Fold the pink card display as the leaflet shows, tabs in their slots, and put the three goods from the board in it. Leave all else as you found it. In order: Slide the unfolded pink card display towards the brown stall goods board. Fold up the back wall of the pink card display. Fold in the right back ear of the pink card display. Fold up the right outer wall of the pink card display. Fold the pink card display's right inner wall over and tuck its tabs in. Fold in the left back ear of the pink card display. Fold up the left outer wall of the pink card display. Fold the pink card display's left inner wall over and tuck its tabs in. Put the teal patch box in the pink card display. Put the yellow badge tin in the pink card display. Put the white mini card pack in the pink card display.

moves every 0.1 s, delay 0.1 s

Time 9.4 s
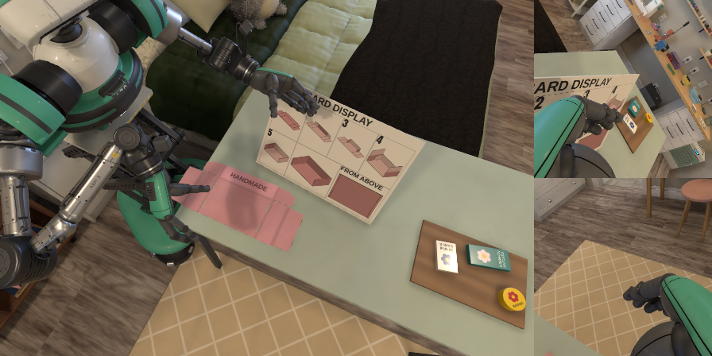C562 R460661313566575500481517403096t515488623i521606624m504606625r487607622l472604602e376652285 L516638369538514409413472459096t515512623i521394624m504394625r487393622l472396602e460681464

hold
Lt507496501i500497499m500499500
Lt537474501i501491496m500491499r500496499
Lt557443487i503475486m500478495r499487495l497496497
Lt548419466i505470479m500462483r497472485l494491493
Lt508415454i504473478m500466480r496470480l490484486
Lt485442465m500480484l491484485
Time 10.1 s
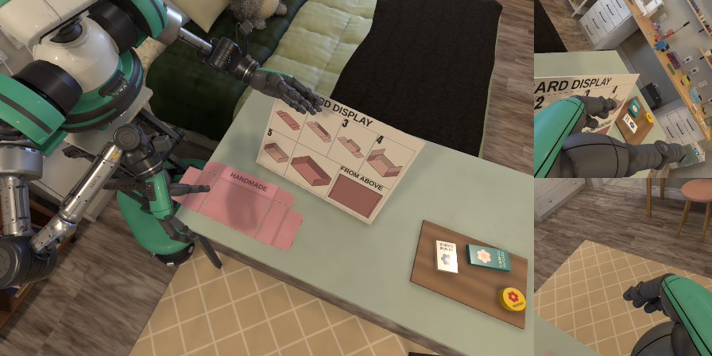C562 R460661313566575500481517403096t515488623i521606624m504606625r487607622l472604602e376652285 L516638369538514409413472459072t575457611i524372612m504368619r486377615l469393601e460681464

Lt480471483i501495495m501492492r498491492l495493493
Li501498498m501499499l498498497
Lt495503506i502507507m500524517r500512510l499502502
Lt491511513i502518514m500582518r503558522l502526514
Lt484517516i502524517m501605477r506597494l511567505
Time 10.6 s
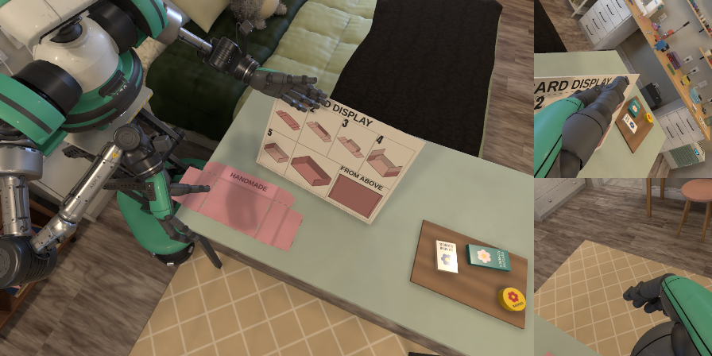C562 R460661313566575500481517403096t515488623i521606624m504606625r487607622l472604602e376652285 L516638369538514409413472459026t558399578i527361602m505355610r483360603l461382591e460681464

Lt477518514i502515509m501575440r506586452l516576470
Lt483510505i501511505m501527447r502541441l511547450
Lt491503498i500508504l506511464
Lt498502498m500500495l502499486
Lt500503501r501500496l501499495
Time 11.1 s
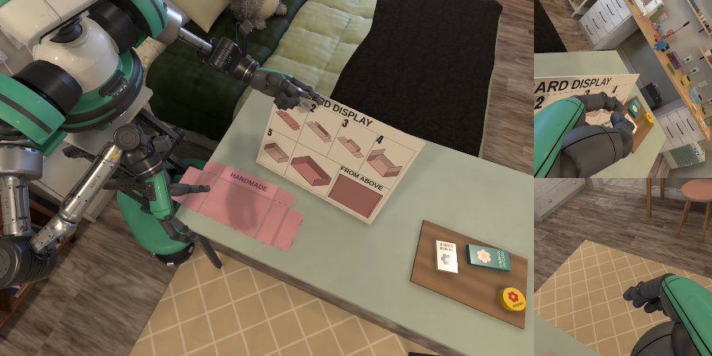C562 R460661313566575500481517403096t515488623i521606624m504606625r487607622l472604602e376652285 L516638369538514409413472459000t533419594i529387620m505460565r490463562l477463559e460681464

Rt507504501i500503499m500501500 Lt500503502l501499498
Rt537526501i501509496m500509499r500504499 Lt500502501r500500499l500500499
Rt557557487i503525486m500522495r499513495l497504497
Rt548581466i505530479m500538483r497528485l494509493
Rt508585454i504527478m500534480r496530480l490516486
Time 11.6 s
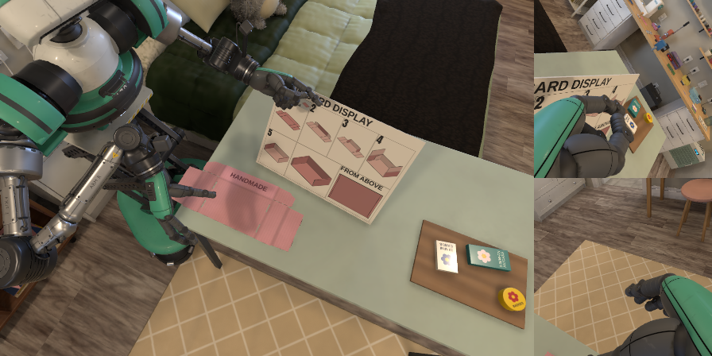C562 R460661313566575500481517403088t554514623i522616620m504618624r487612620l471605602e376652285 L516638369538514409413472459000t533422595i529390622m505460564r490463559l478462555e460681464

Rt485558465m501520484r496520485l491516485
Rt480529482i501505495m501508492r498509492l495507493
Rt490509495i501502498m500501499l498502497
Rt495498506i502493507m500476517r501488510l499498501
Rt491489513i502482514m500418518r503439521l502474514
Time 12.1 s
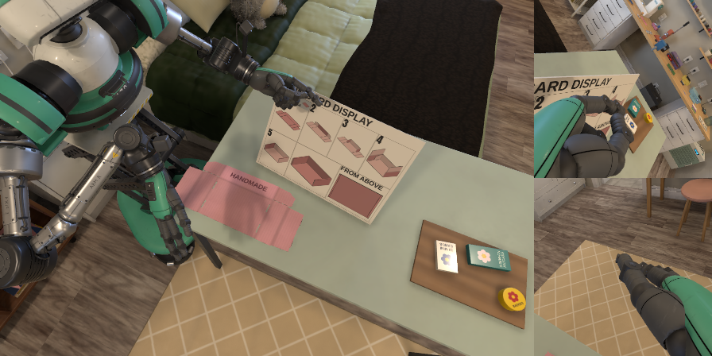C562 R460661313566575500481517403030t560601576i526641601m505652603r483643600l462618591e376652285 L516638369538514409413472459000t533422595i529390622m505460564r490463559l478463555e460681464

Rt483483516i502476517m501395477r506402492l511434505
Rt478484511i502485509m501425440r506416448l516424470
Rt483489505i501489505m501473447r503461440l511453450
Rt493494501i500492504r501495466l507488464
Rt498497501m500500495
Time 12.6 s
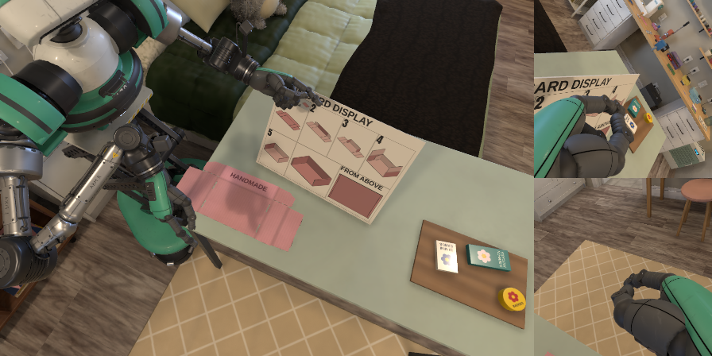C562 R460661313566575500481517403000t535582594i529616618m505540569r490536568l476536570e376652285 L516638369538514409413472459000t533422595i529390622m505460564r490463559l478463555e460681464

Rt500497501l501500497
Rt500498500 B500499501
Rt500499500l500500498 B499496505
Rt499500500l500500498 B497493510
B495489515
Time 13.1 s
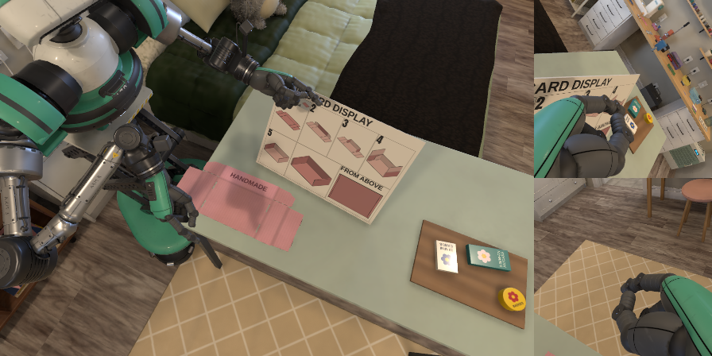C562 R460661313566575501481517403000t533578594i529610622m505540564r490537559l478536557e376652284 L516638370539514409413472459000t533422595i529390622m505460564r490463559l478463555e460681464

Rl500501499 B494485519
B493481525
B492477530
B491473534
B490470539
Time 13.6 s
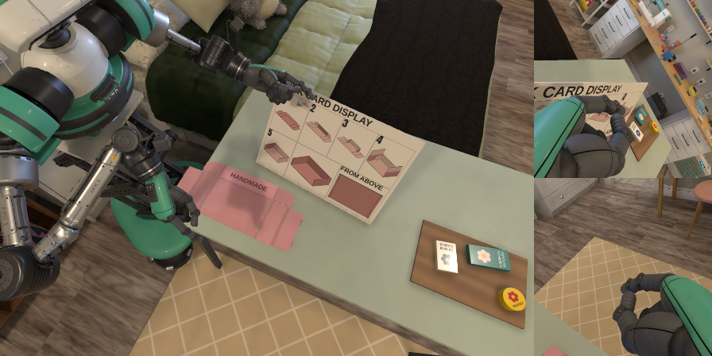C562 R461661314566575506489517402000t533578595i529610622m505540564r490537559l478537555e379652279 L513638375545514412416472453000t533422595i529390622m505460564r490463559l478463555e449681464

B489467543
B488464548
B487460552
L499499499 B488457557
B489454561
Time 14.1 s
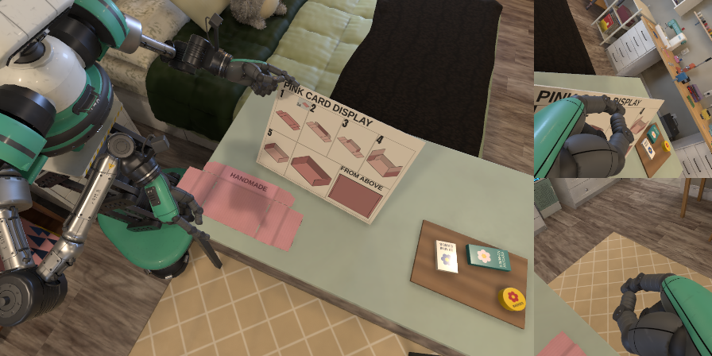C562 R462661315564575515504517402000t533578595i529610622m505540564r490537559l478537555e386652267 L504638383558514420425472440000t533422595i529390622m505460564r490463559l478463555e427681462

B491453566
B493452572
B493451578
B492449581
B486446577
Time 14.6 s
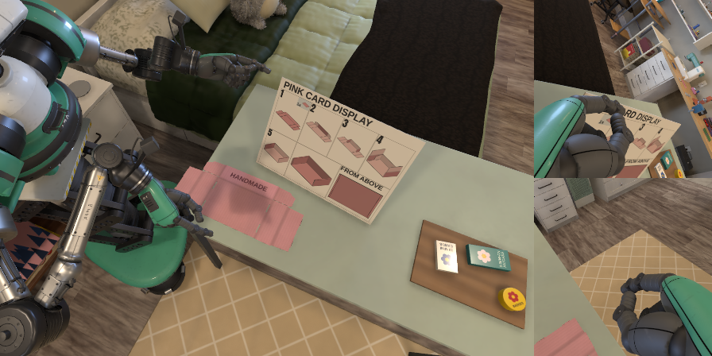C562 R462659316560575529525517405000t533578595i529610622m505540564r490537559l478537555e398651251 L488636392574513434439473426000t533422595i529390622m505460564r490463559l478463555e400681449

B480443573
B477441573
B476440573
B476441574
B478442575
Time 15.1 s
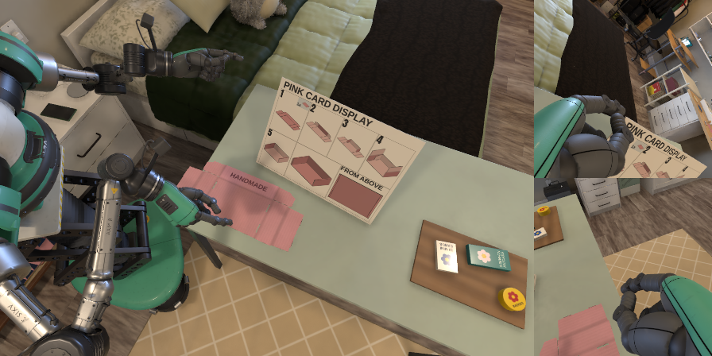C562 R467660319550575544549517415000t533578595i529610622m505540564r490537559l478537555e421651239 L472636399589513456461473412000t533422595i529390622m505460564r490463559l478463555e372680431

B481442575
B482442574
B482442574
B482443573
B483445571
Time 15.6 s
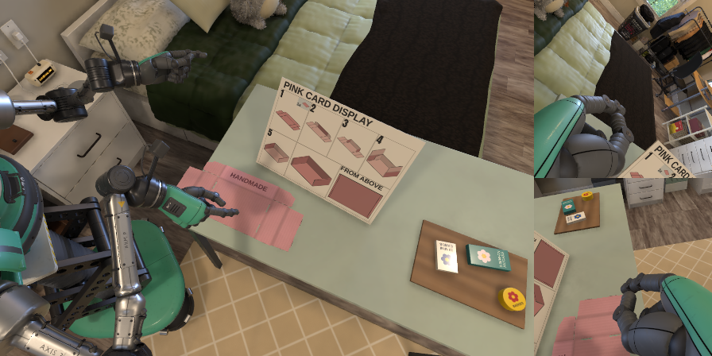C562 R468660323536575555570517431000t533578595i529610622m505540564r490537559l478537555e444651233 L452637401597514481486473405000t533422595i529390622m505460564r490463559l478463555e346681405

B483447569
B484448567
B484450564
B485452561
B485455558
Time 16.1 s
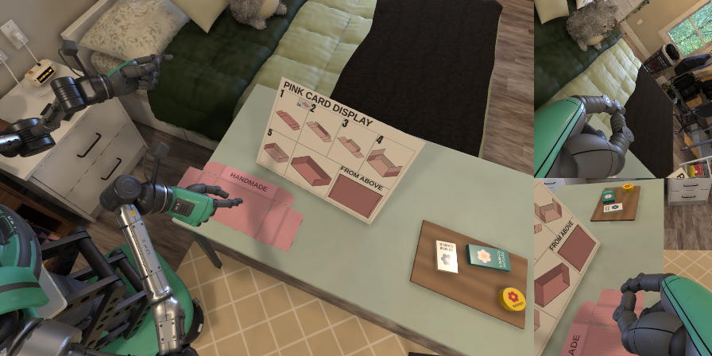C562 R468660326522575563585517450000t533578595i529610622m505540564r490537559l478537555e467651233 L434637398599514506509473404000t533422595i529390622m505460564r490463559l478463555e331681376

B486458555
B487461551
B490460551
B490464545
B489470538
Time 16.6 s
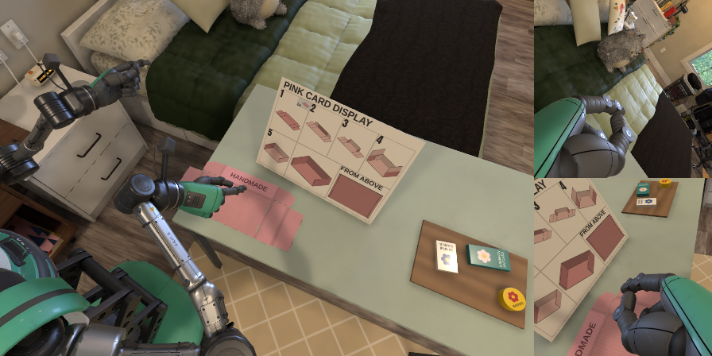C562 R470662333509576564593517467000t533578595i529610622m505540564r490537559l478537555e485651236 L423640397596515524528471408000t533422595i529390622m505460564r490463559l478463555e322681351

B489475533
B491479529
B494482525
B495485519
B496489514
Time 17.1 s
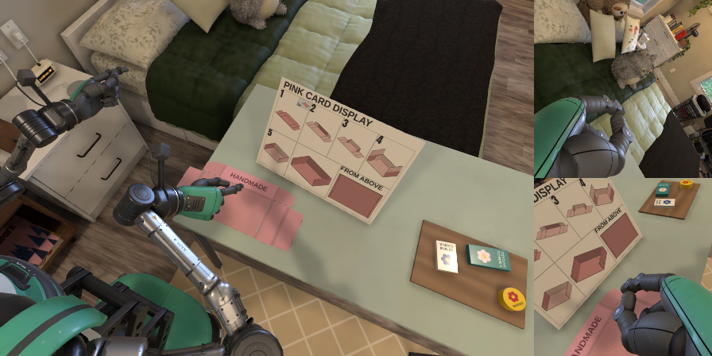C562 R468660331502575566596517478000t533578595i529610622m505540564r490537559l478537555e495650239 L413637389592514536538472412000t533422595i529390622m505460564r490463559l478463555e320681335

B497493510
hold
B499497501
R503502499 B500492499
B501484500
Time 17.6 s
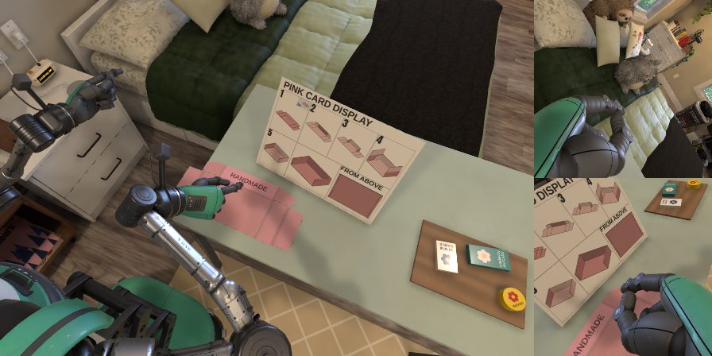C562 R468660331500575566597517481000t533578595i529610622m505540564r490537559l478537555e498650240 L411637387591514539541472413000t533422595i529390622m505460564r490463559l478463555e320681331

B501477500
B501469500
B501463499
B501454497
B501446497
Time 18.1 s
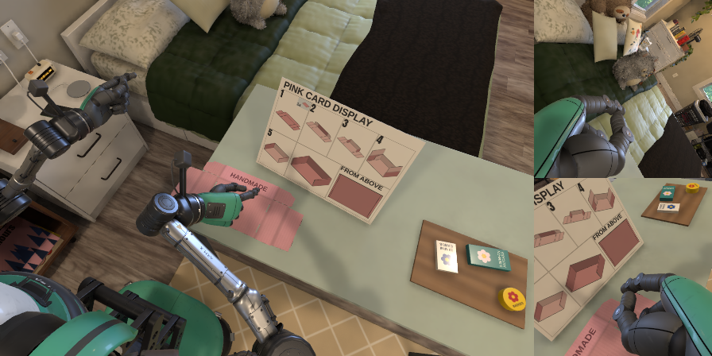C562 R479660325499575566597517482000t533578595i529610622m505540564r490537559l478537555e509651237 L423636382591514539541473413000t533422595i529390622m505460564r490463559l478463555e329681326

B501443500
R497503507 B502442501
B502440501
B501436500
B501433500
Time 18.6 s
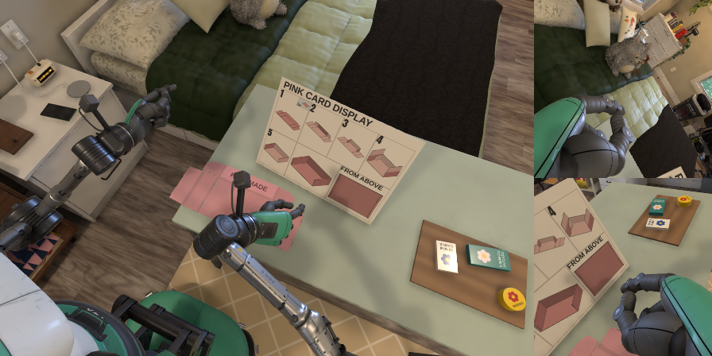C562 R506659315500575566597517481000t533578595i529610622m505540564r490537559l478537555e535652230 L450636372591514538541472413000t533422595i529390622m505460564r490463559l478463555e355681315

B501430500
B502429499
B502429499
B502431500
B501432500
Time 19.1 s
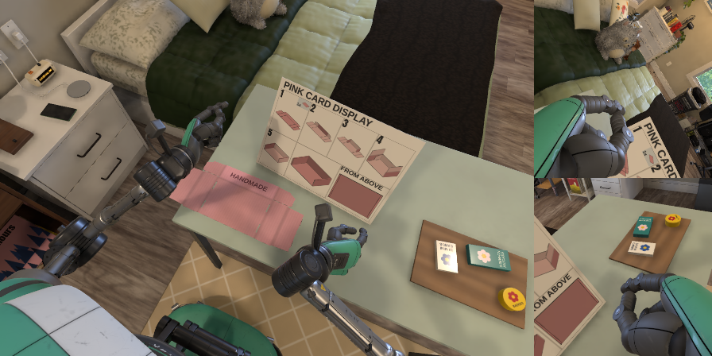C562 R540659300500575566597517481000t533578595i529610622m505540564r490537559l478537555e568652216 L483636357591514538540472413000t533422595i529390622m505460564r490463559l478463555e388681301

B501434499
B501437499
B502441500
B502446500
B501451500
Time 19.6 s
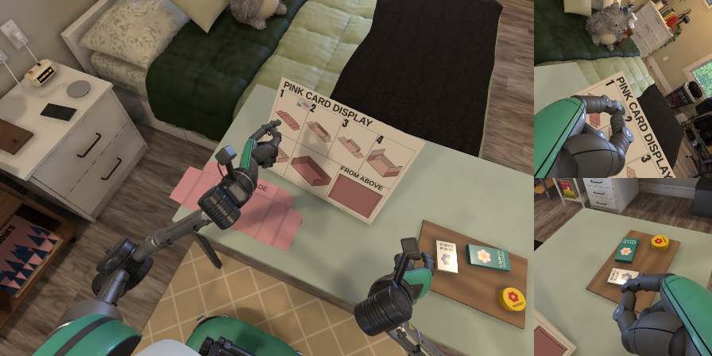C562 R570659286500575566597518481000t533578595i529610622m505540564r490537559l478537555e598652202 L514636343591514538540473413000t533422595i529390622m505460564r490463559l478463555e419681287

B500457499
B501463500
R498505500 B501471500
B501478500
B500485499
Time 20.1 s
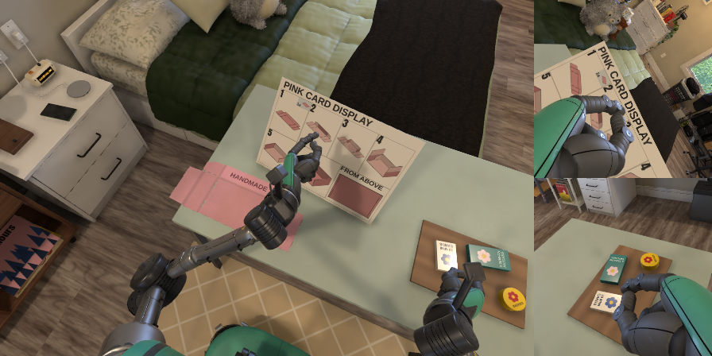C562 R590659278500575566597518481000t533578595i529610622m505540564r490537559l478537555e617652194 L533636335591514538540473413000t533422595i529390622m505460564r490463559l478463555e438681279

B500492500
hold
hold
hold
hold
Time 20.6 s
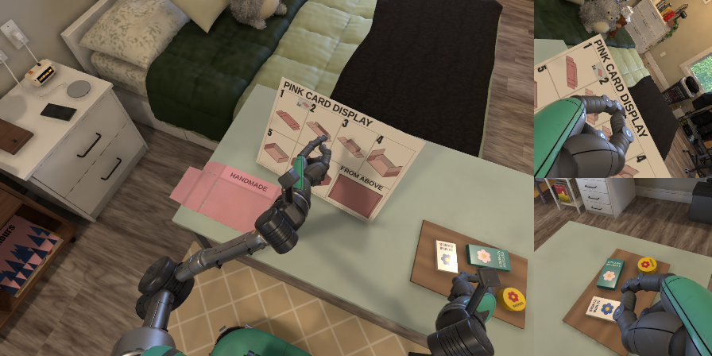C562 R593659276500575566597517481000t533578595i529610622m505540564r490537559l478537555e621652192 L537636333592514538540472413000t533422595i529390622m505460564r490463559l478463555e442681277

hold
hold
hold
R488509513499489494500 L481520500503504510500
R476516526498477488500 L462539500505508520500
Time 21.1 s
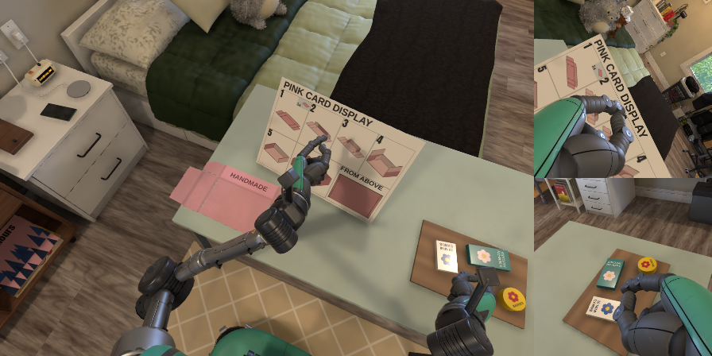C562 R593659276500575566597517480000t533578595i529610622m505540564r490537559l478537555e621652192 L537636333592514538540472413000t533422595i529390622m505460564r490463559l478463555e442681278

R467523532498471484500 L450551500506509525500e427484482
R464526530498471484500 L450552500506509525500e428475478
R464528528498471484500 L451551500506510525500e432466476
R463528527498470485500 L451550500506510525500e437457475
R461531525498470485500 L450550501506509524500e443447476
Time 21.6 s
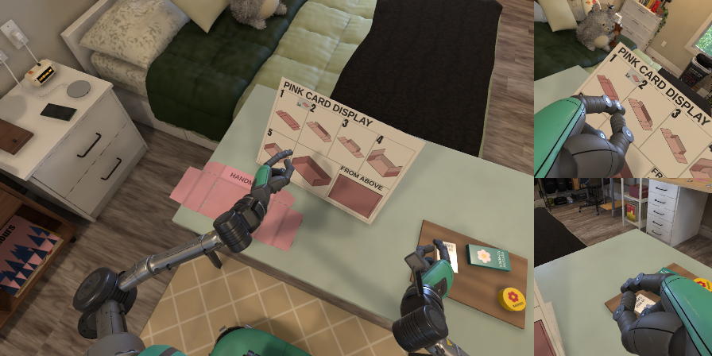C562 R578667291490579560597493525000t533578595i529610622m505540564r490537559l478537555e618654199 L514657333584546528533497406000t533422595i529390622m505460564r490463559l478463555e409672269

R461530522498472485500 L450546502506508523500
R468526515499477488500 L460537502504506518500
R476521510499483492500 L471527501503505513500
R481518507499487494500e497500506 L478522500502504510500e490471493
R482517506499488494500e497499507 L480522500502504510500e493497487
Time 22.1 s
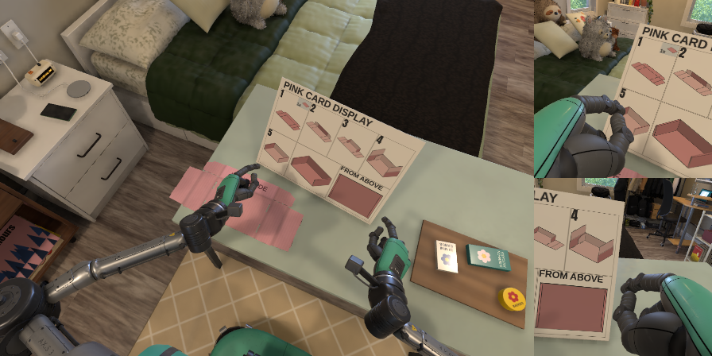C562 R561678301485585551574476563000t533578595i529610622m505540564r490537559l478537555e615657205 L492676334567570524518515403000t533422595i529390622m505460564r490463559l478463555e388644260

R480519507499487493500e496500507 L475525501502503511500e494520479
R471526509499481490500e494503511 L463533503504505515500e493525470
R462533510498475487500e491504514 L451539503505507519500
R457538508498471485500e489504517 L445543504505508522500
R457539506498471485500e488502517 L444541504506508523500
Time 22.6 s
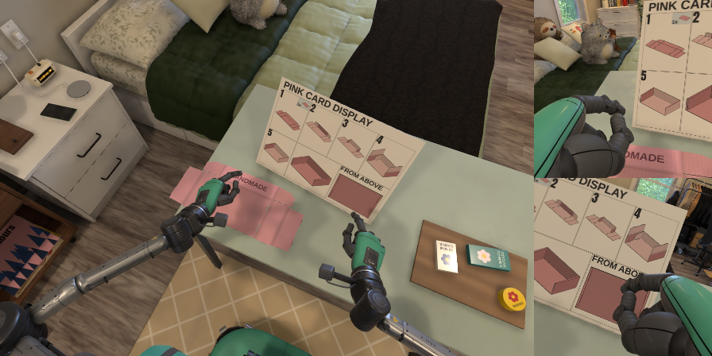C562 R548688305484589544548468582000t533578595i529610622m505540564r490537559l478537555e612658211 L476689335551583523504524403000t533422595i529390622m505460564r490463559l478463555e384649249

R459541504498471485500e487502518 L443541505506508523500
R460542502498471485500e486500519 L443540506506508523500e496499481
R461544499498471485500e485499520 L442539506505508523500e498504483
R466540498498473486500 L447535506505508521500e499505486
R479527498499483492500 L467523503503505513500e500503493
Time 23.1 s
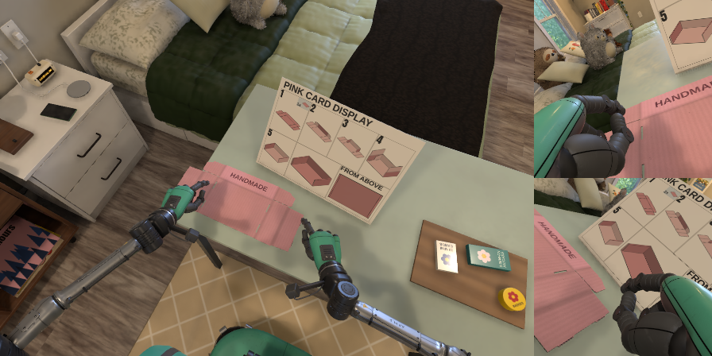C562 R527706307490594533492467594000t533578595i529610622m505540564r490537559l478537555e605658221 L446707339519594527479531407000t533422595i529390622m505460564r490463559l478463555e382649237

R492514499499494497500 L488512501
R500506499500499500500
hold
hold
hold
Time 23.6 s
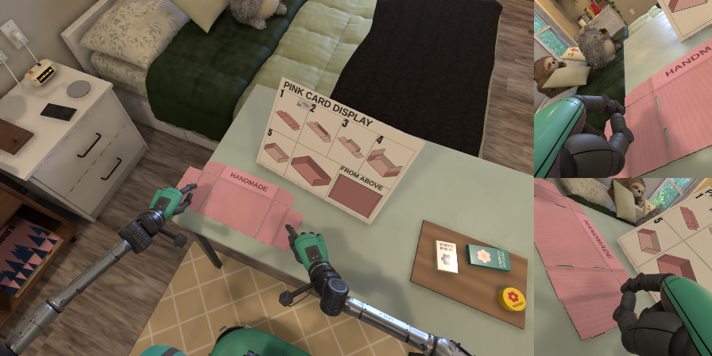C562 R522712306492595530476469592000t533578595i529610622m505540564r490537559l478537555e602658224 L437711340509595529472531409000t533422595i529390622m505460564r490463559l478463555e381650235

hold
R500507500 L501507500
R500508500 L501509500
R500510500 L500510500
L500509500
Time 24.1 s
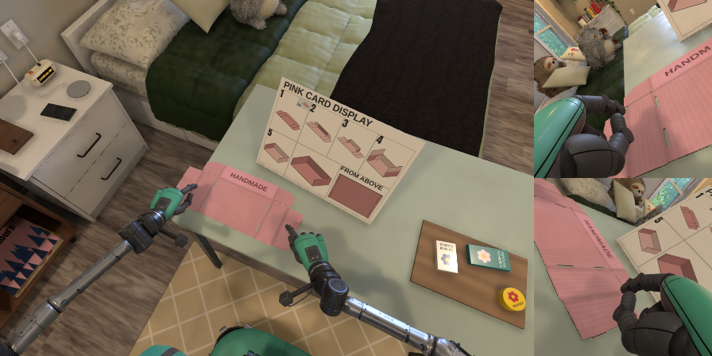C562 R522712307492595530476469592000t533578595i529610622m505540564r490537559l478537555e602658224 L437712340509595529472531409000t533422595i529390622m505460564r490463559l478463555e381650236

hold
R500506500
hold
L500506500
R500517500 L500517500
R500532499 L500531499
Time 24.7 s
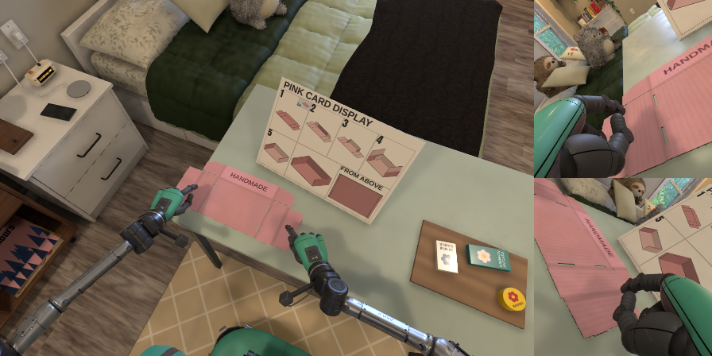C562 R522713307492595530476469592000t533578595i529610622m505540564r490537559l478537555e602659224 L437713340509595529472531409000t533422595i529390622m505460564r490463559l478463555e382651236

R500539499 L501538499
R500534499 L501534500
R500524499e496507499 L500523500
Ri500499500e498501501 L499514499500500501500
Ri500496501 Li500502501
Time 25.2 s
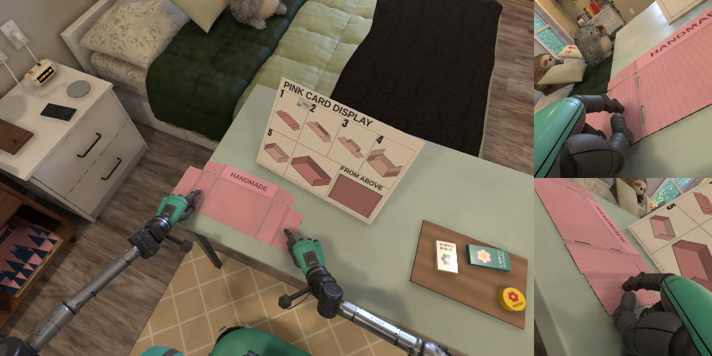C562 R522724306492595531476468592000t533578595i529614620m505540564r490537559l478537555e599665222 L438724340510595530472532409000t533422595i529386620m505460564r490463559l478463555e384658236

R500511501i500494502 L500511500499500501500i500505502
Ri500494502 Li500506502
L499510500i500507502
hold
R505510497497501499500 L504510497498502501500i500507503
R512511492497503499500i500494503 L511510492498503501500
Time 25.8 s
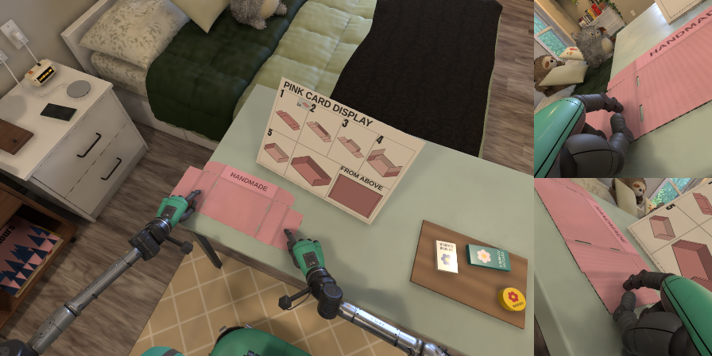C562 R522725307492594532476467591000t533578595i529615619m505540564r490537559l478537555e599666222 L438725340510594532472533410000t533422595i529386619m505460564r490463559l478463555e385659235

R519511487498504499500 L518510488498505501500i501508503
R524510483498505499500i499491504 L522510485498506501500i502510504
R528510480498505499500i499489505 L525510482498507501500i502511504
R530510478498506500500i498488505e519495477 L528510480498508501500i502511504e499496503
R532510477498507500500i497487505 L530510479498509501500i502512504
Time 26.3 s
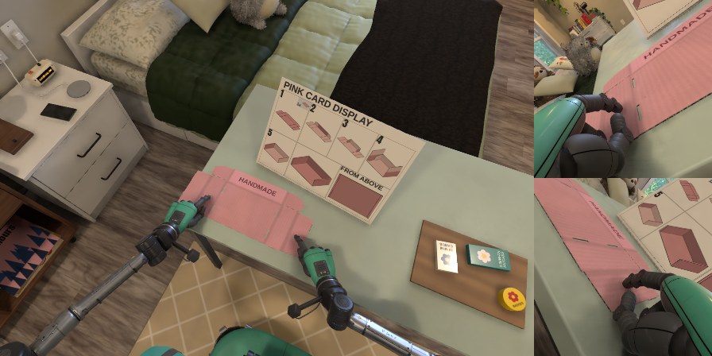C562 R531725300493595532482467593000t533578595i531617618m505540564r490537559l478537555e605666214 L446725335512594531465533412000t533422595i528386619m505460564r490463559l478463555e385660234

R534510476497507499500i497485506 L532510478497510501500i502512504
R535511475497508499500i496485506 L533511478497510501500i502513504
R535511475497508499500i496484506 L533511478498511501500
R534512475497509499500e514492472 L532511479498511501500i503513504
R533512476497509499500i496485505e512490474 L531511480497511502500
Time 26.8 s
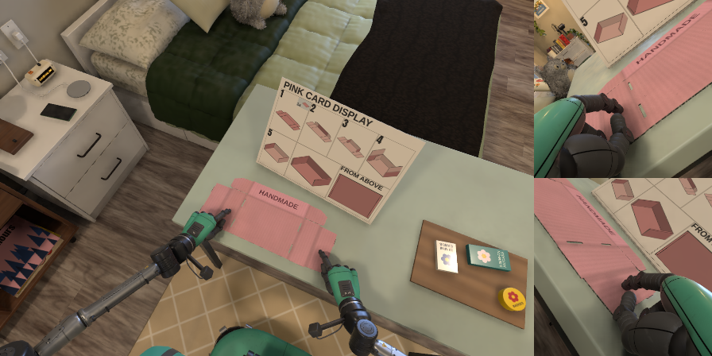C562 R547724288497594533493467594000t533578595i530614620m505540564r490537559l478537555e614663199 L462725324517594529452534419000t533422595i528388620m505460564r490463559l478463555e385661235

R530512478497509499500i496485505 L528511481497510502500i503513504
R528512480497508499500i496484505 L526512483497510502500
R525513482497507500500i495483505 L523512485498509502500i502513504
R522513485497507500500 L519512487498508502500
R515513489i495482505 L513512490497506502500
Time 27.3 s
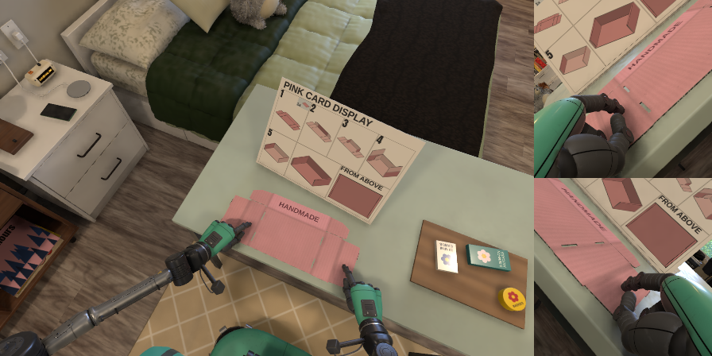C562 R560724278501594534505466594000t533578595i530612621m505540564r490537559l478537555e619659186 L475724316521594526440534428000t533422595i529390621m505460564r490463559l478463555e386661239

R509513495496503499500 Li502513504
R505513498i495482505
Ri495481504
R504513498 Li502513504
R504503498 L500502498
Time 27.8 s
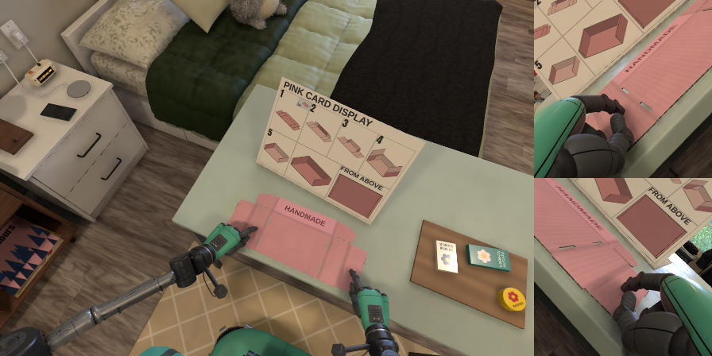C562 R563724275502594534508466594000t533578595i529611621m505540564r490537559l478537555e619658183 L478724314523594525437534430000t533422595i529390621m505460564r490463559l478463555e386661240

R504488498i495481505 L500487498
R503475500i496482504e506483499 L500474500
R501468501i499497501e506481500 L501468500i499498500
R499477500i502508499 L500478499i498491498
Ri503512498 L500493499i498491497
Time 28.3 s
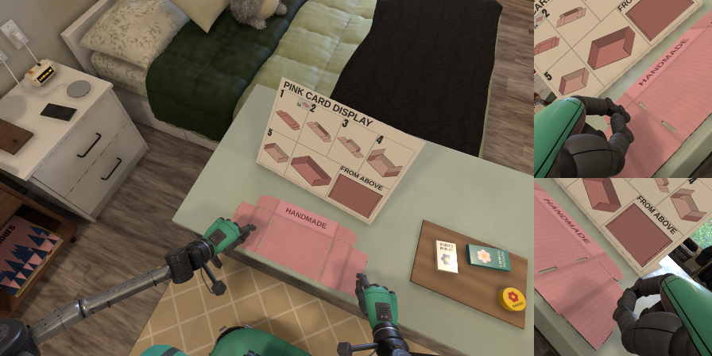C562 R564712275503595531509469595000t533578595i525593625m505540564r490537559l478537555e622652182 L479712314521595523436531430000t533422595i530400625m505460564r490463559l478463555e383652243

R500503500i503512497 Li499493497
R501506501i502510497
hold
Ri501503499 Li500499500
hold
Lt499510511i497500501m500500501
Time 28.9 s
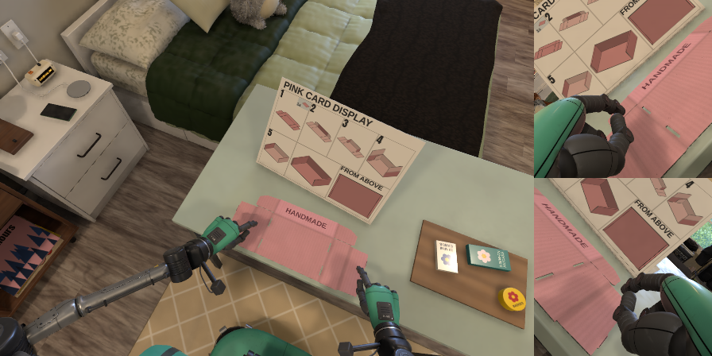C562 R564711275503595530509469595000t533578595i529610621m505540564r490537559l478537555e622651181 L479710313521595523435531430000t533422595i529390621m505460564r490463559l478463555e383649244

Lt496531526i492502502m500499504r500499501
Lt490567530i490504502m501498507r500500502l501500501
Lt486574517i491504502m501499506r500499504l501500502
Lt487551503i494503500m500498505r500499504l501499504
Lt491529495m500498504
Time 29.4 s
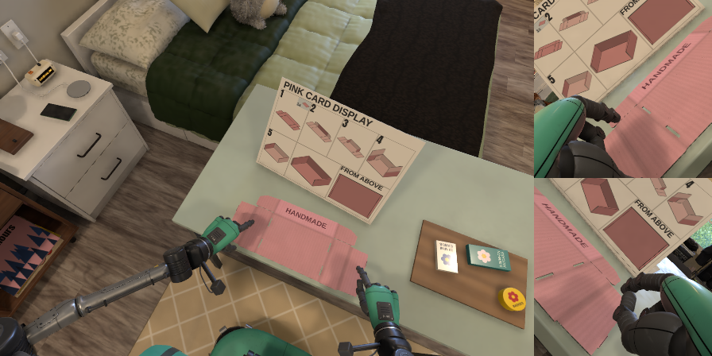C562 R564711275503595530509469595000t533578595i529610621m505540564r490537559l478537555e622651181 L479710313521595523435531430053t521494627i517393623m506459571r490462562l478463556e383649244

Ll500499502
Lm500499501r500499501
Lr500499501l501499501
Lt500496501i499500500r500499502
R498505502500498500500 L504505501499500501500t500490501i500504500e502496510
R495505505500496500500 L509504504498499502500t500491501e504490522
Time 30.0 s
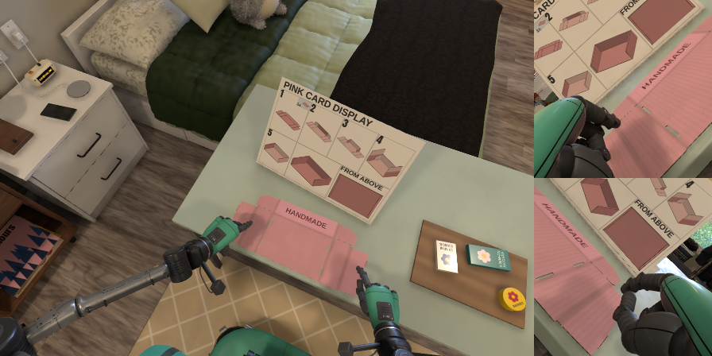C562 R564711275503595530509469595000t533578595i529610621m505540564r490537559l478537555e622651181 L479710313521595523435531430068t515511623i515399625m506456574r490460565l479461559e383649244

R493505507499494500500 L514504506497499502500t500493501i500504500e507488530
R492505508499494500500 L514504506497499502500t500495500i500505500e508486530
R493505508499494500500 L512504506496499503500t500492501i500507501e508493524
R493504507500493500500 L512503506496499503500t500501500i500501500e509503518
R493505507500493500500 L512503506497499503500t500496500i500504500e509516510
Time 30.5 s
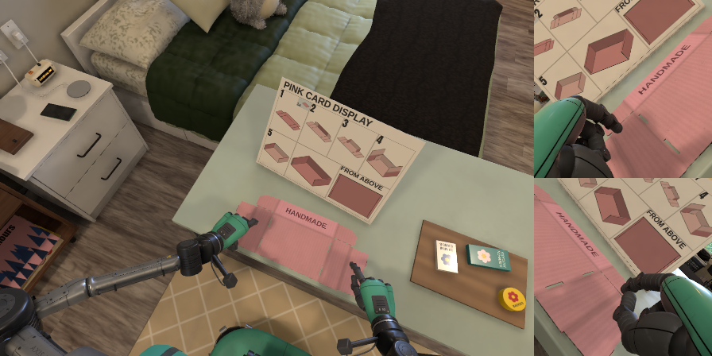C562 R561710278500596529500471596000t533578595i529610621m505540564r490537559l478537555e622651185 L484710316516597518436524428051t515498625i515408626m506456574r490460566l479461560e386644256

R492505507500493500500 L514503506497499503500t501484500i501515500m500500497r500499498l500500498e510527505
R487503512499489500500 L523501510494498505500t500501500i500499500m501500500r500500501l500501500e523551507
R481503516498483499500 L536498514491498507500m500500501r500500501l500500501e544571515
R477502521498478499500 L547495516488498509500l500500501e564567529
R476501521498476500500 L552492518486498510500t500503499
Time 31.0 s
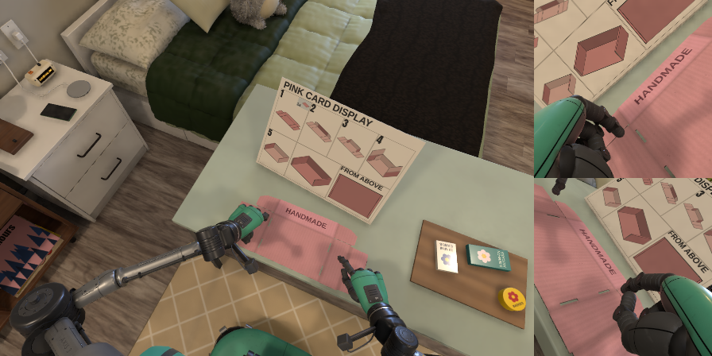C562 R554709283496596528482472594000t533578595i529610621m505540564r490537559l478537555e621649191 L494708320508599509437512423047t515495625i515410626m507456574r490460566l479461560e397664261

R476500519498475500500 L553488518486498511500
R477501516498474500500 L553486517486497512500
R482501513498479500500 L543488513489497510500
R492502508499489500500 L523495507
L506502501499500502500
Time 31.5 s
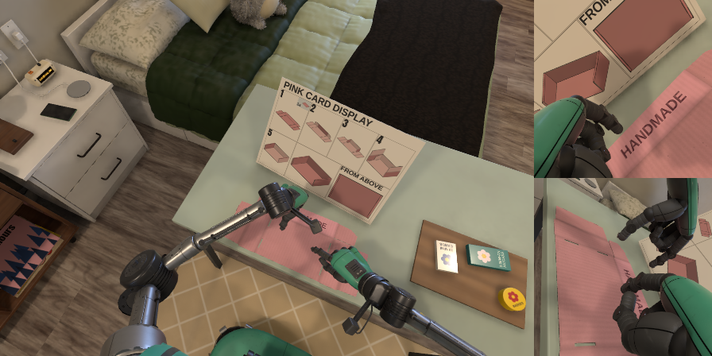C562 R542707293486597520444475579000t533578595i529610621m505540564r490537559l478537555e618637209 L519700327489598485441481422051t515498624i515408626m506456574r490460566l479461560e436676281

hold
R499505499
hold
R498508501 L500508502
R484519505499505499500 L504518511499499500500
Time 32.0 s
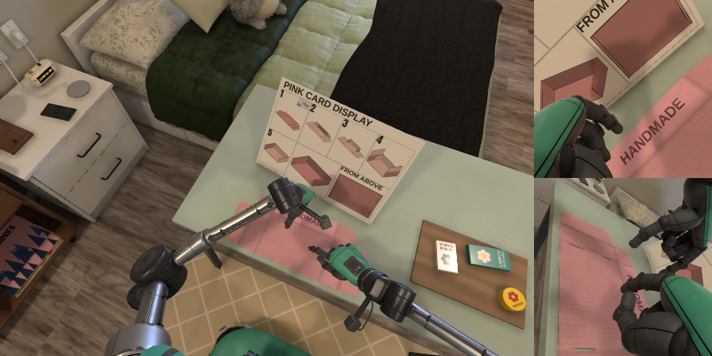C562 R542707293485597519442476578000t533578595i529610621m505540564r490537559l478537555e618635210 L520699327487598484441479422051t515498624i515408626m506456574r490460566l479461560e439675282

R469531509498511498500 L508530520497499501500
R467537510498512499500e478546520 L508537520
R475535509499510499500 L505537513
R486533505 L502534505
R494530500 L501528500
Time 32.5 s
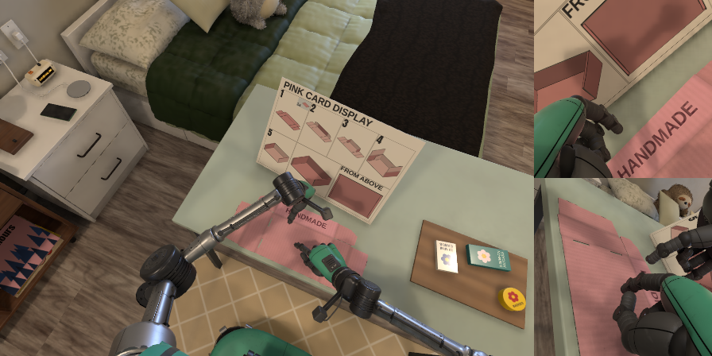C562 R531718297490598518453479586000t533578595i529610621m505540564r490537559l478537555e611651218 L523710334486597480442476422051t515498624i515408626m506456574r490460566l479461560e444676282

R499521499 L500520499
R500516499
Ri500496502
hold
Ri500494503
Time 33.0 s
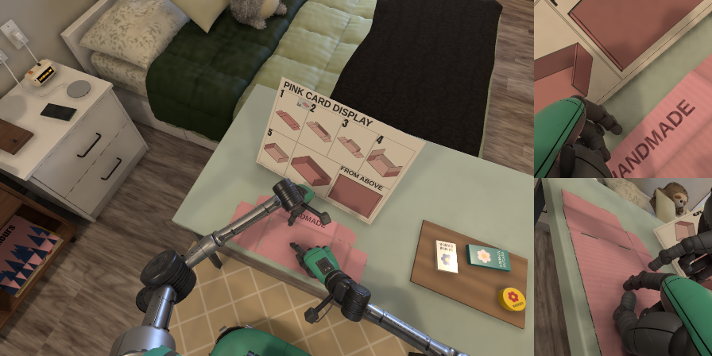C562 R529723297489597521455477586000t533578595i529615619m505540564r490537559l478537555e608657217 L524715334487598482442478421051t515498624i514409626m506456574r490460566l479461560e444678281

Ri501493503
Ri501492503 L496511497i502498499
Ri501491503 L493508492i502497499
R501513500i500490504 L491507489
R501513500 L492507487
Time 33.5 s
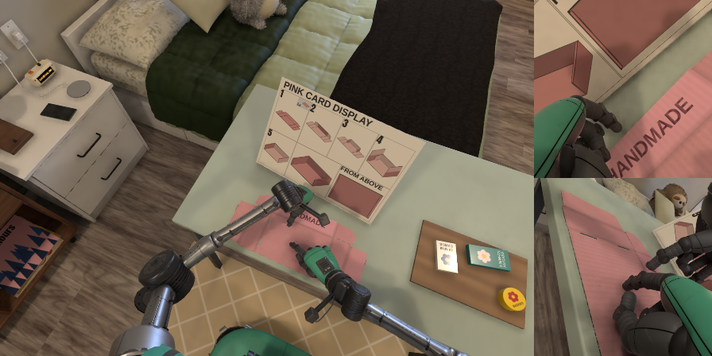C562 R529723298489597521455476586000t533578595i529614620m505540564r490537559l478537555e609657217 L522715333487598483442478421053t515498624i515405624m506456574r490460566l479461560e442678280

R501513500i499490504 L494507490498501501500i500503501
Ri499489504 Li500504501
Ri499489504
R501513500i499488504 L499508500499500501500i501509502
Ri499488504 Li501510502
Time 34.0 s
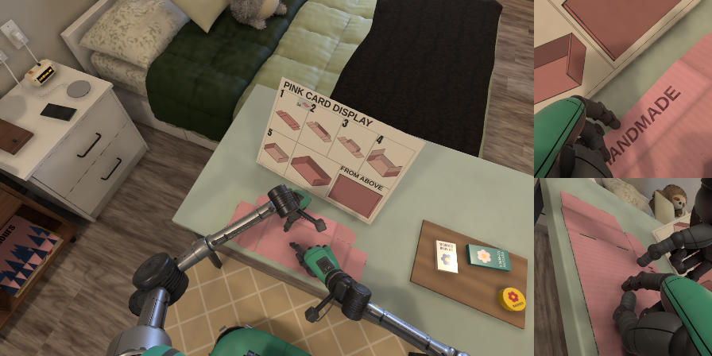C562 R529723298488597521455476586000t533578595i530612620m505540564r490537559l478537555e609657217 L520715330487597482441477422054t515498624i515401624m506456574r490460566l479461560e439679279

Ri499487504 L499507499i501511502
Ri498487504 L499505498i501512501
L499503498i501513501
L498503498500500500500i501514501
L498503498501500499500i501515502
Ri497488504 L498504497501500499500i501515502
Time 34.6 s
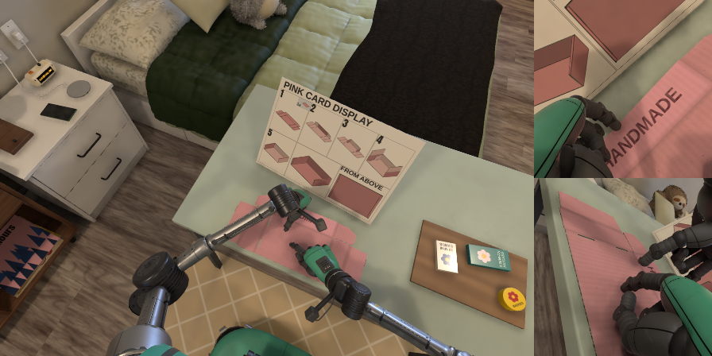C562 R529723298488597521454476586000t533578595i530610621m505540564r490537559l478537555e609657217 L520714330487598482442478422053t515498624i515403624m506456574r490460566l479461560e439679279

Li501516502
L499505498i501517501
hold
L499506498i501518501
Ri496488504 Li502518501
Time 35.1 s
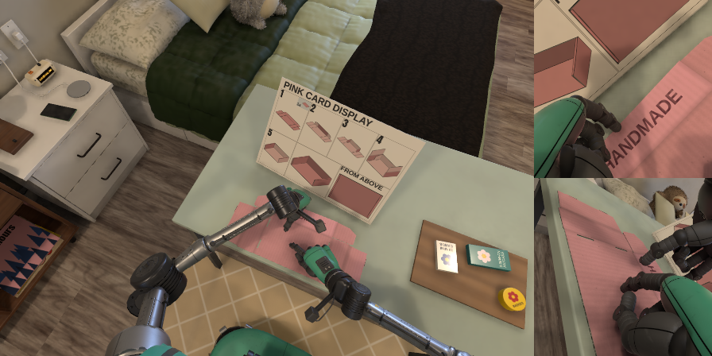C562 R529722298488597521454476585000t533578595i530610621m505540564r490537559l478537555e609657217 L520713330488598484442480421052t515498624i514405625m506456574r490460566l479461560e438679279

L498506498500501500500
L498505497501501499500i502519501
Ri496488504 L498504496501500499500
L498504496501500499500i502520501
L497504495502500499500
L497504495502501498500i502520501
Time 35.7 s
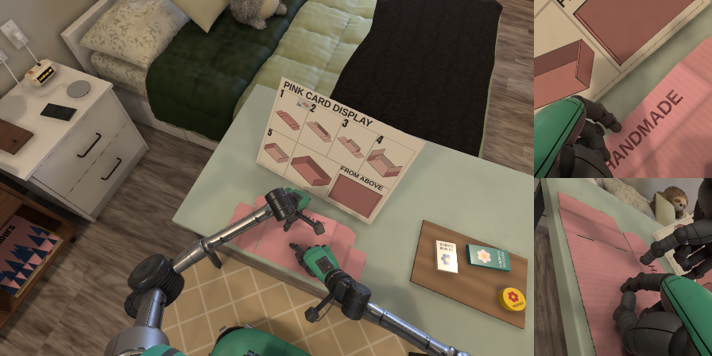C562 R528722298488597521454475585000t533578595i530610621m505540564r490537559l478537555e609657217 L520712329490599486441483421052t515498624i514406625m506456574r490460566l479461560e436679278

Ri495488503 L497504494502501498500i502520501
L497504493502500498500i502520501
L497504493502500498500i502520501
L496504492503501498500
L496504492503501498500i503521500
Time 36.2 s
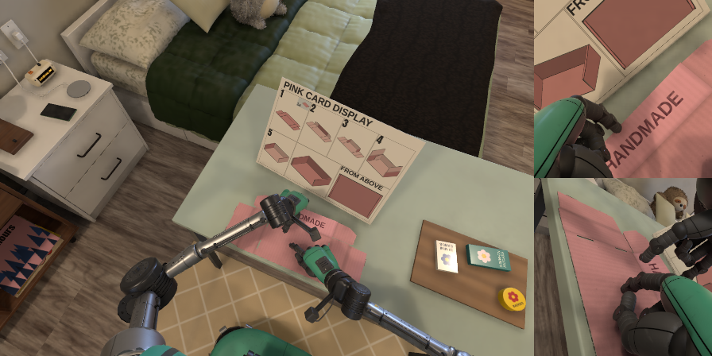C562 R528722298488597521454475585000t533578595i529609621m505540564r490537559l478537555e609657217 L519710328495600492441491420052t515498624i514406625m506456574r490460566l479461560e432680276

L495505491503500497500
L495504491
L495504490
Ri496489504 L499502496500501500500
L503500507502501499500
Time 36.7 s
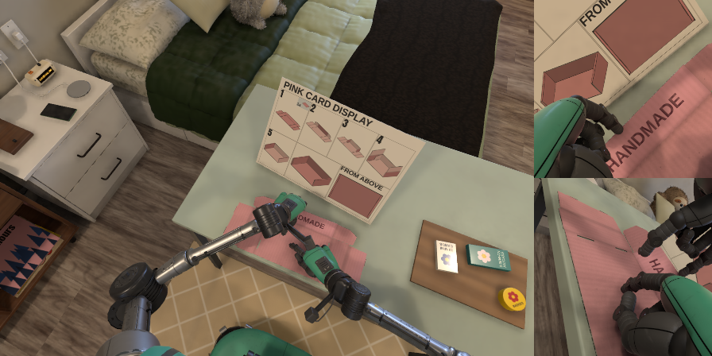C562 R528722298488597521454476585000t533578595i529609621m505540564r490537559l478537555e608657217 L518707325500600499441499420050t515498624i516409625m506456574r490460566l479461560e427680274

L505505520499502501500i501515500
L503512531493505505500i499496500
L499521531489507509500i498485500
L496527524489507509500i499484500
L494526512491506507500i499490499
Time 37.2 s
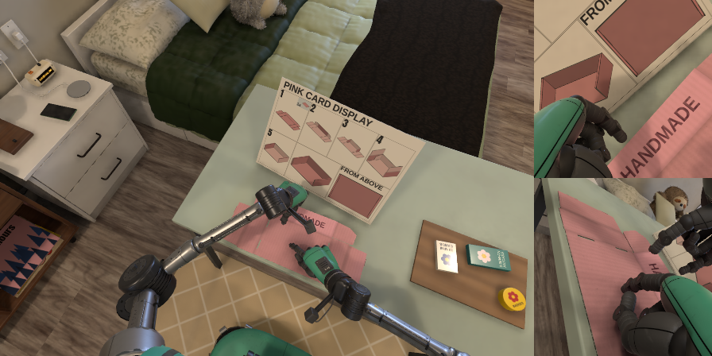C562 R528722298488597521454476585000t533578595i529610621m505540564r490537559l478537555e608657217 L518708334494600492436490424046t515498624i516417626m506456574r490460566l479461560e434677279

L493521502494504505500
L494514498
L497510498499501501500
hold
L500507501
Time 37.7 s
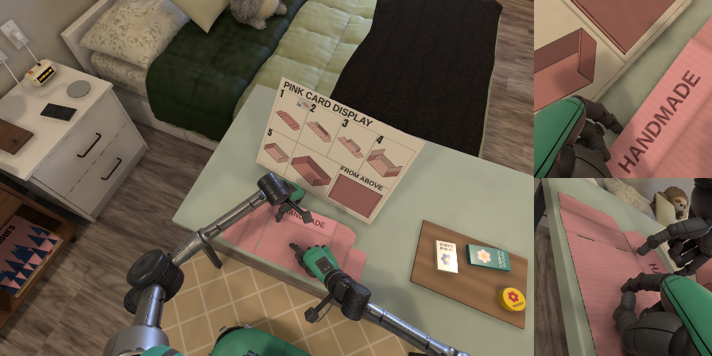C562 R528722298488597521454476585000t533578595i529610621m505540564r490537559l478537555e609657217 L515715336485598484433478429051t515499624i515408625m506456574r490460566l479461560e437676281

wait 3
L501507502
L501508502
hold
L500507501
hold
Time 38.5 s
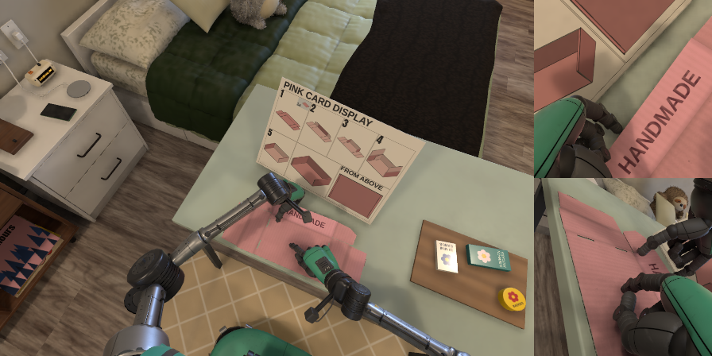C562 R528722298488597521454476585000t533578595i529610621m505540564r490537559l478537555e609657217 L516715336485598484432478430051t515499624i515408625m506456574r490460566l479461560e437676281

L499507499
Ri497489503 L495506493
L491503487501500499500
L489496485505502496500
Ri496489503 L488491484508505492500e465496487
L486491480508510491500i500503501
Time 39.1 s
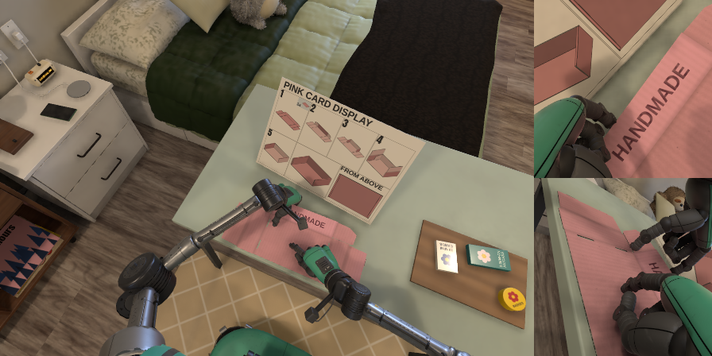C562 R528722298488597521454476585000t533578595i529610621m505540564r490537559l478537555e609657217 L513713332487598487431482429052t515499624i515406625m506456574r490460566l479461560e431677278

L484495478506514493500
L484502478503517496500i500505501
L485508480500516498500
Ri496488504 L489514482498510500500i501506501
L492516485i501507501
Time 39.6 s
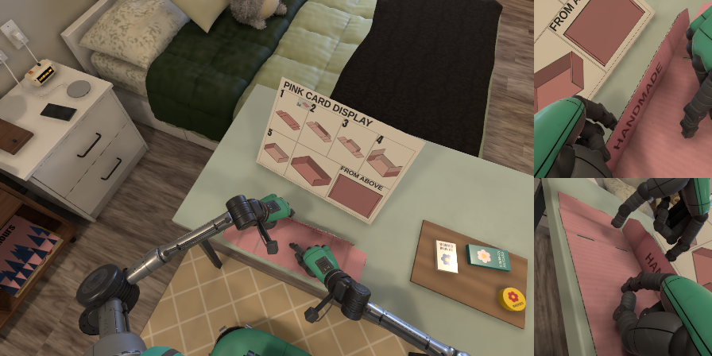C562 R528722298488597521454476585000t533578595i529610621m505540564r490537559l478537555e608657217 L505709322496600498416496447053t515499624i514405625m506456574r490460566l479461560e413673271

L496515490
Ri496489504 L500509497500497500500i502507501
L509498507503487495500
L518489515506476489500i502507501
L525486521506471484500
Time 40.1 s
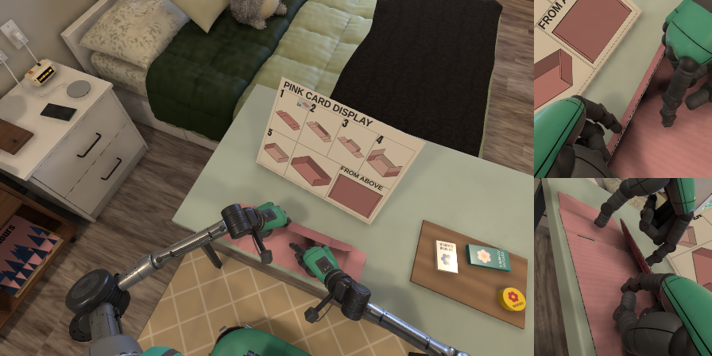C562 R528722298488597521454476585000t533578595i529610621m505540564r490537559l478537555e608657217 L505710318498600499418498443051t515499624i515409625m506456574r490460566l479461560e410673269

L527488524504470481500
L525489527502470479500i500499500
L521490526502472480500i499496499
Ri497488503 L512496518501482487500
L505502508i499497500
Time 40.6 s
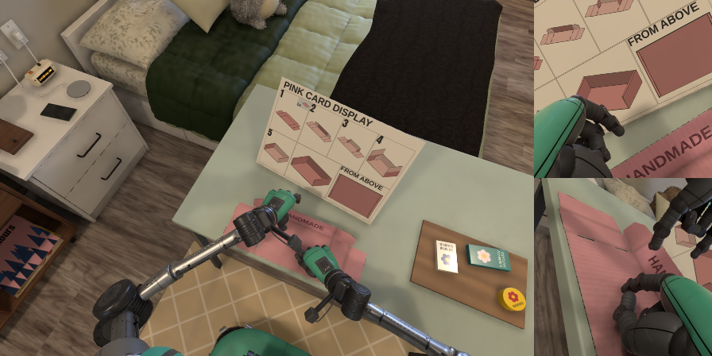C562 R528722298488597521454476585000t533578595i528610622m505540564r490537559l478537555e608657217 L518701330528595511459522412050t515499624i516411626m506456574r490460566l479461560e421684265

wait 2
R504515500
hold
L501506501
Ri497489504
L501506502
hold
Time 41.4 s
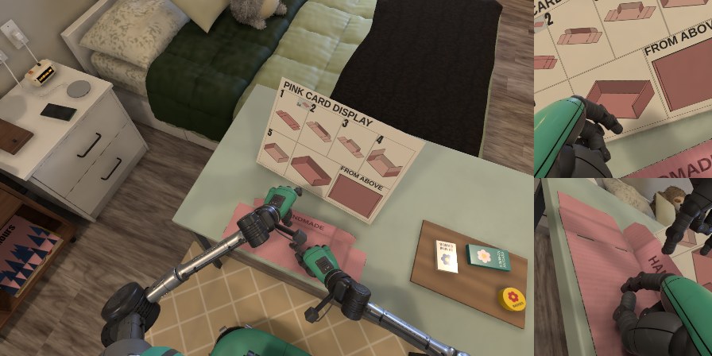C562 R528722298488597521454476585000t533578595i529610621m505540564r490537559l478537555e608657217 L519700332531594513465524409051t515499624i515408626m506456574r490460566l479461560e423686264

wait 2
Lt500501500i500499500m500500501
Ri496488503 Lt500504500i502495500m499499513
Lt500509500i506491500m499488534
Lt500511499i506489499m499458546
Lt500509499i506493499m501446534
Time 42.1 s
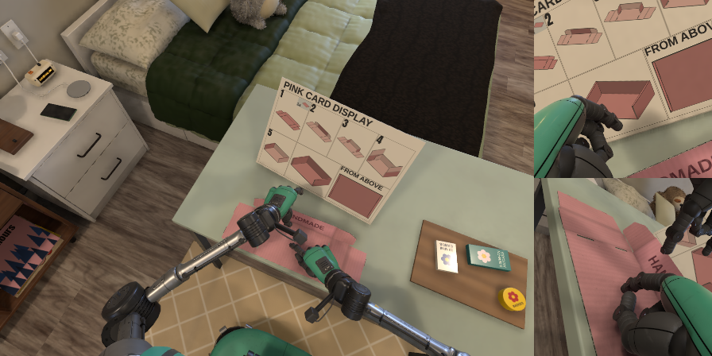C562 R528722298488597521454476585000t533578595i529610621m505540564r490537559l478537555e608657217 L519699332532594513465524409060t515503624i518401626m505455592r490460566l479461560e423686264

Ri496488504 Lm501457513
Lm501475501
Li501499500
Ri496488504
Lt500494501i500505501m500503500
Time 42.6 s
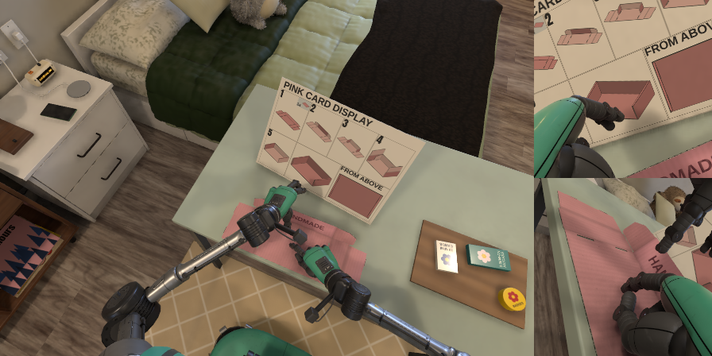C562 R528722298488597521454476585000t533578595i529610621m505540564r490537559l478537555e608657217 L519699332532594513465524409096t515512623i524394624m506395625r490460566l479461560e423686264

L501512501t500488501i500510501m500510500
L501518501t500485501i500511500m500512500
L501523501t500487500m500512500
L500524501t500487500i500508499m500512500
L500525501t500487500i500511500m500512500
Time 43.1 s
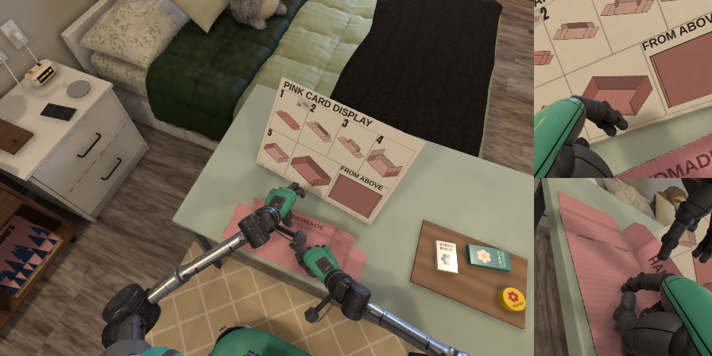C562 R528722298488597521454476585000t533578595i529610621m505540564r490537559l478537555e608657217 L519703332531594513465524409074t515496624i524408626m506407625r490460566l479461560e423686263

L500526502t500487500i500512500m500512500
L501521501t500489500i500512500m500512500
Lt500501500i500501500m500501500
L500507501t501491499i500505500m500505499r500500498l500500498
Lt500499500i500504500m500504500r500500499l501500500
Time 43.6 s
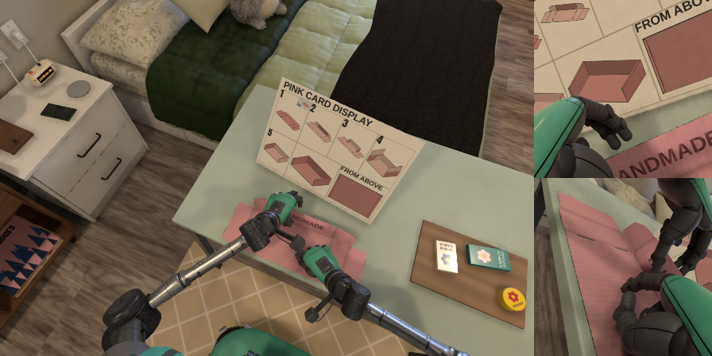C562 R528722298488597521454476585000t533578595i529610621m505540564r490537559l478537555e608657217 L519711332531594513465524409041t515480624i524423625m506424625r490460566l479461560e423688261

Lt500497500i500505500r500500501
Lt499498500i500505500m500504500r500500501l500500501
Li500505500m500505500
Lt500496500i500505500
Lt500497500i500505500m500504500
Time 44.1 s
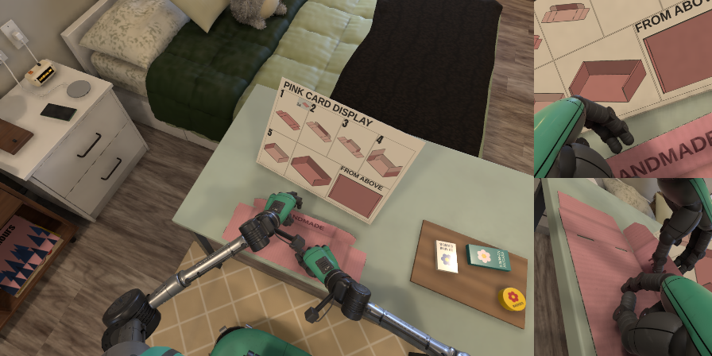C562 R528722298488597521454476585000t533578595i529610621m505540564r490537559l478537555e608657217 L519710332532594513465524409030t515476624i524430625m506430625r490460566l479461560e423688260

Lt500497500i500505500m500505500
Lt500496500i500505500
Lt500496500i500505500m500505500
Lt500496500i500506500m500505500
Lt500496500i500506500m500505500
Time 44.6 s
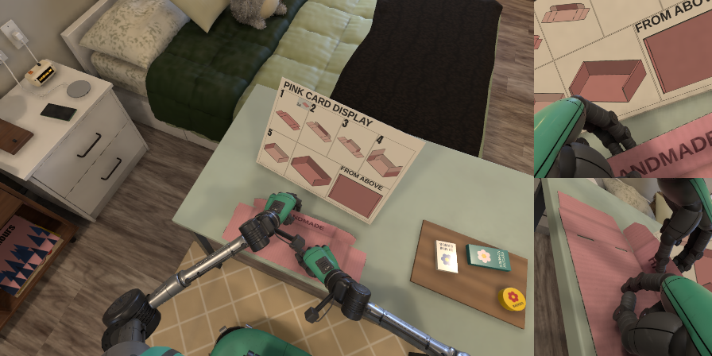C562 R528722298488597521454476585000t533578595i529610621m505540564r490537559l478537555e608657217 L519710332531594513465524409017t515470624i524438626m506437625r490460566l478461560e423688261

Lt500496500i500506500m500505500
Lt500496500i500506500m500505500
Lt500496500i500507499m500505500
Lt500496500i500501499m500505500
Ri496487504 Lt500496499i499504499m500502499
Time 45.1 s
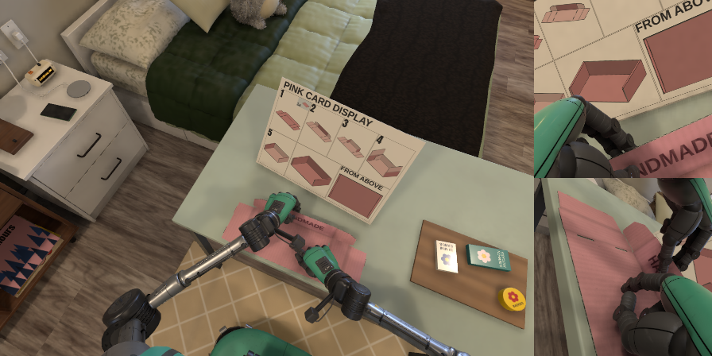C562 R528722298488597521454476585000t533578595i529610621m505540564r490537559l478537555e608657217 L519710332531594513465524409004t515465624i524446626m506445625r490460566l478461560e423688261

Lt501484494i497509497m500505496r500500498l501499498
Lt503474488i496515494m499510493r500500497
Lt503472486i496516492m499511493r500500497l501500497
L499506499t503472487i496516493r500500497l500500497
Ri497487504 L498507497r500500497
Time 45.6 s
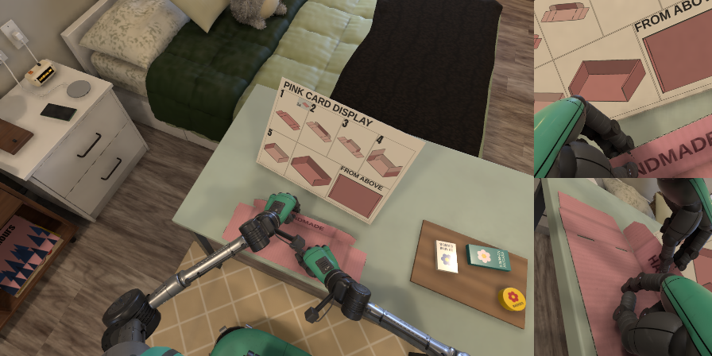C562 R528722298488597521454476585000t533578595i528610621m505540564r490537559l478537555e608657217 L519711332531594513465524409000t515461623i523449625m505449623r490460563l479460558e423688260

L498509496r500500497l500500498
L497512496r500500497l501499498
L498513497
Lm501511495r500499497l500499498
hold
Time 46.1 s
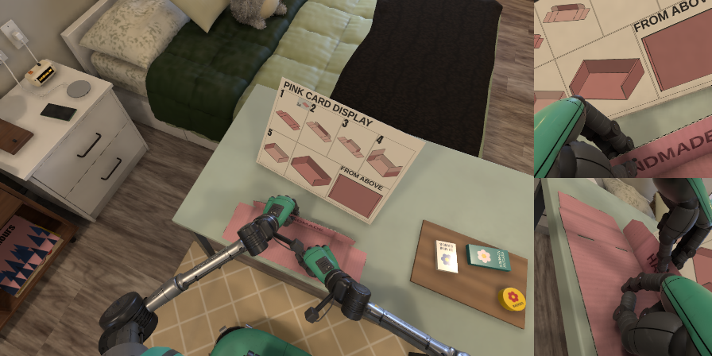C562 R529722298488597521454476585000t533578595i528610621m505540564r490537559l478537555e608657217 L518710330532594514465525410000t515460623i523449625m504449623r490460559l479460554e421688259

hold
R503510500 Lt503475488m501512494r499499499l500499498
R504504500 L499512500
R508492499497500498500 L499512499
R513480497498498498500i498489503 Li496516492r500498499
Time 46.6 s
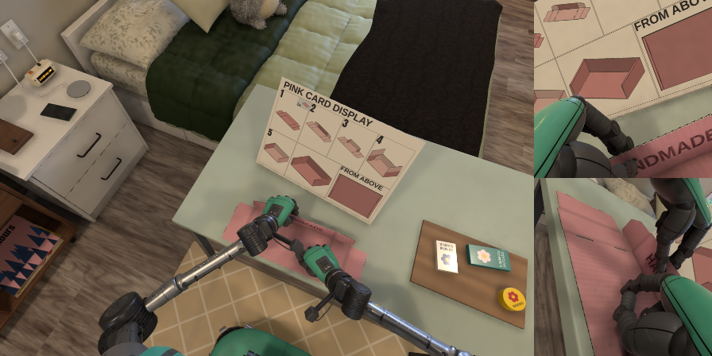C562 R529721298489597520454477586000t533578595i527605623m505540564r490537559l478537555e609656217 L518711330532594513465525410000t516460623i523449626m509449624r490458556l478458551e421688259

R522473495499496499500i501499500
R531472494500494500500i502507498e521458484
R538473494501493501500i502510497e521454479 Li493514493
R538475494501493502500i502509497e517454478
R526486497e509468486
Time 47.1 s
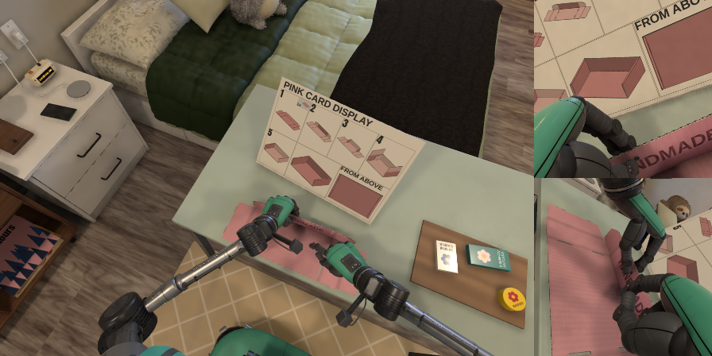C562 R543705295488597520446476581000t533578595i528606623m505540564r490537559l478537555e617639211 L518711330532594514466525409000t517460623i525449625m509449624r490457556l478458551e421688259

Re503485495 Li496516493
R501506500
hold
Li499517492m497512493
Rt500493508i498500501
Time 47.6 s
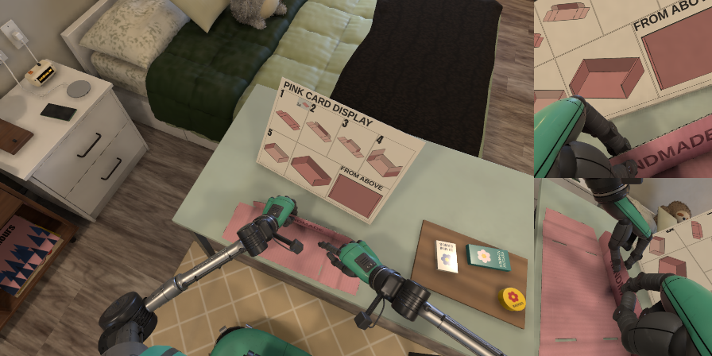C562 R547702294486597520445476580000t533578595i529610621m505540564r490537559l478537555e619632207 L518711330532594513465525410000t516459623i520449625m508448624r490457556l478458551e421688259

Rt497473523i493499502m500501503r500501501
Rt490439531i490497502m501501505r500501503l501501501 Lt500475488i495514493
Rt487426520i490495501m501502508r500502506l501500502 L501511499
Rt486441505i493497501m500502507l501501504
Rt491466496m500502505 Li501517492
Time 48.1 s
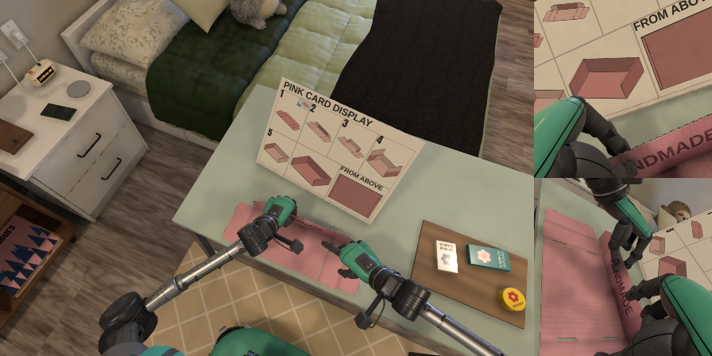C562 R547702294486597520445476580048t522510627i517606624m506542571r490539563l479538556e619631207 L518711330532594513465525410000t515460623i518449625m508449624r490457556l478458551e421688259

hold
Rr500501501
Lt501476488i498515493m497513492
hold
hold
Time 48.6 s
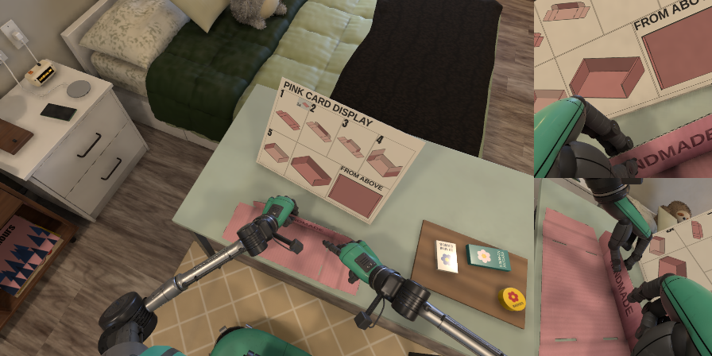C562 R547702294486597520445476580071t515488623i515606623m506543575r490540566l479539559e619631207 L518711330532594513465525409000t516459623i523449625m505448624r490457556l478458551e421688259

Lt500477489m502511494
hold
R506506506501500500500t500509501i500489502 L500511499
R516507516502501501500t500515501i500483502 Lm498513492
R524508524502502501500t500514501i500484501 L501512499
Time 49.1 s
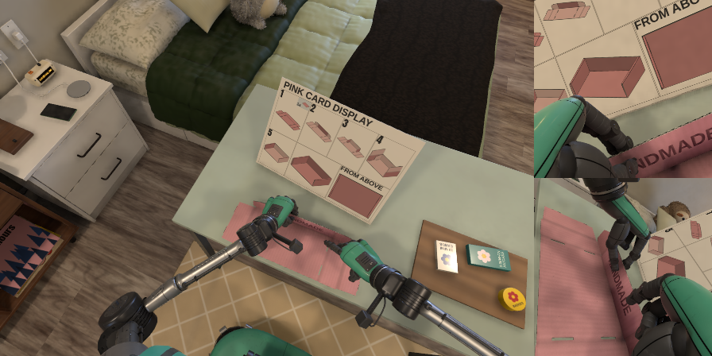C562 R549702295486597520445475580062t515494624i515599625m506543575r490540566l479539559e619631207 L518711330532594513465525409000t517459623i523448625m508448624r490457556l478458551e421688259

R526508527502503501500t500512500i500488500
R525508527503503501500t500513500i500489500e495491510 Lt499477489i497515493m502511494
R524511525503503502500t500512500i500494500e496502508
R519519519t500510499i501490499m500500499r500500499e499518502
R512530509502501501500t500499500i500498500m500501500r500500501e500528499 Lt499478490i498517492m499513493
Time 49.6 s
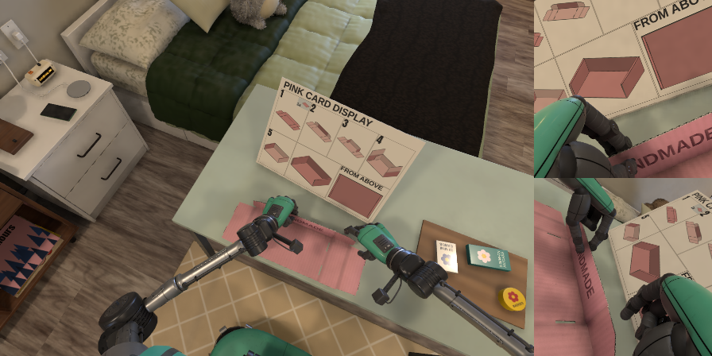C562 R561703308484595525449470581032t515515625i515580625m506543575r490540566l479539559e617627212 L518711330532594513465525410000t516459622i521448626m507448624r490457556l478458551e421688259

R503534495t500499500i500499500r500500501e502525495
R492527483t501514498i501486498m500500498r500500499l500501499
R482517478500500500500t500501500i500499500m500499500r499500500l500500501 Lt499478490i497515493m504510494
R472511481t499498500i499503500r500500501l500500501
R466507490t499494501i499508501m500500501r500500501 Lt498478490i495513495m502511494
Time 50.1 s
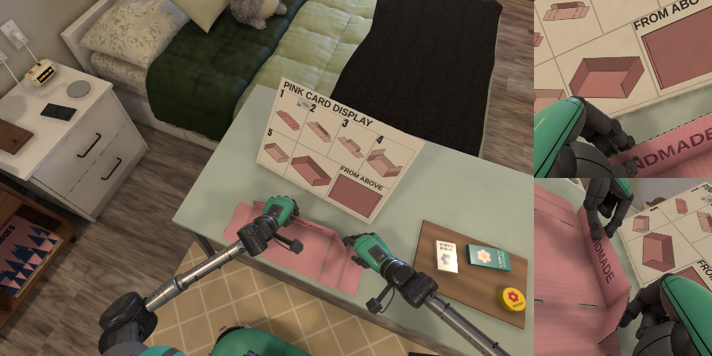C562 R558713303484595526450469581022t516521624i516572625m506543574r490540566l478539559e619641207 L518711330532594514465525409000t516459623i527449625m505448624r490457556l478458551e421689259

R464506505i500506500 Li494510496m499512493
R467506517 Li494513495
R475507525 Li496515493
R486507525i500501501
R495506515
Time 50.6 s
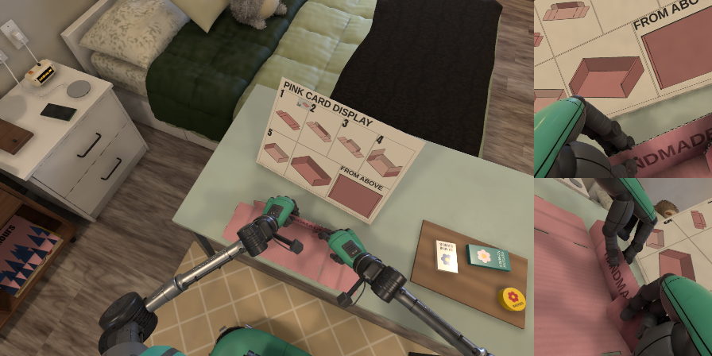C562 R543713309484595526450470581029t515517625i515579625m506543574r490540566l478539560e613653212 L518711330532594513465525409000t516459622i525448626m506448625r490457556l478458551e421689259

R501500501i499499501e501493501
R508484487500499500500i499501500
R515473480500497500500t500505500i500494500
R523479481499493499500t501508499i501490498m500500499r500500499l501500499
R529490487498491498500t502522495i503477494m500500497r500500497l501501498e513467486
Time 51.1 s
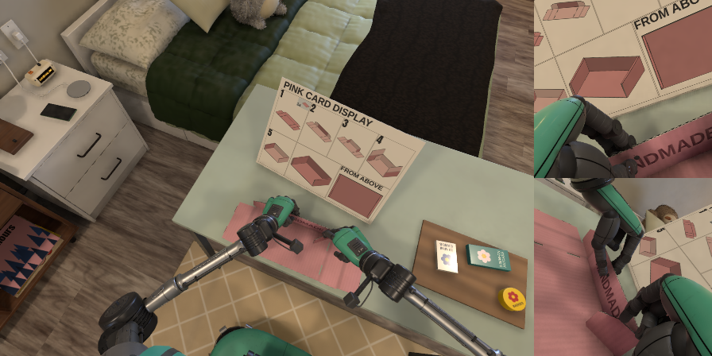C562 R546704305484595526447469579025t515519625i515575626m506543574r490540566l478539560e616646211 L518711330532594513466525409000t516459622i526448626m506448625r490457556l478458551e421688259

R531500494498489498500t500501500i500499500m500500501r500500499l501500500e508484488
R529507496497488499500t499494501i499507502r500500501l500500501e505505488
R527509498498487499500m500500502e502518489
R528514497498485499500e500523491
R530519496498484498500
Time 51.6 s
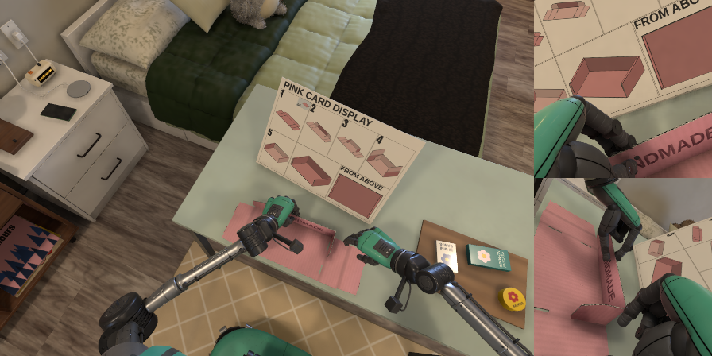C562 R560703302482596519431473568020t515522624i515572626m506543575r490540566l479539560e620642205 L518711330532594514466525409000t516459622i526448626m506448624r490457556l478458551e421689259

R524527495498487499500
R515532497498492499500
R507534498499496499500
R503531499
R501523500
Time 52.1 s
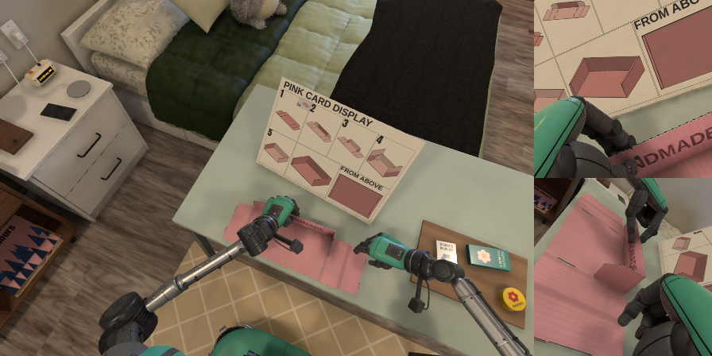C562 R569714299481597514421476556021t515522624i515572626m506543575r490540566l479539560e618651204 L518711330532594514466525409000t516459622i526448626m506448624r490457556l478458551e421689259

R501514500500500500500
hold
R499513500t500497501 Lt498479491i493515493m499513492
hold
Rt499496502 Lt498480491i496518491
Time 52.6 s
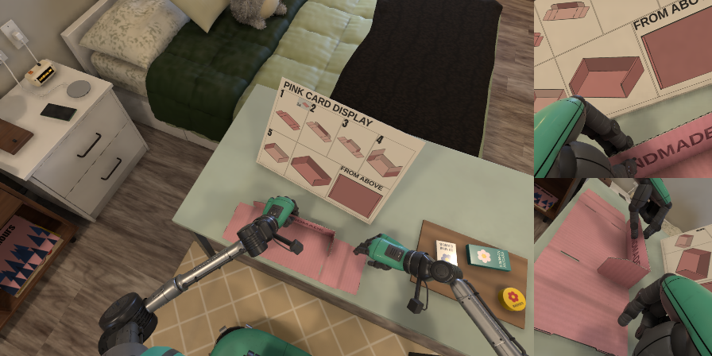C562 R570715299481597514421476556019t516524624i515572626m506543575r490540566l479539560e617652204 L518711329532594514465525410000t515458622i519447626m506448625r490457556l478458551e421689259

Rt499495502 Li500522489
R496512501t499494501
R490510504 L500513500i497518491
R487509505500499501500 Lt497479491i495516493
R487509505
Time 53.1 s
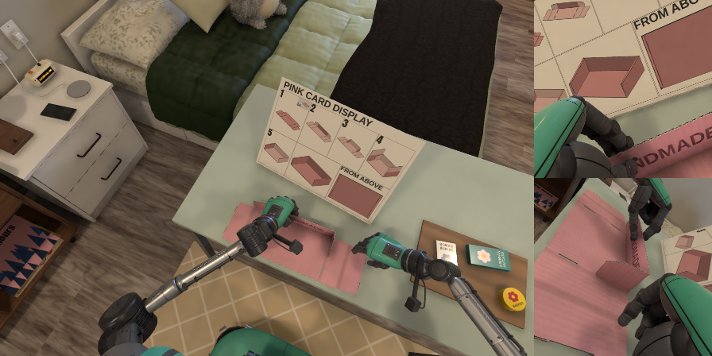C562 R568715300481597514420477556025t514517625i515572626m506543575r490540566l479539560e617652205 L518711330532594514465525410000t516459623i523448625m506448624r490457556l478458551e421689259

R491510504
Rt501503500 Li492513494
Rt501504500
Rt501505500
Rt501506500 Li494516492
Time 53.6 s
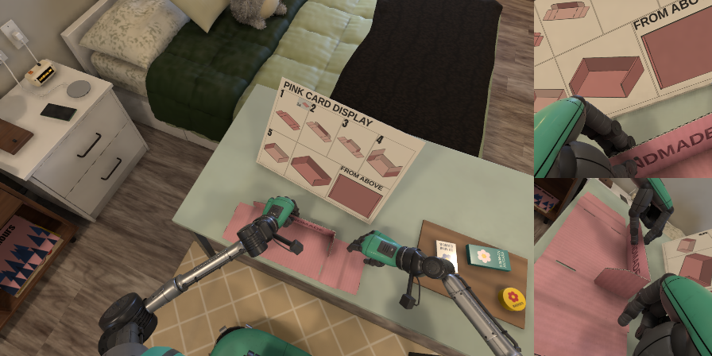C562 R565715301481597514420477555026t514517625i515572626m506543575r490540566l479539560e616652207 L518711329532594514466525409000t515459623i525448626m505448624r490457556l478458551e421689258

Rt502507500
R498507500e500497500
R497504501t502508499
R496500501t502508499 L500513500
R496495502t502509499
R494492503499500499500
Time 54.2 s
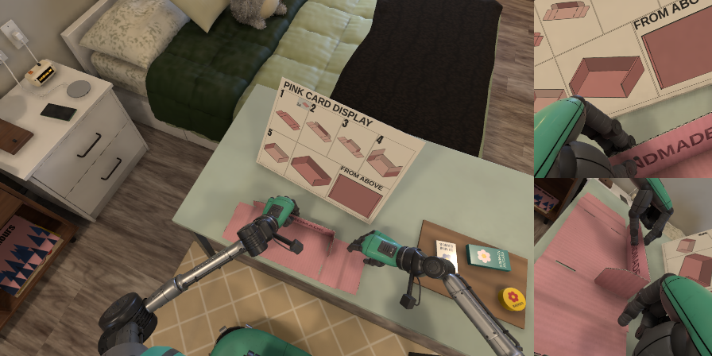C562 R565714301481597514420477555025t514517625i515572626m506543575r490540566l479539560e616651207 L518711330532594514466525409000t515459623i525448626m505448624r490457556l478458551e421688258

R492492504498500497500t502511498
R489493505497500494500t502512498
R486494507495500493500t502513498
R484496508494500491500t502513498
R485497508494501491500t502514498 Lt499480491i494517492
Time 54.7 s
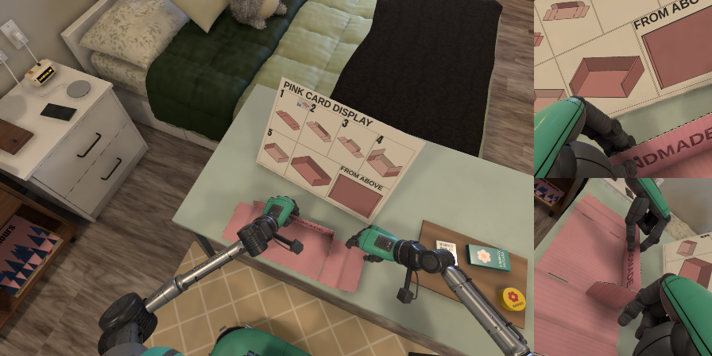C562 R562708302488599509419485556025t515517625i515572626m506543575r490540566l479539560e616645211 L518711330532594514466525409000t515459623i525448626m505448624r490457556l478458551e421688258

R497495501499503498500t502515497
R512493492504507507500t502514497 Li495518491
R525500481506517514500t500504499e522502455 Li497520490
R529507476505525517500t499493502
R526515476501529519500t498491502
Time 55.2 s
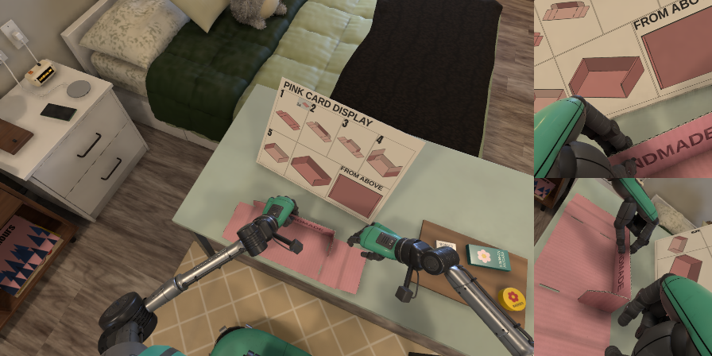C562 R564702301487599510426484565012t517531622i515572626m506543575r490540566l479539560e619641207 L518711330532594514465525410000t515459623i523448626m505448624r490457556l478458551e421688258

R521517481498529519500t499495501i500498499 Li495518491
R516519488493528519500
R512521493490526520500i500499500
R509523497486524521500e501499497
R507525498484522521500
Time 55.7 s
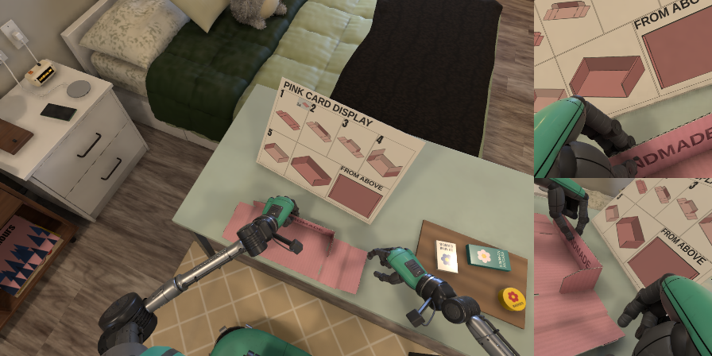C562 R573707292462591517474472592018t515524624i515570625m506543575r490540566l479539560e623643188 L518711330532594514466525409000t516459623i525449625m505448624r490457556l478458551e421688258

R505527502481518521500
R503529502479514520500
R501522502485508513500
R501512502494503505500
hold
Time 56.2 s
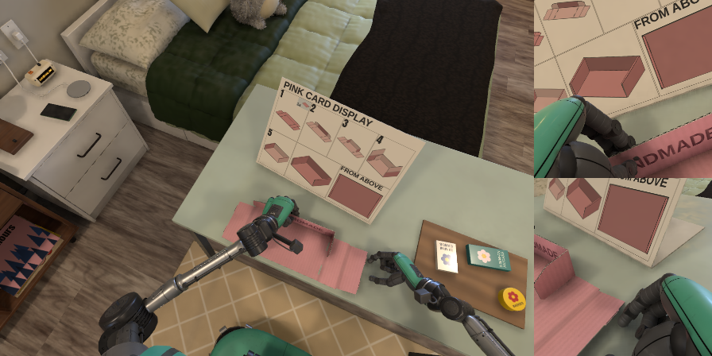C562 R574717291436577506508499600018t515524624i515571625m506543575r490540566l479539560e622646191 L518711330532594514466525409000t516459623i525449625m505448624r490457556l478458551e421689259

hold
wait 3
R501507501
hold
hold
hold
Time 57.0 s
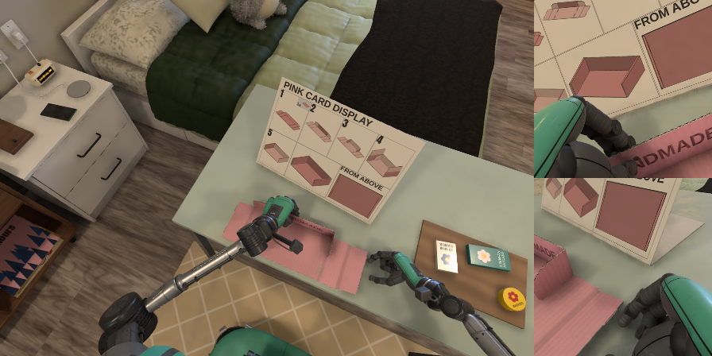C562 R574717292436576506508500600018t515524624i515571625m506543575r490540566l479539560e622647192 L518711330532594514466525409000t516459623i525449625m505448624r490457556l478458551e421689259

R494506502502502500500
R488505504505505499500
R488504503506506498500
R489503502506506498500
R488503502506506499500 Li493519490m500512493
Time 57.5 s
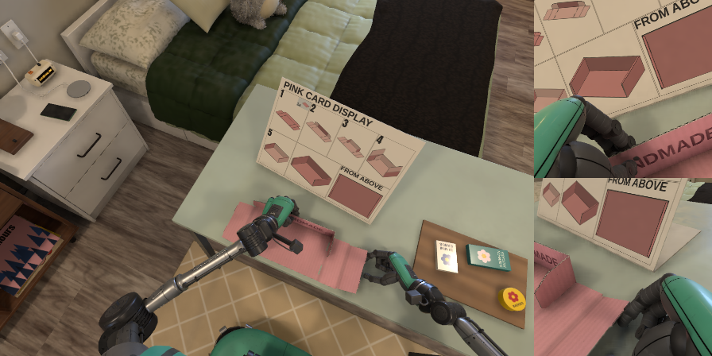C562 R571716293438577514515493599018t515524624i515571625m506543574r490540566l479539560e622644193 L518711330532594514466525409000t516459623i525449625m505448624r490457556l478458551e421689259

R493502501506506499500
R498503501506506497500i499499500
R496504500509508496500
R490503502514512493500
R487504501517515490500e493506516 L500513499
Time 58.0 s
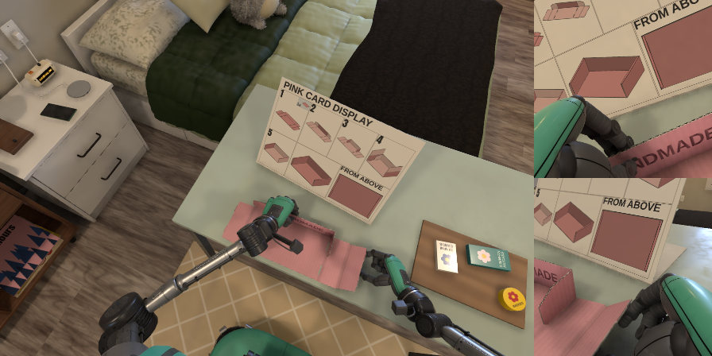C562 R567715294444576533526479594018t515524624i514571625m506543574r490540566l479539560e620628205 L518711330532594514466525409000t515459623i524449625m506448624r490457556l478458551e421689259

R486505501518515488500i501500500e497524507
R485505501518512488500e497537503
R481505503520510487500e493543506
R477503505519507486500i500499500e490542508
R474500507516505487500e488536510 Lt498481492i495520490
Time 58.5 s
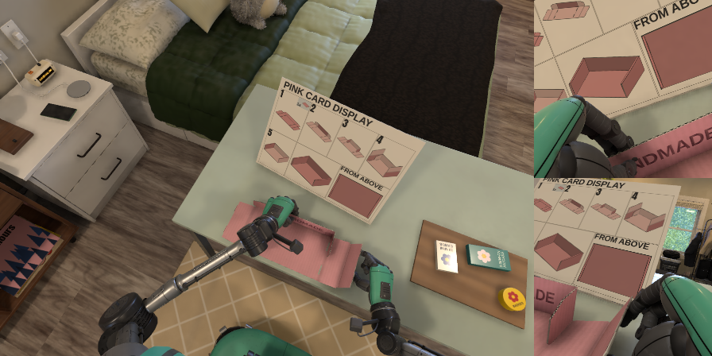C562 R561713297471569566537444574018t515524624i515571626m506543574r490540566l479539560e618639210 L518711330532594514466525409000t515459623i524449625m506448624r490457556l478458551e421688258

R473496509511500487500e490525508
R473493510506494486500e494514503
R476492510502487485500e500504496
R479494509499481485500e505495493
R483496507498476487500
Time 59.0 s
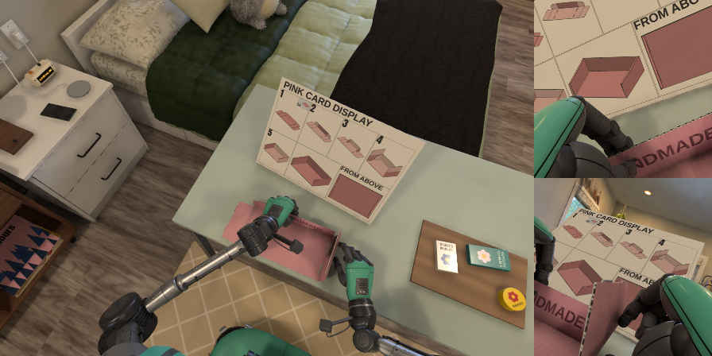C562 R549707301482566573514428568018t515524624i515571626m506543574r490540566l479539560e614650212 L518711330532594514465525410000t515459623i523449625m506448624r490457556l478458551e421688258

R488499505497473489500
R491503503496472490500
R494506501496472490500i501499499
R494507500495472490500
R494508499494473490500e498479510
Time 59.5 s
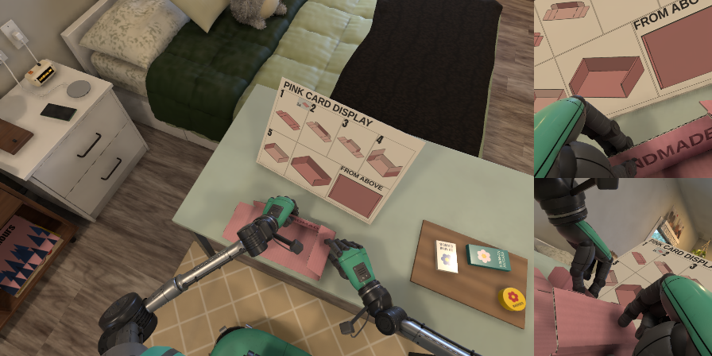C562 R542705302465574557467433567018t515524624i515571625m506543574r490540566l479539560e617641210 L518711330532594514465525410000t515459623i523449625m506448624r490457556l478458551e421688258

R495509499492475489500t500503500i500497500e489463526
R495509500491475488500t501507499i501493499m500500498r500500498l500500498e478452538
R495509500489476486500m500500497r500500497e468446541
R494510499488478483500t501506499m500500497r500500497l501500497e458448542
R494511498487481481500m500500497r500500497l501501498e455455536
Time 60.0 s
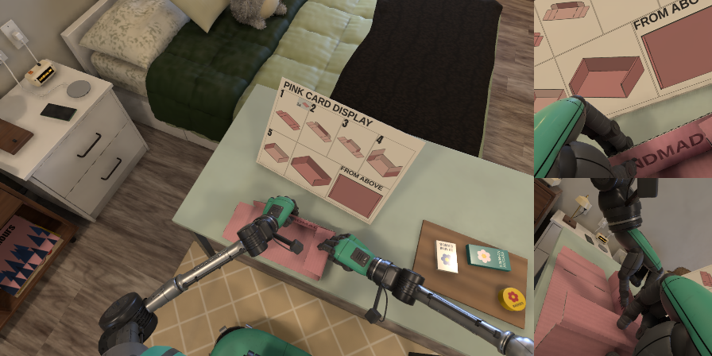C562 R540707301464589529429454553013t514527624i516567624m507543572r490540564l478539558e610623223 L518711330532594514466525410000t515459623i523449625m506448624r490457556l478458551e421688258

R493513498486484479500i500497500m500500497l501501498e457467528
R493514498486487477500m500500497r500501497l500501498e459476523
R493517499486491475500t502501500i500499500m500500497l500500498e460484522
R497515500489495478500t501503500i500497500m500501499r500501499l500500499e467488516
R501513499494498486500t501504500i500497500m500501501r500500501l500500501e482494508
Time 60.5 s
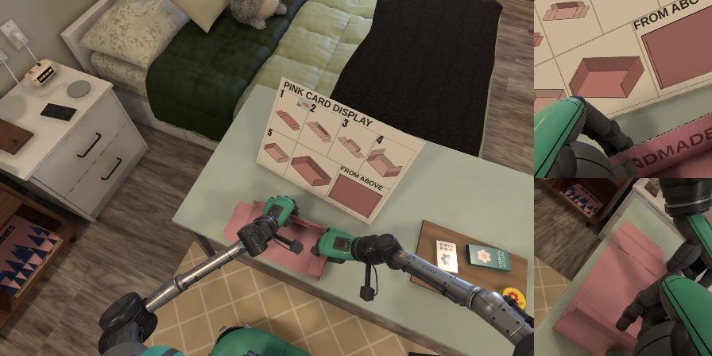C562 R538711299497600502408496540010t515529623i516565624m507543567r490541560l479540554e590608238 L518711330532594514465525410000t515459623i523449625m506448624r490457556l478458551e421688258

R505509498498500494500t500506499i500495499m500500502e497500502
R506508497t500507499i500494499m500500501e506501497
R506508498m500500499r500501499l501500499e506503498
R505507499i501494499e506503498
R503507499t500503499i501492498e508504497
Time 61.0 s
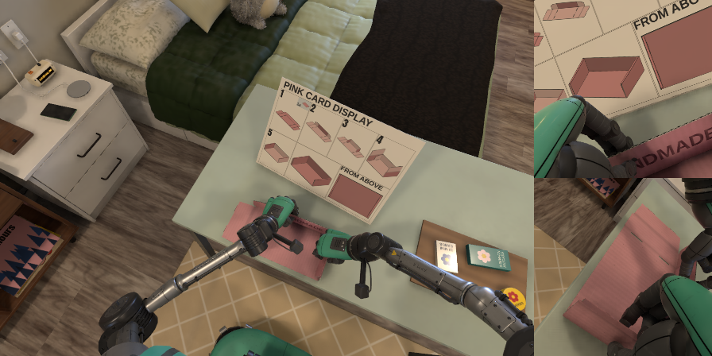C562 R540713298505600498408505539001t516537623i515563625m507544568r490541561l479540555e587607239 L518711330532594514466525410000t515459623i523449625m506448624r490457556l478458551e421689258

R503506499501500502500t500504499i501490498e512506495
R503506499501500505500t500505499i501489497
R502507499502500507500t500505498i502488496
R502506499502500506500t501506498i503486495
Rt501506498i503485495
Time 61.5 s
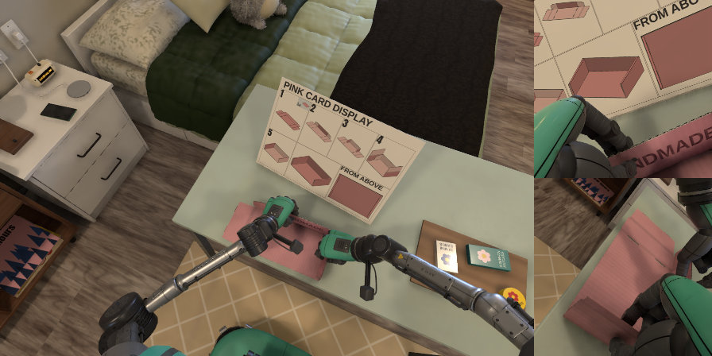C562 R541712298499600501408498539000t516541621i516561625m507544567r490542560l479540554e593610237 L518711330532594514465525410000t515459623i523449625m506448624r490457556l478458551e421689258

Rt501507498i502485495
Rt501507497i502484494
Rt501509497i502483494
R501507499500500501500t501510496i503482494
R501507500501499505500t501511496i503482493m500500499r500500499
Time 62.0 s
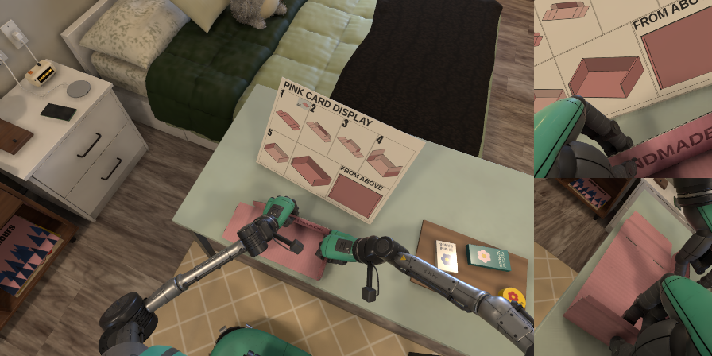C562 R541712298497600502408497539000t516542621i516560625m507544567r490542560l479540554e595612236 L518711330532594514465525410000t515459623i523449625m506448624r490457556l478458551e421689259

R502507500503499509500t502513495i504480492l500500499
R503507500505500512500t502514494i504479491
R502507499505500514500t502515494m500501499r499501499l500501499
R501508498505500514500t501516493i502477490r499501499
R501508498504500513500t500516493i501476489m500500499
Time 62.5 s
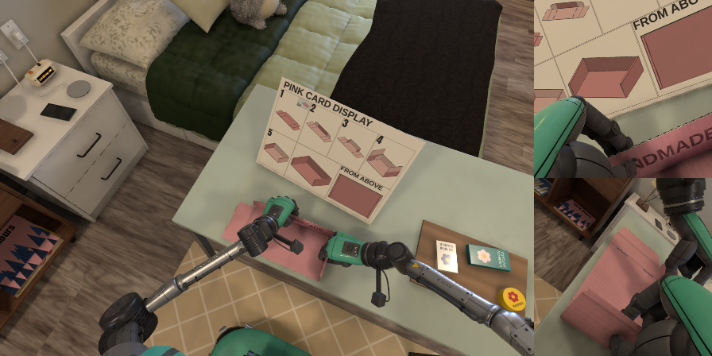C562 R542713298480598509410478538000t518544621i519558625m507544566r490542559l479541553e604621230 L518711330532594514465525410000t515459623i523449625m506448624r490457556l478458551e421689258

R501508499504500511500t501517492i503475488m500500499r500500499l500500499
R501508501504500509500t503518492i505474488m500500499r500500498
R501507501502500506500t502515494i504478490m500501498l500500499
Rt501509496i503483493r500501498l500501499
Rt501508497i503484493m500500498l500501499
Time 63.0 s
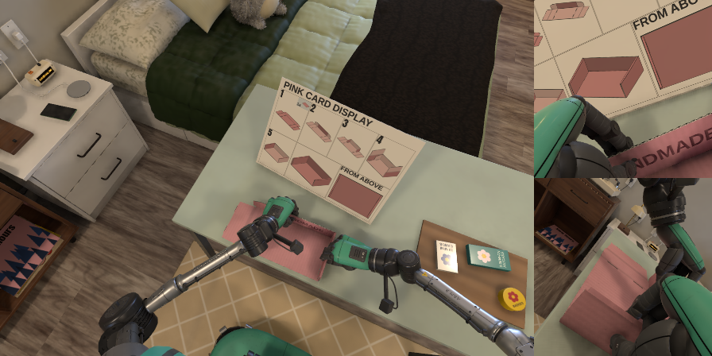C562 R542713298466593515414463536000t516544621i517559625m507545564r490542557l478541552e610633224 L518711329532594514465525410000t515459623i523449625m506448624r490457556l478458551e421689258

Rt500506498i501485494
R500507500t500504499i500487495
R501510501t500502500i501490497
R502513501t501500500i501493497
R502515501i501493498
R502517501t500501500
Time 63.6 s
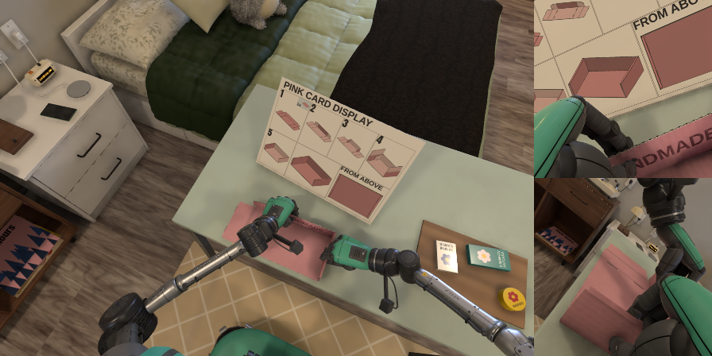C562 R542713298466593515414463536000t517542622i516559625m507545562r490543556l478542551e610633224 L518711329532594514465525410000t515459623i523449625m506448624r490457556l478458551e421689258

R502519501
R502520501
R502520501
R502520501t499504499i501492497
hold
hold
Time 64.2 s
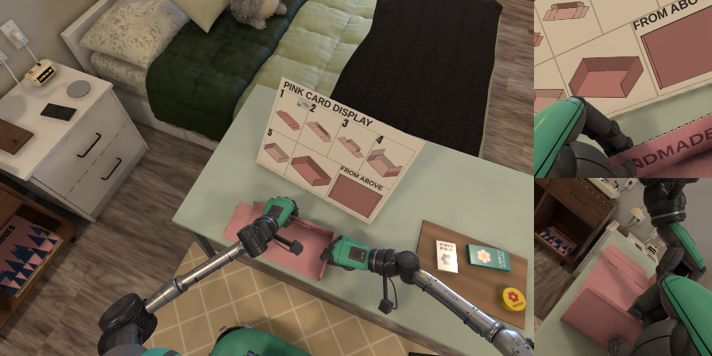C562 R542714298465592516415462535000t516540623i516558625m507546562r490543556l478542551e610635224 L518711329532594514465525410000t515459623i523449625m506448624r490457556l478458551e421689258

Rt499503499i501493498m500499501
hold
Rt499502499m500499502
Rr500500501l501499501
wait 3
R503518500t500501500i501497499
R503515500t500501500i500500501m500500501
R502511501t500499500i500501500
R502508501t500498500i500501499
R501505501t500497500i500501499
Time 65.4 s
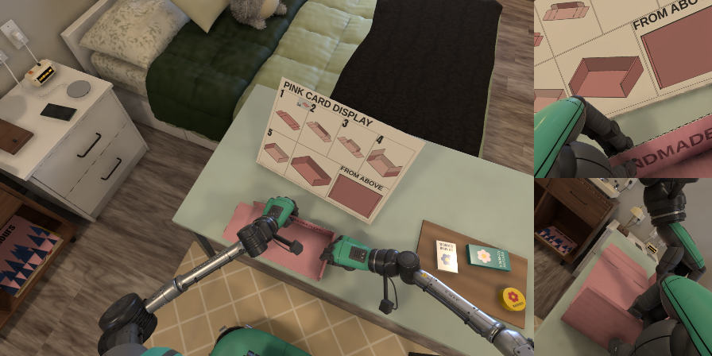C562 R542714298466593515414462536000t516540623i516560626m507546563r490543557l478541552e610634223 L518711329532594514465525410000t515460623i523449625m506448624r490457556l478458551e421689258

R502500501499501500500t500496500i499502499 Lt499481492i496519490m499511494
R504489501499504499500t499489501i499508500m500498503r500500502l500499502
R508479500499509498500t499486501i499513500m500500504r500497504l500499504
R509477499497519496500t500488501i500512500m500499505r500497504l500499503 Lm502510495
R507481498496528495500t500493501i500504500m499500506r500500502
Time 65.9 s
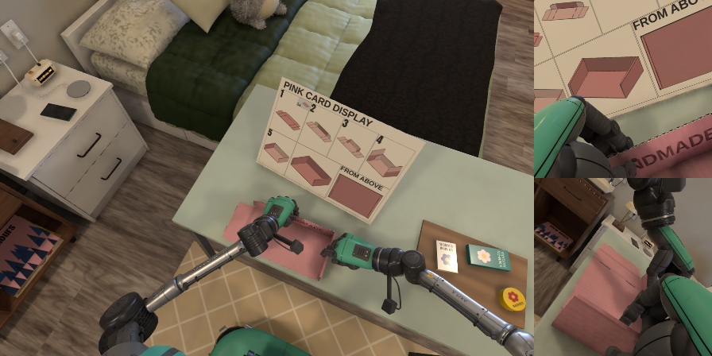C562 R544708298468593516416464541013t515529624i515570625m507545566r490542559l478540554e612628221 L519711330532594513465525410000t514460623i523449625m502449624r490457556l478458551e421689259

R504482494495533493500i500498500m499499505r500500502l500500502
R503484490495532493500t500498500m500499505r500500502
R502491492497521495500t500499500m500500502r500500502
R501501497499509498500m500500502r500500502l501500502
Rr500500502
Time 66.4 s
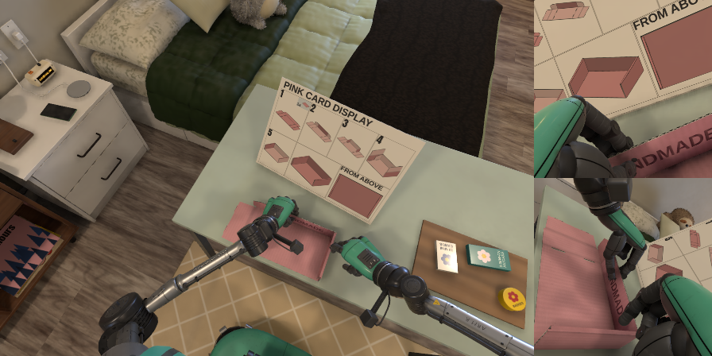C562 R547696295486597520443475578021t515522624i515573625m506544573r490541563l478540557e610606216 L518711329532594514465525410000t514460623i523449625m503448624r490457556l478458551e421689258

Rr500500502
R499507500l500499501
hold
Rt500499500i500501501m500500501
Rt500492501i501510502m499501510
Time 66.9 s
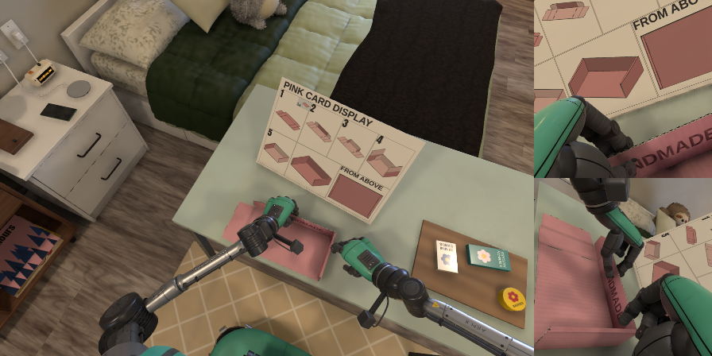C562 R547696294486597520444476579022t515521624i515573625m506544574r490541566l478539559e610606216 L518711330532594514465525410000t514460623i523449625m503448624r490457556l478458551e421689258

Rt500480501i503520501m499513533
Rt500472500i506526499m498541547
Rt500476497m500554537
Rt500486497i505512497m501546515
R500506501m502526501
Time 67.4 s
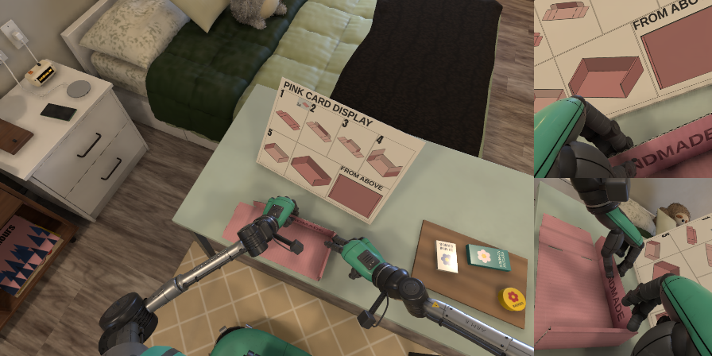C562 R547697294486597520444476579083t515493625i520601626m505581624r490541566l478539559e610606216 L518711330532594514465525410000t514460623i523449625m503448624r490457556l478458551e421689258

Ri502503499
hold
Rm500501500 Lt499485494i497515493m502509495
Lt499495499i499505498m501503499
L499512500t500501500i501500500m499500500
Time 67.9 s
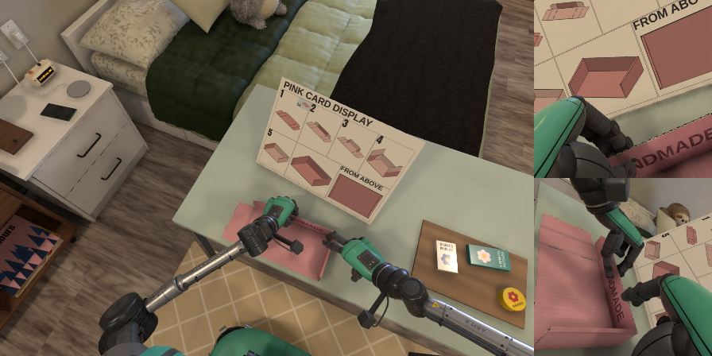C562 R547696295486597520444476579096t515488623i523604625m506606625r490541566l478539559e610606216 L518711330532594514465525410000t514460623i522449625m504448624r490457556l478458551e421689258

Lt500501500i501499500m498499500
Lt500502500i500499500m499498500
Lt500502500i500498500m499498500
Lt500506500i500493499m500494500r500501501l500501501
Lt501512501i500483500m501488501r500501502
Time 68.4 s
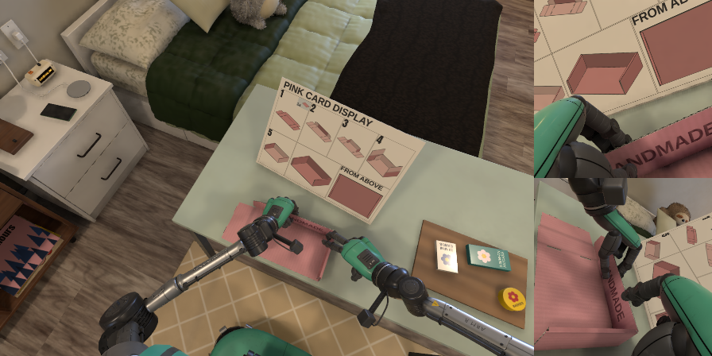C562 R547697295486597520444476579096t515488623i523604625m506607625r490541566l478539559e610606216 L518713330531594513465524409002t514463623i523446626m503446625r490457556l478458551e421689258

Lt501514501i501484500m502485501r500502506l500501504
Lt501509500m502489500r500501504l501503505
Lt500504500m502494500r500501506l501501506
Lr500501505
Lr500501503l500500503
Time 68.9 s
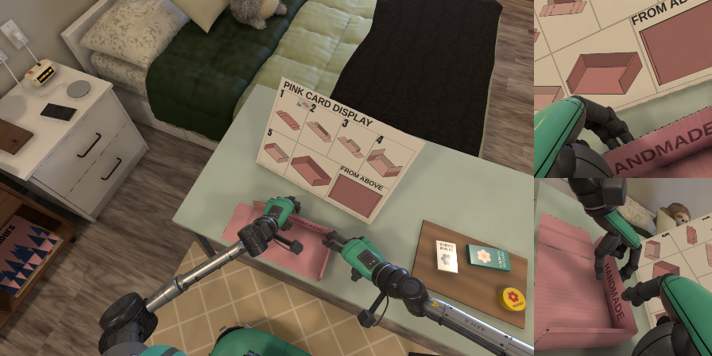C562 R547697295486597520444476579096t515488623i523604625m506607625r490541566l478539559e610606216 L518713330531594513465524409033t515477624i524429625m505429625r490459562l479461556e421689258

Lr500500502
L500505500
hold
L500504500
L500503500
L499500500
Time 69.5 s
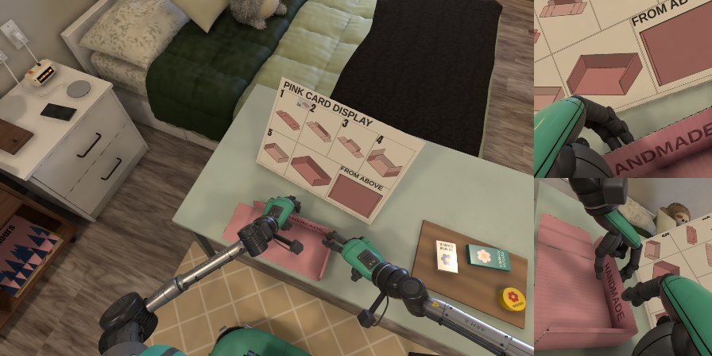C562 R547697295486597520444476579096t515488623i523604625m506607625r490541566l478539559e610606216 L518712330531594513465524409034t515477624i524429625m506429626r490460566l478461559e421689258

L498491499
L495482497501501500500
L490479493502506501500e481484507
R499506502500502500500 L484483489502512502500e470476506
R493506513500514503500 L478491485503520503500
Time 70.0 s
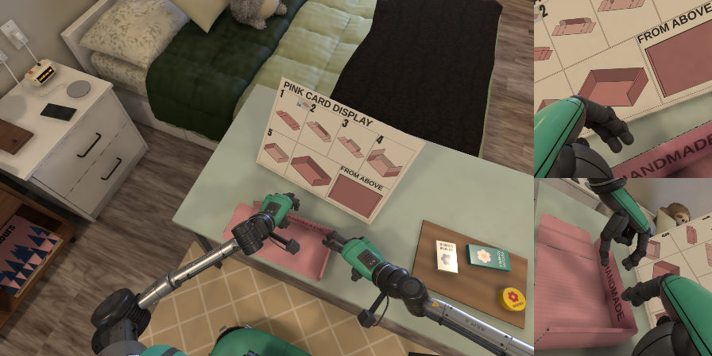C562 R547697295486597520444476579096t515488623i523604625m506607625r490541566l478539559e610606216 L515703328531594513460526412034t515477624i524429625m506429626r490460566l478461559e418686260

R487506526499526506500e487508522 L474501482504527504500
R483507533500533508500 L471507483506530504500
R482506535500535508500e487526527 L469509486506531504500
R484507533500534508500e485530527 L469509490505531504500
R486507532500533508500 L469508495505530504500
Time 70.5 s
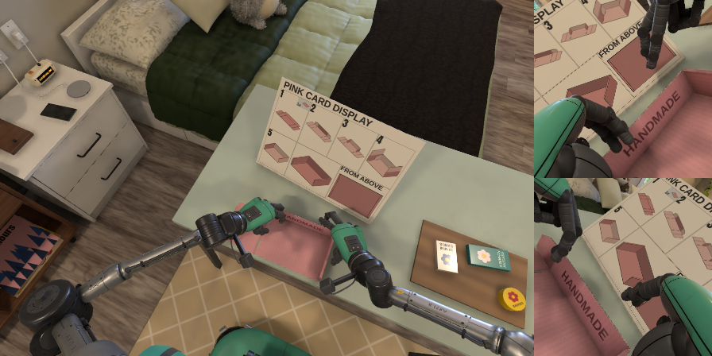C562 R540697309486596525490473596096t515488623i523604625m506607625r490541566l478539559e605612226 L502702319528596508422528443033t515477624i524429625m506429626r490460566l478461559e396662262

R485506532501533508500 L469507500506529504500
R484506532500533508500e465519531 L470508502505529504500
R488505523500525505500 L479506502504522503500
R494505511 L490505501
R499505502501503500500
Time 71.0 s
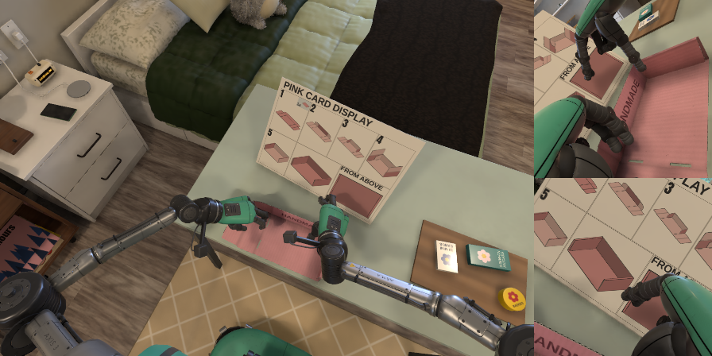C562 R534698323489595530541477588096t515488623i523604625m506607625r490541566l478539559e592622240 L488702319524597504404525485033t515477624i524429625m506429626r490460566l478461559e391648263

hold
hold
R500506500500500500500
hold
L499506499
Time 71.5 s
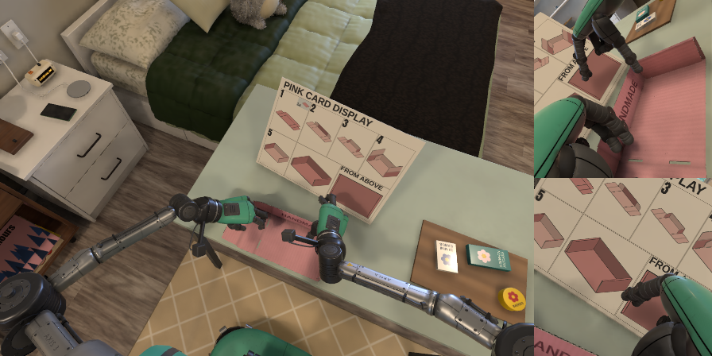C562 R534697323489594531541476588096t515488623i523604625m506607625r490541566l478539559e591623240 L488702319524597504404524486033t515477624i524429625m506429626r490460566l478461559e391648263

R500506499
hold
hold
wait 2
Lt500504501i499495501m500504498
Lt500514502i497484502m499517486
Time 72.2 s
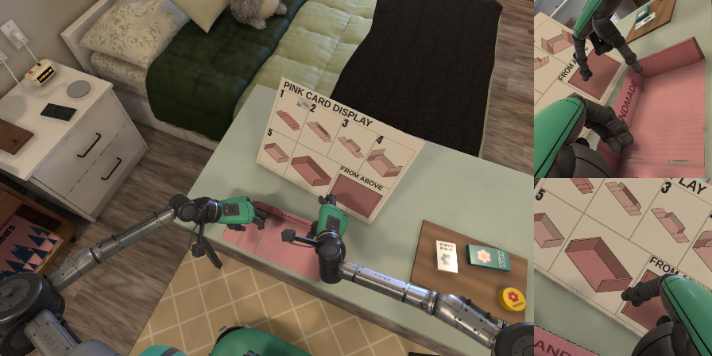C562 R534697323489594531541476588096t515488623i523604625m506607625r490541566l478539559e591623240 L488702319524597504404524485034t515478624i524428625m506429625r490460566l478461559e391647263

Lt501526501i496475501m499526469
Lt501528498i495473497m500522461
Lt500520497i494483496m501509470
Lm501501482
Lt500504499m501500492
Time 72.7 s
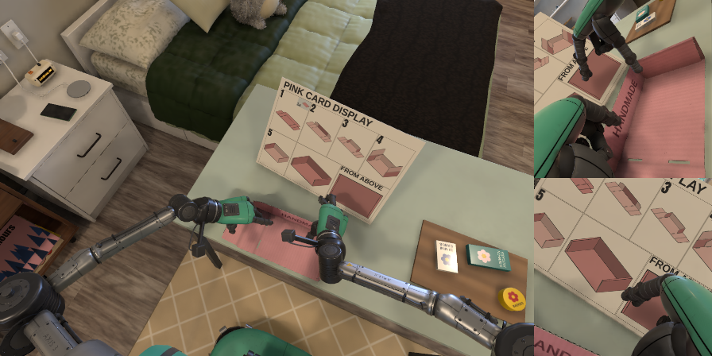C562 R534697323489594531541476588096t515488623i523604625m506607625r490541566l478539559e591623240 L488702319524597504404524485068t515510624i516396624m506457581r490460566l478461559e391647263

Lm500500496
Lm500500498
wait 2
R500512499t500508501i500497500m500496500
R500520498t500514501i500491500m500490500
R500525498500500501500t500516501i500490500m500487500
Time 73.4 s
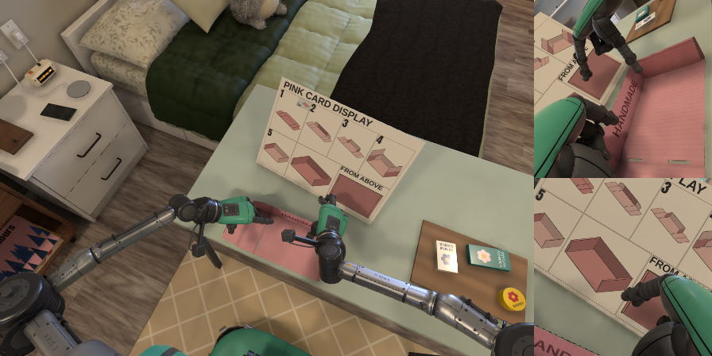C562 R534698323489594531541476588096t515490623i523602625m506606625r490541566l478539559e591623240 L488702319524597504404524485072t515512623i515394624m506456574r490460566l478461559e391647263

R500525498t500514500i500492499m500487500
R500526498t500513500i501491499m500488500e501522500
R499525499t500513500i500489500m500488500e500522500
R500519500t500513500i500488500m500488500
Ri500488500m500488500
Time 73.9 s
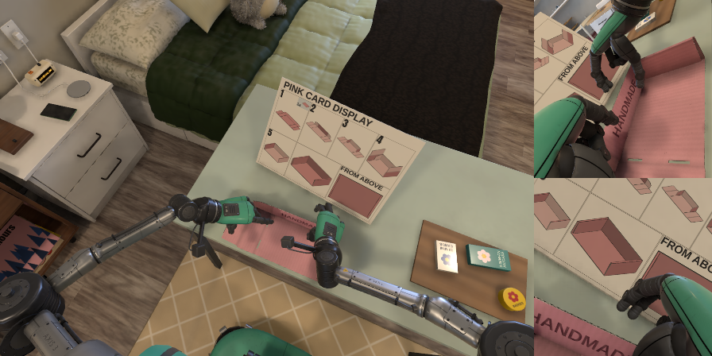C562 R534708322488594531542476588057t515513624i524585625m506585625r490541566l478539559e591632241 L488702319524597504404524485072t515512623i515394624m506456574r490460566l478461559e391647263

Rt500502500i500490500m500494500
R500505499t500501500i500495500m500495500
Rt500502500i500495500m500495500
Rt500503500i500495500
Rt500504500i500495500m500495500
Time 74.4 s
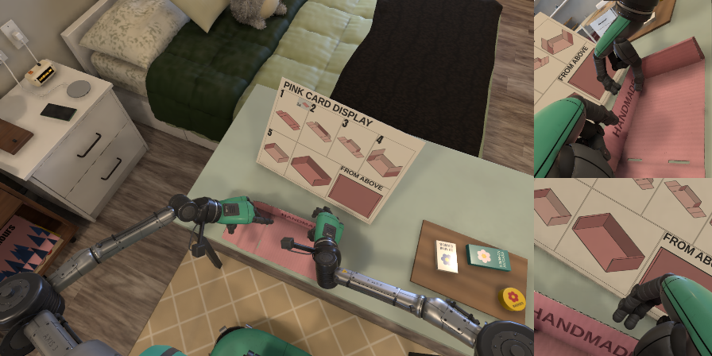C562 R534709322488594531541476588035t515521624i524572625m506572625r490541566l478539559e591633241 L488702319524597504404524485072t515512623i515394624m506456574r490460566l478461559e391647263

Rt500504500i500495500m500495500
Rt500504500i500495500m500495500
Rt500504500i500495500m500495500
Rt500504500i500495500m500495500
Rt500504500i500495500m500495500
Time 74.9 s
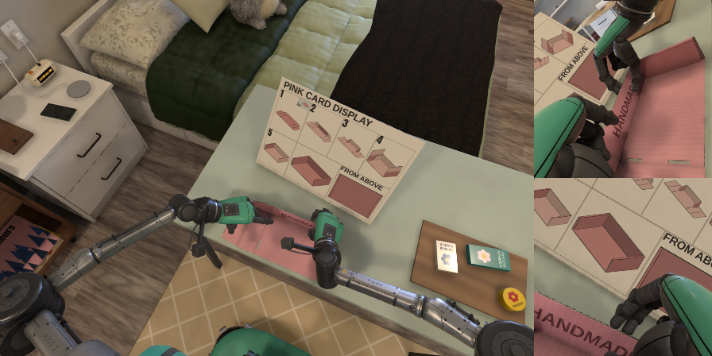C562 R534709322488594531542476588022t515527624i524563625m506564625r490541566l478539559e591633241 L488702319524597504404524485072t515512623i515394624m506456574r490460566l478461559e391647263

Rt500504500i500495500m500495500
Rt500504500i500494500m500495500
Rt500505500i500494500m500495500
Rt500505500i500494500m500495500
Rt500505500m500495500
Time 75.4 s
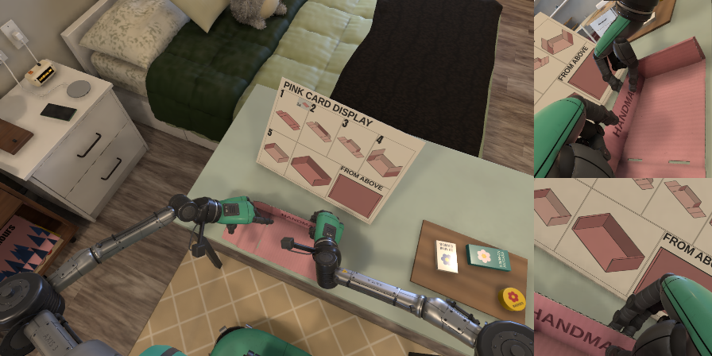C562 R534709322488594531542476588007t515533624i524555626m506556625r490541566l478539559e591633241 L488702319524597504404524485072t515512623i515394624m506456574r490460566l478461559e391647263

Rt500505500m500496500
Rt500505499i499495499m500498499
Rt501516494i497490496m499494496r500500498l501500498
Rt503526488i496484493m499489493r500500497
Rt504530485i496485493m499488493r500500497l501500497
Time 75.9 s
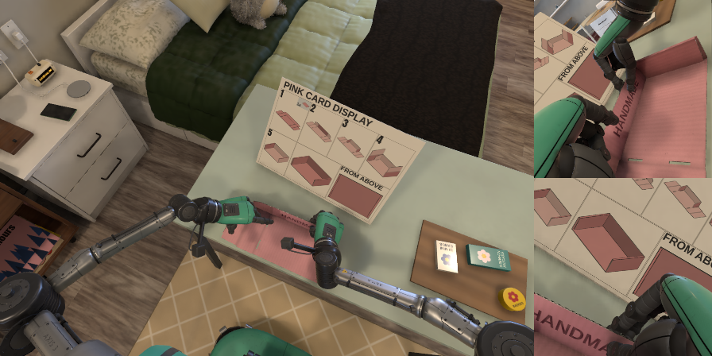C562 R534709322488594531542476588000t515537625i524551626m506551625r490541565l479539559e591633241 L488702319524597504404524485072t515512623i515394624m506456574r490460566l478461559e391647263

Ri495487494m499490494r500500497
R500507499i495489494r500500497l501500497
R500509499i497488494r500500497
R499511498
R500511499t505527487i500484492m501488493r500501497l500500498
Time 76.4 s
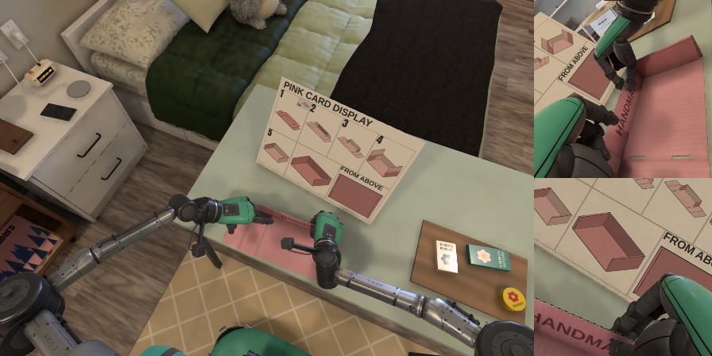C562 R534710322488594531541476588000t514539623i520550625m504551624r490540560l479539555e591633241 L488702319524597504404524485072t515512623i515394624m506456574r490460566l478461559e391647263

R500511499
hold
Rr499501498l500501499
L500506503t500497501i500503501
L500506514500499498500t500492502i500508502
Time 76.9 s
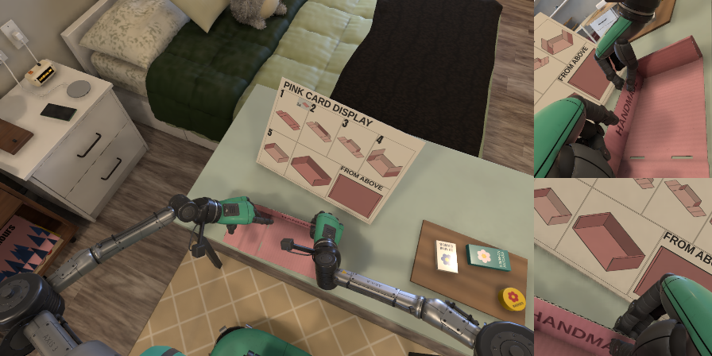C562 R534710322488594532541476588000t514540623i520551625m503551624r490542557l479540552e591634241 L488702319524597504404524486071t515512623i515395624m506456574r490460566l478461559e391647263

Rt504526488r500502499l500501499 L500507526500497497500t500489501i500511501
L501507533500496497500t500488500i500512500
L501508534500496498500t500490500i500511500
L501510532501497498500t500490500i500512500
L500515528501497498500t500488500i500513500
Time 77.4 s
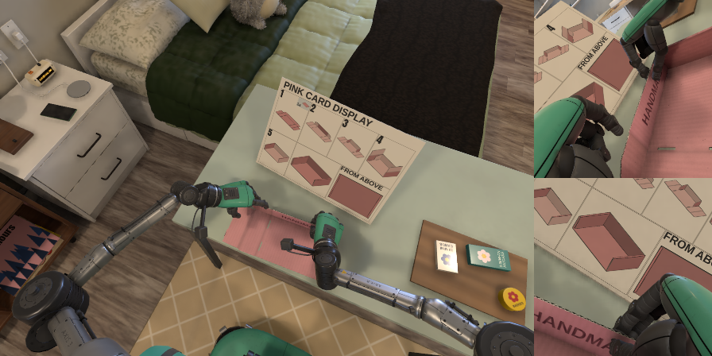C562 R534710322488594532541476588000t514540623i520551625m503551624r490543556l478541551e591634241 L488703332528596505406528481046t515496625i515412625m506456574r490460566l478461559e396657265

Rt503526488l500501500 L499524518501497498500t500489500i500505500
L497532505t500502500
L495530488t500495499i501509499m500500499r500500499
L495522475t500500499i500503500m501500500r500501500
L503513467t500496500m500500501r500500501
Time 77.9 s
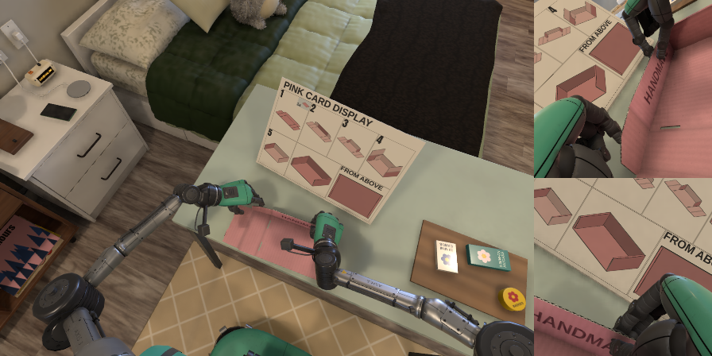C562 R534710322488594532541476588000t514540623i520551625m503551624r490544556l478542551e591634241 L487712335530595507407531478030t515486624i516425625m506456574r490460566l478461559e400664265

L514508466t500492499i500506499m500500499r500500499
Rt502526488 L526506475t500498500i500499500m499500500r500499500
L534506486
L536507498i500494501m500500501r500500501
L531506507i500496500
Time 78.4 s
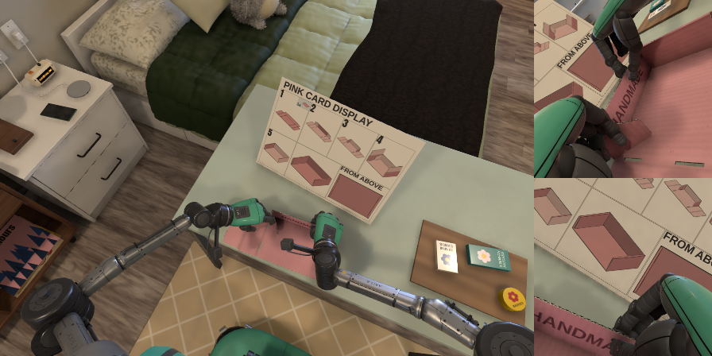C562 R534710322488594532541476588000t514540623i520551625m503551624r490544556l478542551e591634241 L498714323530595507407531478027t515482624i515424625m506457574r490459566l478461559e397662263

L519506508
L505503503
L488489497
L476474493500502500500t500497500i500502500
Rt501525488i499483492m502488494 L467475496500506501500t500496500i500504500
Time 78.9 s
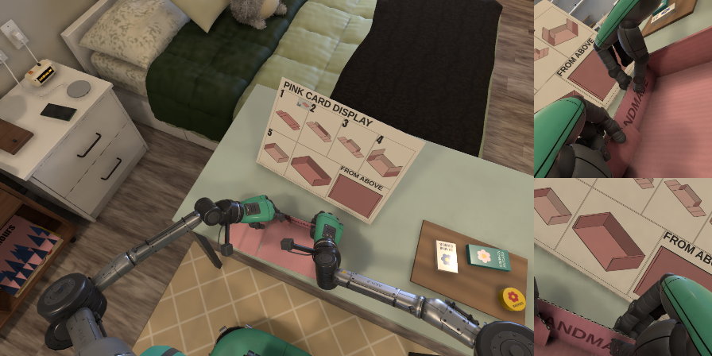C562 R534710322488594532541476588000t514540623i520551625m503551624r490544556l478542551e591634241 L501709324530595507407531478028t515483624i515422625m506457574r490460566l478461559e401665265

L463486502499511502500i500505500
Ri498485493 L461499508499516503500t500501500i500501500e494489500
Ri496486494 L461508510499520503500t500493499i500507499m500500499r500500499e502500504
Ri495488495 L464516508499520502500t500499500i500501500m500500499r499500500
L469521505500518502500t500493499i500507499r500500499
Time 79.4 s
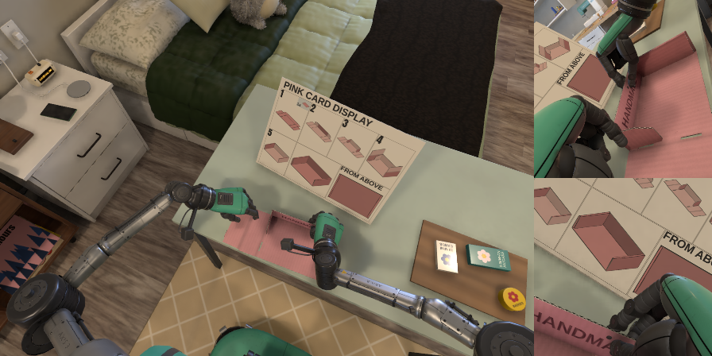C562 R534710322488594532542476588000t513540623i524551626m501551624r490544556l478542551e591634241 L482703326527596500404527501019t515477624i515429625m506457574r490460566l478461559e395656264

R500510499i496485493m503488493 L477529503500513502500t501484496i502517496m500500497r500500497l501499498
L487533502500507502500t500503501i500499501m500500501r500500501l501500500
Ri493487494 L494534501499503501500r500500501l500500501
R499509500500500500500 L497530500
Ri494485493 L499521500
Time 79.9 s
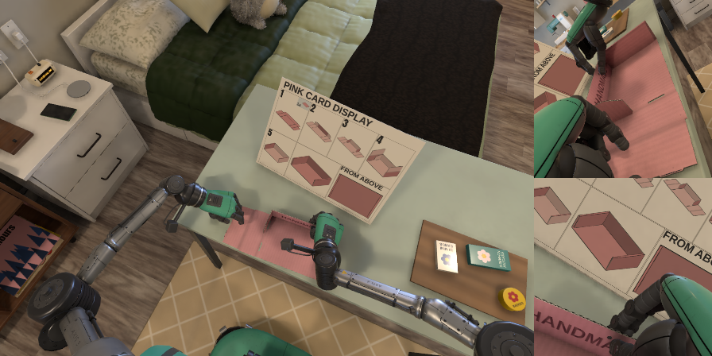C562 R534710321488594532542476588000t514540623i523551626m508551625r490544556l478542551e591634241 L474715327525597495405525516018t515477624i516430626m506457574r490460566l479461559e399662266

Rt502524489i498483492
hold
R499509500 Lt499504501
L502512499t499505501
R499510500 L507510497
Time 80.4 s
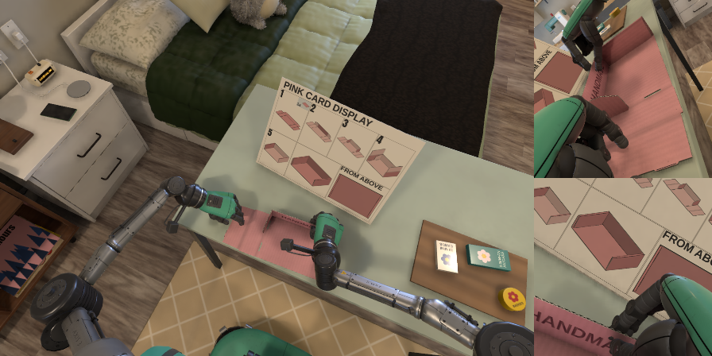C562 R534710321488594532542476587000t514540623i523551626m509551625r490544556l478542551e591634241 L474716327524597496404524516018t516476624i516428626m506457574r490460566l478461560e400663266

R499512500 L512509494t499505501
L514509494t499503501
L512510495
Lt501498500
Rt503524489i496484493m496487492
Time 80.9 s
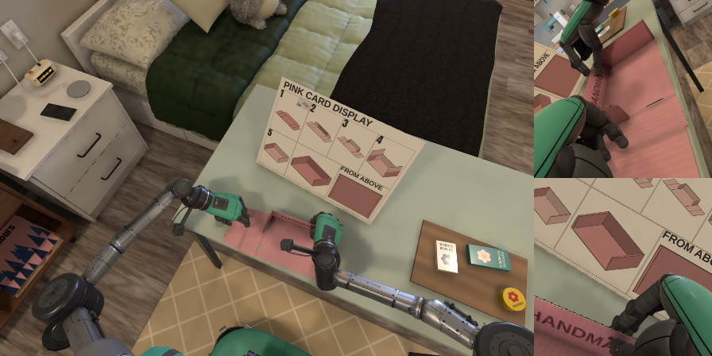C562 R534710321488594532542475587000t514540623i523551626m509551625r490544556l478542551e591634241 L478715325523597496404524516026t513484625i516428626m506457574r490460566l478461560e400664266

L502511499t502495499
Lt502494499
Lt503494499
L502508499t503493500
L503504499t503492500
L503500499t504491500
L504496499t504490499
Rt504524489m496486492 L506494498500499501500t503489499
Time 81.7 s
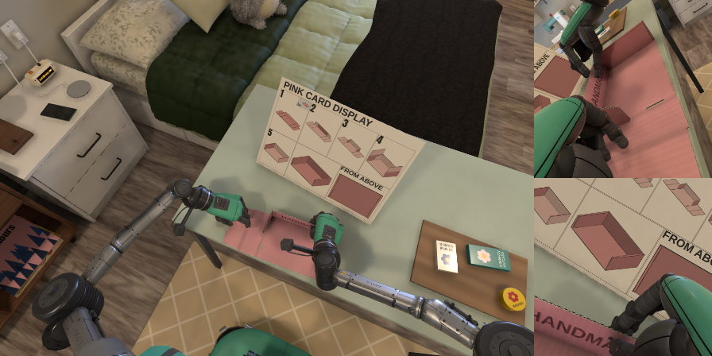C562 R534710322488594532542475587000t515540623i524551626m509551624r490544556l478542551e591634241 L478715325524597496404524517026t514484625i516428626m506457574r490460566l478461560e400664266

L509493497500499503500t502488498
L511493496501500506500t502487498
L514494496501501508500t502486498
L517496495501500511500t502485497
L516497496501499511500t501484497
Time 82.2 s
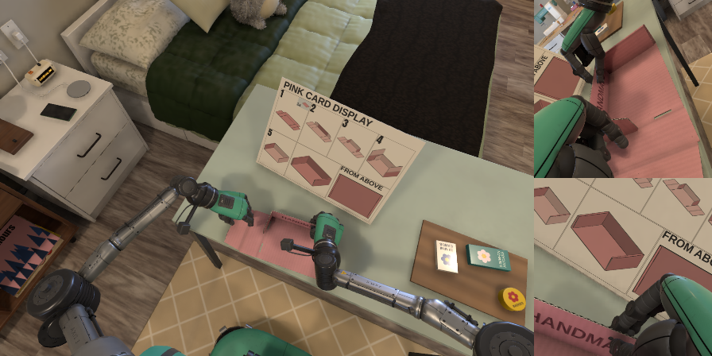C562 R534710322488594532542475587000t514540623i524551626m507552625r490544556l478542551e591634241 L481709324515599498403515517026t516484625i516428626m506457574r490460566l478461560e400661268

L501495499500497502500t501483497e495489501
L484493505498493491500
L471499515495483485500t500496500
L469508523492475484500t499508502
L471515524489471486500t498510502
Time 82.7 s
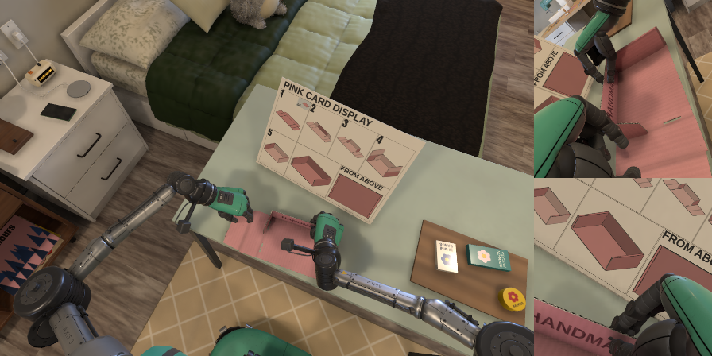C562 R534710322488594532542475587000t514540623i524551626m507552625r490544556l478542551e591634241 L479703325517599497402517505010t517468622i516428626m506457574r490460566l478461560e396655266

L476518519486471488500t499506501i500501500
L483519512482472491500
L488521507478473493500
Rt505524489 L492523505476476495500
L494525504474478496500
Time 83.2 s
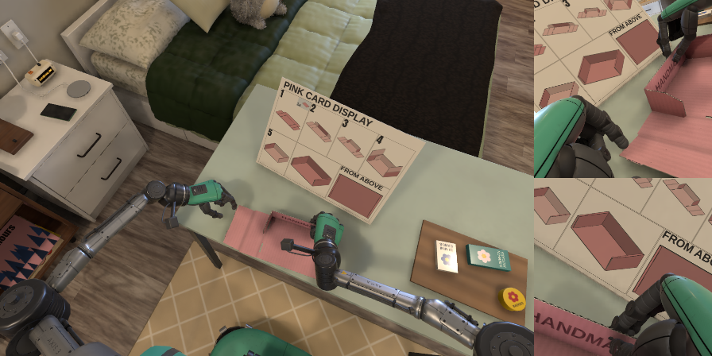C562 R534710322488594532542475587000t514540623i524551626m507552625r490544556l478542551e591634241 L469708333540591485417528452018t515477624i516429626m506457574r490460566l478461560e391652261

L498527504471482497500
L500528504471487499500
L501521503481493500500
hold
L500507500
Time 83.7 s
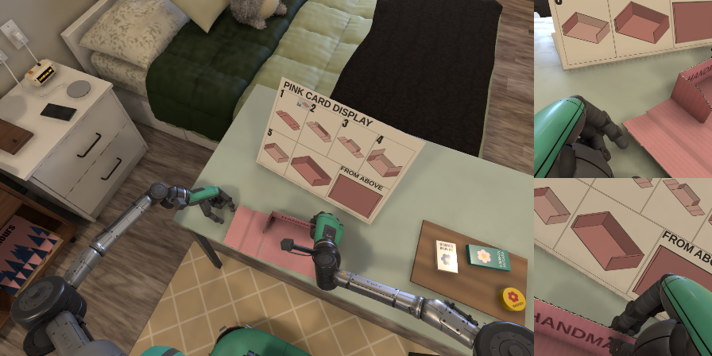C562 R534710322488594532542475587000t515540623i524551626m507552625r490544556l478542551e591634241 L468717334550576459435501424018t515477624i516429626m506457574r490460566l478461560e395658263

L500507500500500500500
hold
Rt506524489i495484492
L501506500
Ri494485493 L505506496502496499500t499500500
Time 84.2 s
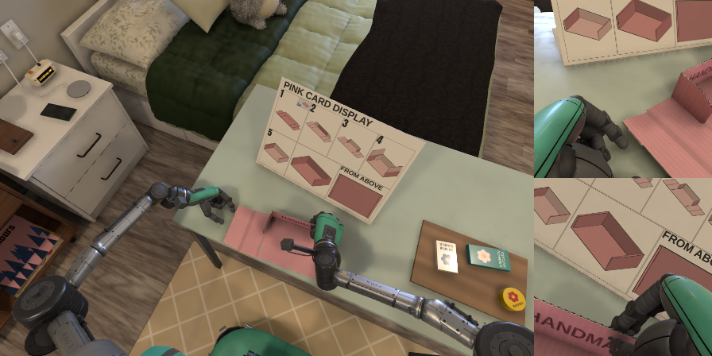C562 R534710322488594532542475587000t515540623i525550626m507552625r490544556l478542551e591634241 L468718334550576458436500423018t515477624i516429626m506457574r490460566l478461560e395659264

Ri493488494 L509505492505492497500e488485491
L512502489509488496500
L513500489513484495500
Ri493486493 L514502489517483494500i499501499
L513504490520483495500e491519464
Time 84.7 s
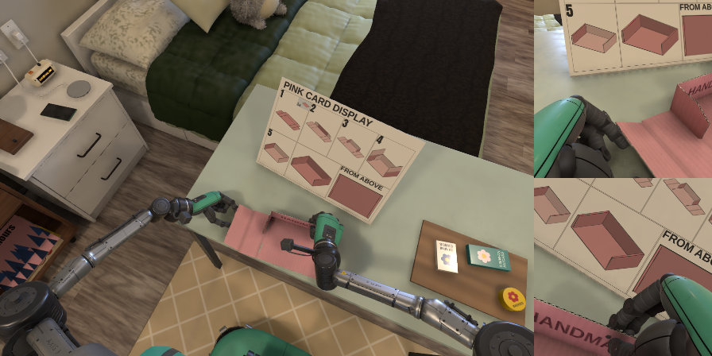C562 R534710322488594532542475587000t516540623i527550625m507552625r490544556l478542551e591634241 L473716331560577476449513415018t515477624i515429626m506457574r490460566l478461560e389651258

L510504492521484496500
L509503493521486496500
L512503492522489497500
L517504490523491497500
L521502489521494499500
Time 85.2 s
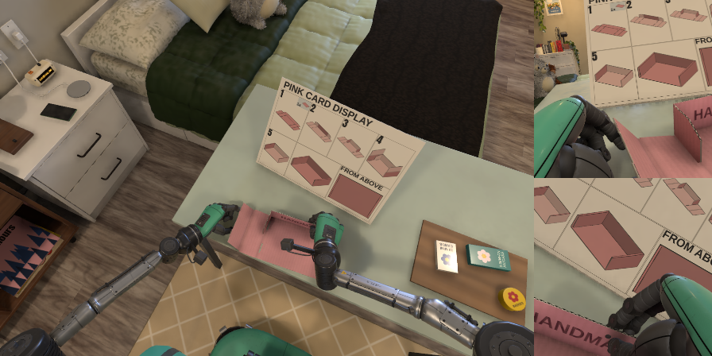C562 R534710322488594532542475587000t516540623i528550625m507552625r490544556l478542551e591634241 L479714328567572520473548416018t515477624i515430625m506457574r490460566l478461560e389668237

Rt505523489i492485493 L524499490519498501500
L526495491516504505500i501500501
Rt505523490i493483492m498485491 L527492491513509508500
Ri496480491 L524491492510516510500
L520494493508521511500e480482535
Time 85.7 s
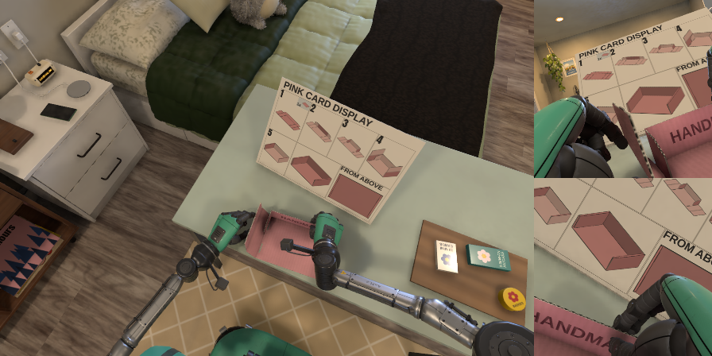C562 R534710322488594532542475587000t516541623i523551626m506552625r490544556l478542551e591634241 L490709323564565542471571436019t515477624i515429626m506457574r490460566l478461560e404686220

Ri494483492m499486492 L515498495506525511500i500501500e483483537
L510501496505527510500e491488535
L507504496504528510500
L505505496504528509500i500502499
L504506497503528510500
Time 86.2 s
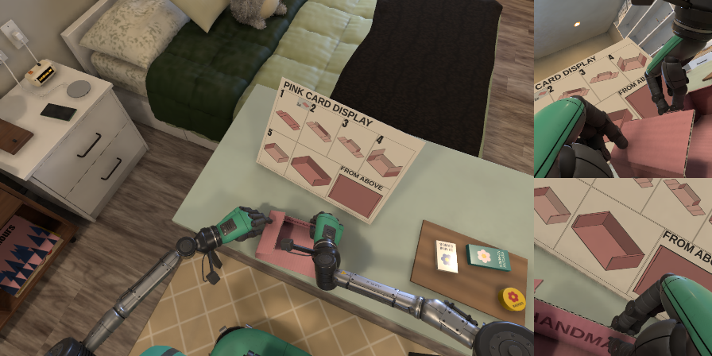C562 R534710322488594532542475587000t516540623i524551626m507552625r490544556l478542551e591634241 L498706319565573523436568465019t515477624i515428626m506457574r490460566l478461560e398679238

L504507496502527512500i501503499
L504508496501526514500t501500500
L504509495501525515500
L505509495502523518500
Ri495483491m498485491 L505510495503521521500
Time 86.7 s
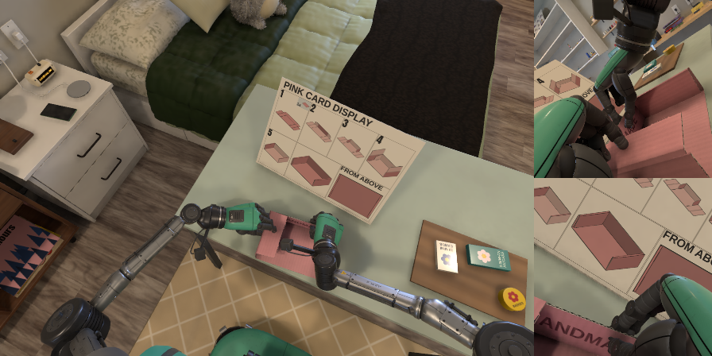C562 R534710322488594532542475587000t516540623i524550626m507552625r490544556l478542551e591634241 L499707316552585498415552503018t514477624i515430625m506457574r490460566l478461560e401674256

L504511495504518523500t502499500i500501500
L504513495505515524500t501496500
L505515495507510526500t500492498i500505499m500500498r500500498l501500498
L504516497508506526500t500493499m500500497r500500497
L501514499506503518500t501493499i501506499m500500497l500500498
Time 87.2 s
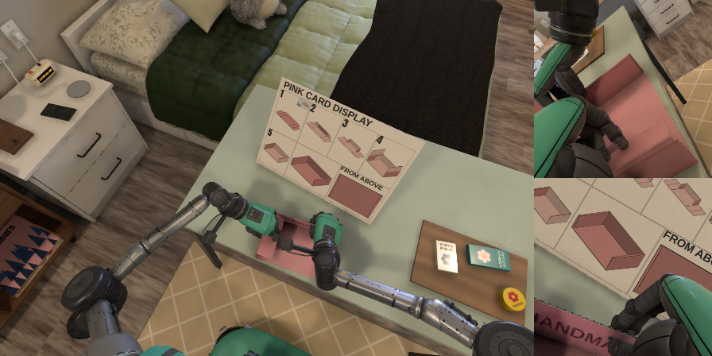C562 R534710322488594532542475587000t516540623i524550625m506552625r490544556l478542551e591634241 L499711313512599496406513532016t515475624i515431625m506457574r490460565l479461559e410669271

L497511501503501509500t501493499m500500498r500499498l500499498
L494509502t501492498i500505499m500500498
L494507503t501492498i500506499
L496507502t501493498i501508498r500500499l500500499
L497507502t500494499i501509498m500500499
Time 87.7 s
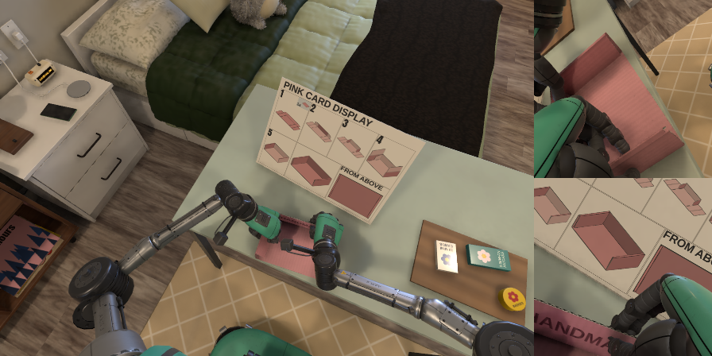C562 R534710322488594532542475587000t516540623i524550625m506552625r490544556l478542551e591635241 L497713314495600502406495535005t516467622i516437624m506457570r490459562l479460556e412668274

L498506501499500498500t500495499i501510497r500500499
L498506501499500496500t500494499i501511497r500500499
L498505501498500495500t501493498i502513496m500499499l501500499
L498505502498500494500t501491498i502513496r500499499
Rt504522490m499486491 L498505502498500495500t501490497i502515495
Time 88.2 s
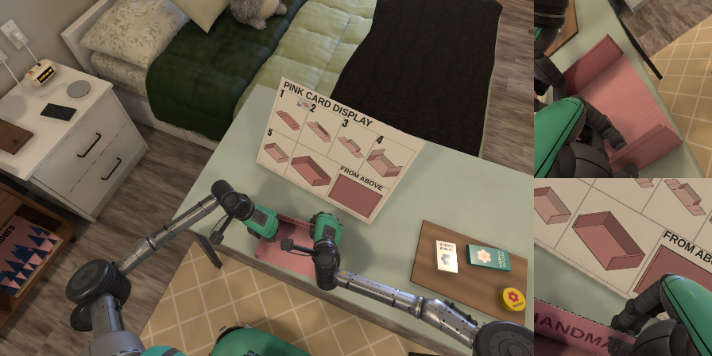C562 R534710322488594532542475587000t516540623i524550625m506552625r490544556l478542551e591635241 L496713314499600500406499535000t515463622i516440624m506456568r490459561l479460555e411668273

Lt501489496i503516494m500500499r500499499
Lt501488496i503517494l500499499
Lt501487496i503518493m500500499r499500499
Lt501486495i503519492m500500499
L499506500499500498500t502484494i504521491r500500499l500500499
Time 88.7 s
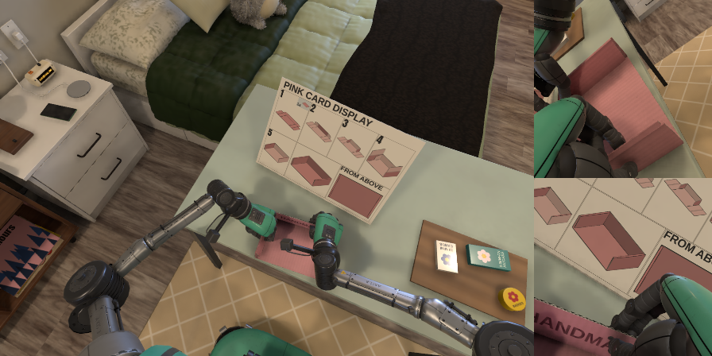C562 R534710322488594532542475587000t516540623i524550625m505552624r490544556l478542551e591635241 L496713315504600499406504535000t516461622i516442624m507456567r490458560l479459554e410668273

L498506501498500493500t502483493i504522490m500500499
L497506501496500489500t502482493i504523490r500499499e494500494
L497507501495500487500t502481493i504524489
L497507501495500487500t502481492i504525487m500500499r500500499l500500499
L498508501496500487500t502481492i504527486r500500499
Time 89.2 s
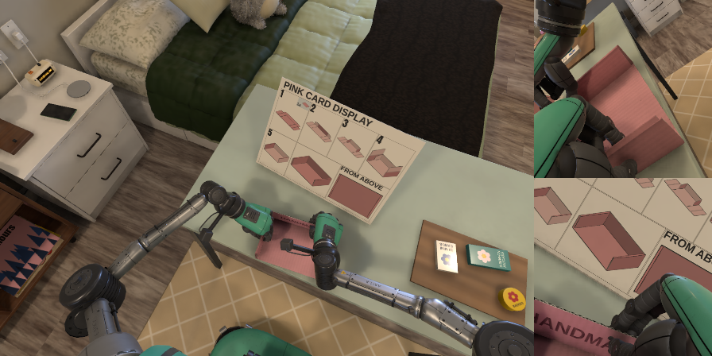C562 R534710322488594532542475587000t516540623i524550625m505552624r490544556l478542551e591634241 L495713315516598494408517534000t516459622i518443625m507456566r490458558l478459553e408669271

L498507501496500488500t502480491i505528485m500499499
L499507501496500490500
L499507501497500493500t503479490i506530483m500500499r500499499l500499499
L500507500
Lt503478490i506532482m500500499
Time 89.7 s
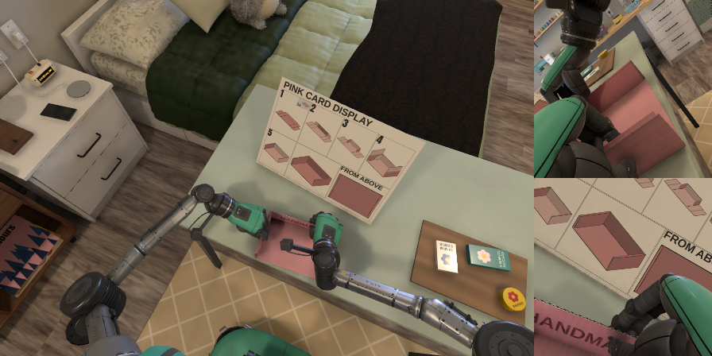C562 R534710322488594532542475587000t516540623i524550625m505552624r490544556l478542551e591634241 L495713315534593487413537532000t516457621i517443625m507455564r490457557l478459552e408672267

Rt503522490i494482491m500487492
hold
L500507500500500499500t502485494i504524488m500500499r500500499
Rt502522491i494483492m497485492 L499510500t501490496i503519491
L499513500t501494498i502516493
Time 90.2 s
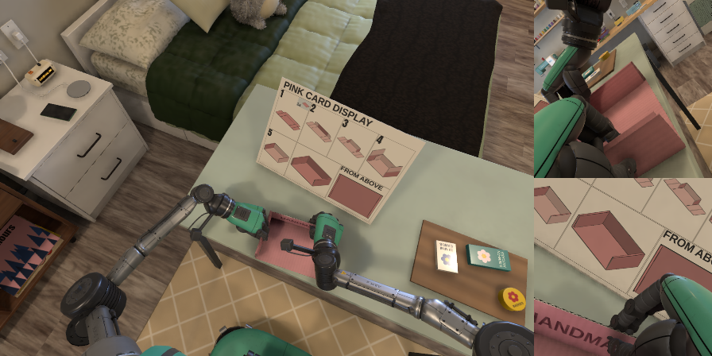C562 R534711322488594532542475587000t517540623i525550625m509551624r490544556l478542551e591634241 L495714315535593487413537532000t516458622i517443625m507455563r490457557l478458551e408672267

L499515500t501497500i502513495
Rt504522491i495482491m499486492 L500517501t501500501i502512496
L499519501t501500500i502510496
L499520501t500496499i501507498
Rt502522490m497485490 L499520501i501506498
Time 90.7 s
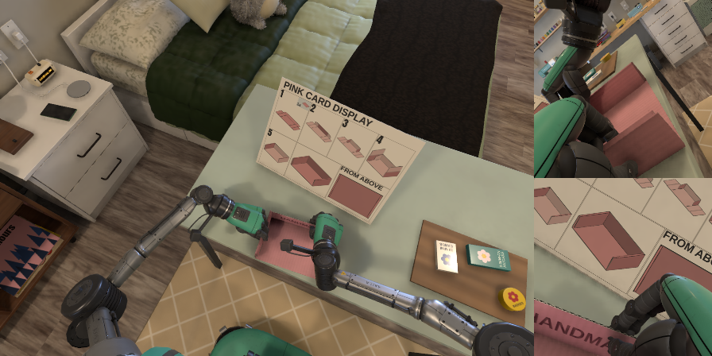C562 R534710321488594532542475587000t516540623i525550625m507552625r490544556l478542551e591635241 L495714315537592488414539533000t516460623i516443625m507455562r490457556l478458551e408673267

L499520501t500496499
Lt500497499i501506498
Lm500501501
L499519500i501505498
Lt500498499
hold
Lr500500501
Lm500501502
Lt500498500
hold
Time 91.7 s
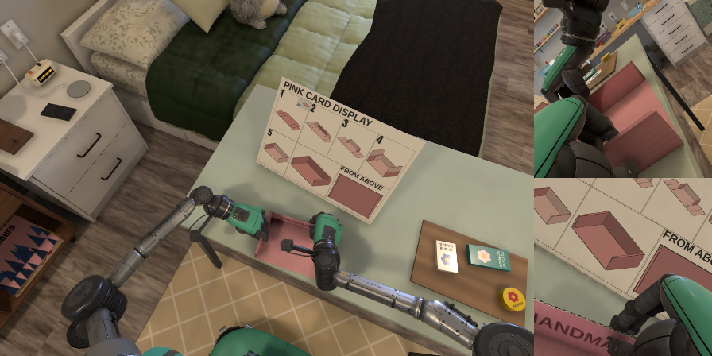C562 R534710321488594532542475587000t516540623i525550625m507551625r490544556l478542551e591635241 L495715315537592488414539533000t516460622i517442625m507454562r490457557l478458551e408673266

hold
L499516500t500499499i500503499m500501501
L499513500t500500499i500501500m500500501
L500510500t500501500i500499500
L500507501t500502500i500499500
Rm498486491 L500503501t500503500i500498499
L499499501499500501500t500503500i500497500
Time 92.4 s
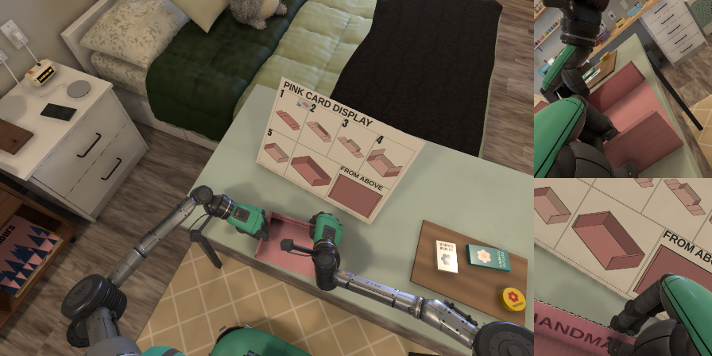C562 R534710322488594532542475587000t516540623i525550625m507551624r490544556l478542551e591635241 L495715315536592488413538533000t516461623i516440625m507454563r490457557l478458551e408673267

L498488501t500511501i500490500m500502503r500501502l501502502
L497478501500500501500t500513502i499489501m500501503r500503504l500501502
L500474501501500502500t500512501i499493500m500502507r500503504l501502505
Rm499487492 L504476500501500503500t499507501i499497500m500501507r500502504e495485507
L507477499501500504500r500500502
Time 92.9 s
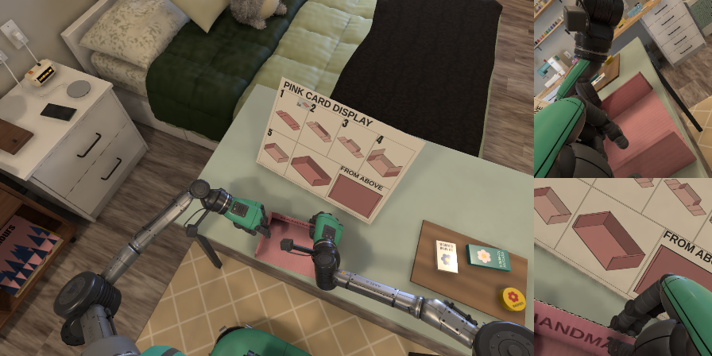C562 R534710322488594532542475587000t516540623i525550625m506551624r490544556l478542551e591634241 L494705315534593488413536532017t516475624i516429625m507456568r490460561l478460554e406669268

L507479499501500504500m500500503r500500502l500500502
L505490499r500500502
L502500500500500501500r500500502l500500502
Lm500500501r500500502l500500502
hold
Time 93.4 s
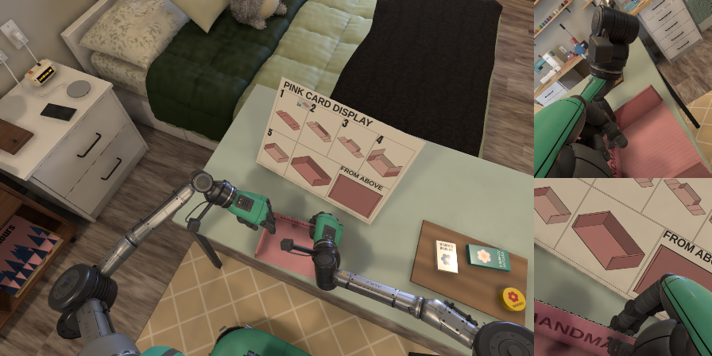C562 R534710322488594532542475587000t516540623i525550625m508551624r490544556l478542551e591634241 L496694314529595489411531533021t515479625i515428625m507457573r490460564l479461558e405665271

R500510500498499500500 L495506501500499500500r500499501
R501508501492498503500 L474504504500491500500
R502505503485496506500 L453502507500483500500
R502503502487497505500 L455502505500484500500e461456476
R501502501493498503500e500490500 L471503502500490500500e475460486
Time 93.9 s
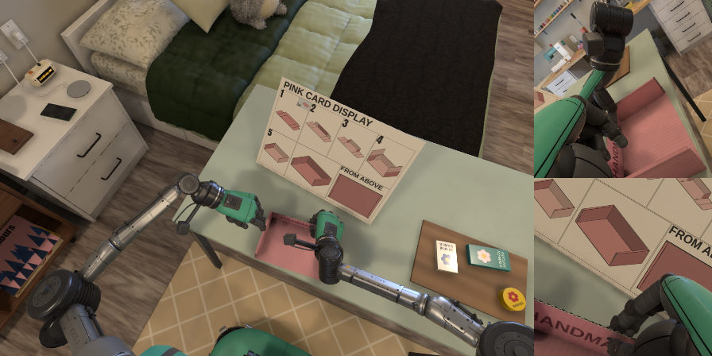C562 R534710322483596522540486591000t516539623i525550625m508551624r490544556l478542551e592632240 L487694316530595493408531522021t515478625i515428625m507457574r490460566l478461560e396658265

R502502501496499502500 L482504501500493500500
R502501501497499502500 L484504501500494500500e488473491
R501502500497499501500 L485505499499494500500e491485489
R501502500498500501500 L484505499499494500500
R501501501498500501500t504524490m497486492 L483504499500494500500
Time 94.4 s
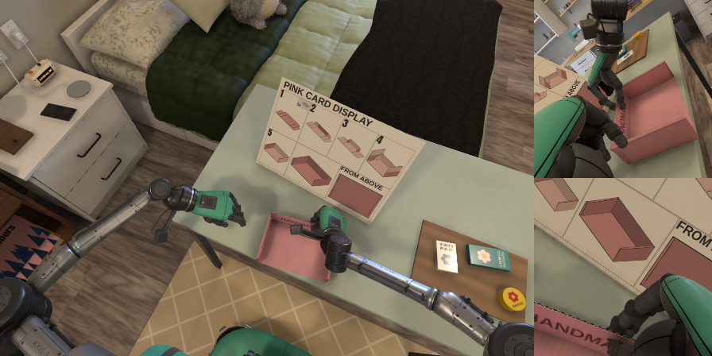C562 R535709322479597513538496592000t516539623i525549625m508551624r490544556l478542551e592629240 L476692317531595497405532509021t515478625i515428625m507457574r490459566l478461560e387643259

R503502500497500501500 L480505499500493501500
R511499498 L468502497500488501500
R521497495499502501500 L452501493499481500500
R533499492499504501500 L440500488500477500500
R542501490500505500500t504525489i494484492m498488493e524492480 L437499483500475501500
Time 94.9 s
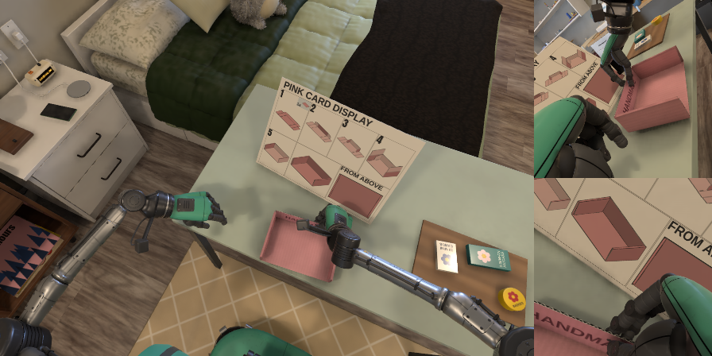C562 R539706321478597510539500592000t516538624i524549625m507550624r490544556l478542551e595627238 L461691317532595503406532490021t515478625i515428625m507457574r490459566l478461560e385656242

R548504488500505500500e525494478 L438499478499474501500
R549505488500506500500e525496476 L441499474499473501500
R546507489499505500500e521499478 L443499469499472501500
R539508491499504500500e516498481 L446497465499472501500e530512436
R526513494500503500500 L449498460499471500500e539513440
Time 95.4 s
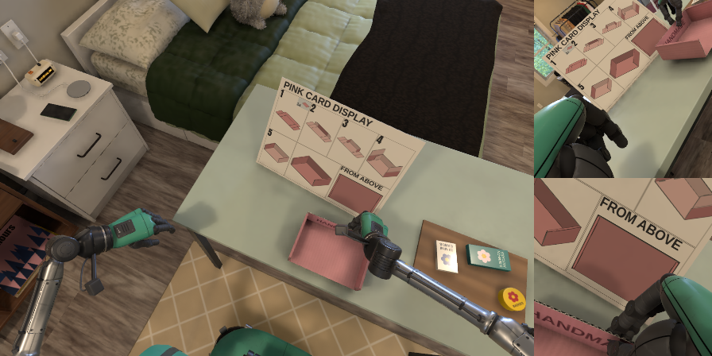C562 R562704315478597512547500588000t516538624i524549625m507550624r490544556l478542551e608624226 L430687306526595517421531448021t515478625i515428625m507457574r490459566l478461560e390665206

R514519496 L453499459500471500500e545513446
R505522499 L469501470499480500500e533508465
R502522500 L488504487499492500500e515505487
R500518501 L499506499
hold
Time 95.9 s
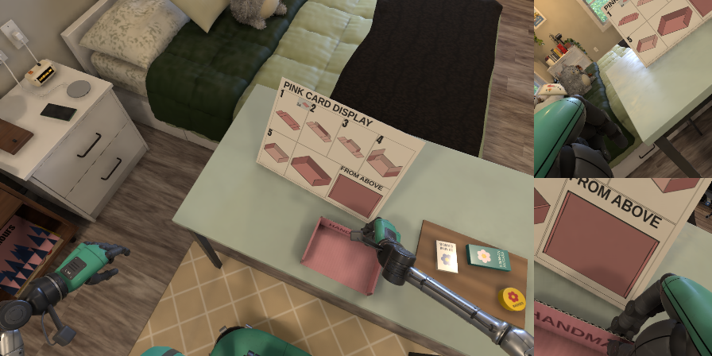C562 R569710313479597512550500587000t516538624i524549625m507550624r490544556l478542551e610627223 L410684291517595525446531422021t515478625i515428625m507457574r490459566l478461560e406670184

L501506501500500500500
hold
hold
R499509499
R499507499t503521491i496486493m498489493
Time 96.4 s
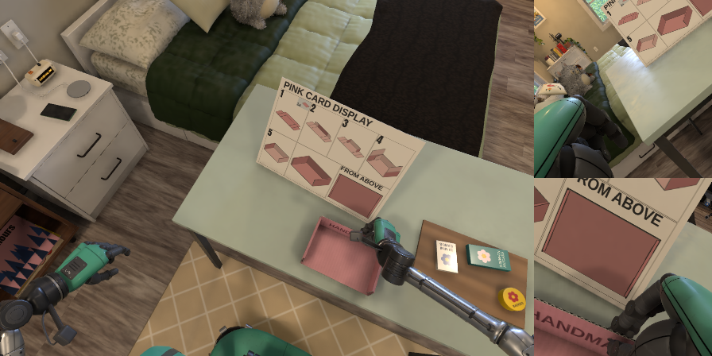C562 R569710314479597513550500587000t516539624i524549625m507550624r490544556l478542551e610627223 L410684291517595525446531422021t515478625i515428625m507457574r490459566l478461560e406670184

Rt501509497i498494498m499496498
Rt501500500i501500500m501500500
Rt502499500i502501500m503501500
Rt501498500i501501500m501501500
Rt500498500i501502500m501502500
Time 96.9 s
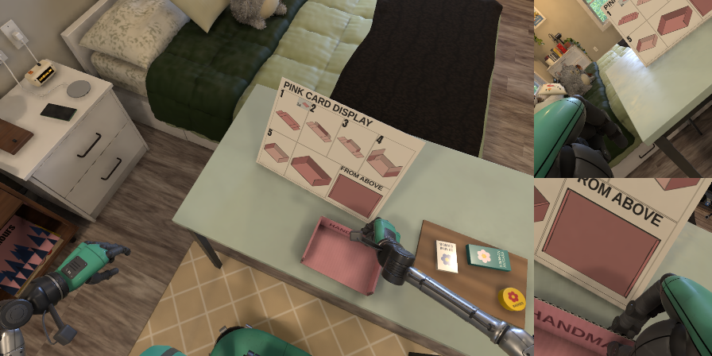C562 R569710314479597512550500587000t516537624i523551626m507551625r490544556l478542551e610627223 L410684291517595525446531422021t515478625i515428625m507457574r490459566l478461560e406670184

Rt500496500i501505500m501505500
Rt500490500i500513500m500512500r500500503l500500503
R500505500t500486500i500519500m500517500r500498506l501498505
Rt499489500i500514500m499513501r500497507l501497504
Rt499496500m499507501r500499504l501498504
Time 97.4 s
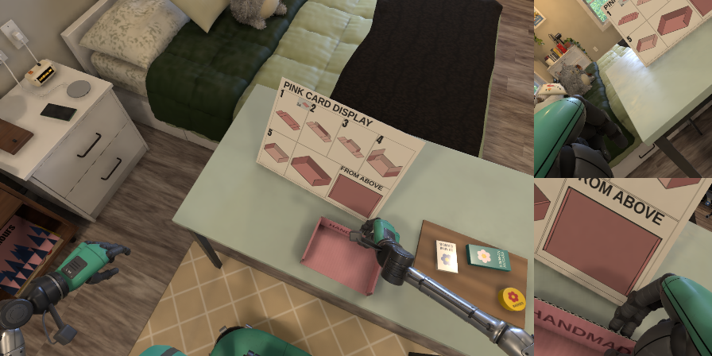C562 R569711313479597512550500587022t516526624i524564626m507564625r490543559l478541554e610627223 L410684291517595525446531422021t515478625i515428625m507457574r490459566l478461560e406670184

Rr500500502l500499504
R500505500r500500502l500500503
R501494500m500501500
R504479500499500499500r500500502
R513471499499499497500r500499501
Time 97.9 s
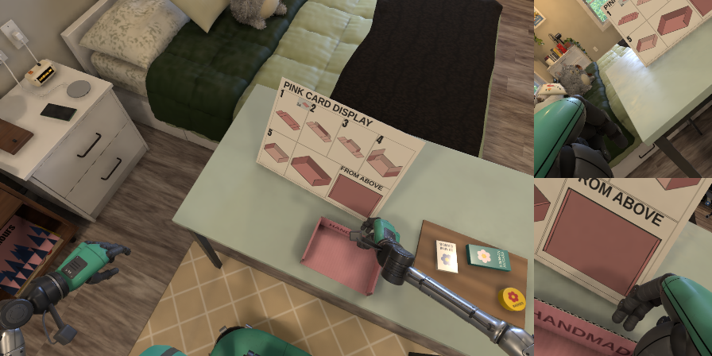C562 R569709313479597512550500587034t515522624i524571626m506571625r490541564l478539559e610626223 L410684291517595525446531422021t515478625i515428625m507457574r490459566l478461560e406670184

R524472497498498495500t500498500i500502500m500502500r500499501e507478486
R539481494497496493500t500493500i500508500m500507500e509478481
R552488493496494490500t500487500i500513500m500512500e511483477
R561494492496493488500t500484500i500516500m500516500e514498475
R564498492495493487500t500484500i500515500m500516500e513504477
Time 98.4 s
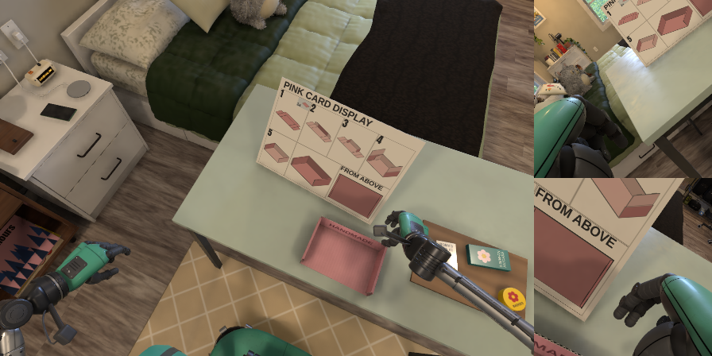C562 R584695311488599508545498589048t515516624i524579626m506579626r490540566l478539559e614617215 L410684291517595525446531422021t515478625i515428625m507457574r490459566l478461560e406670184

R565502491495493487500e511506480
R564503492495492487500e510508480
R563507491495492488500e508508484
R563508491495493488500
R561509491496493487500
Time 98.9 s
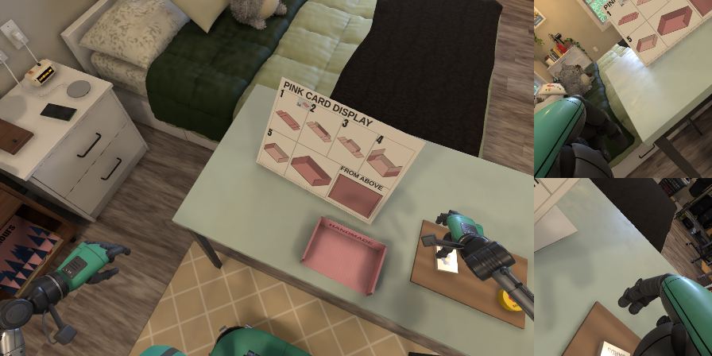C562 R618693306509600499532498595079t515500624i524594626m507594626r490540566l478539559e620620204 L410684291517595525446531422021t515478625i515428625m507457574r490459566l478461560e406670184

R559511491496493487500e504510492
R558512491496493488500e504513494
R557512492496494489500e502510499
R539510495497496492500e500505500
R517506498499498496500
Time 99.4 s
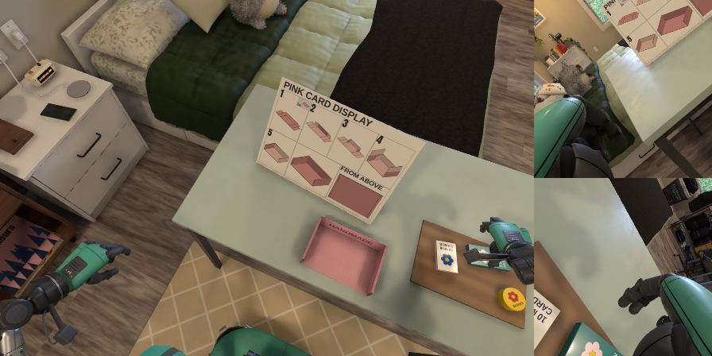C562 R649696301530595494521500598080t515499624i524594626m507594626r490540566l478539559e622624201 L410684291517595525446531422021t515478625i515428625m507457574r490459566l478461560e406671184

hold
hold
hold
hold
R504522499t500504500i500497500m500496500
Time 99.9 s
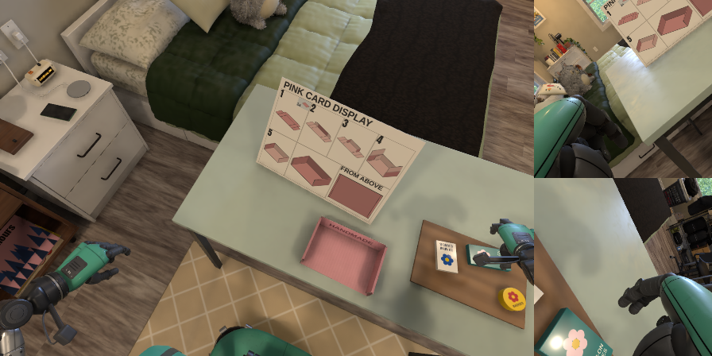C562 R653696300533594493519500598080t515499624i524594626m507594626r490540566l478539559e621624201 L410684291517595525446531422021t515478625i515428625m507457574r490459566l478461560e406670184

R508537497t500506501i500499500m500498500
R509545496t501516500i500494500m500493499r500500498l501500498
R508539497501500499500t500502500i500501500m500499500r500500501l501500500e498512507
R507533497t500509500i500495500m500494500r500500499l500500499
R506526498t500493500i500501500m500501500r500500501l500500501
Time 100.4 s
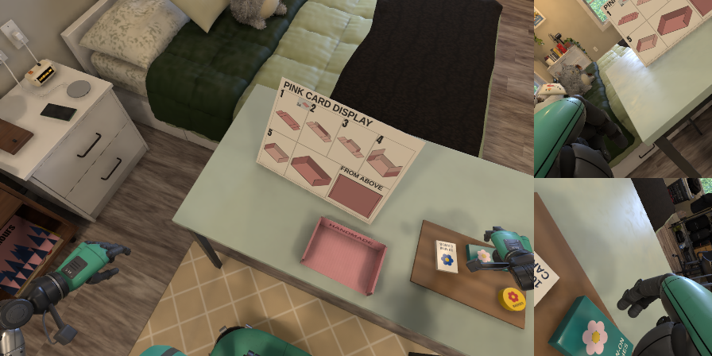C562 R657709299533594493519500598064t515510625i524590626m506589625r490540565l479539558e621630204 L410684291517595525446531422021t515478625i515428625m507457574r490459566l478461560e406670184

R503517499l500500501
R501510500m500503500
hold
hold
R500508500
R500510500
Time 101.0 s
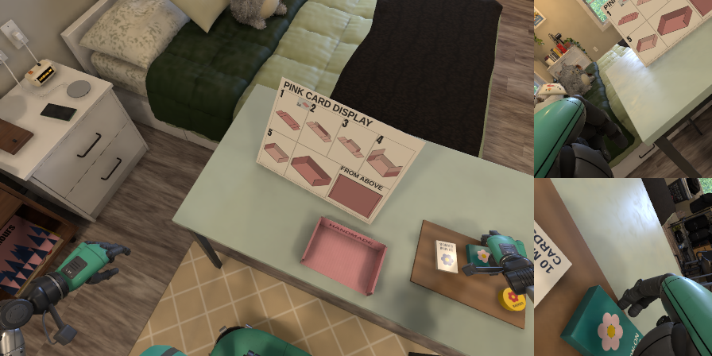C562 R658715299534594494519500598071t515504625i524590626m506590625r490540566l479539559e620633205 L410684291517595525446531422021t515478625i515428625m507457574r490459566l478461560e406670184

hold
hold
hold
R501507499i501501499
R501505499
Rt500504500i501496500m500495500
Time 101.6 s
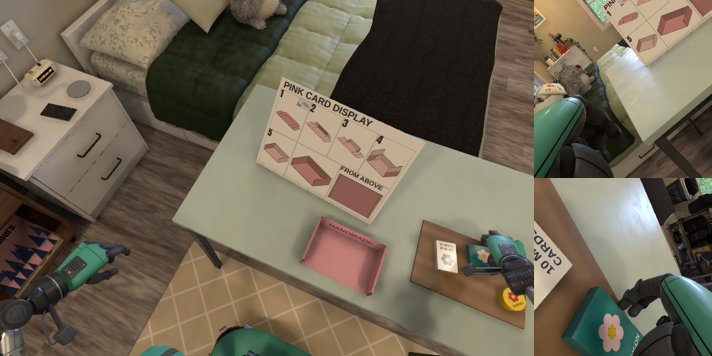C562 R658715299534594495519499598071t515504625i523590625m506590625r490540566l479539559e620633205 L410684291517595525446531422021t515478625i515428625m507457574r490459566l478461560e406670184

Ri500493501
Rm500495500
Rt500503500i500495500m500495500
Rt500504500i500496500m500495500
R500506500i500496500m500495500
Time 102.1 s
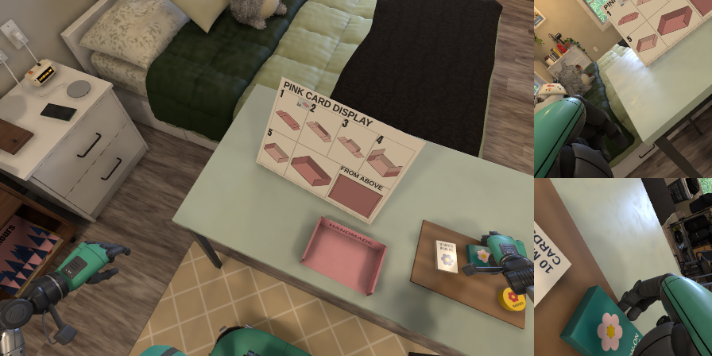C562 R658715299534594494519499598061t515508625i524584626m506584625r490540566l479539559e620633205 L410684291517595525446531422021t515478625i515428625m507457574r490459566l478461560e406670184

Rt500504500i500495500m500495500
Rt500499500m500500499
R499500500i500495500m500501500
R498490500i500495500
R495477500t500504500i500499500m500498500
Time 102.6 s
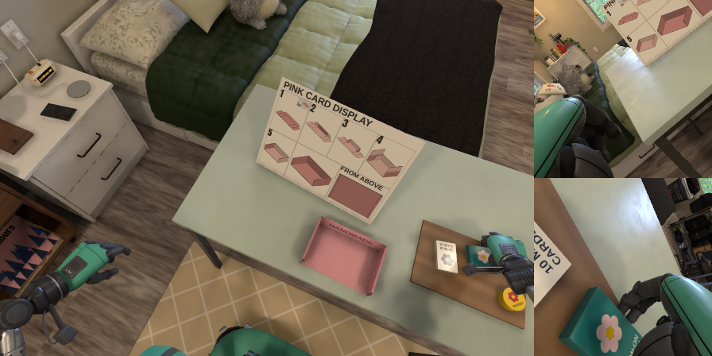C562 R658714299534594494519500598057t515509625i524580626m506581625r490540566l479539559e620632205 L410684291517595525446531422021t515478625i515428625m507457574r490459566l478461560e406670184

R490467500t500514499i499497499m500494499r500500498l500500498e504482488
R489470500t501522498i499493499m500490498r500500497l501500497e503483490
R493486500t501522497i499490499m500490498r500500497e501490495
Rt501522496i499487498m499488497r500500497l501501497
Rr500500497
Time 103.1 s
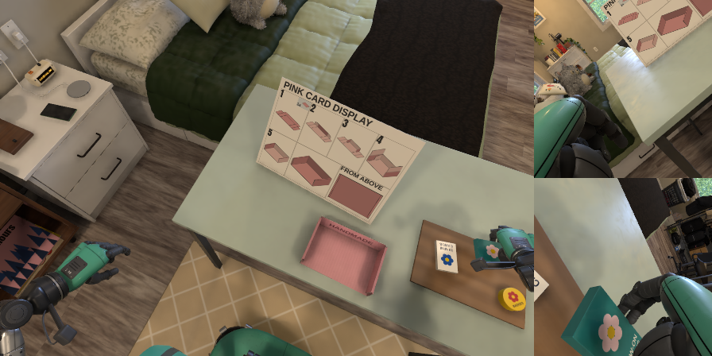C562 R654699299534594494519499598052t515512625i524579625m507580625r490540563l479539557e622626200 L410684291517595525446531422021t515478625i515428625m507457574r490459566l478461560e406670184

Rt501522497m500488497r500500497l500500498
Rr500500497l500500498
R496504500500498500500
R474499499500490500500r500501498l500501498
R450493499500482501500
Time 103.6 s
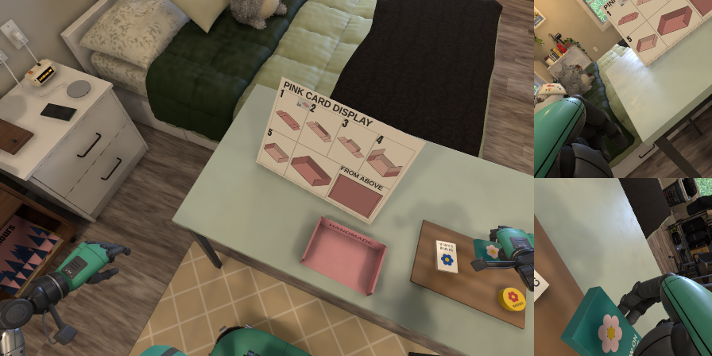C562 R654699299534594494518500598052t515512624i524578625m507579625r490540559l479540553e622626200 L410684291517595525446531422021t515478625i515428625m507457574r490459566l478461560e406670184

R436489498500478501500e504492482
R434489498500476500500t502523497m499489498r499501498l500501499e502490488
R433492498500476500500
R433495498499476501500
R433500498499476501500r500502499
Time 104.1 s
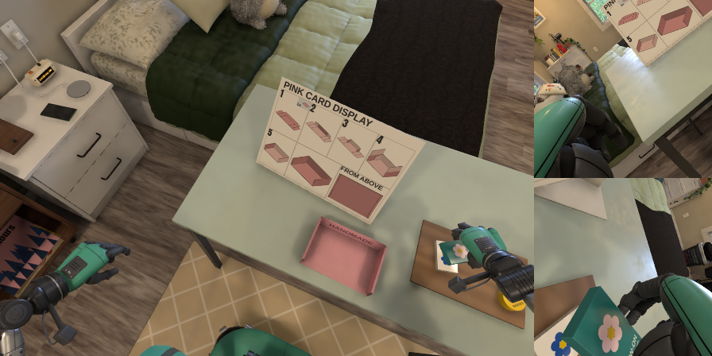C562 R625692299535594507481499598052t515512624i524578625m506579625r490541556l478541551e623622193 L410684291517595525446531422021t515478625i515428625m507457574r490459566l478461560e406670184

R433503499499475501500e498495507
R433506498500475501500e496494513
R434508498500476501500
R437512498500477500500
R440516499499478501500
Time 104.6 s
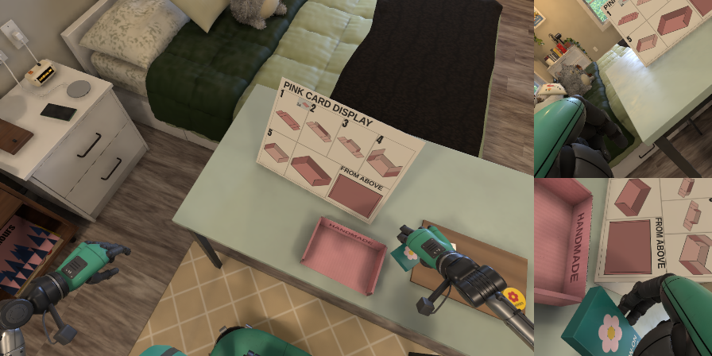C562 R591691299529594520442500582052t515512625i523578625m506578625r490543556l478542551e622620197 L410684291517595525446531422021t515478625i515428625m507457574r490459566l478461560e406670184

R442518499500478501500
R443519499500479501500e489501528
R444519499500479500500e486501531
R448519499500481500500e486504529
R466514499500488501500e491505518
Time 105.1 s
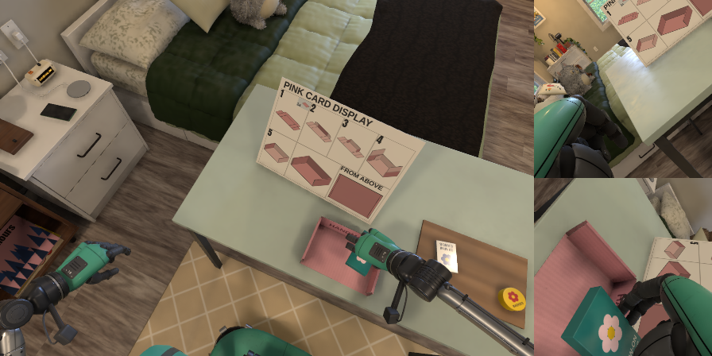C562 R561697299519594529416500554052t515512625i523578625m506578625r490543556l478542551e617621211 L410684291517595525446531422021t515478625i515428625m507457574r490459566l478461560e406670184

R487509499500495501500
hold
hold
hold
hold
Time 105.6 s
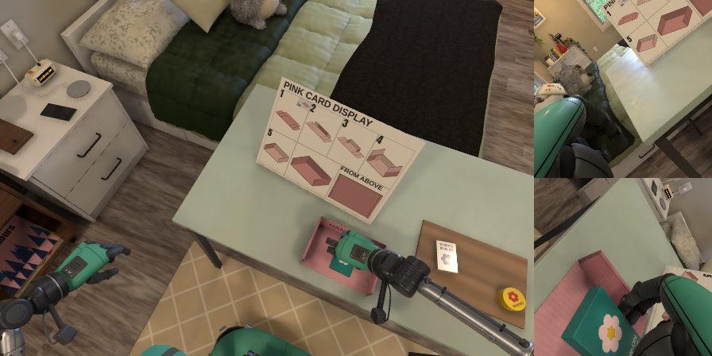C562 R552699299515594531410500545052t515512625i523578625m506578625r490543556l478542551e615622215 L410684291517595525446531422021t515478625i515428625m507457574r490459566l478461560e406670184

R501522500500499500500
R502537499500498500500
R502540499500498500500
R502532501
R501528501e496509506
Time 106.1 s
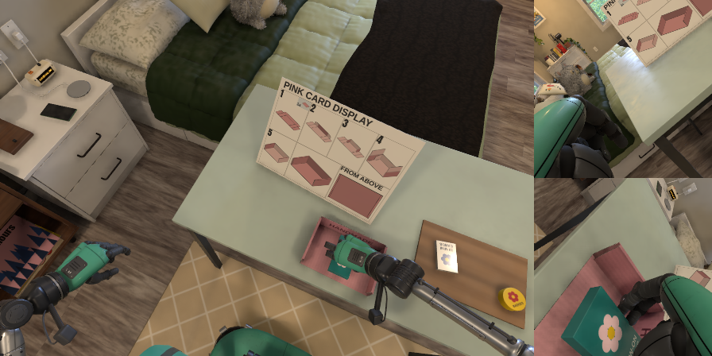C562 R552709299515594531410500543052t516512625i523578625m506578625r490543556l478542551e614627217 L410684291517595525446531422021t515478625i515428625m507457574r490459566l478461560e406670184

R500526500e496507506
R500519500
hold
hold
hold
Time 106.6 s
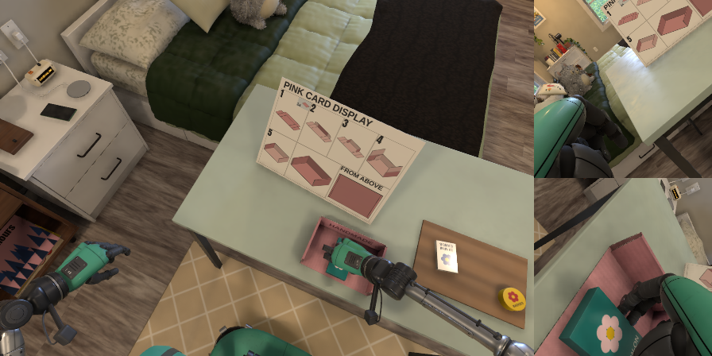C562 R552716300514594532410499543052t515511625i523578625m506578625r490543556l478542551e613630219 L410684291517595525446531422021t515478625i515428625m507457574r490459566l478461560e406670184

R501508500t500512499i500494500m500495499
R501507500t500501500i500500501m500499500
Rt500499500i500501500m500501500
R501507500t500499500i500502500m500502500
Rt500499500i500503500m500502500
R501506500t500498500i500504500m500503500
Rt500493500i500512500m500509500r500498504l500499501
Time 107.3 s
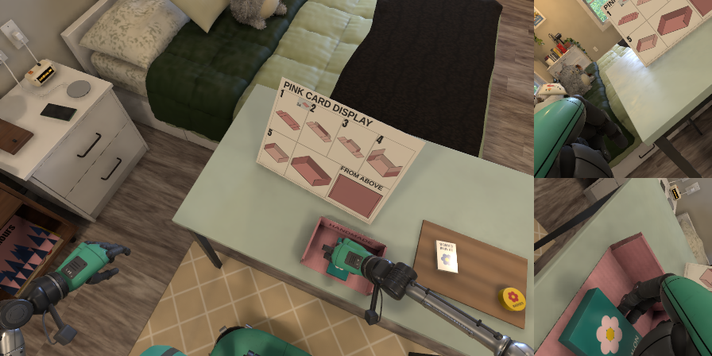C562 R553716299514594532410499543057t515508625i523580625m506581625r490543556l478542551e613630219 L410684291517595525446531422021t515478625i515428625m507457574r490459566l478461560e406670184

R500504500t500491500i501517500m500512500r500499504l501498505
R500492499t500494500i501516499r500498507l500499504
R500478499t500498500i501507499l500499502
R502468496500502500500i500498500r500501503l500500502
R507466494500504500500t500501500r500500502
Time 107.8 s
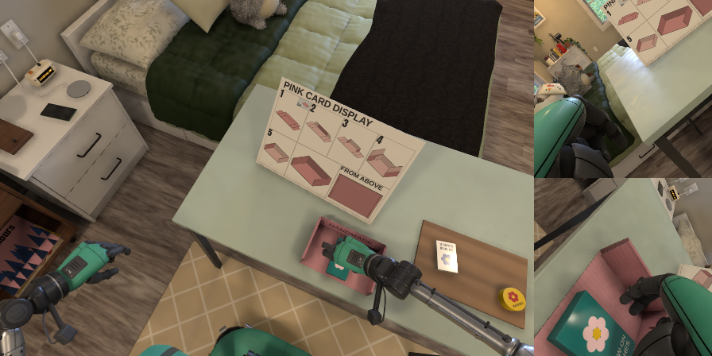C562 R553709299515594532410500543081t515500625i524598625m506593625r490540563l478540555e614628217 L410684291517595525446531422021t515478625i515428625m507457574r490459566l478461560e406670184

R520471491499509500500i500497501r500500502e511481476
R533478490499514501500i500498500l500500502e514485468
R547488488499520501500i500499500r500499501e515491462
R556495487499523502500
R561498488499525502500l501500501
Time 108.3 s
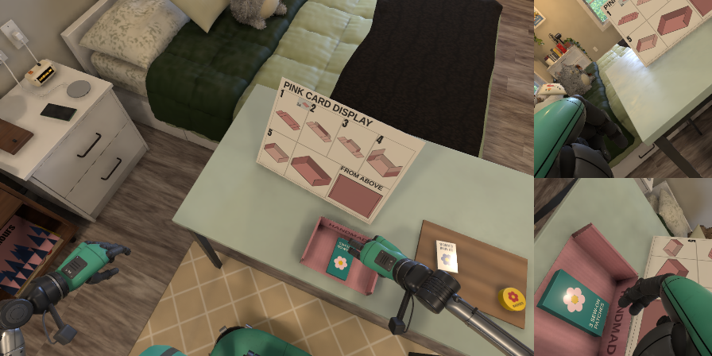C562 R568694293520594527422499563078t515500625i524593625m506593625r490540566l478540558e620620203 L410684291518595525446531422021t515478625i515428625m507457574r490459566l478461560e406670184

R563500488499526501500
R563501489499526501500
R563502488500526501500e504505468
R564504488499526501500e502504473
R564505488499526501500e501506477
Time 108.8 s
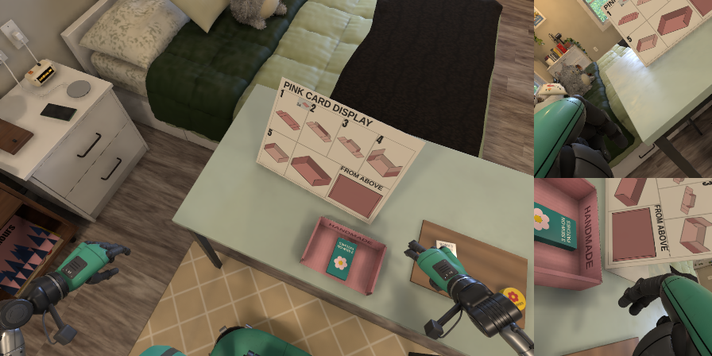C562 R600692286526595515458497591078t515500625i524593625m506593625r490540566l479540559e625623183 L410684291517595525446531422021t515478625i515428625m507457574r490459566l478461560e406670184

R563506489499526500500e501505480
R562508488499525500500e500503485
R560508489499524501500
R560508490500524501500
R558510489500524500500
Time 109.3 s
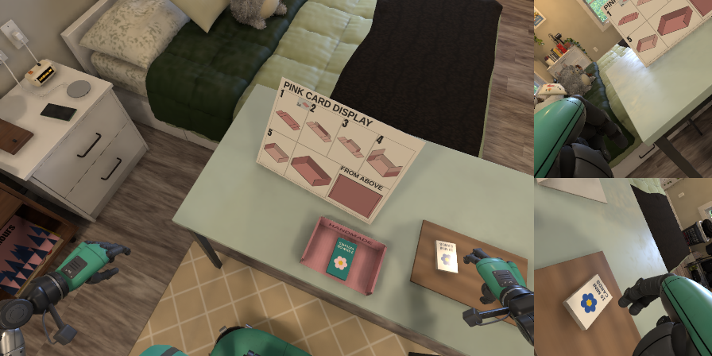C562 R632692279527596501501498600078t515500625i524593625m506593625r490540566l479540559e625625174 L410684291517595525446531422021t515478625i515428625m507457574r490459566l478461560e406670184

R558510489499523500500
R557510489499523500500
R554509491500522501500e500496509
R535508494500514500500e500497508
hold
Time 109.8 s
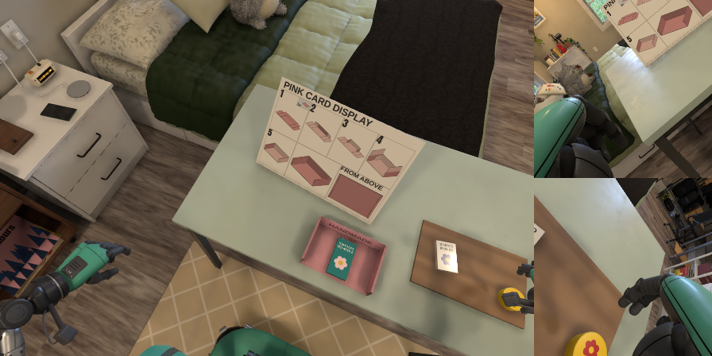C562 R661695273523597490540499592078t515500625i524593625m506593625r490540566l479540559e625626175 L410684291517595525446531422021t515478625i515428625m507457574r490459566l478461560e406670184

hold
hold
hold
hold
R502522498
R504538497
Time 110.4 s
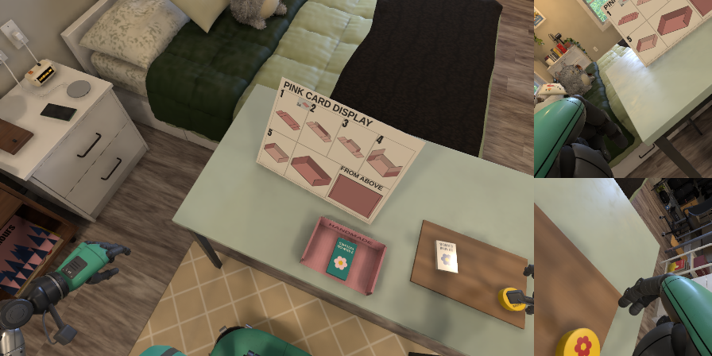C562 R662695273524597490542499591078t515500625i524593625m506593625r490540566l479540559e625626176 L410684291517595525446531422021t515478625i515428625m507457574r490459566l478461560e406670184

R505545495
R505540496500500500500
R505534496
R503528498
R502518499
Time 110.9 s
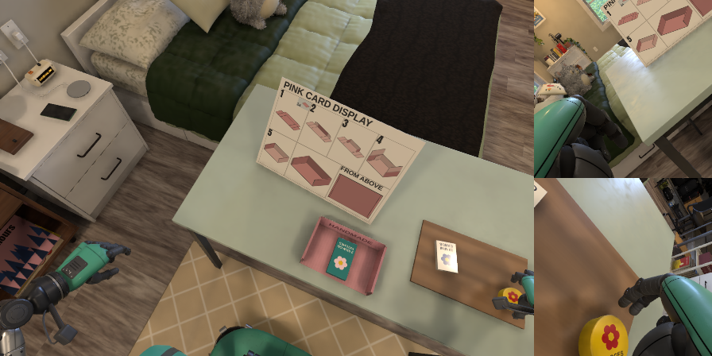C562 R664711271524597489542500591078t515500625i524593625m506593625r490540566l479540559e625630180 L410684291517595525446531422021t515478625i515428625m507457574r490459566l478461560e406670184

hold
hold
Rt500502500i500497500m500497500
Rt500504500i500495500m500495500
Rt500504500i500495500m500495500
Rt500504500i500495500m500495500
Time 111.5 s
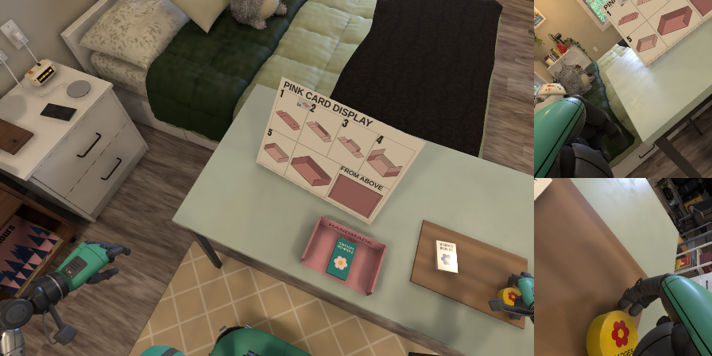C562 R665714271524597489542500591073t515502625i524590625m506590625r490540566l479540559e625631180 L410684291517595525446531422021t515478625i515428625m507457574r490459566l478461560e406670184

Rt500504500i500495500m500495500
Rt500504500i500495500m500495500
Rt500504500i500495500m500495500
Rt500504500i500495500m500495500
Rt500504500i500495500m500495500
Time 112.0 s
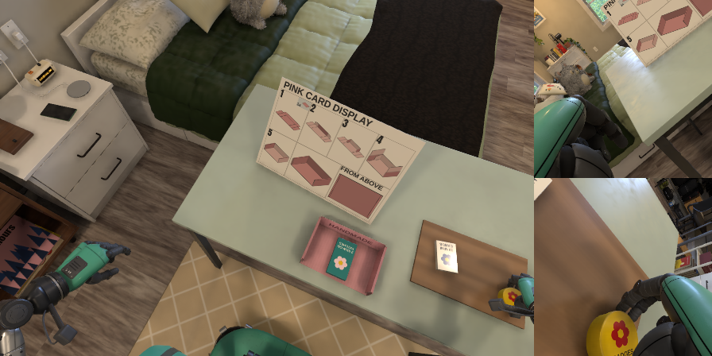C562 R665714271524597489542500591059t515508625i524582625m506582625r490540566l479540559e625631180 L410684291517595525446531422021t515478625i515428625m507457574r490459566l478461560e406670184

Rt500504500i500495500m500495500
R499504500t500499500i500501500m500495500
R498496500t500505500i500498500m500499500
R497484501t501514499i499494500m500496499r500501498l500500499
R493471502t501523497i499490499m500493498r500500497l500500497
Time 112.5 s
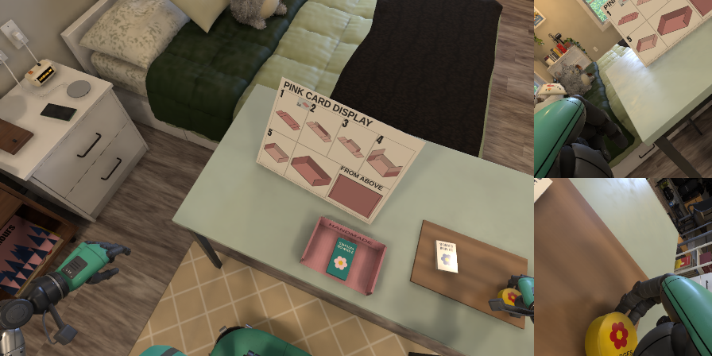C562 R664713271524597489542500591054t515509625i524580625m506577626r490540566l479540559e625631180 L410684291517595525446531422021t515478625i515428625m507457574r490459566l478461560e406670184

R489466503t501522496i499489498m500491497r500500497
R491478502t501523496i499486498m500488497r500500497l501500498
R496495501r500500497l501501498
Rr500500497l501501498
Rr500500497l500500498
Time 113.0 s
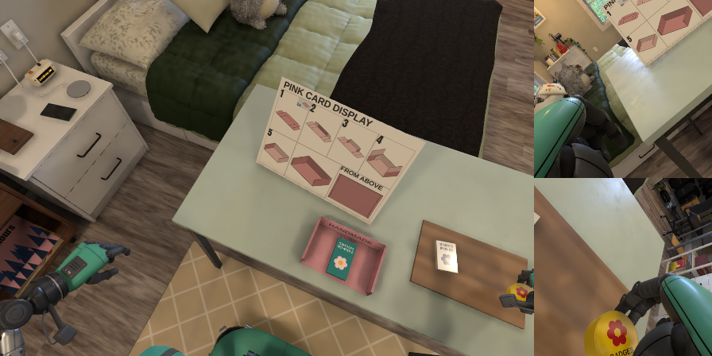C562 R661699272524597489542500591050t515513624i524579625m506577625r490540561l479540555e625628175 L410684291517595525446531422021t515478625i515428625m507457574r490459566l478461560e406670184

R496505501r500501497l500500498
R475498505
R452492509l500501498
R439488512500501500500r499501498
R437489512
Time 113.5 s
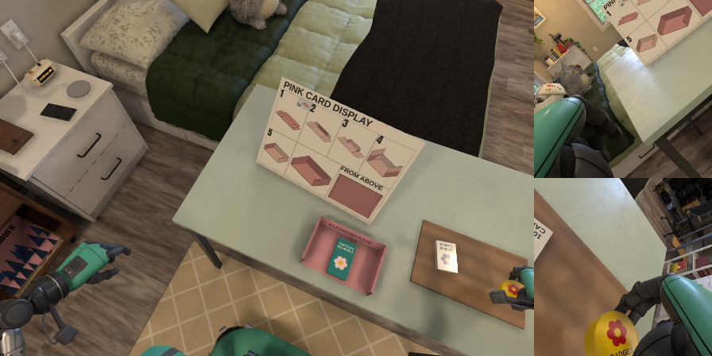C562 R652697274524597490542500591050t515512624i524579625m506577625r490541558l479541552e625628175 L410684291517595525446531422021t515478625i515428625m507457574r490459566l478461560e406670184

R437492513e500491517
R437496513r500502499e499490524
R437499513e497489531
R436502512500501501500
R436506512
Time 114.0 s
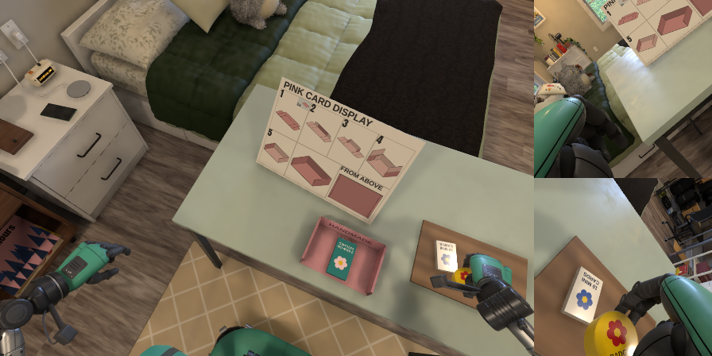C562 R620690280524596489542500591050t515512624i524579625m506577625r490543556l478541551e625624185 L410684291517595525446531422021t515478625i515428625m507457574r490459566l478461560e406670184

R437509512
R440512512e486495546
R443514511
R445517510
R445518510500501500500
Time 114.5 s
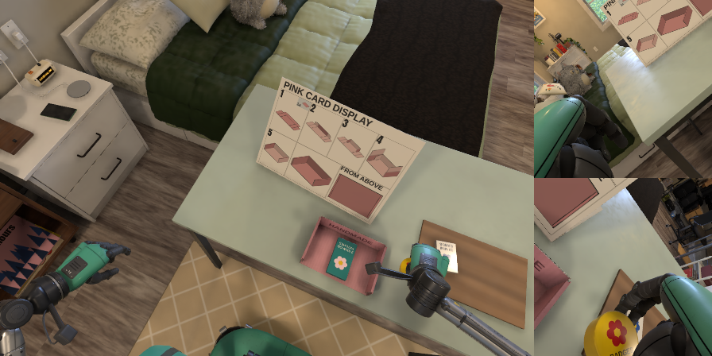C562 R589692287524597489543500590050t515512624i524579625m506577625r490543556l478541551e619622207 L410684291517595525446531422021t515478625i515428625m507457574r490459566l478461560e406670184

R446519510e471506546
R449518510e471506541
R467514506e481505525
Re493503509
R500506500
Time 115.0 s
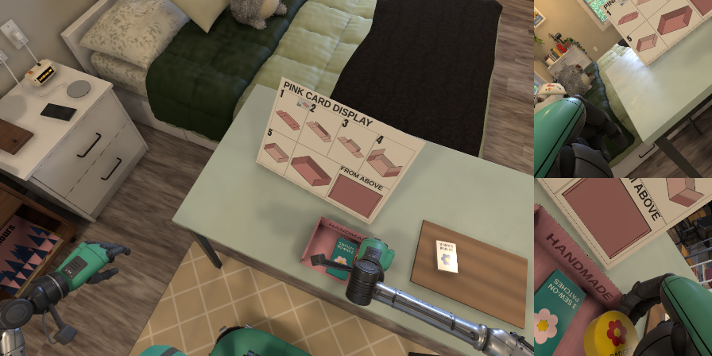C562 R564698292524596488544500590050t515512624i524579625m506577625r490543556l478541551e607626227 L410684291517595525446531422021t515478625i515428625m507457574r490459566l478461560e406670184

hold
R501508500
R505522501
R509536501
R510539500
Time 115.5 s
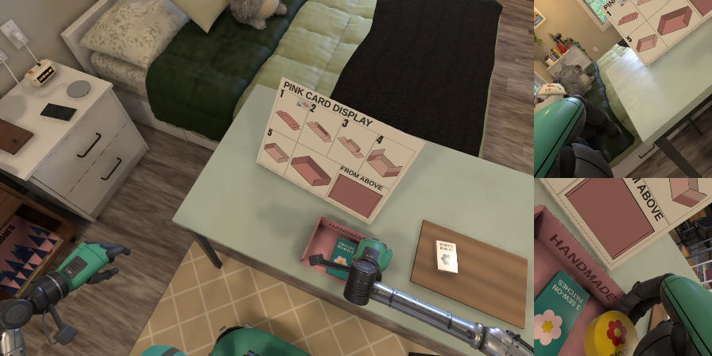C562 R564701292523597488544500590050t515512624i524579625m506577625r490543556l478541551e607627227 L410684291517595525446531422021t515478625i515428625m507457574r490459566l478461560e406670184

R508532500e500511500
R504528499e499507501
R501526500
R500520500
hold
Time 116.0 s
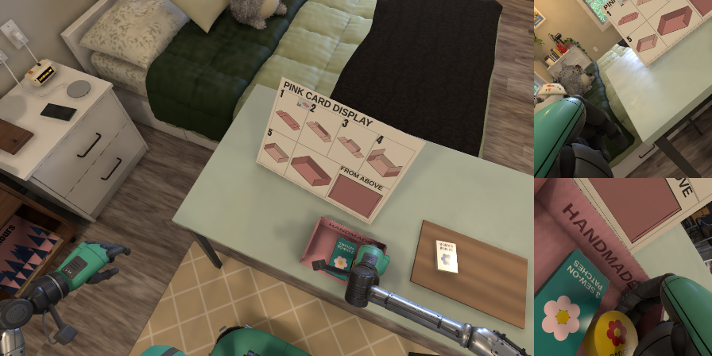C562 R567715292523597488544500590050t515512624i524579625m506577625r490543556l478541551e606633228 L410684291517595525446531422021t515478625i515428625m507457574r490459566l478461560e406670184

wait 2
R500506499t501512499i499493499m500495499
Rt499500500i500499500m500499500
Rt500499500i500501500m500501500
R500505500t500499500i500502500m500502500
Rt500499500i500502500m500502500
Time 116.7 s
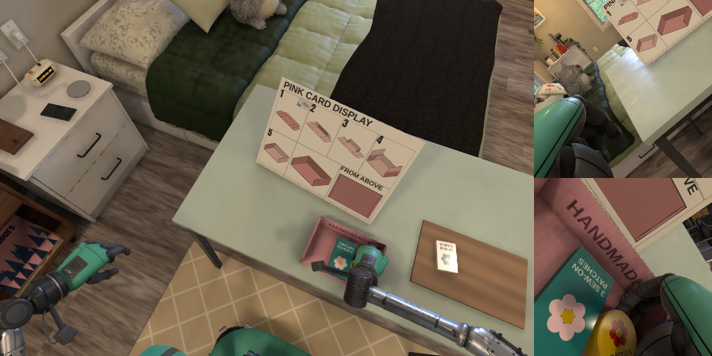C562 R567716292523597489544500590052t514510624i524579625m506576625r490543556l478541551e606634228 L410684291517595525446531422021t515478625i515428625m507457574r490459566l478461560e406670184

Rt500498500i500503500m500503500
Rt500493500i500508500m500510500r500498504l500499502
R500503500t500489500i500512500m500515500r500499504l500498505
R500491499t500493500r500498507
R499476499i499504500
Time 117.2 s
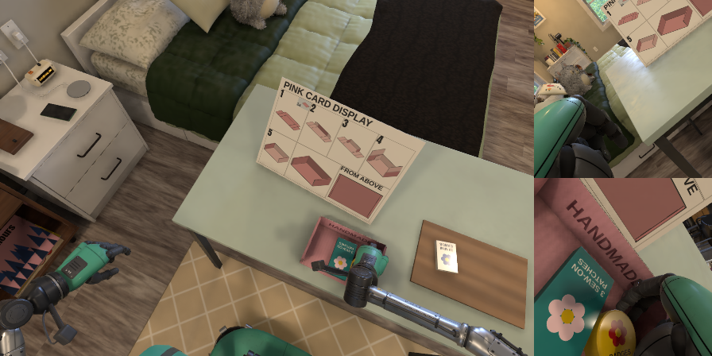C562 R567715292523597488544500590070t514503625i524589626m506587625r490542559l478540554e606634228 L410684291517595525446531422021t515478625i515428625m507457574r490459566l478461560e406670184

R501466498500500501500m501502500r500501503l501500502e509479490
R508464498500499502500t501497500i500503500m501503500r500500502e511477485
R523469501501497503500t501492500i500509500m500508500r500500502l500500502
R539477504501496504500t500488498i500509499m500512500l500500502
R555487506501494506500t500491498i500508498r500499501
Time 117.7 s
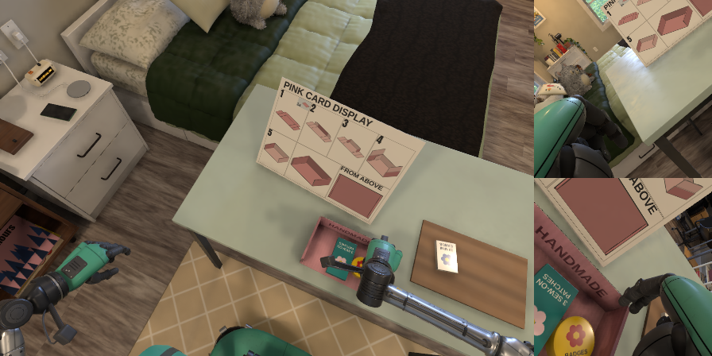C562 R571697292521597490542500591086t515496625i524598626m506597625r490541565l479539558e612625221 L410684291518595525446531422021t515478625i515428625m507457574r490459566l478461560e406670184

R564493509502493507500m500505500
R569499510503492507500r500500501e519501455
R569504510502492507500e513503464
R567508510502493507500e509504471
R565510510503493507500e505505482
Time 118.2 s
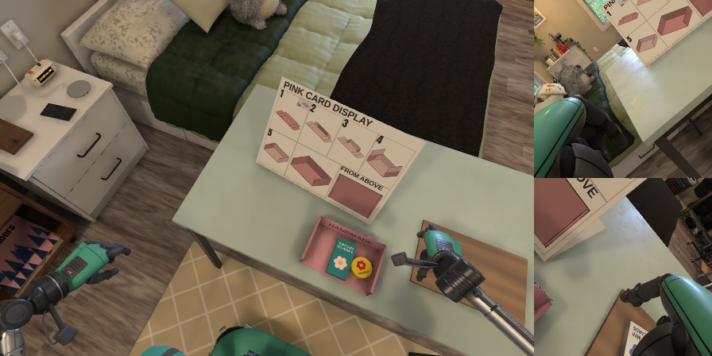C562 R602692296511599495531501595096t515488623i524602626m506606625r490540566l478539559e622624199 L410684291517595525446531422021t515478625i515428625m507457574r490459566l478461560e406670184

R564512509503493507500e503507490
R559513508502494506500
R539511505502496504500
R515507503
hold
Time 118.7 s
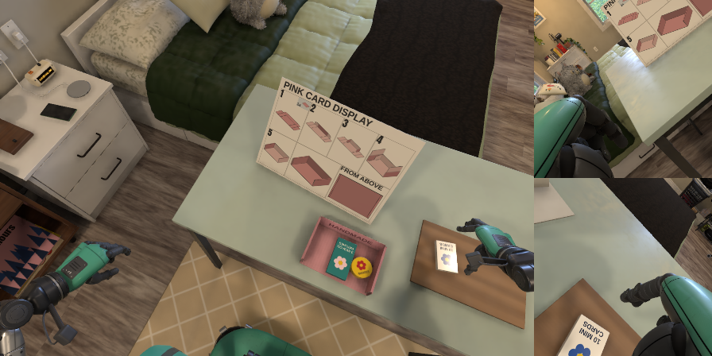C562 R631694300500600500520500598096t515488623i524602626m506606625r490540566l478539559e623628194 L410684291517595525446531422021t515478625i515428625m507457574r490459566l478461560e406670184

hold
hold
hold
hold
hold
hold
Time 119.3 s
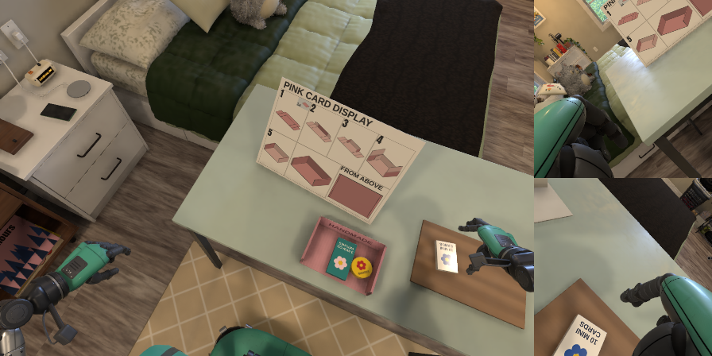C562 R631694300500600500520500598096t515488623i524602626m506606625r490540566l478539559e623628194 L410684291517595525446531422021t515478625i515428625m507457574r490459566l478461560e406670184

hold
R500506500
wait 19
R498524499
R496542499
R496551498499500500500
R496545499e497510510
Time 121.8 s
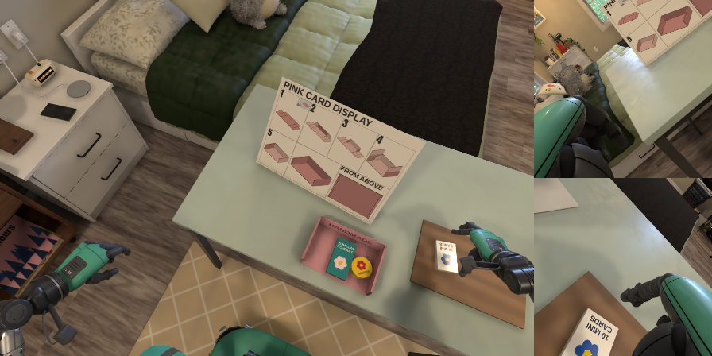C562 R630703300500600500520500598096t515488623i524602625m506606625r490540566l478539559e623630195 L410684291517595525446531422021t515478625i515428625m507457574r490459566l478461560e406670184

R497538499
R498530499
R500521499
hold
hold
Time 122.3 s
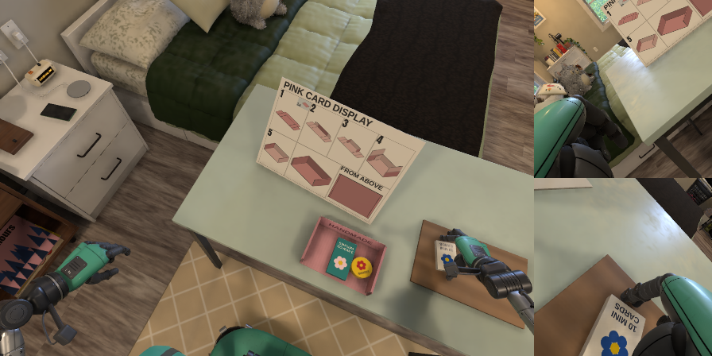C562 R629715300500600501520499598096t515488623i524603625m506606625r490540566l478539559e622635199 L410684291517595525446531422021t515478625i515428625m507457574r490459566l478461560e406670184

hold
hold
R500508499m500501501
R500506499
R500506500t500511502i500497500m500494500
Ri500497500m500495500
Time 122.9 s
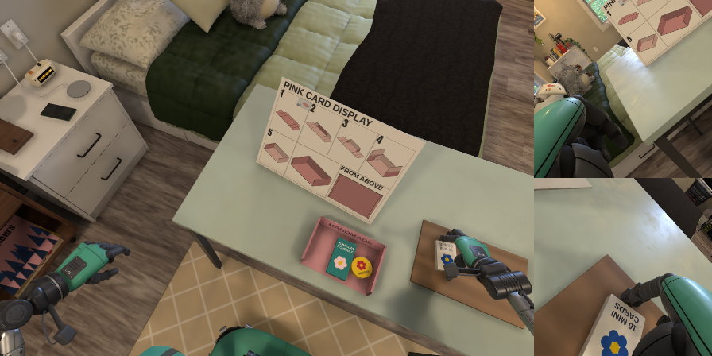C562 R629715300500600501520499598096t515488623i524603625m507606625r490540566l478539559e622635199 L410684291517595525446531422021t515478625i515428625m507457574r490459566l478461560e406670184

Rt500509501i500498500
Rt500503500m500494500
Rt500499500i500506498
Rm500494500
R499501499m500494500
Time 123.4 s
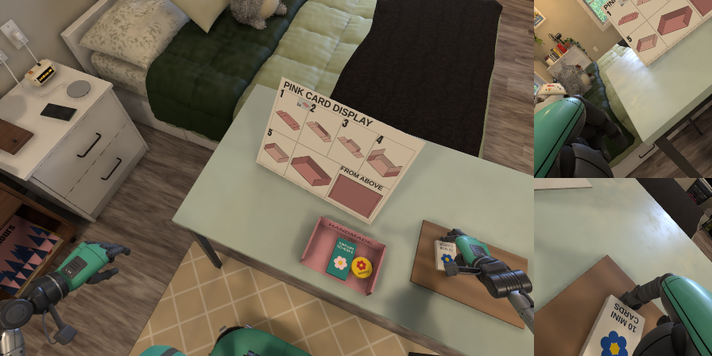C562 R629715300500600500520500598087t515497624i523598627m507600625r490540566l478539559e622635199 L410684291517595525446531422021t515478625i515428625m507457574r490459566l478461560e406670184

R498491499
R495477501m500494500
R490466501m500494500
R489470501m500494501
R494486500m500495501
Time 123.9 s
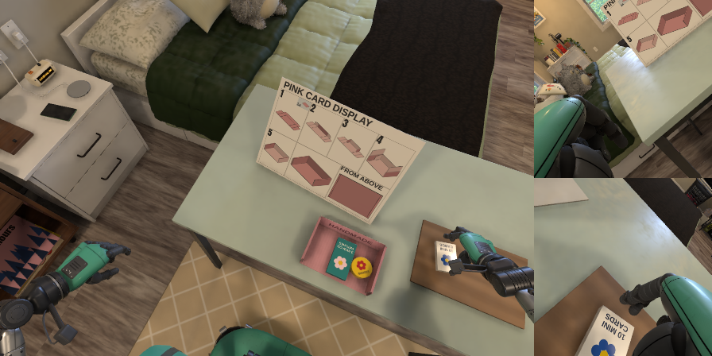C562 R627705300500600500520500598084t515496624i523599626m506591625r490540566l478539559e623631196 L410684291517595525446531422021t515478625i515428625m507457574r490459566l478461560e406670184

Rm500495500
Rm500495500
Rm500495500
R496504500m500495500e500496501
R475498500500502500500m500495500e499491503
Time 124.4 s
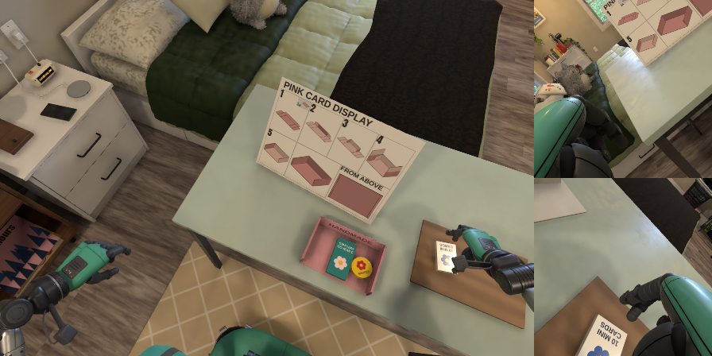C562 R626700300500600500520500598080t515496624i523599626m506583625r490540566l478539559e623630195 L410684291517595525446531422021t515478625i515428625m507457574r490459566l478461560e406670184

R452491501500504500500m500495500
R438486501500505500500m500495500
R436489500500506500500m500495500
R437492501500506500500m500495500
R436497501500505500500m500495500e491493526
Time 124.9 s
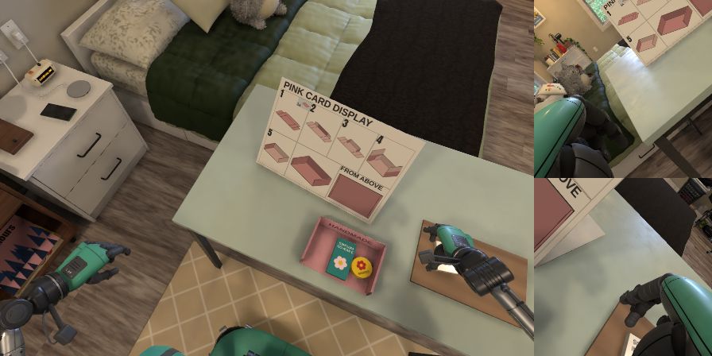C562 R603694300500600500527500596076t515496624i523599626m506575625r490540566l478539559e622626198 L410684291517595525446531422021t515478625i515428625m507457574r490459566l478461560e406670184

R435502501500505500500m500495500e487493533
R436506501500506500500m500495500e483496537
R437509501500506500500m500495500e479500540
R439513500500505500500m500495500e476503540
R442519499500505501500m500495500e474507539
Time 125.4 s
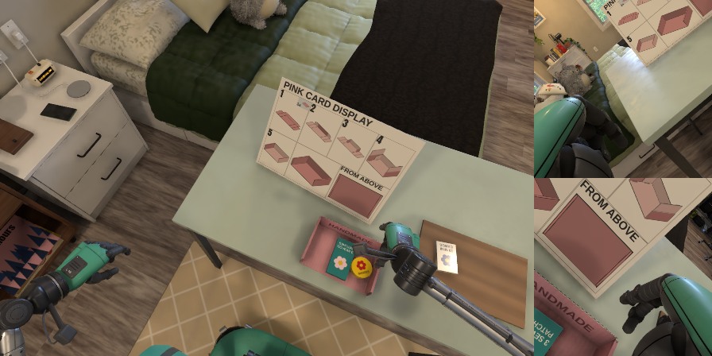C562 R571692301501600500536500593072t515496624i523599626m506567625r490540566l478539559e615624215 L410684291517595525446531422021t515478625i515428625m507457574r490459566l478461560e406670184

R445520501500505501500m500495500e470508538
R446522501500504500500m500495500e467511537
R449521500500504500500m500495500e466511533
R467516499m500495500
Rm500494500
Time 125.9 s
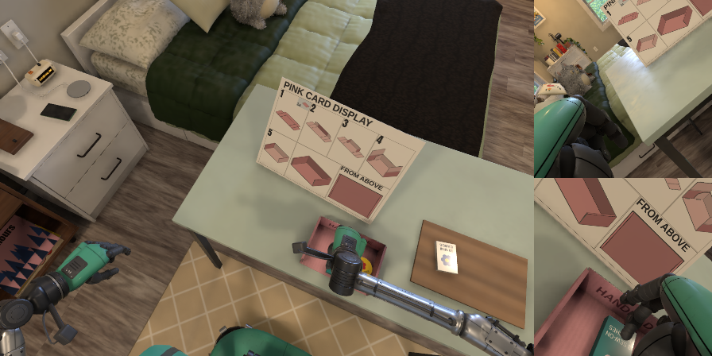C562 R543699302500600500544500590068t515496624i523599626m506559626r490540566l478539559e600629234 L410684291517595525446531422021t515478625i515428625m507457574r490459566l478461560e406670184

R500506500m500494500
Rt500501500m500499499
Rt500510501i501500500m500497498r500500499
Rt500502500i501503499m500498500r500499500
Rt500504500i500501499r500499500
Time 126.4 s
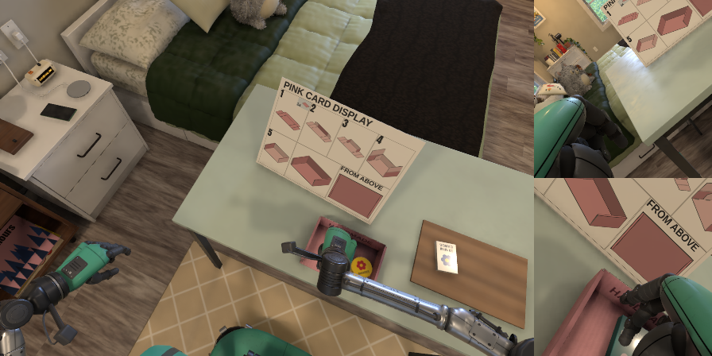C562 R539700302500600500545500589062t515499625i523599626m506553625r490540566l478539559e598629236 L410684291517595525446531422021t515478625i515428625m507457574r490459566l478461560e406670184

Rt500502500i500501499
Rt500504500i500502499r500501500
Rt500504500
Rt500504500
Rt500504500i501509498
Rt500504500
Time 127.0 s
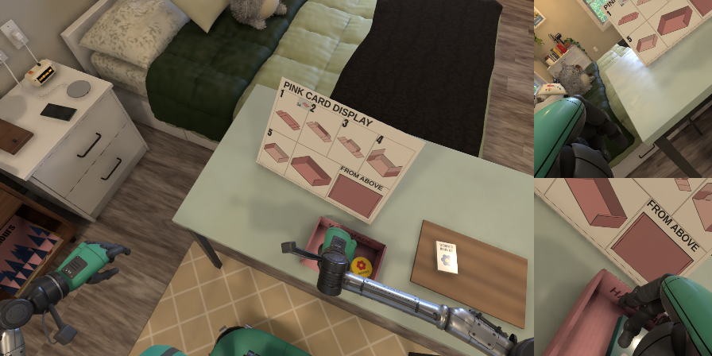C562 R539700302500600500545500590052t515506625i523595627m506551625r490540566l478539559e598629236 L410684291517595525446531422021t515478625i515428625m507457574r490459566l478461560e406670184

Rt500505500
Rt500505500
Rt500506500
Rt500506500
Rt500506500
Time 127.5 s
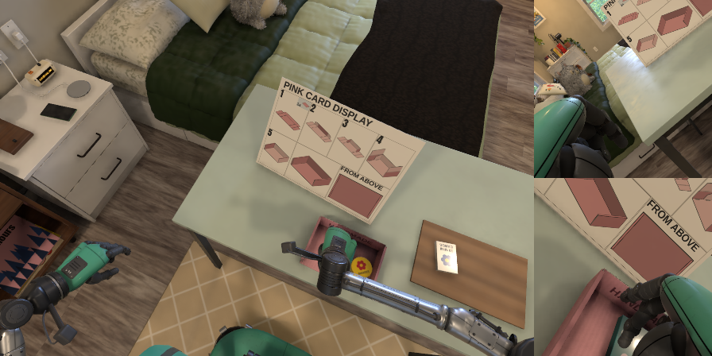C562 R539700302500600500545500590048t515513625i524602626m506551625r490541566l478539559e598629236 L410684291517595525446531422021t515478625i515428625m507457574r490459566l478461560e406670184

Rt500506500
Rt500505500
Rt500505500
Rt500505500
Rt499505500
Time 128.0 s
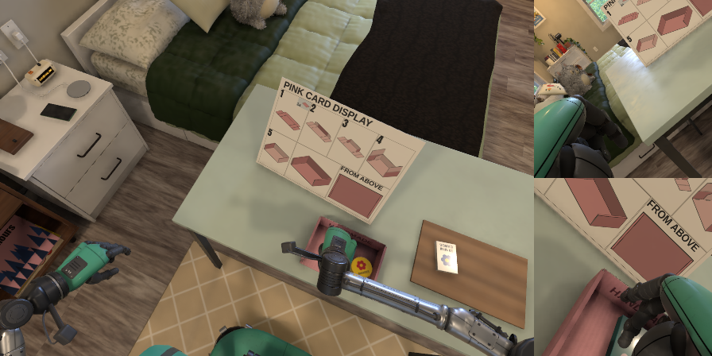C562 R539700302500600500545500590040t516521625i524602626m506551625r490541566l478539559e598629236 L410684291517595525446531422021t515478625i515428625m507457574r490459566l478461560e406670184

Rt499505500
Rt500505500
Rt500505500
Rt500505500
R506504499t500505500
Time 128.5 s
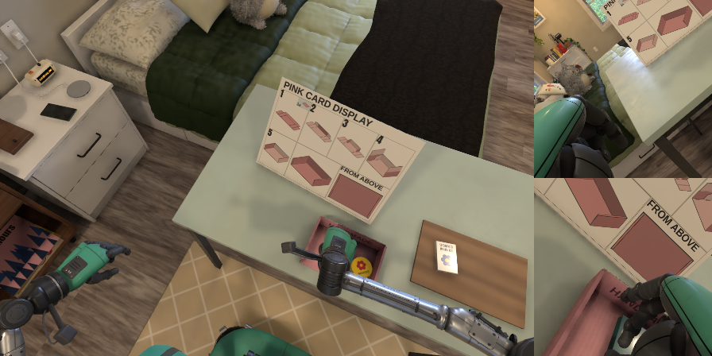C562 R539700302500600500545500590032t515529625i524602625m506551625r490541566l478539559e598629236 L410684291517595525446531422021t515478625i515428625m507457574r490459566l478461560e406670184

R525497495500499500500t500505500
R545490493500498500500t500488500i500478502m500518501
R559488495500496500500t500480500i500477500m500524500e538487459
R564491498500495500500t500477499i500488498m500525499e535488455
R566494500499494500500t500480499i500507498m500524499e530492455
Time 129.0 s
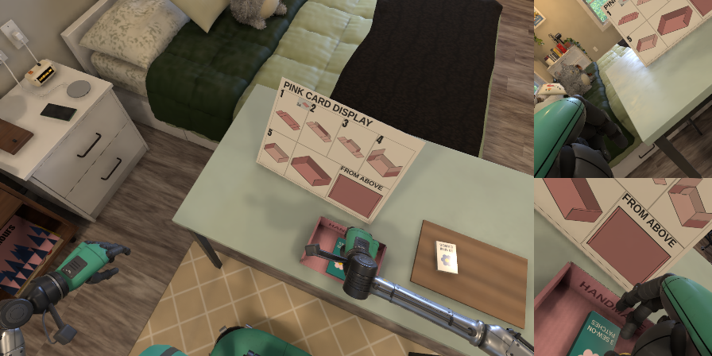C562 R555695300500600500542500591037t515523625i524583627m506566626r490541566l478539559e609626225 L410684291517595525446531422021t515478625i515428625m507457574r490459566l478461560e406670184

R567497501499494500500t500482500i500515500m500523500e526496455
R568501501500494500500t500482500i500517500m500521500e521499458
R568503502500494500500t500486499i500512500m500515500
R567505502500494500500i500506499
R565508501500495500500
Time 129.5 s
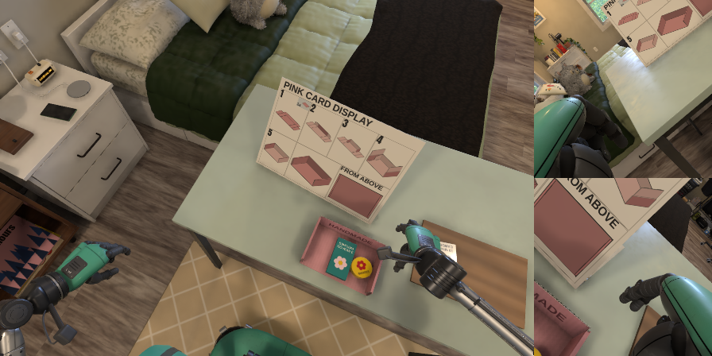C562 R589691300500600500532500595094t515492624i524602626m507601625r490541566l478539559e621624203 L410684291517595525446531422021t515478625i515428625m507457574r490459566l478461560e406670184

R564510501500495500500
R563511501500494499500i500504499e504504486
R562512501500494499500e502502493
R553511501500495499500
R532508501
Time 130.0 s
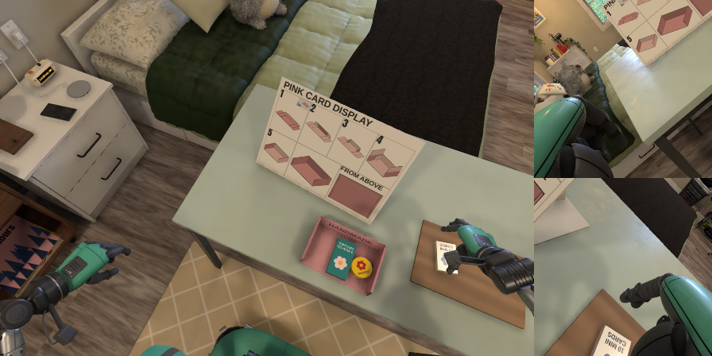C562 R621694300500600499522501598096t515490624i524602626m507604625r490541566l478539559e623627194 L410684291517595525446531422021t515478625i515428625m507457574r490459566l478461560e406671184

hold
hold
hold
hold
R500525499501500500500
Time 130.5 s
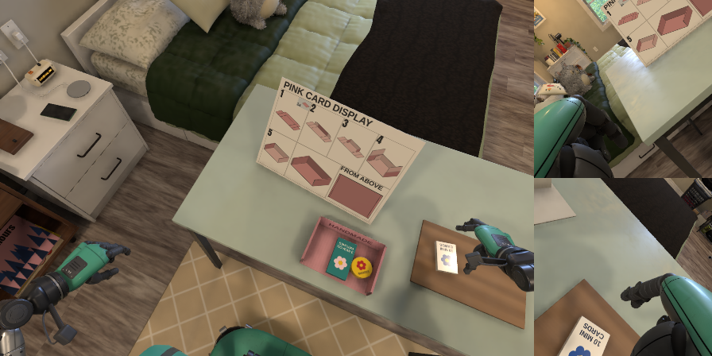C562 R629694300500600499520500598096t515490624i524604625m507604625r490541566l478539559e623627194 L410684291517595525446531422021t515478625i515428625m507457574r490459566l478461560e406670184

R500542498502500500500
R499549497
R499542498502500500500
R499535499e498508506
R499528499
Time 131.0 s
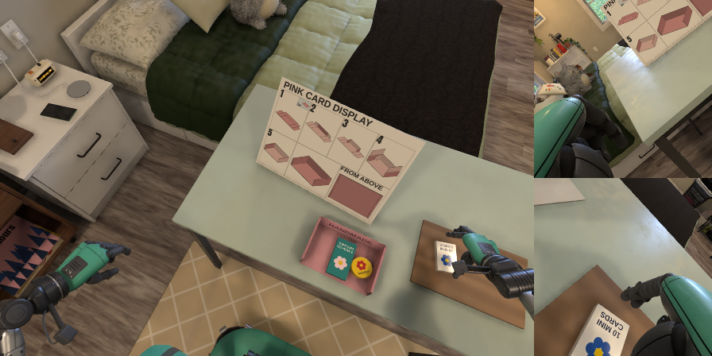C562 R629709299500600501520499598096t515490624i524604625m507604625r490541566l478539559e623633196 L410684291517595525446531422021t515478625i515428625m507457574r490459566l478461560e406670184

R500518500
hold
hold
hold
Rt500507501i500496500m500495500
hold
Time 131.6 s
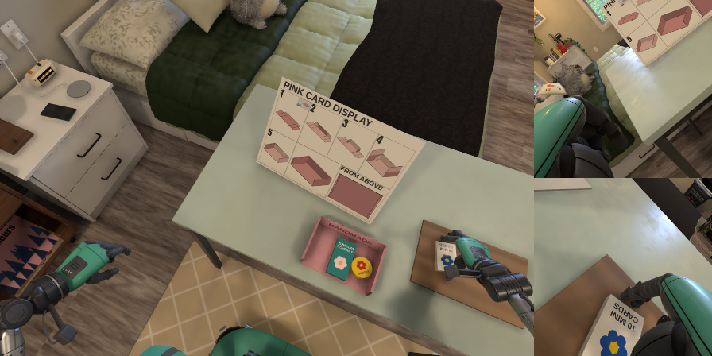C562 R629715299500600502520498598096t515490624i524604625m507604625r490541566l478539559e623634198 L410684291517595525446531422021t515478625i515428625m507457574r490459566l478461560e406670184

Rt500506500i500495500m500495500
Rt500504500i500495500m500495500
Rt500504500i500495500m500495500
Rt500505500i500498500m500495500
Rt500501500m499500500
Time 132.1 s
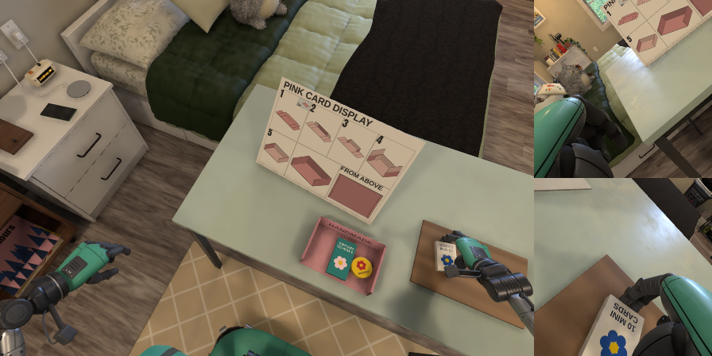C562 R629715299500600502520498598083t515498624i524596625m506596625r490541566l478539559e623634198 L410684291517595525446531422021t515478625i515428625m507457574r490459566l478461560e406670184

Rt500509501i500495501m500497500r500500499
Rt500518501i499491501m500492500r500500497l500500497
Rt501524500i499488501m500488499l501500497
Ri499488501r500500497
R499500500t501523500i499487501m500488500r500500497l501501498
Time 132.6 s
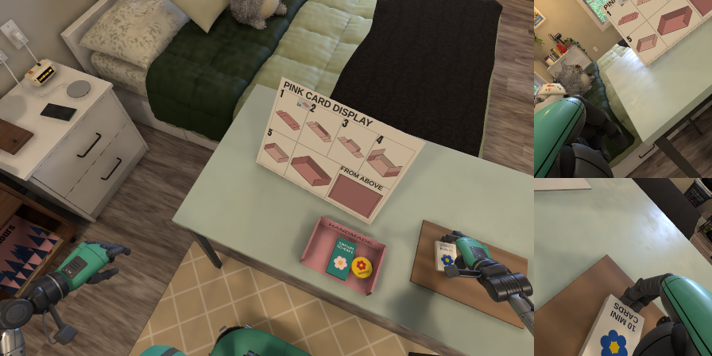C562 R629715299500600502520498598079t515500624i524595625m506595625r490541564l479539557e623634198 L410684291517595525446531422021t515478625i515428625m507457574r490459566l478461560e406670184

R497490500l500500498
R494477500r500500497l500500498
R491467500l500500498
R491470500m500489499r500500497l500501498
R494486500
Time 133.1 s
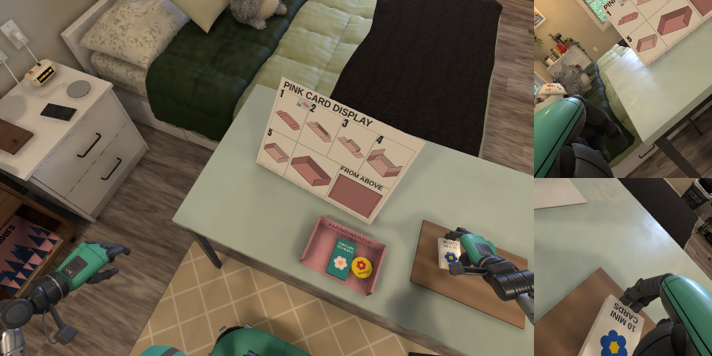C562 R627705299501600502520498598079t515500625i523594626m506594626r490540560l479540554e623631194 L410684291517595525446531422021t515478625i515428625m507457574r490459566l478461560e406670184

hold
Rr499501498l500501498
hold
R487501500500502501500e500495501
R463493501500504501500r500502499e499491503
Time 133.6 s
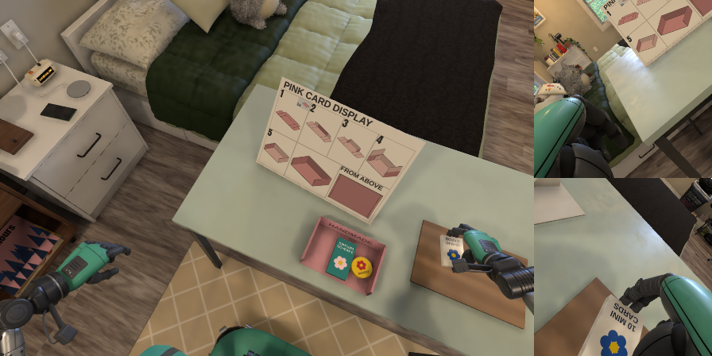C562 R625700299501600502520498598079t515500625i523594626m506594625r490541556l478541551e624630193 L410684291517595525446531422021t515478625i515428625m507457574r490459566l478461560e406670184

R444488501500505500500e498490507
R437486501500505500500e496490513
R436490501499505500500
R436493502499505500500
R436500501499505500500
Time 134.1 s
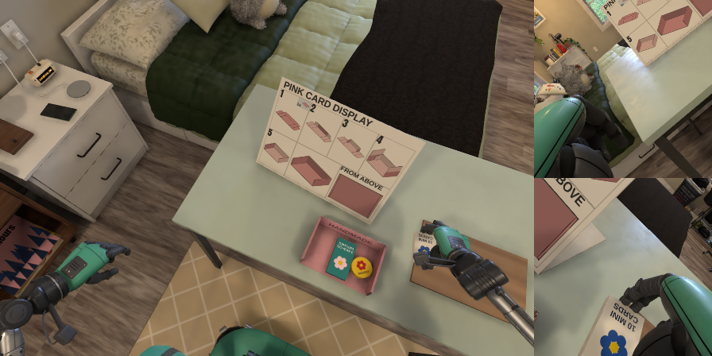C562 R600692300500600502528498596079t515500625i523594626m506594625r490543556l478542551e622625198 L410684291517595525446531422021t515478625i515428625m507457574r490459566l478461560e406670184

R436504501500505501500e486496534
R436508501500506501500e481497540
R438511501499505500500e478500541
R441516500499505500500e475505541
R444518501500504500500e472507539
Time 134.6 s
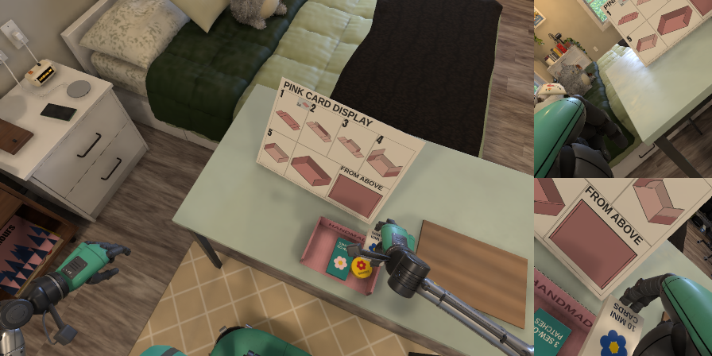C562 R568692301500600501537499593079t515500625i523594626m506594625r490543556l478542551e615624216 L410684291517595525446531422021t515478625i515428625m507457574r490459566l478461560e406670184

R446521500500504500500e469510538
R446521501500504501500e464511537
R457519500500504501500
R478512500
hold
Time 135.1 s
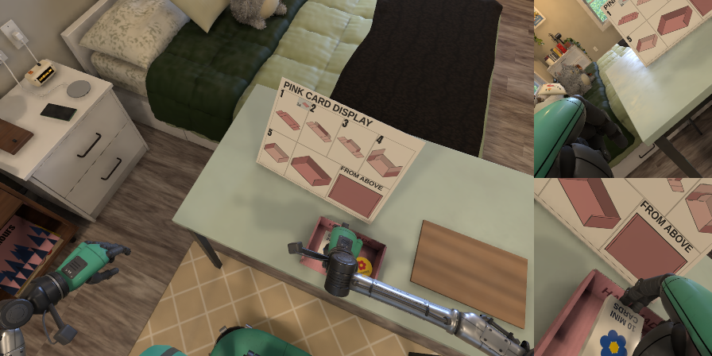C562 R541699302500600500544500590079t515500625i523594626m506594625r490543556l478542551e600629235 L410684291517595525446531422021t515478625i515428625m507457574r490459566l478461560e406670184

R501505500
hold
R500514503
R499530507
R498538508
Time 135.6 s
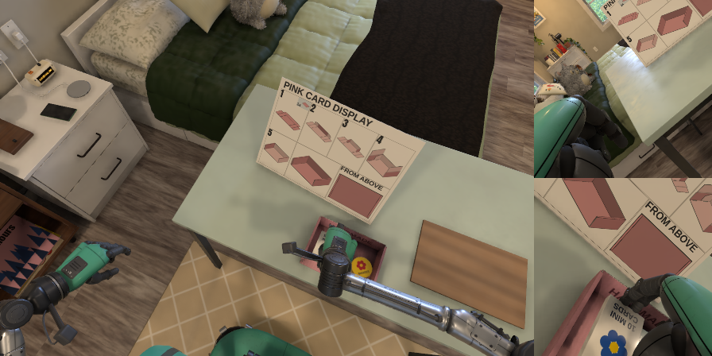C562 R539700302499600501545500590079t515500625i523594626m506594625r490543556l478542551e598630236 L410684291517595525446531422021t515478625i515428625m507457574r490459566l478461560e406670184

R497536506e490514507
R497530504
R498528502
R499523500
R500515500
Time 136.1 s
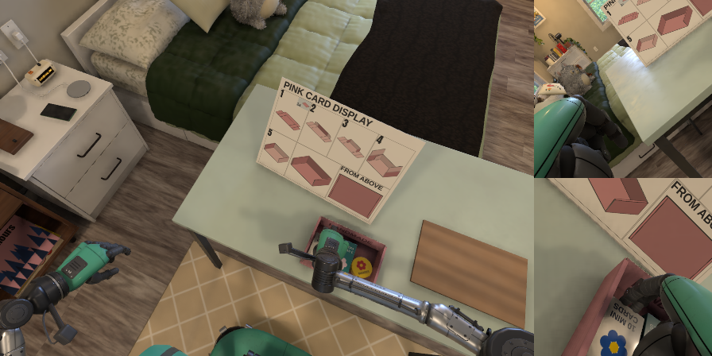C562 R538715305499600500545500589079t515500625i523594626m506594625r490543556l478542551e594637238 L410684291517595525446531422021t515478625i515428625m507457574r490459566l478461560e406670184

hold
hold
Rt500517501i500491501m500492500
R500505500t500506500i500497500m500497500
Rt500499500i500501500m500501500
Rt500499500i500501500m500501500
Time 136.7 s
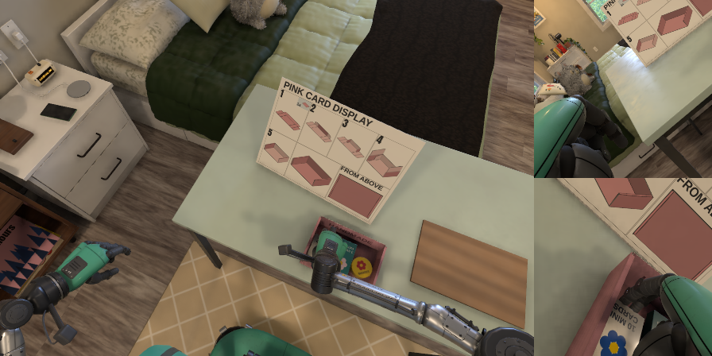C562 R538717305499600501545500589081t515499624i524595625m506595625r490543556l478542551e594639238 L410684291517595525446531422021t515478625i515428625m507457574r490459566l478461560e406670184

R500505500t500499500i500502500m500502500
Rt500499500i500502500m500502500
Rt500495500i500505500m500505500r500499501l500499501
R500503499t500491499i500505500m500509500r500499502
R501492499i500506499m500508500r500500505l500499504
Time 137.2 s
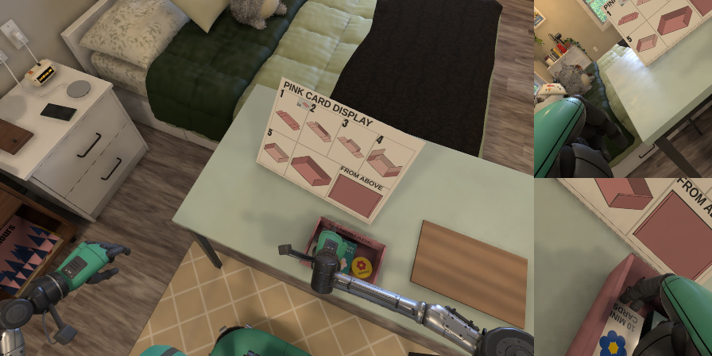C562 R538716305499600500545500589091t515494624i524601625m506600625r490542556l478541551e594639238 L410684291517595525446531422021t515478625i515428625m507457574r490459566l478461560e406670184

R501480498i500504499r500499504
R501470495r500498507l501499506e507479496
R501465490t500499500r500499505e508475495
R501462483r500500504l501499504
R502463475r500500502
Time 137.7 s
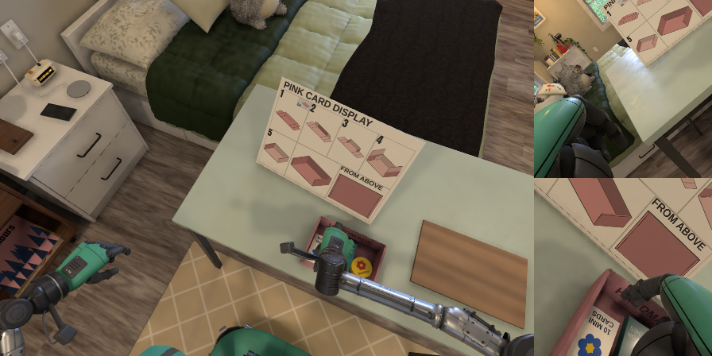C562 R539701302499600501545499590096t515488623i524605624m506606625r490540565l479539558e597631237 L410684291517595525446531422021t515478625i515428625m507457574r490459566l478461560e406670184

R504464468
R505469466e517479482
R503483476
R501497490
R500505499
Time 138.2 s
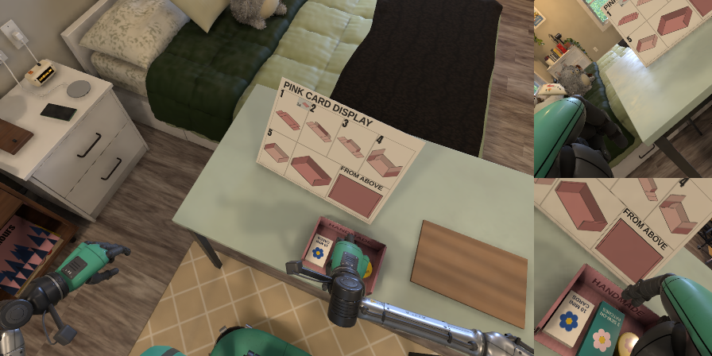C562 R540684288499600501544499590096t515488623i524605624m506606625r490540566l479539560e605621229 L410684291517595525446531422021t515478625i515428625m507457574r490459566l478461560e406670184

hold
hold
hold
hold
hold
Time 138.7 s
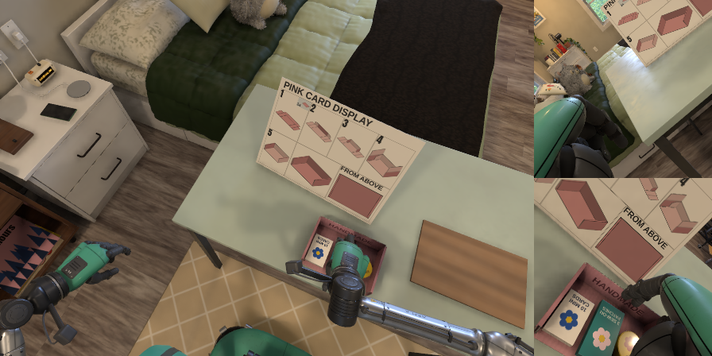C562 R540684288500600501544500590096t515488623i524605624m506606625r490540566l479539560e605621229 L410684291517595525446531422021t515478625i515428625m507457574r490459566l478461560e406670184

R500505500
hold
hold
hold
hold
hold
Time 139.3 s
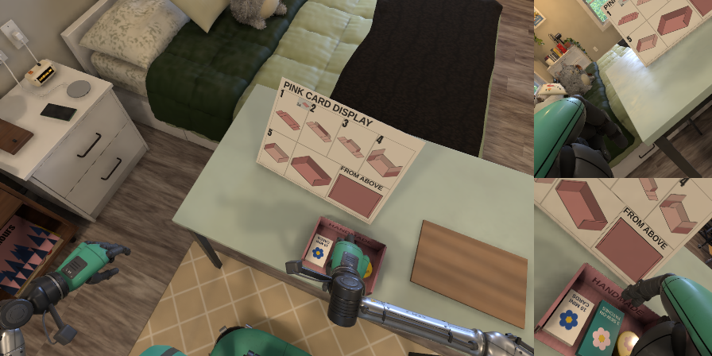C562 R540684288500600501544500590096t515488623i524605624m506606625r490540566l479539560e605621229 L410684291517595525446531422021t515478625i515428625m507457574r490459566l478461560e406670184

hold
hold
hold
hold
hold
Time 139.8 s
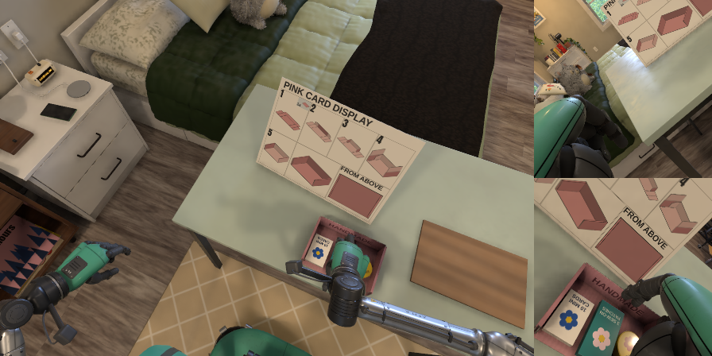C562 R540684288500600501544500590096t515488623i524605624m506606625r490540566l479539560e605621229 L410684291517595525446531422021t515478625i515428625m507457574r490459566l478461560e406670184

done
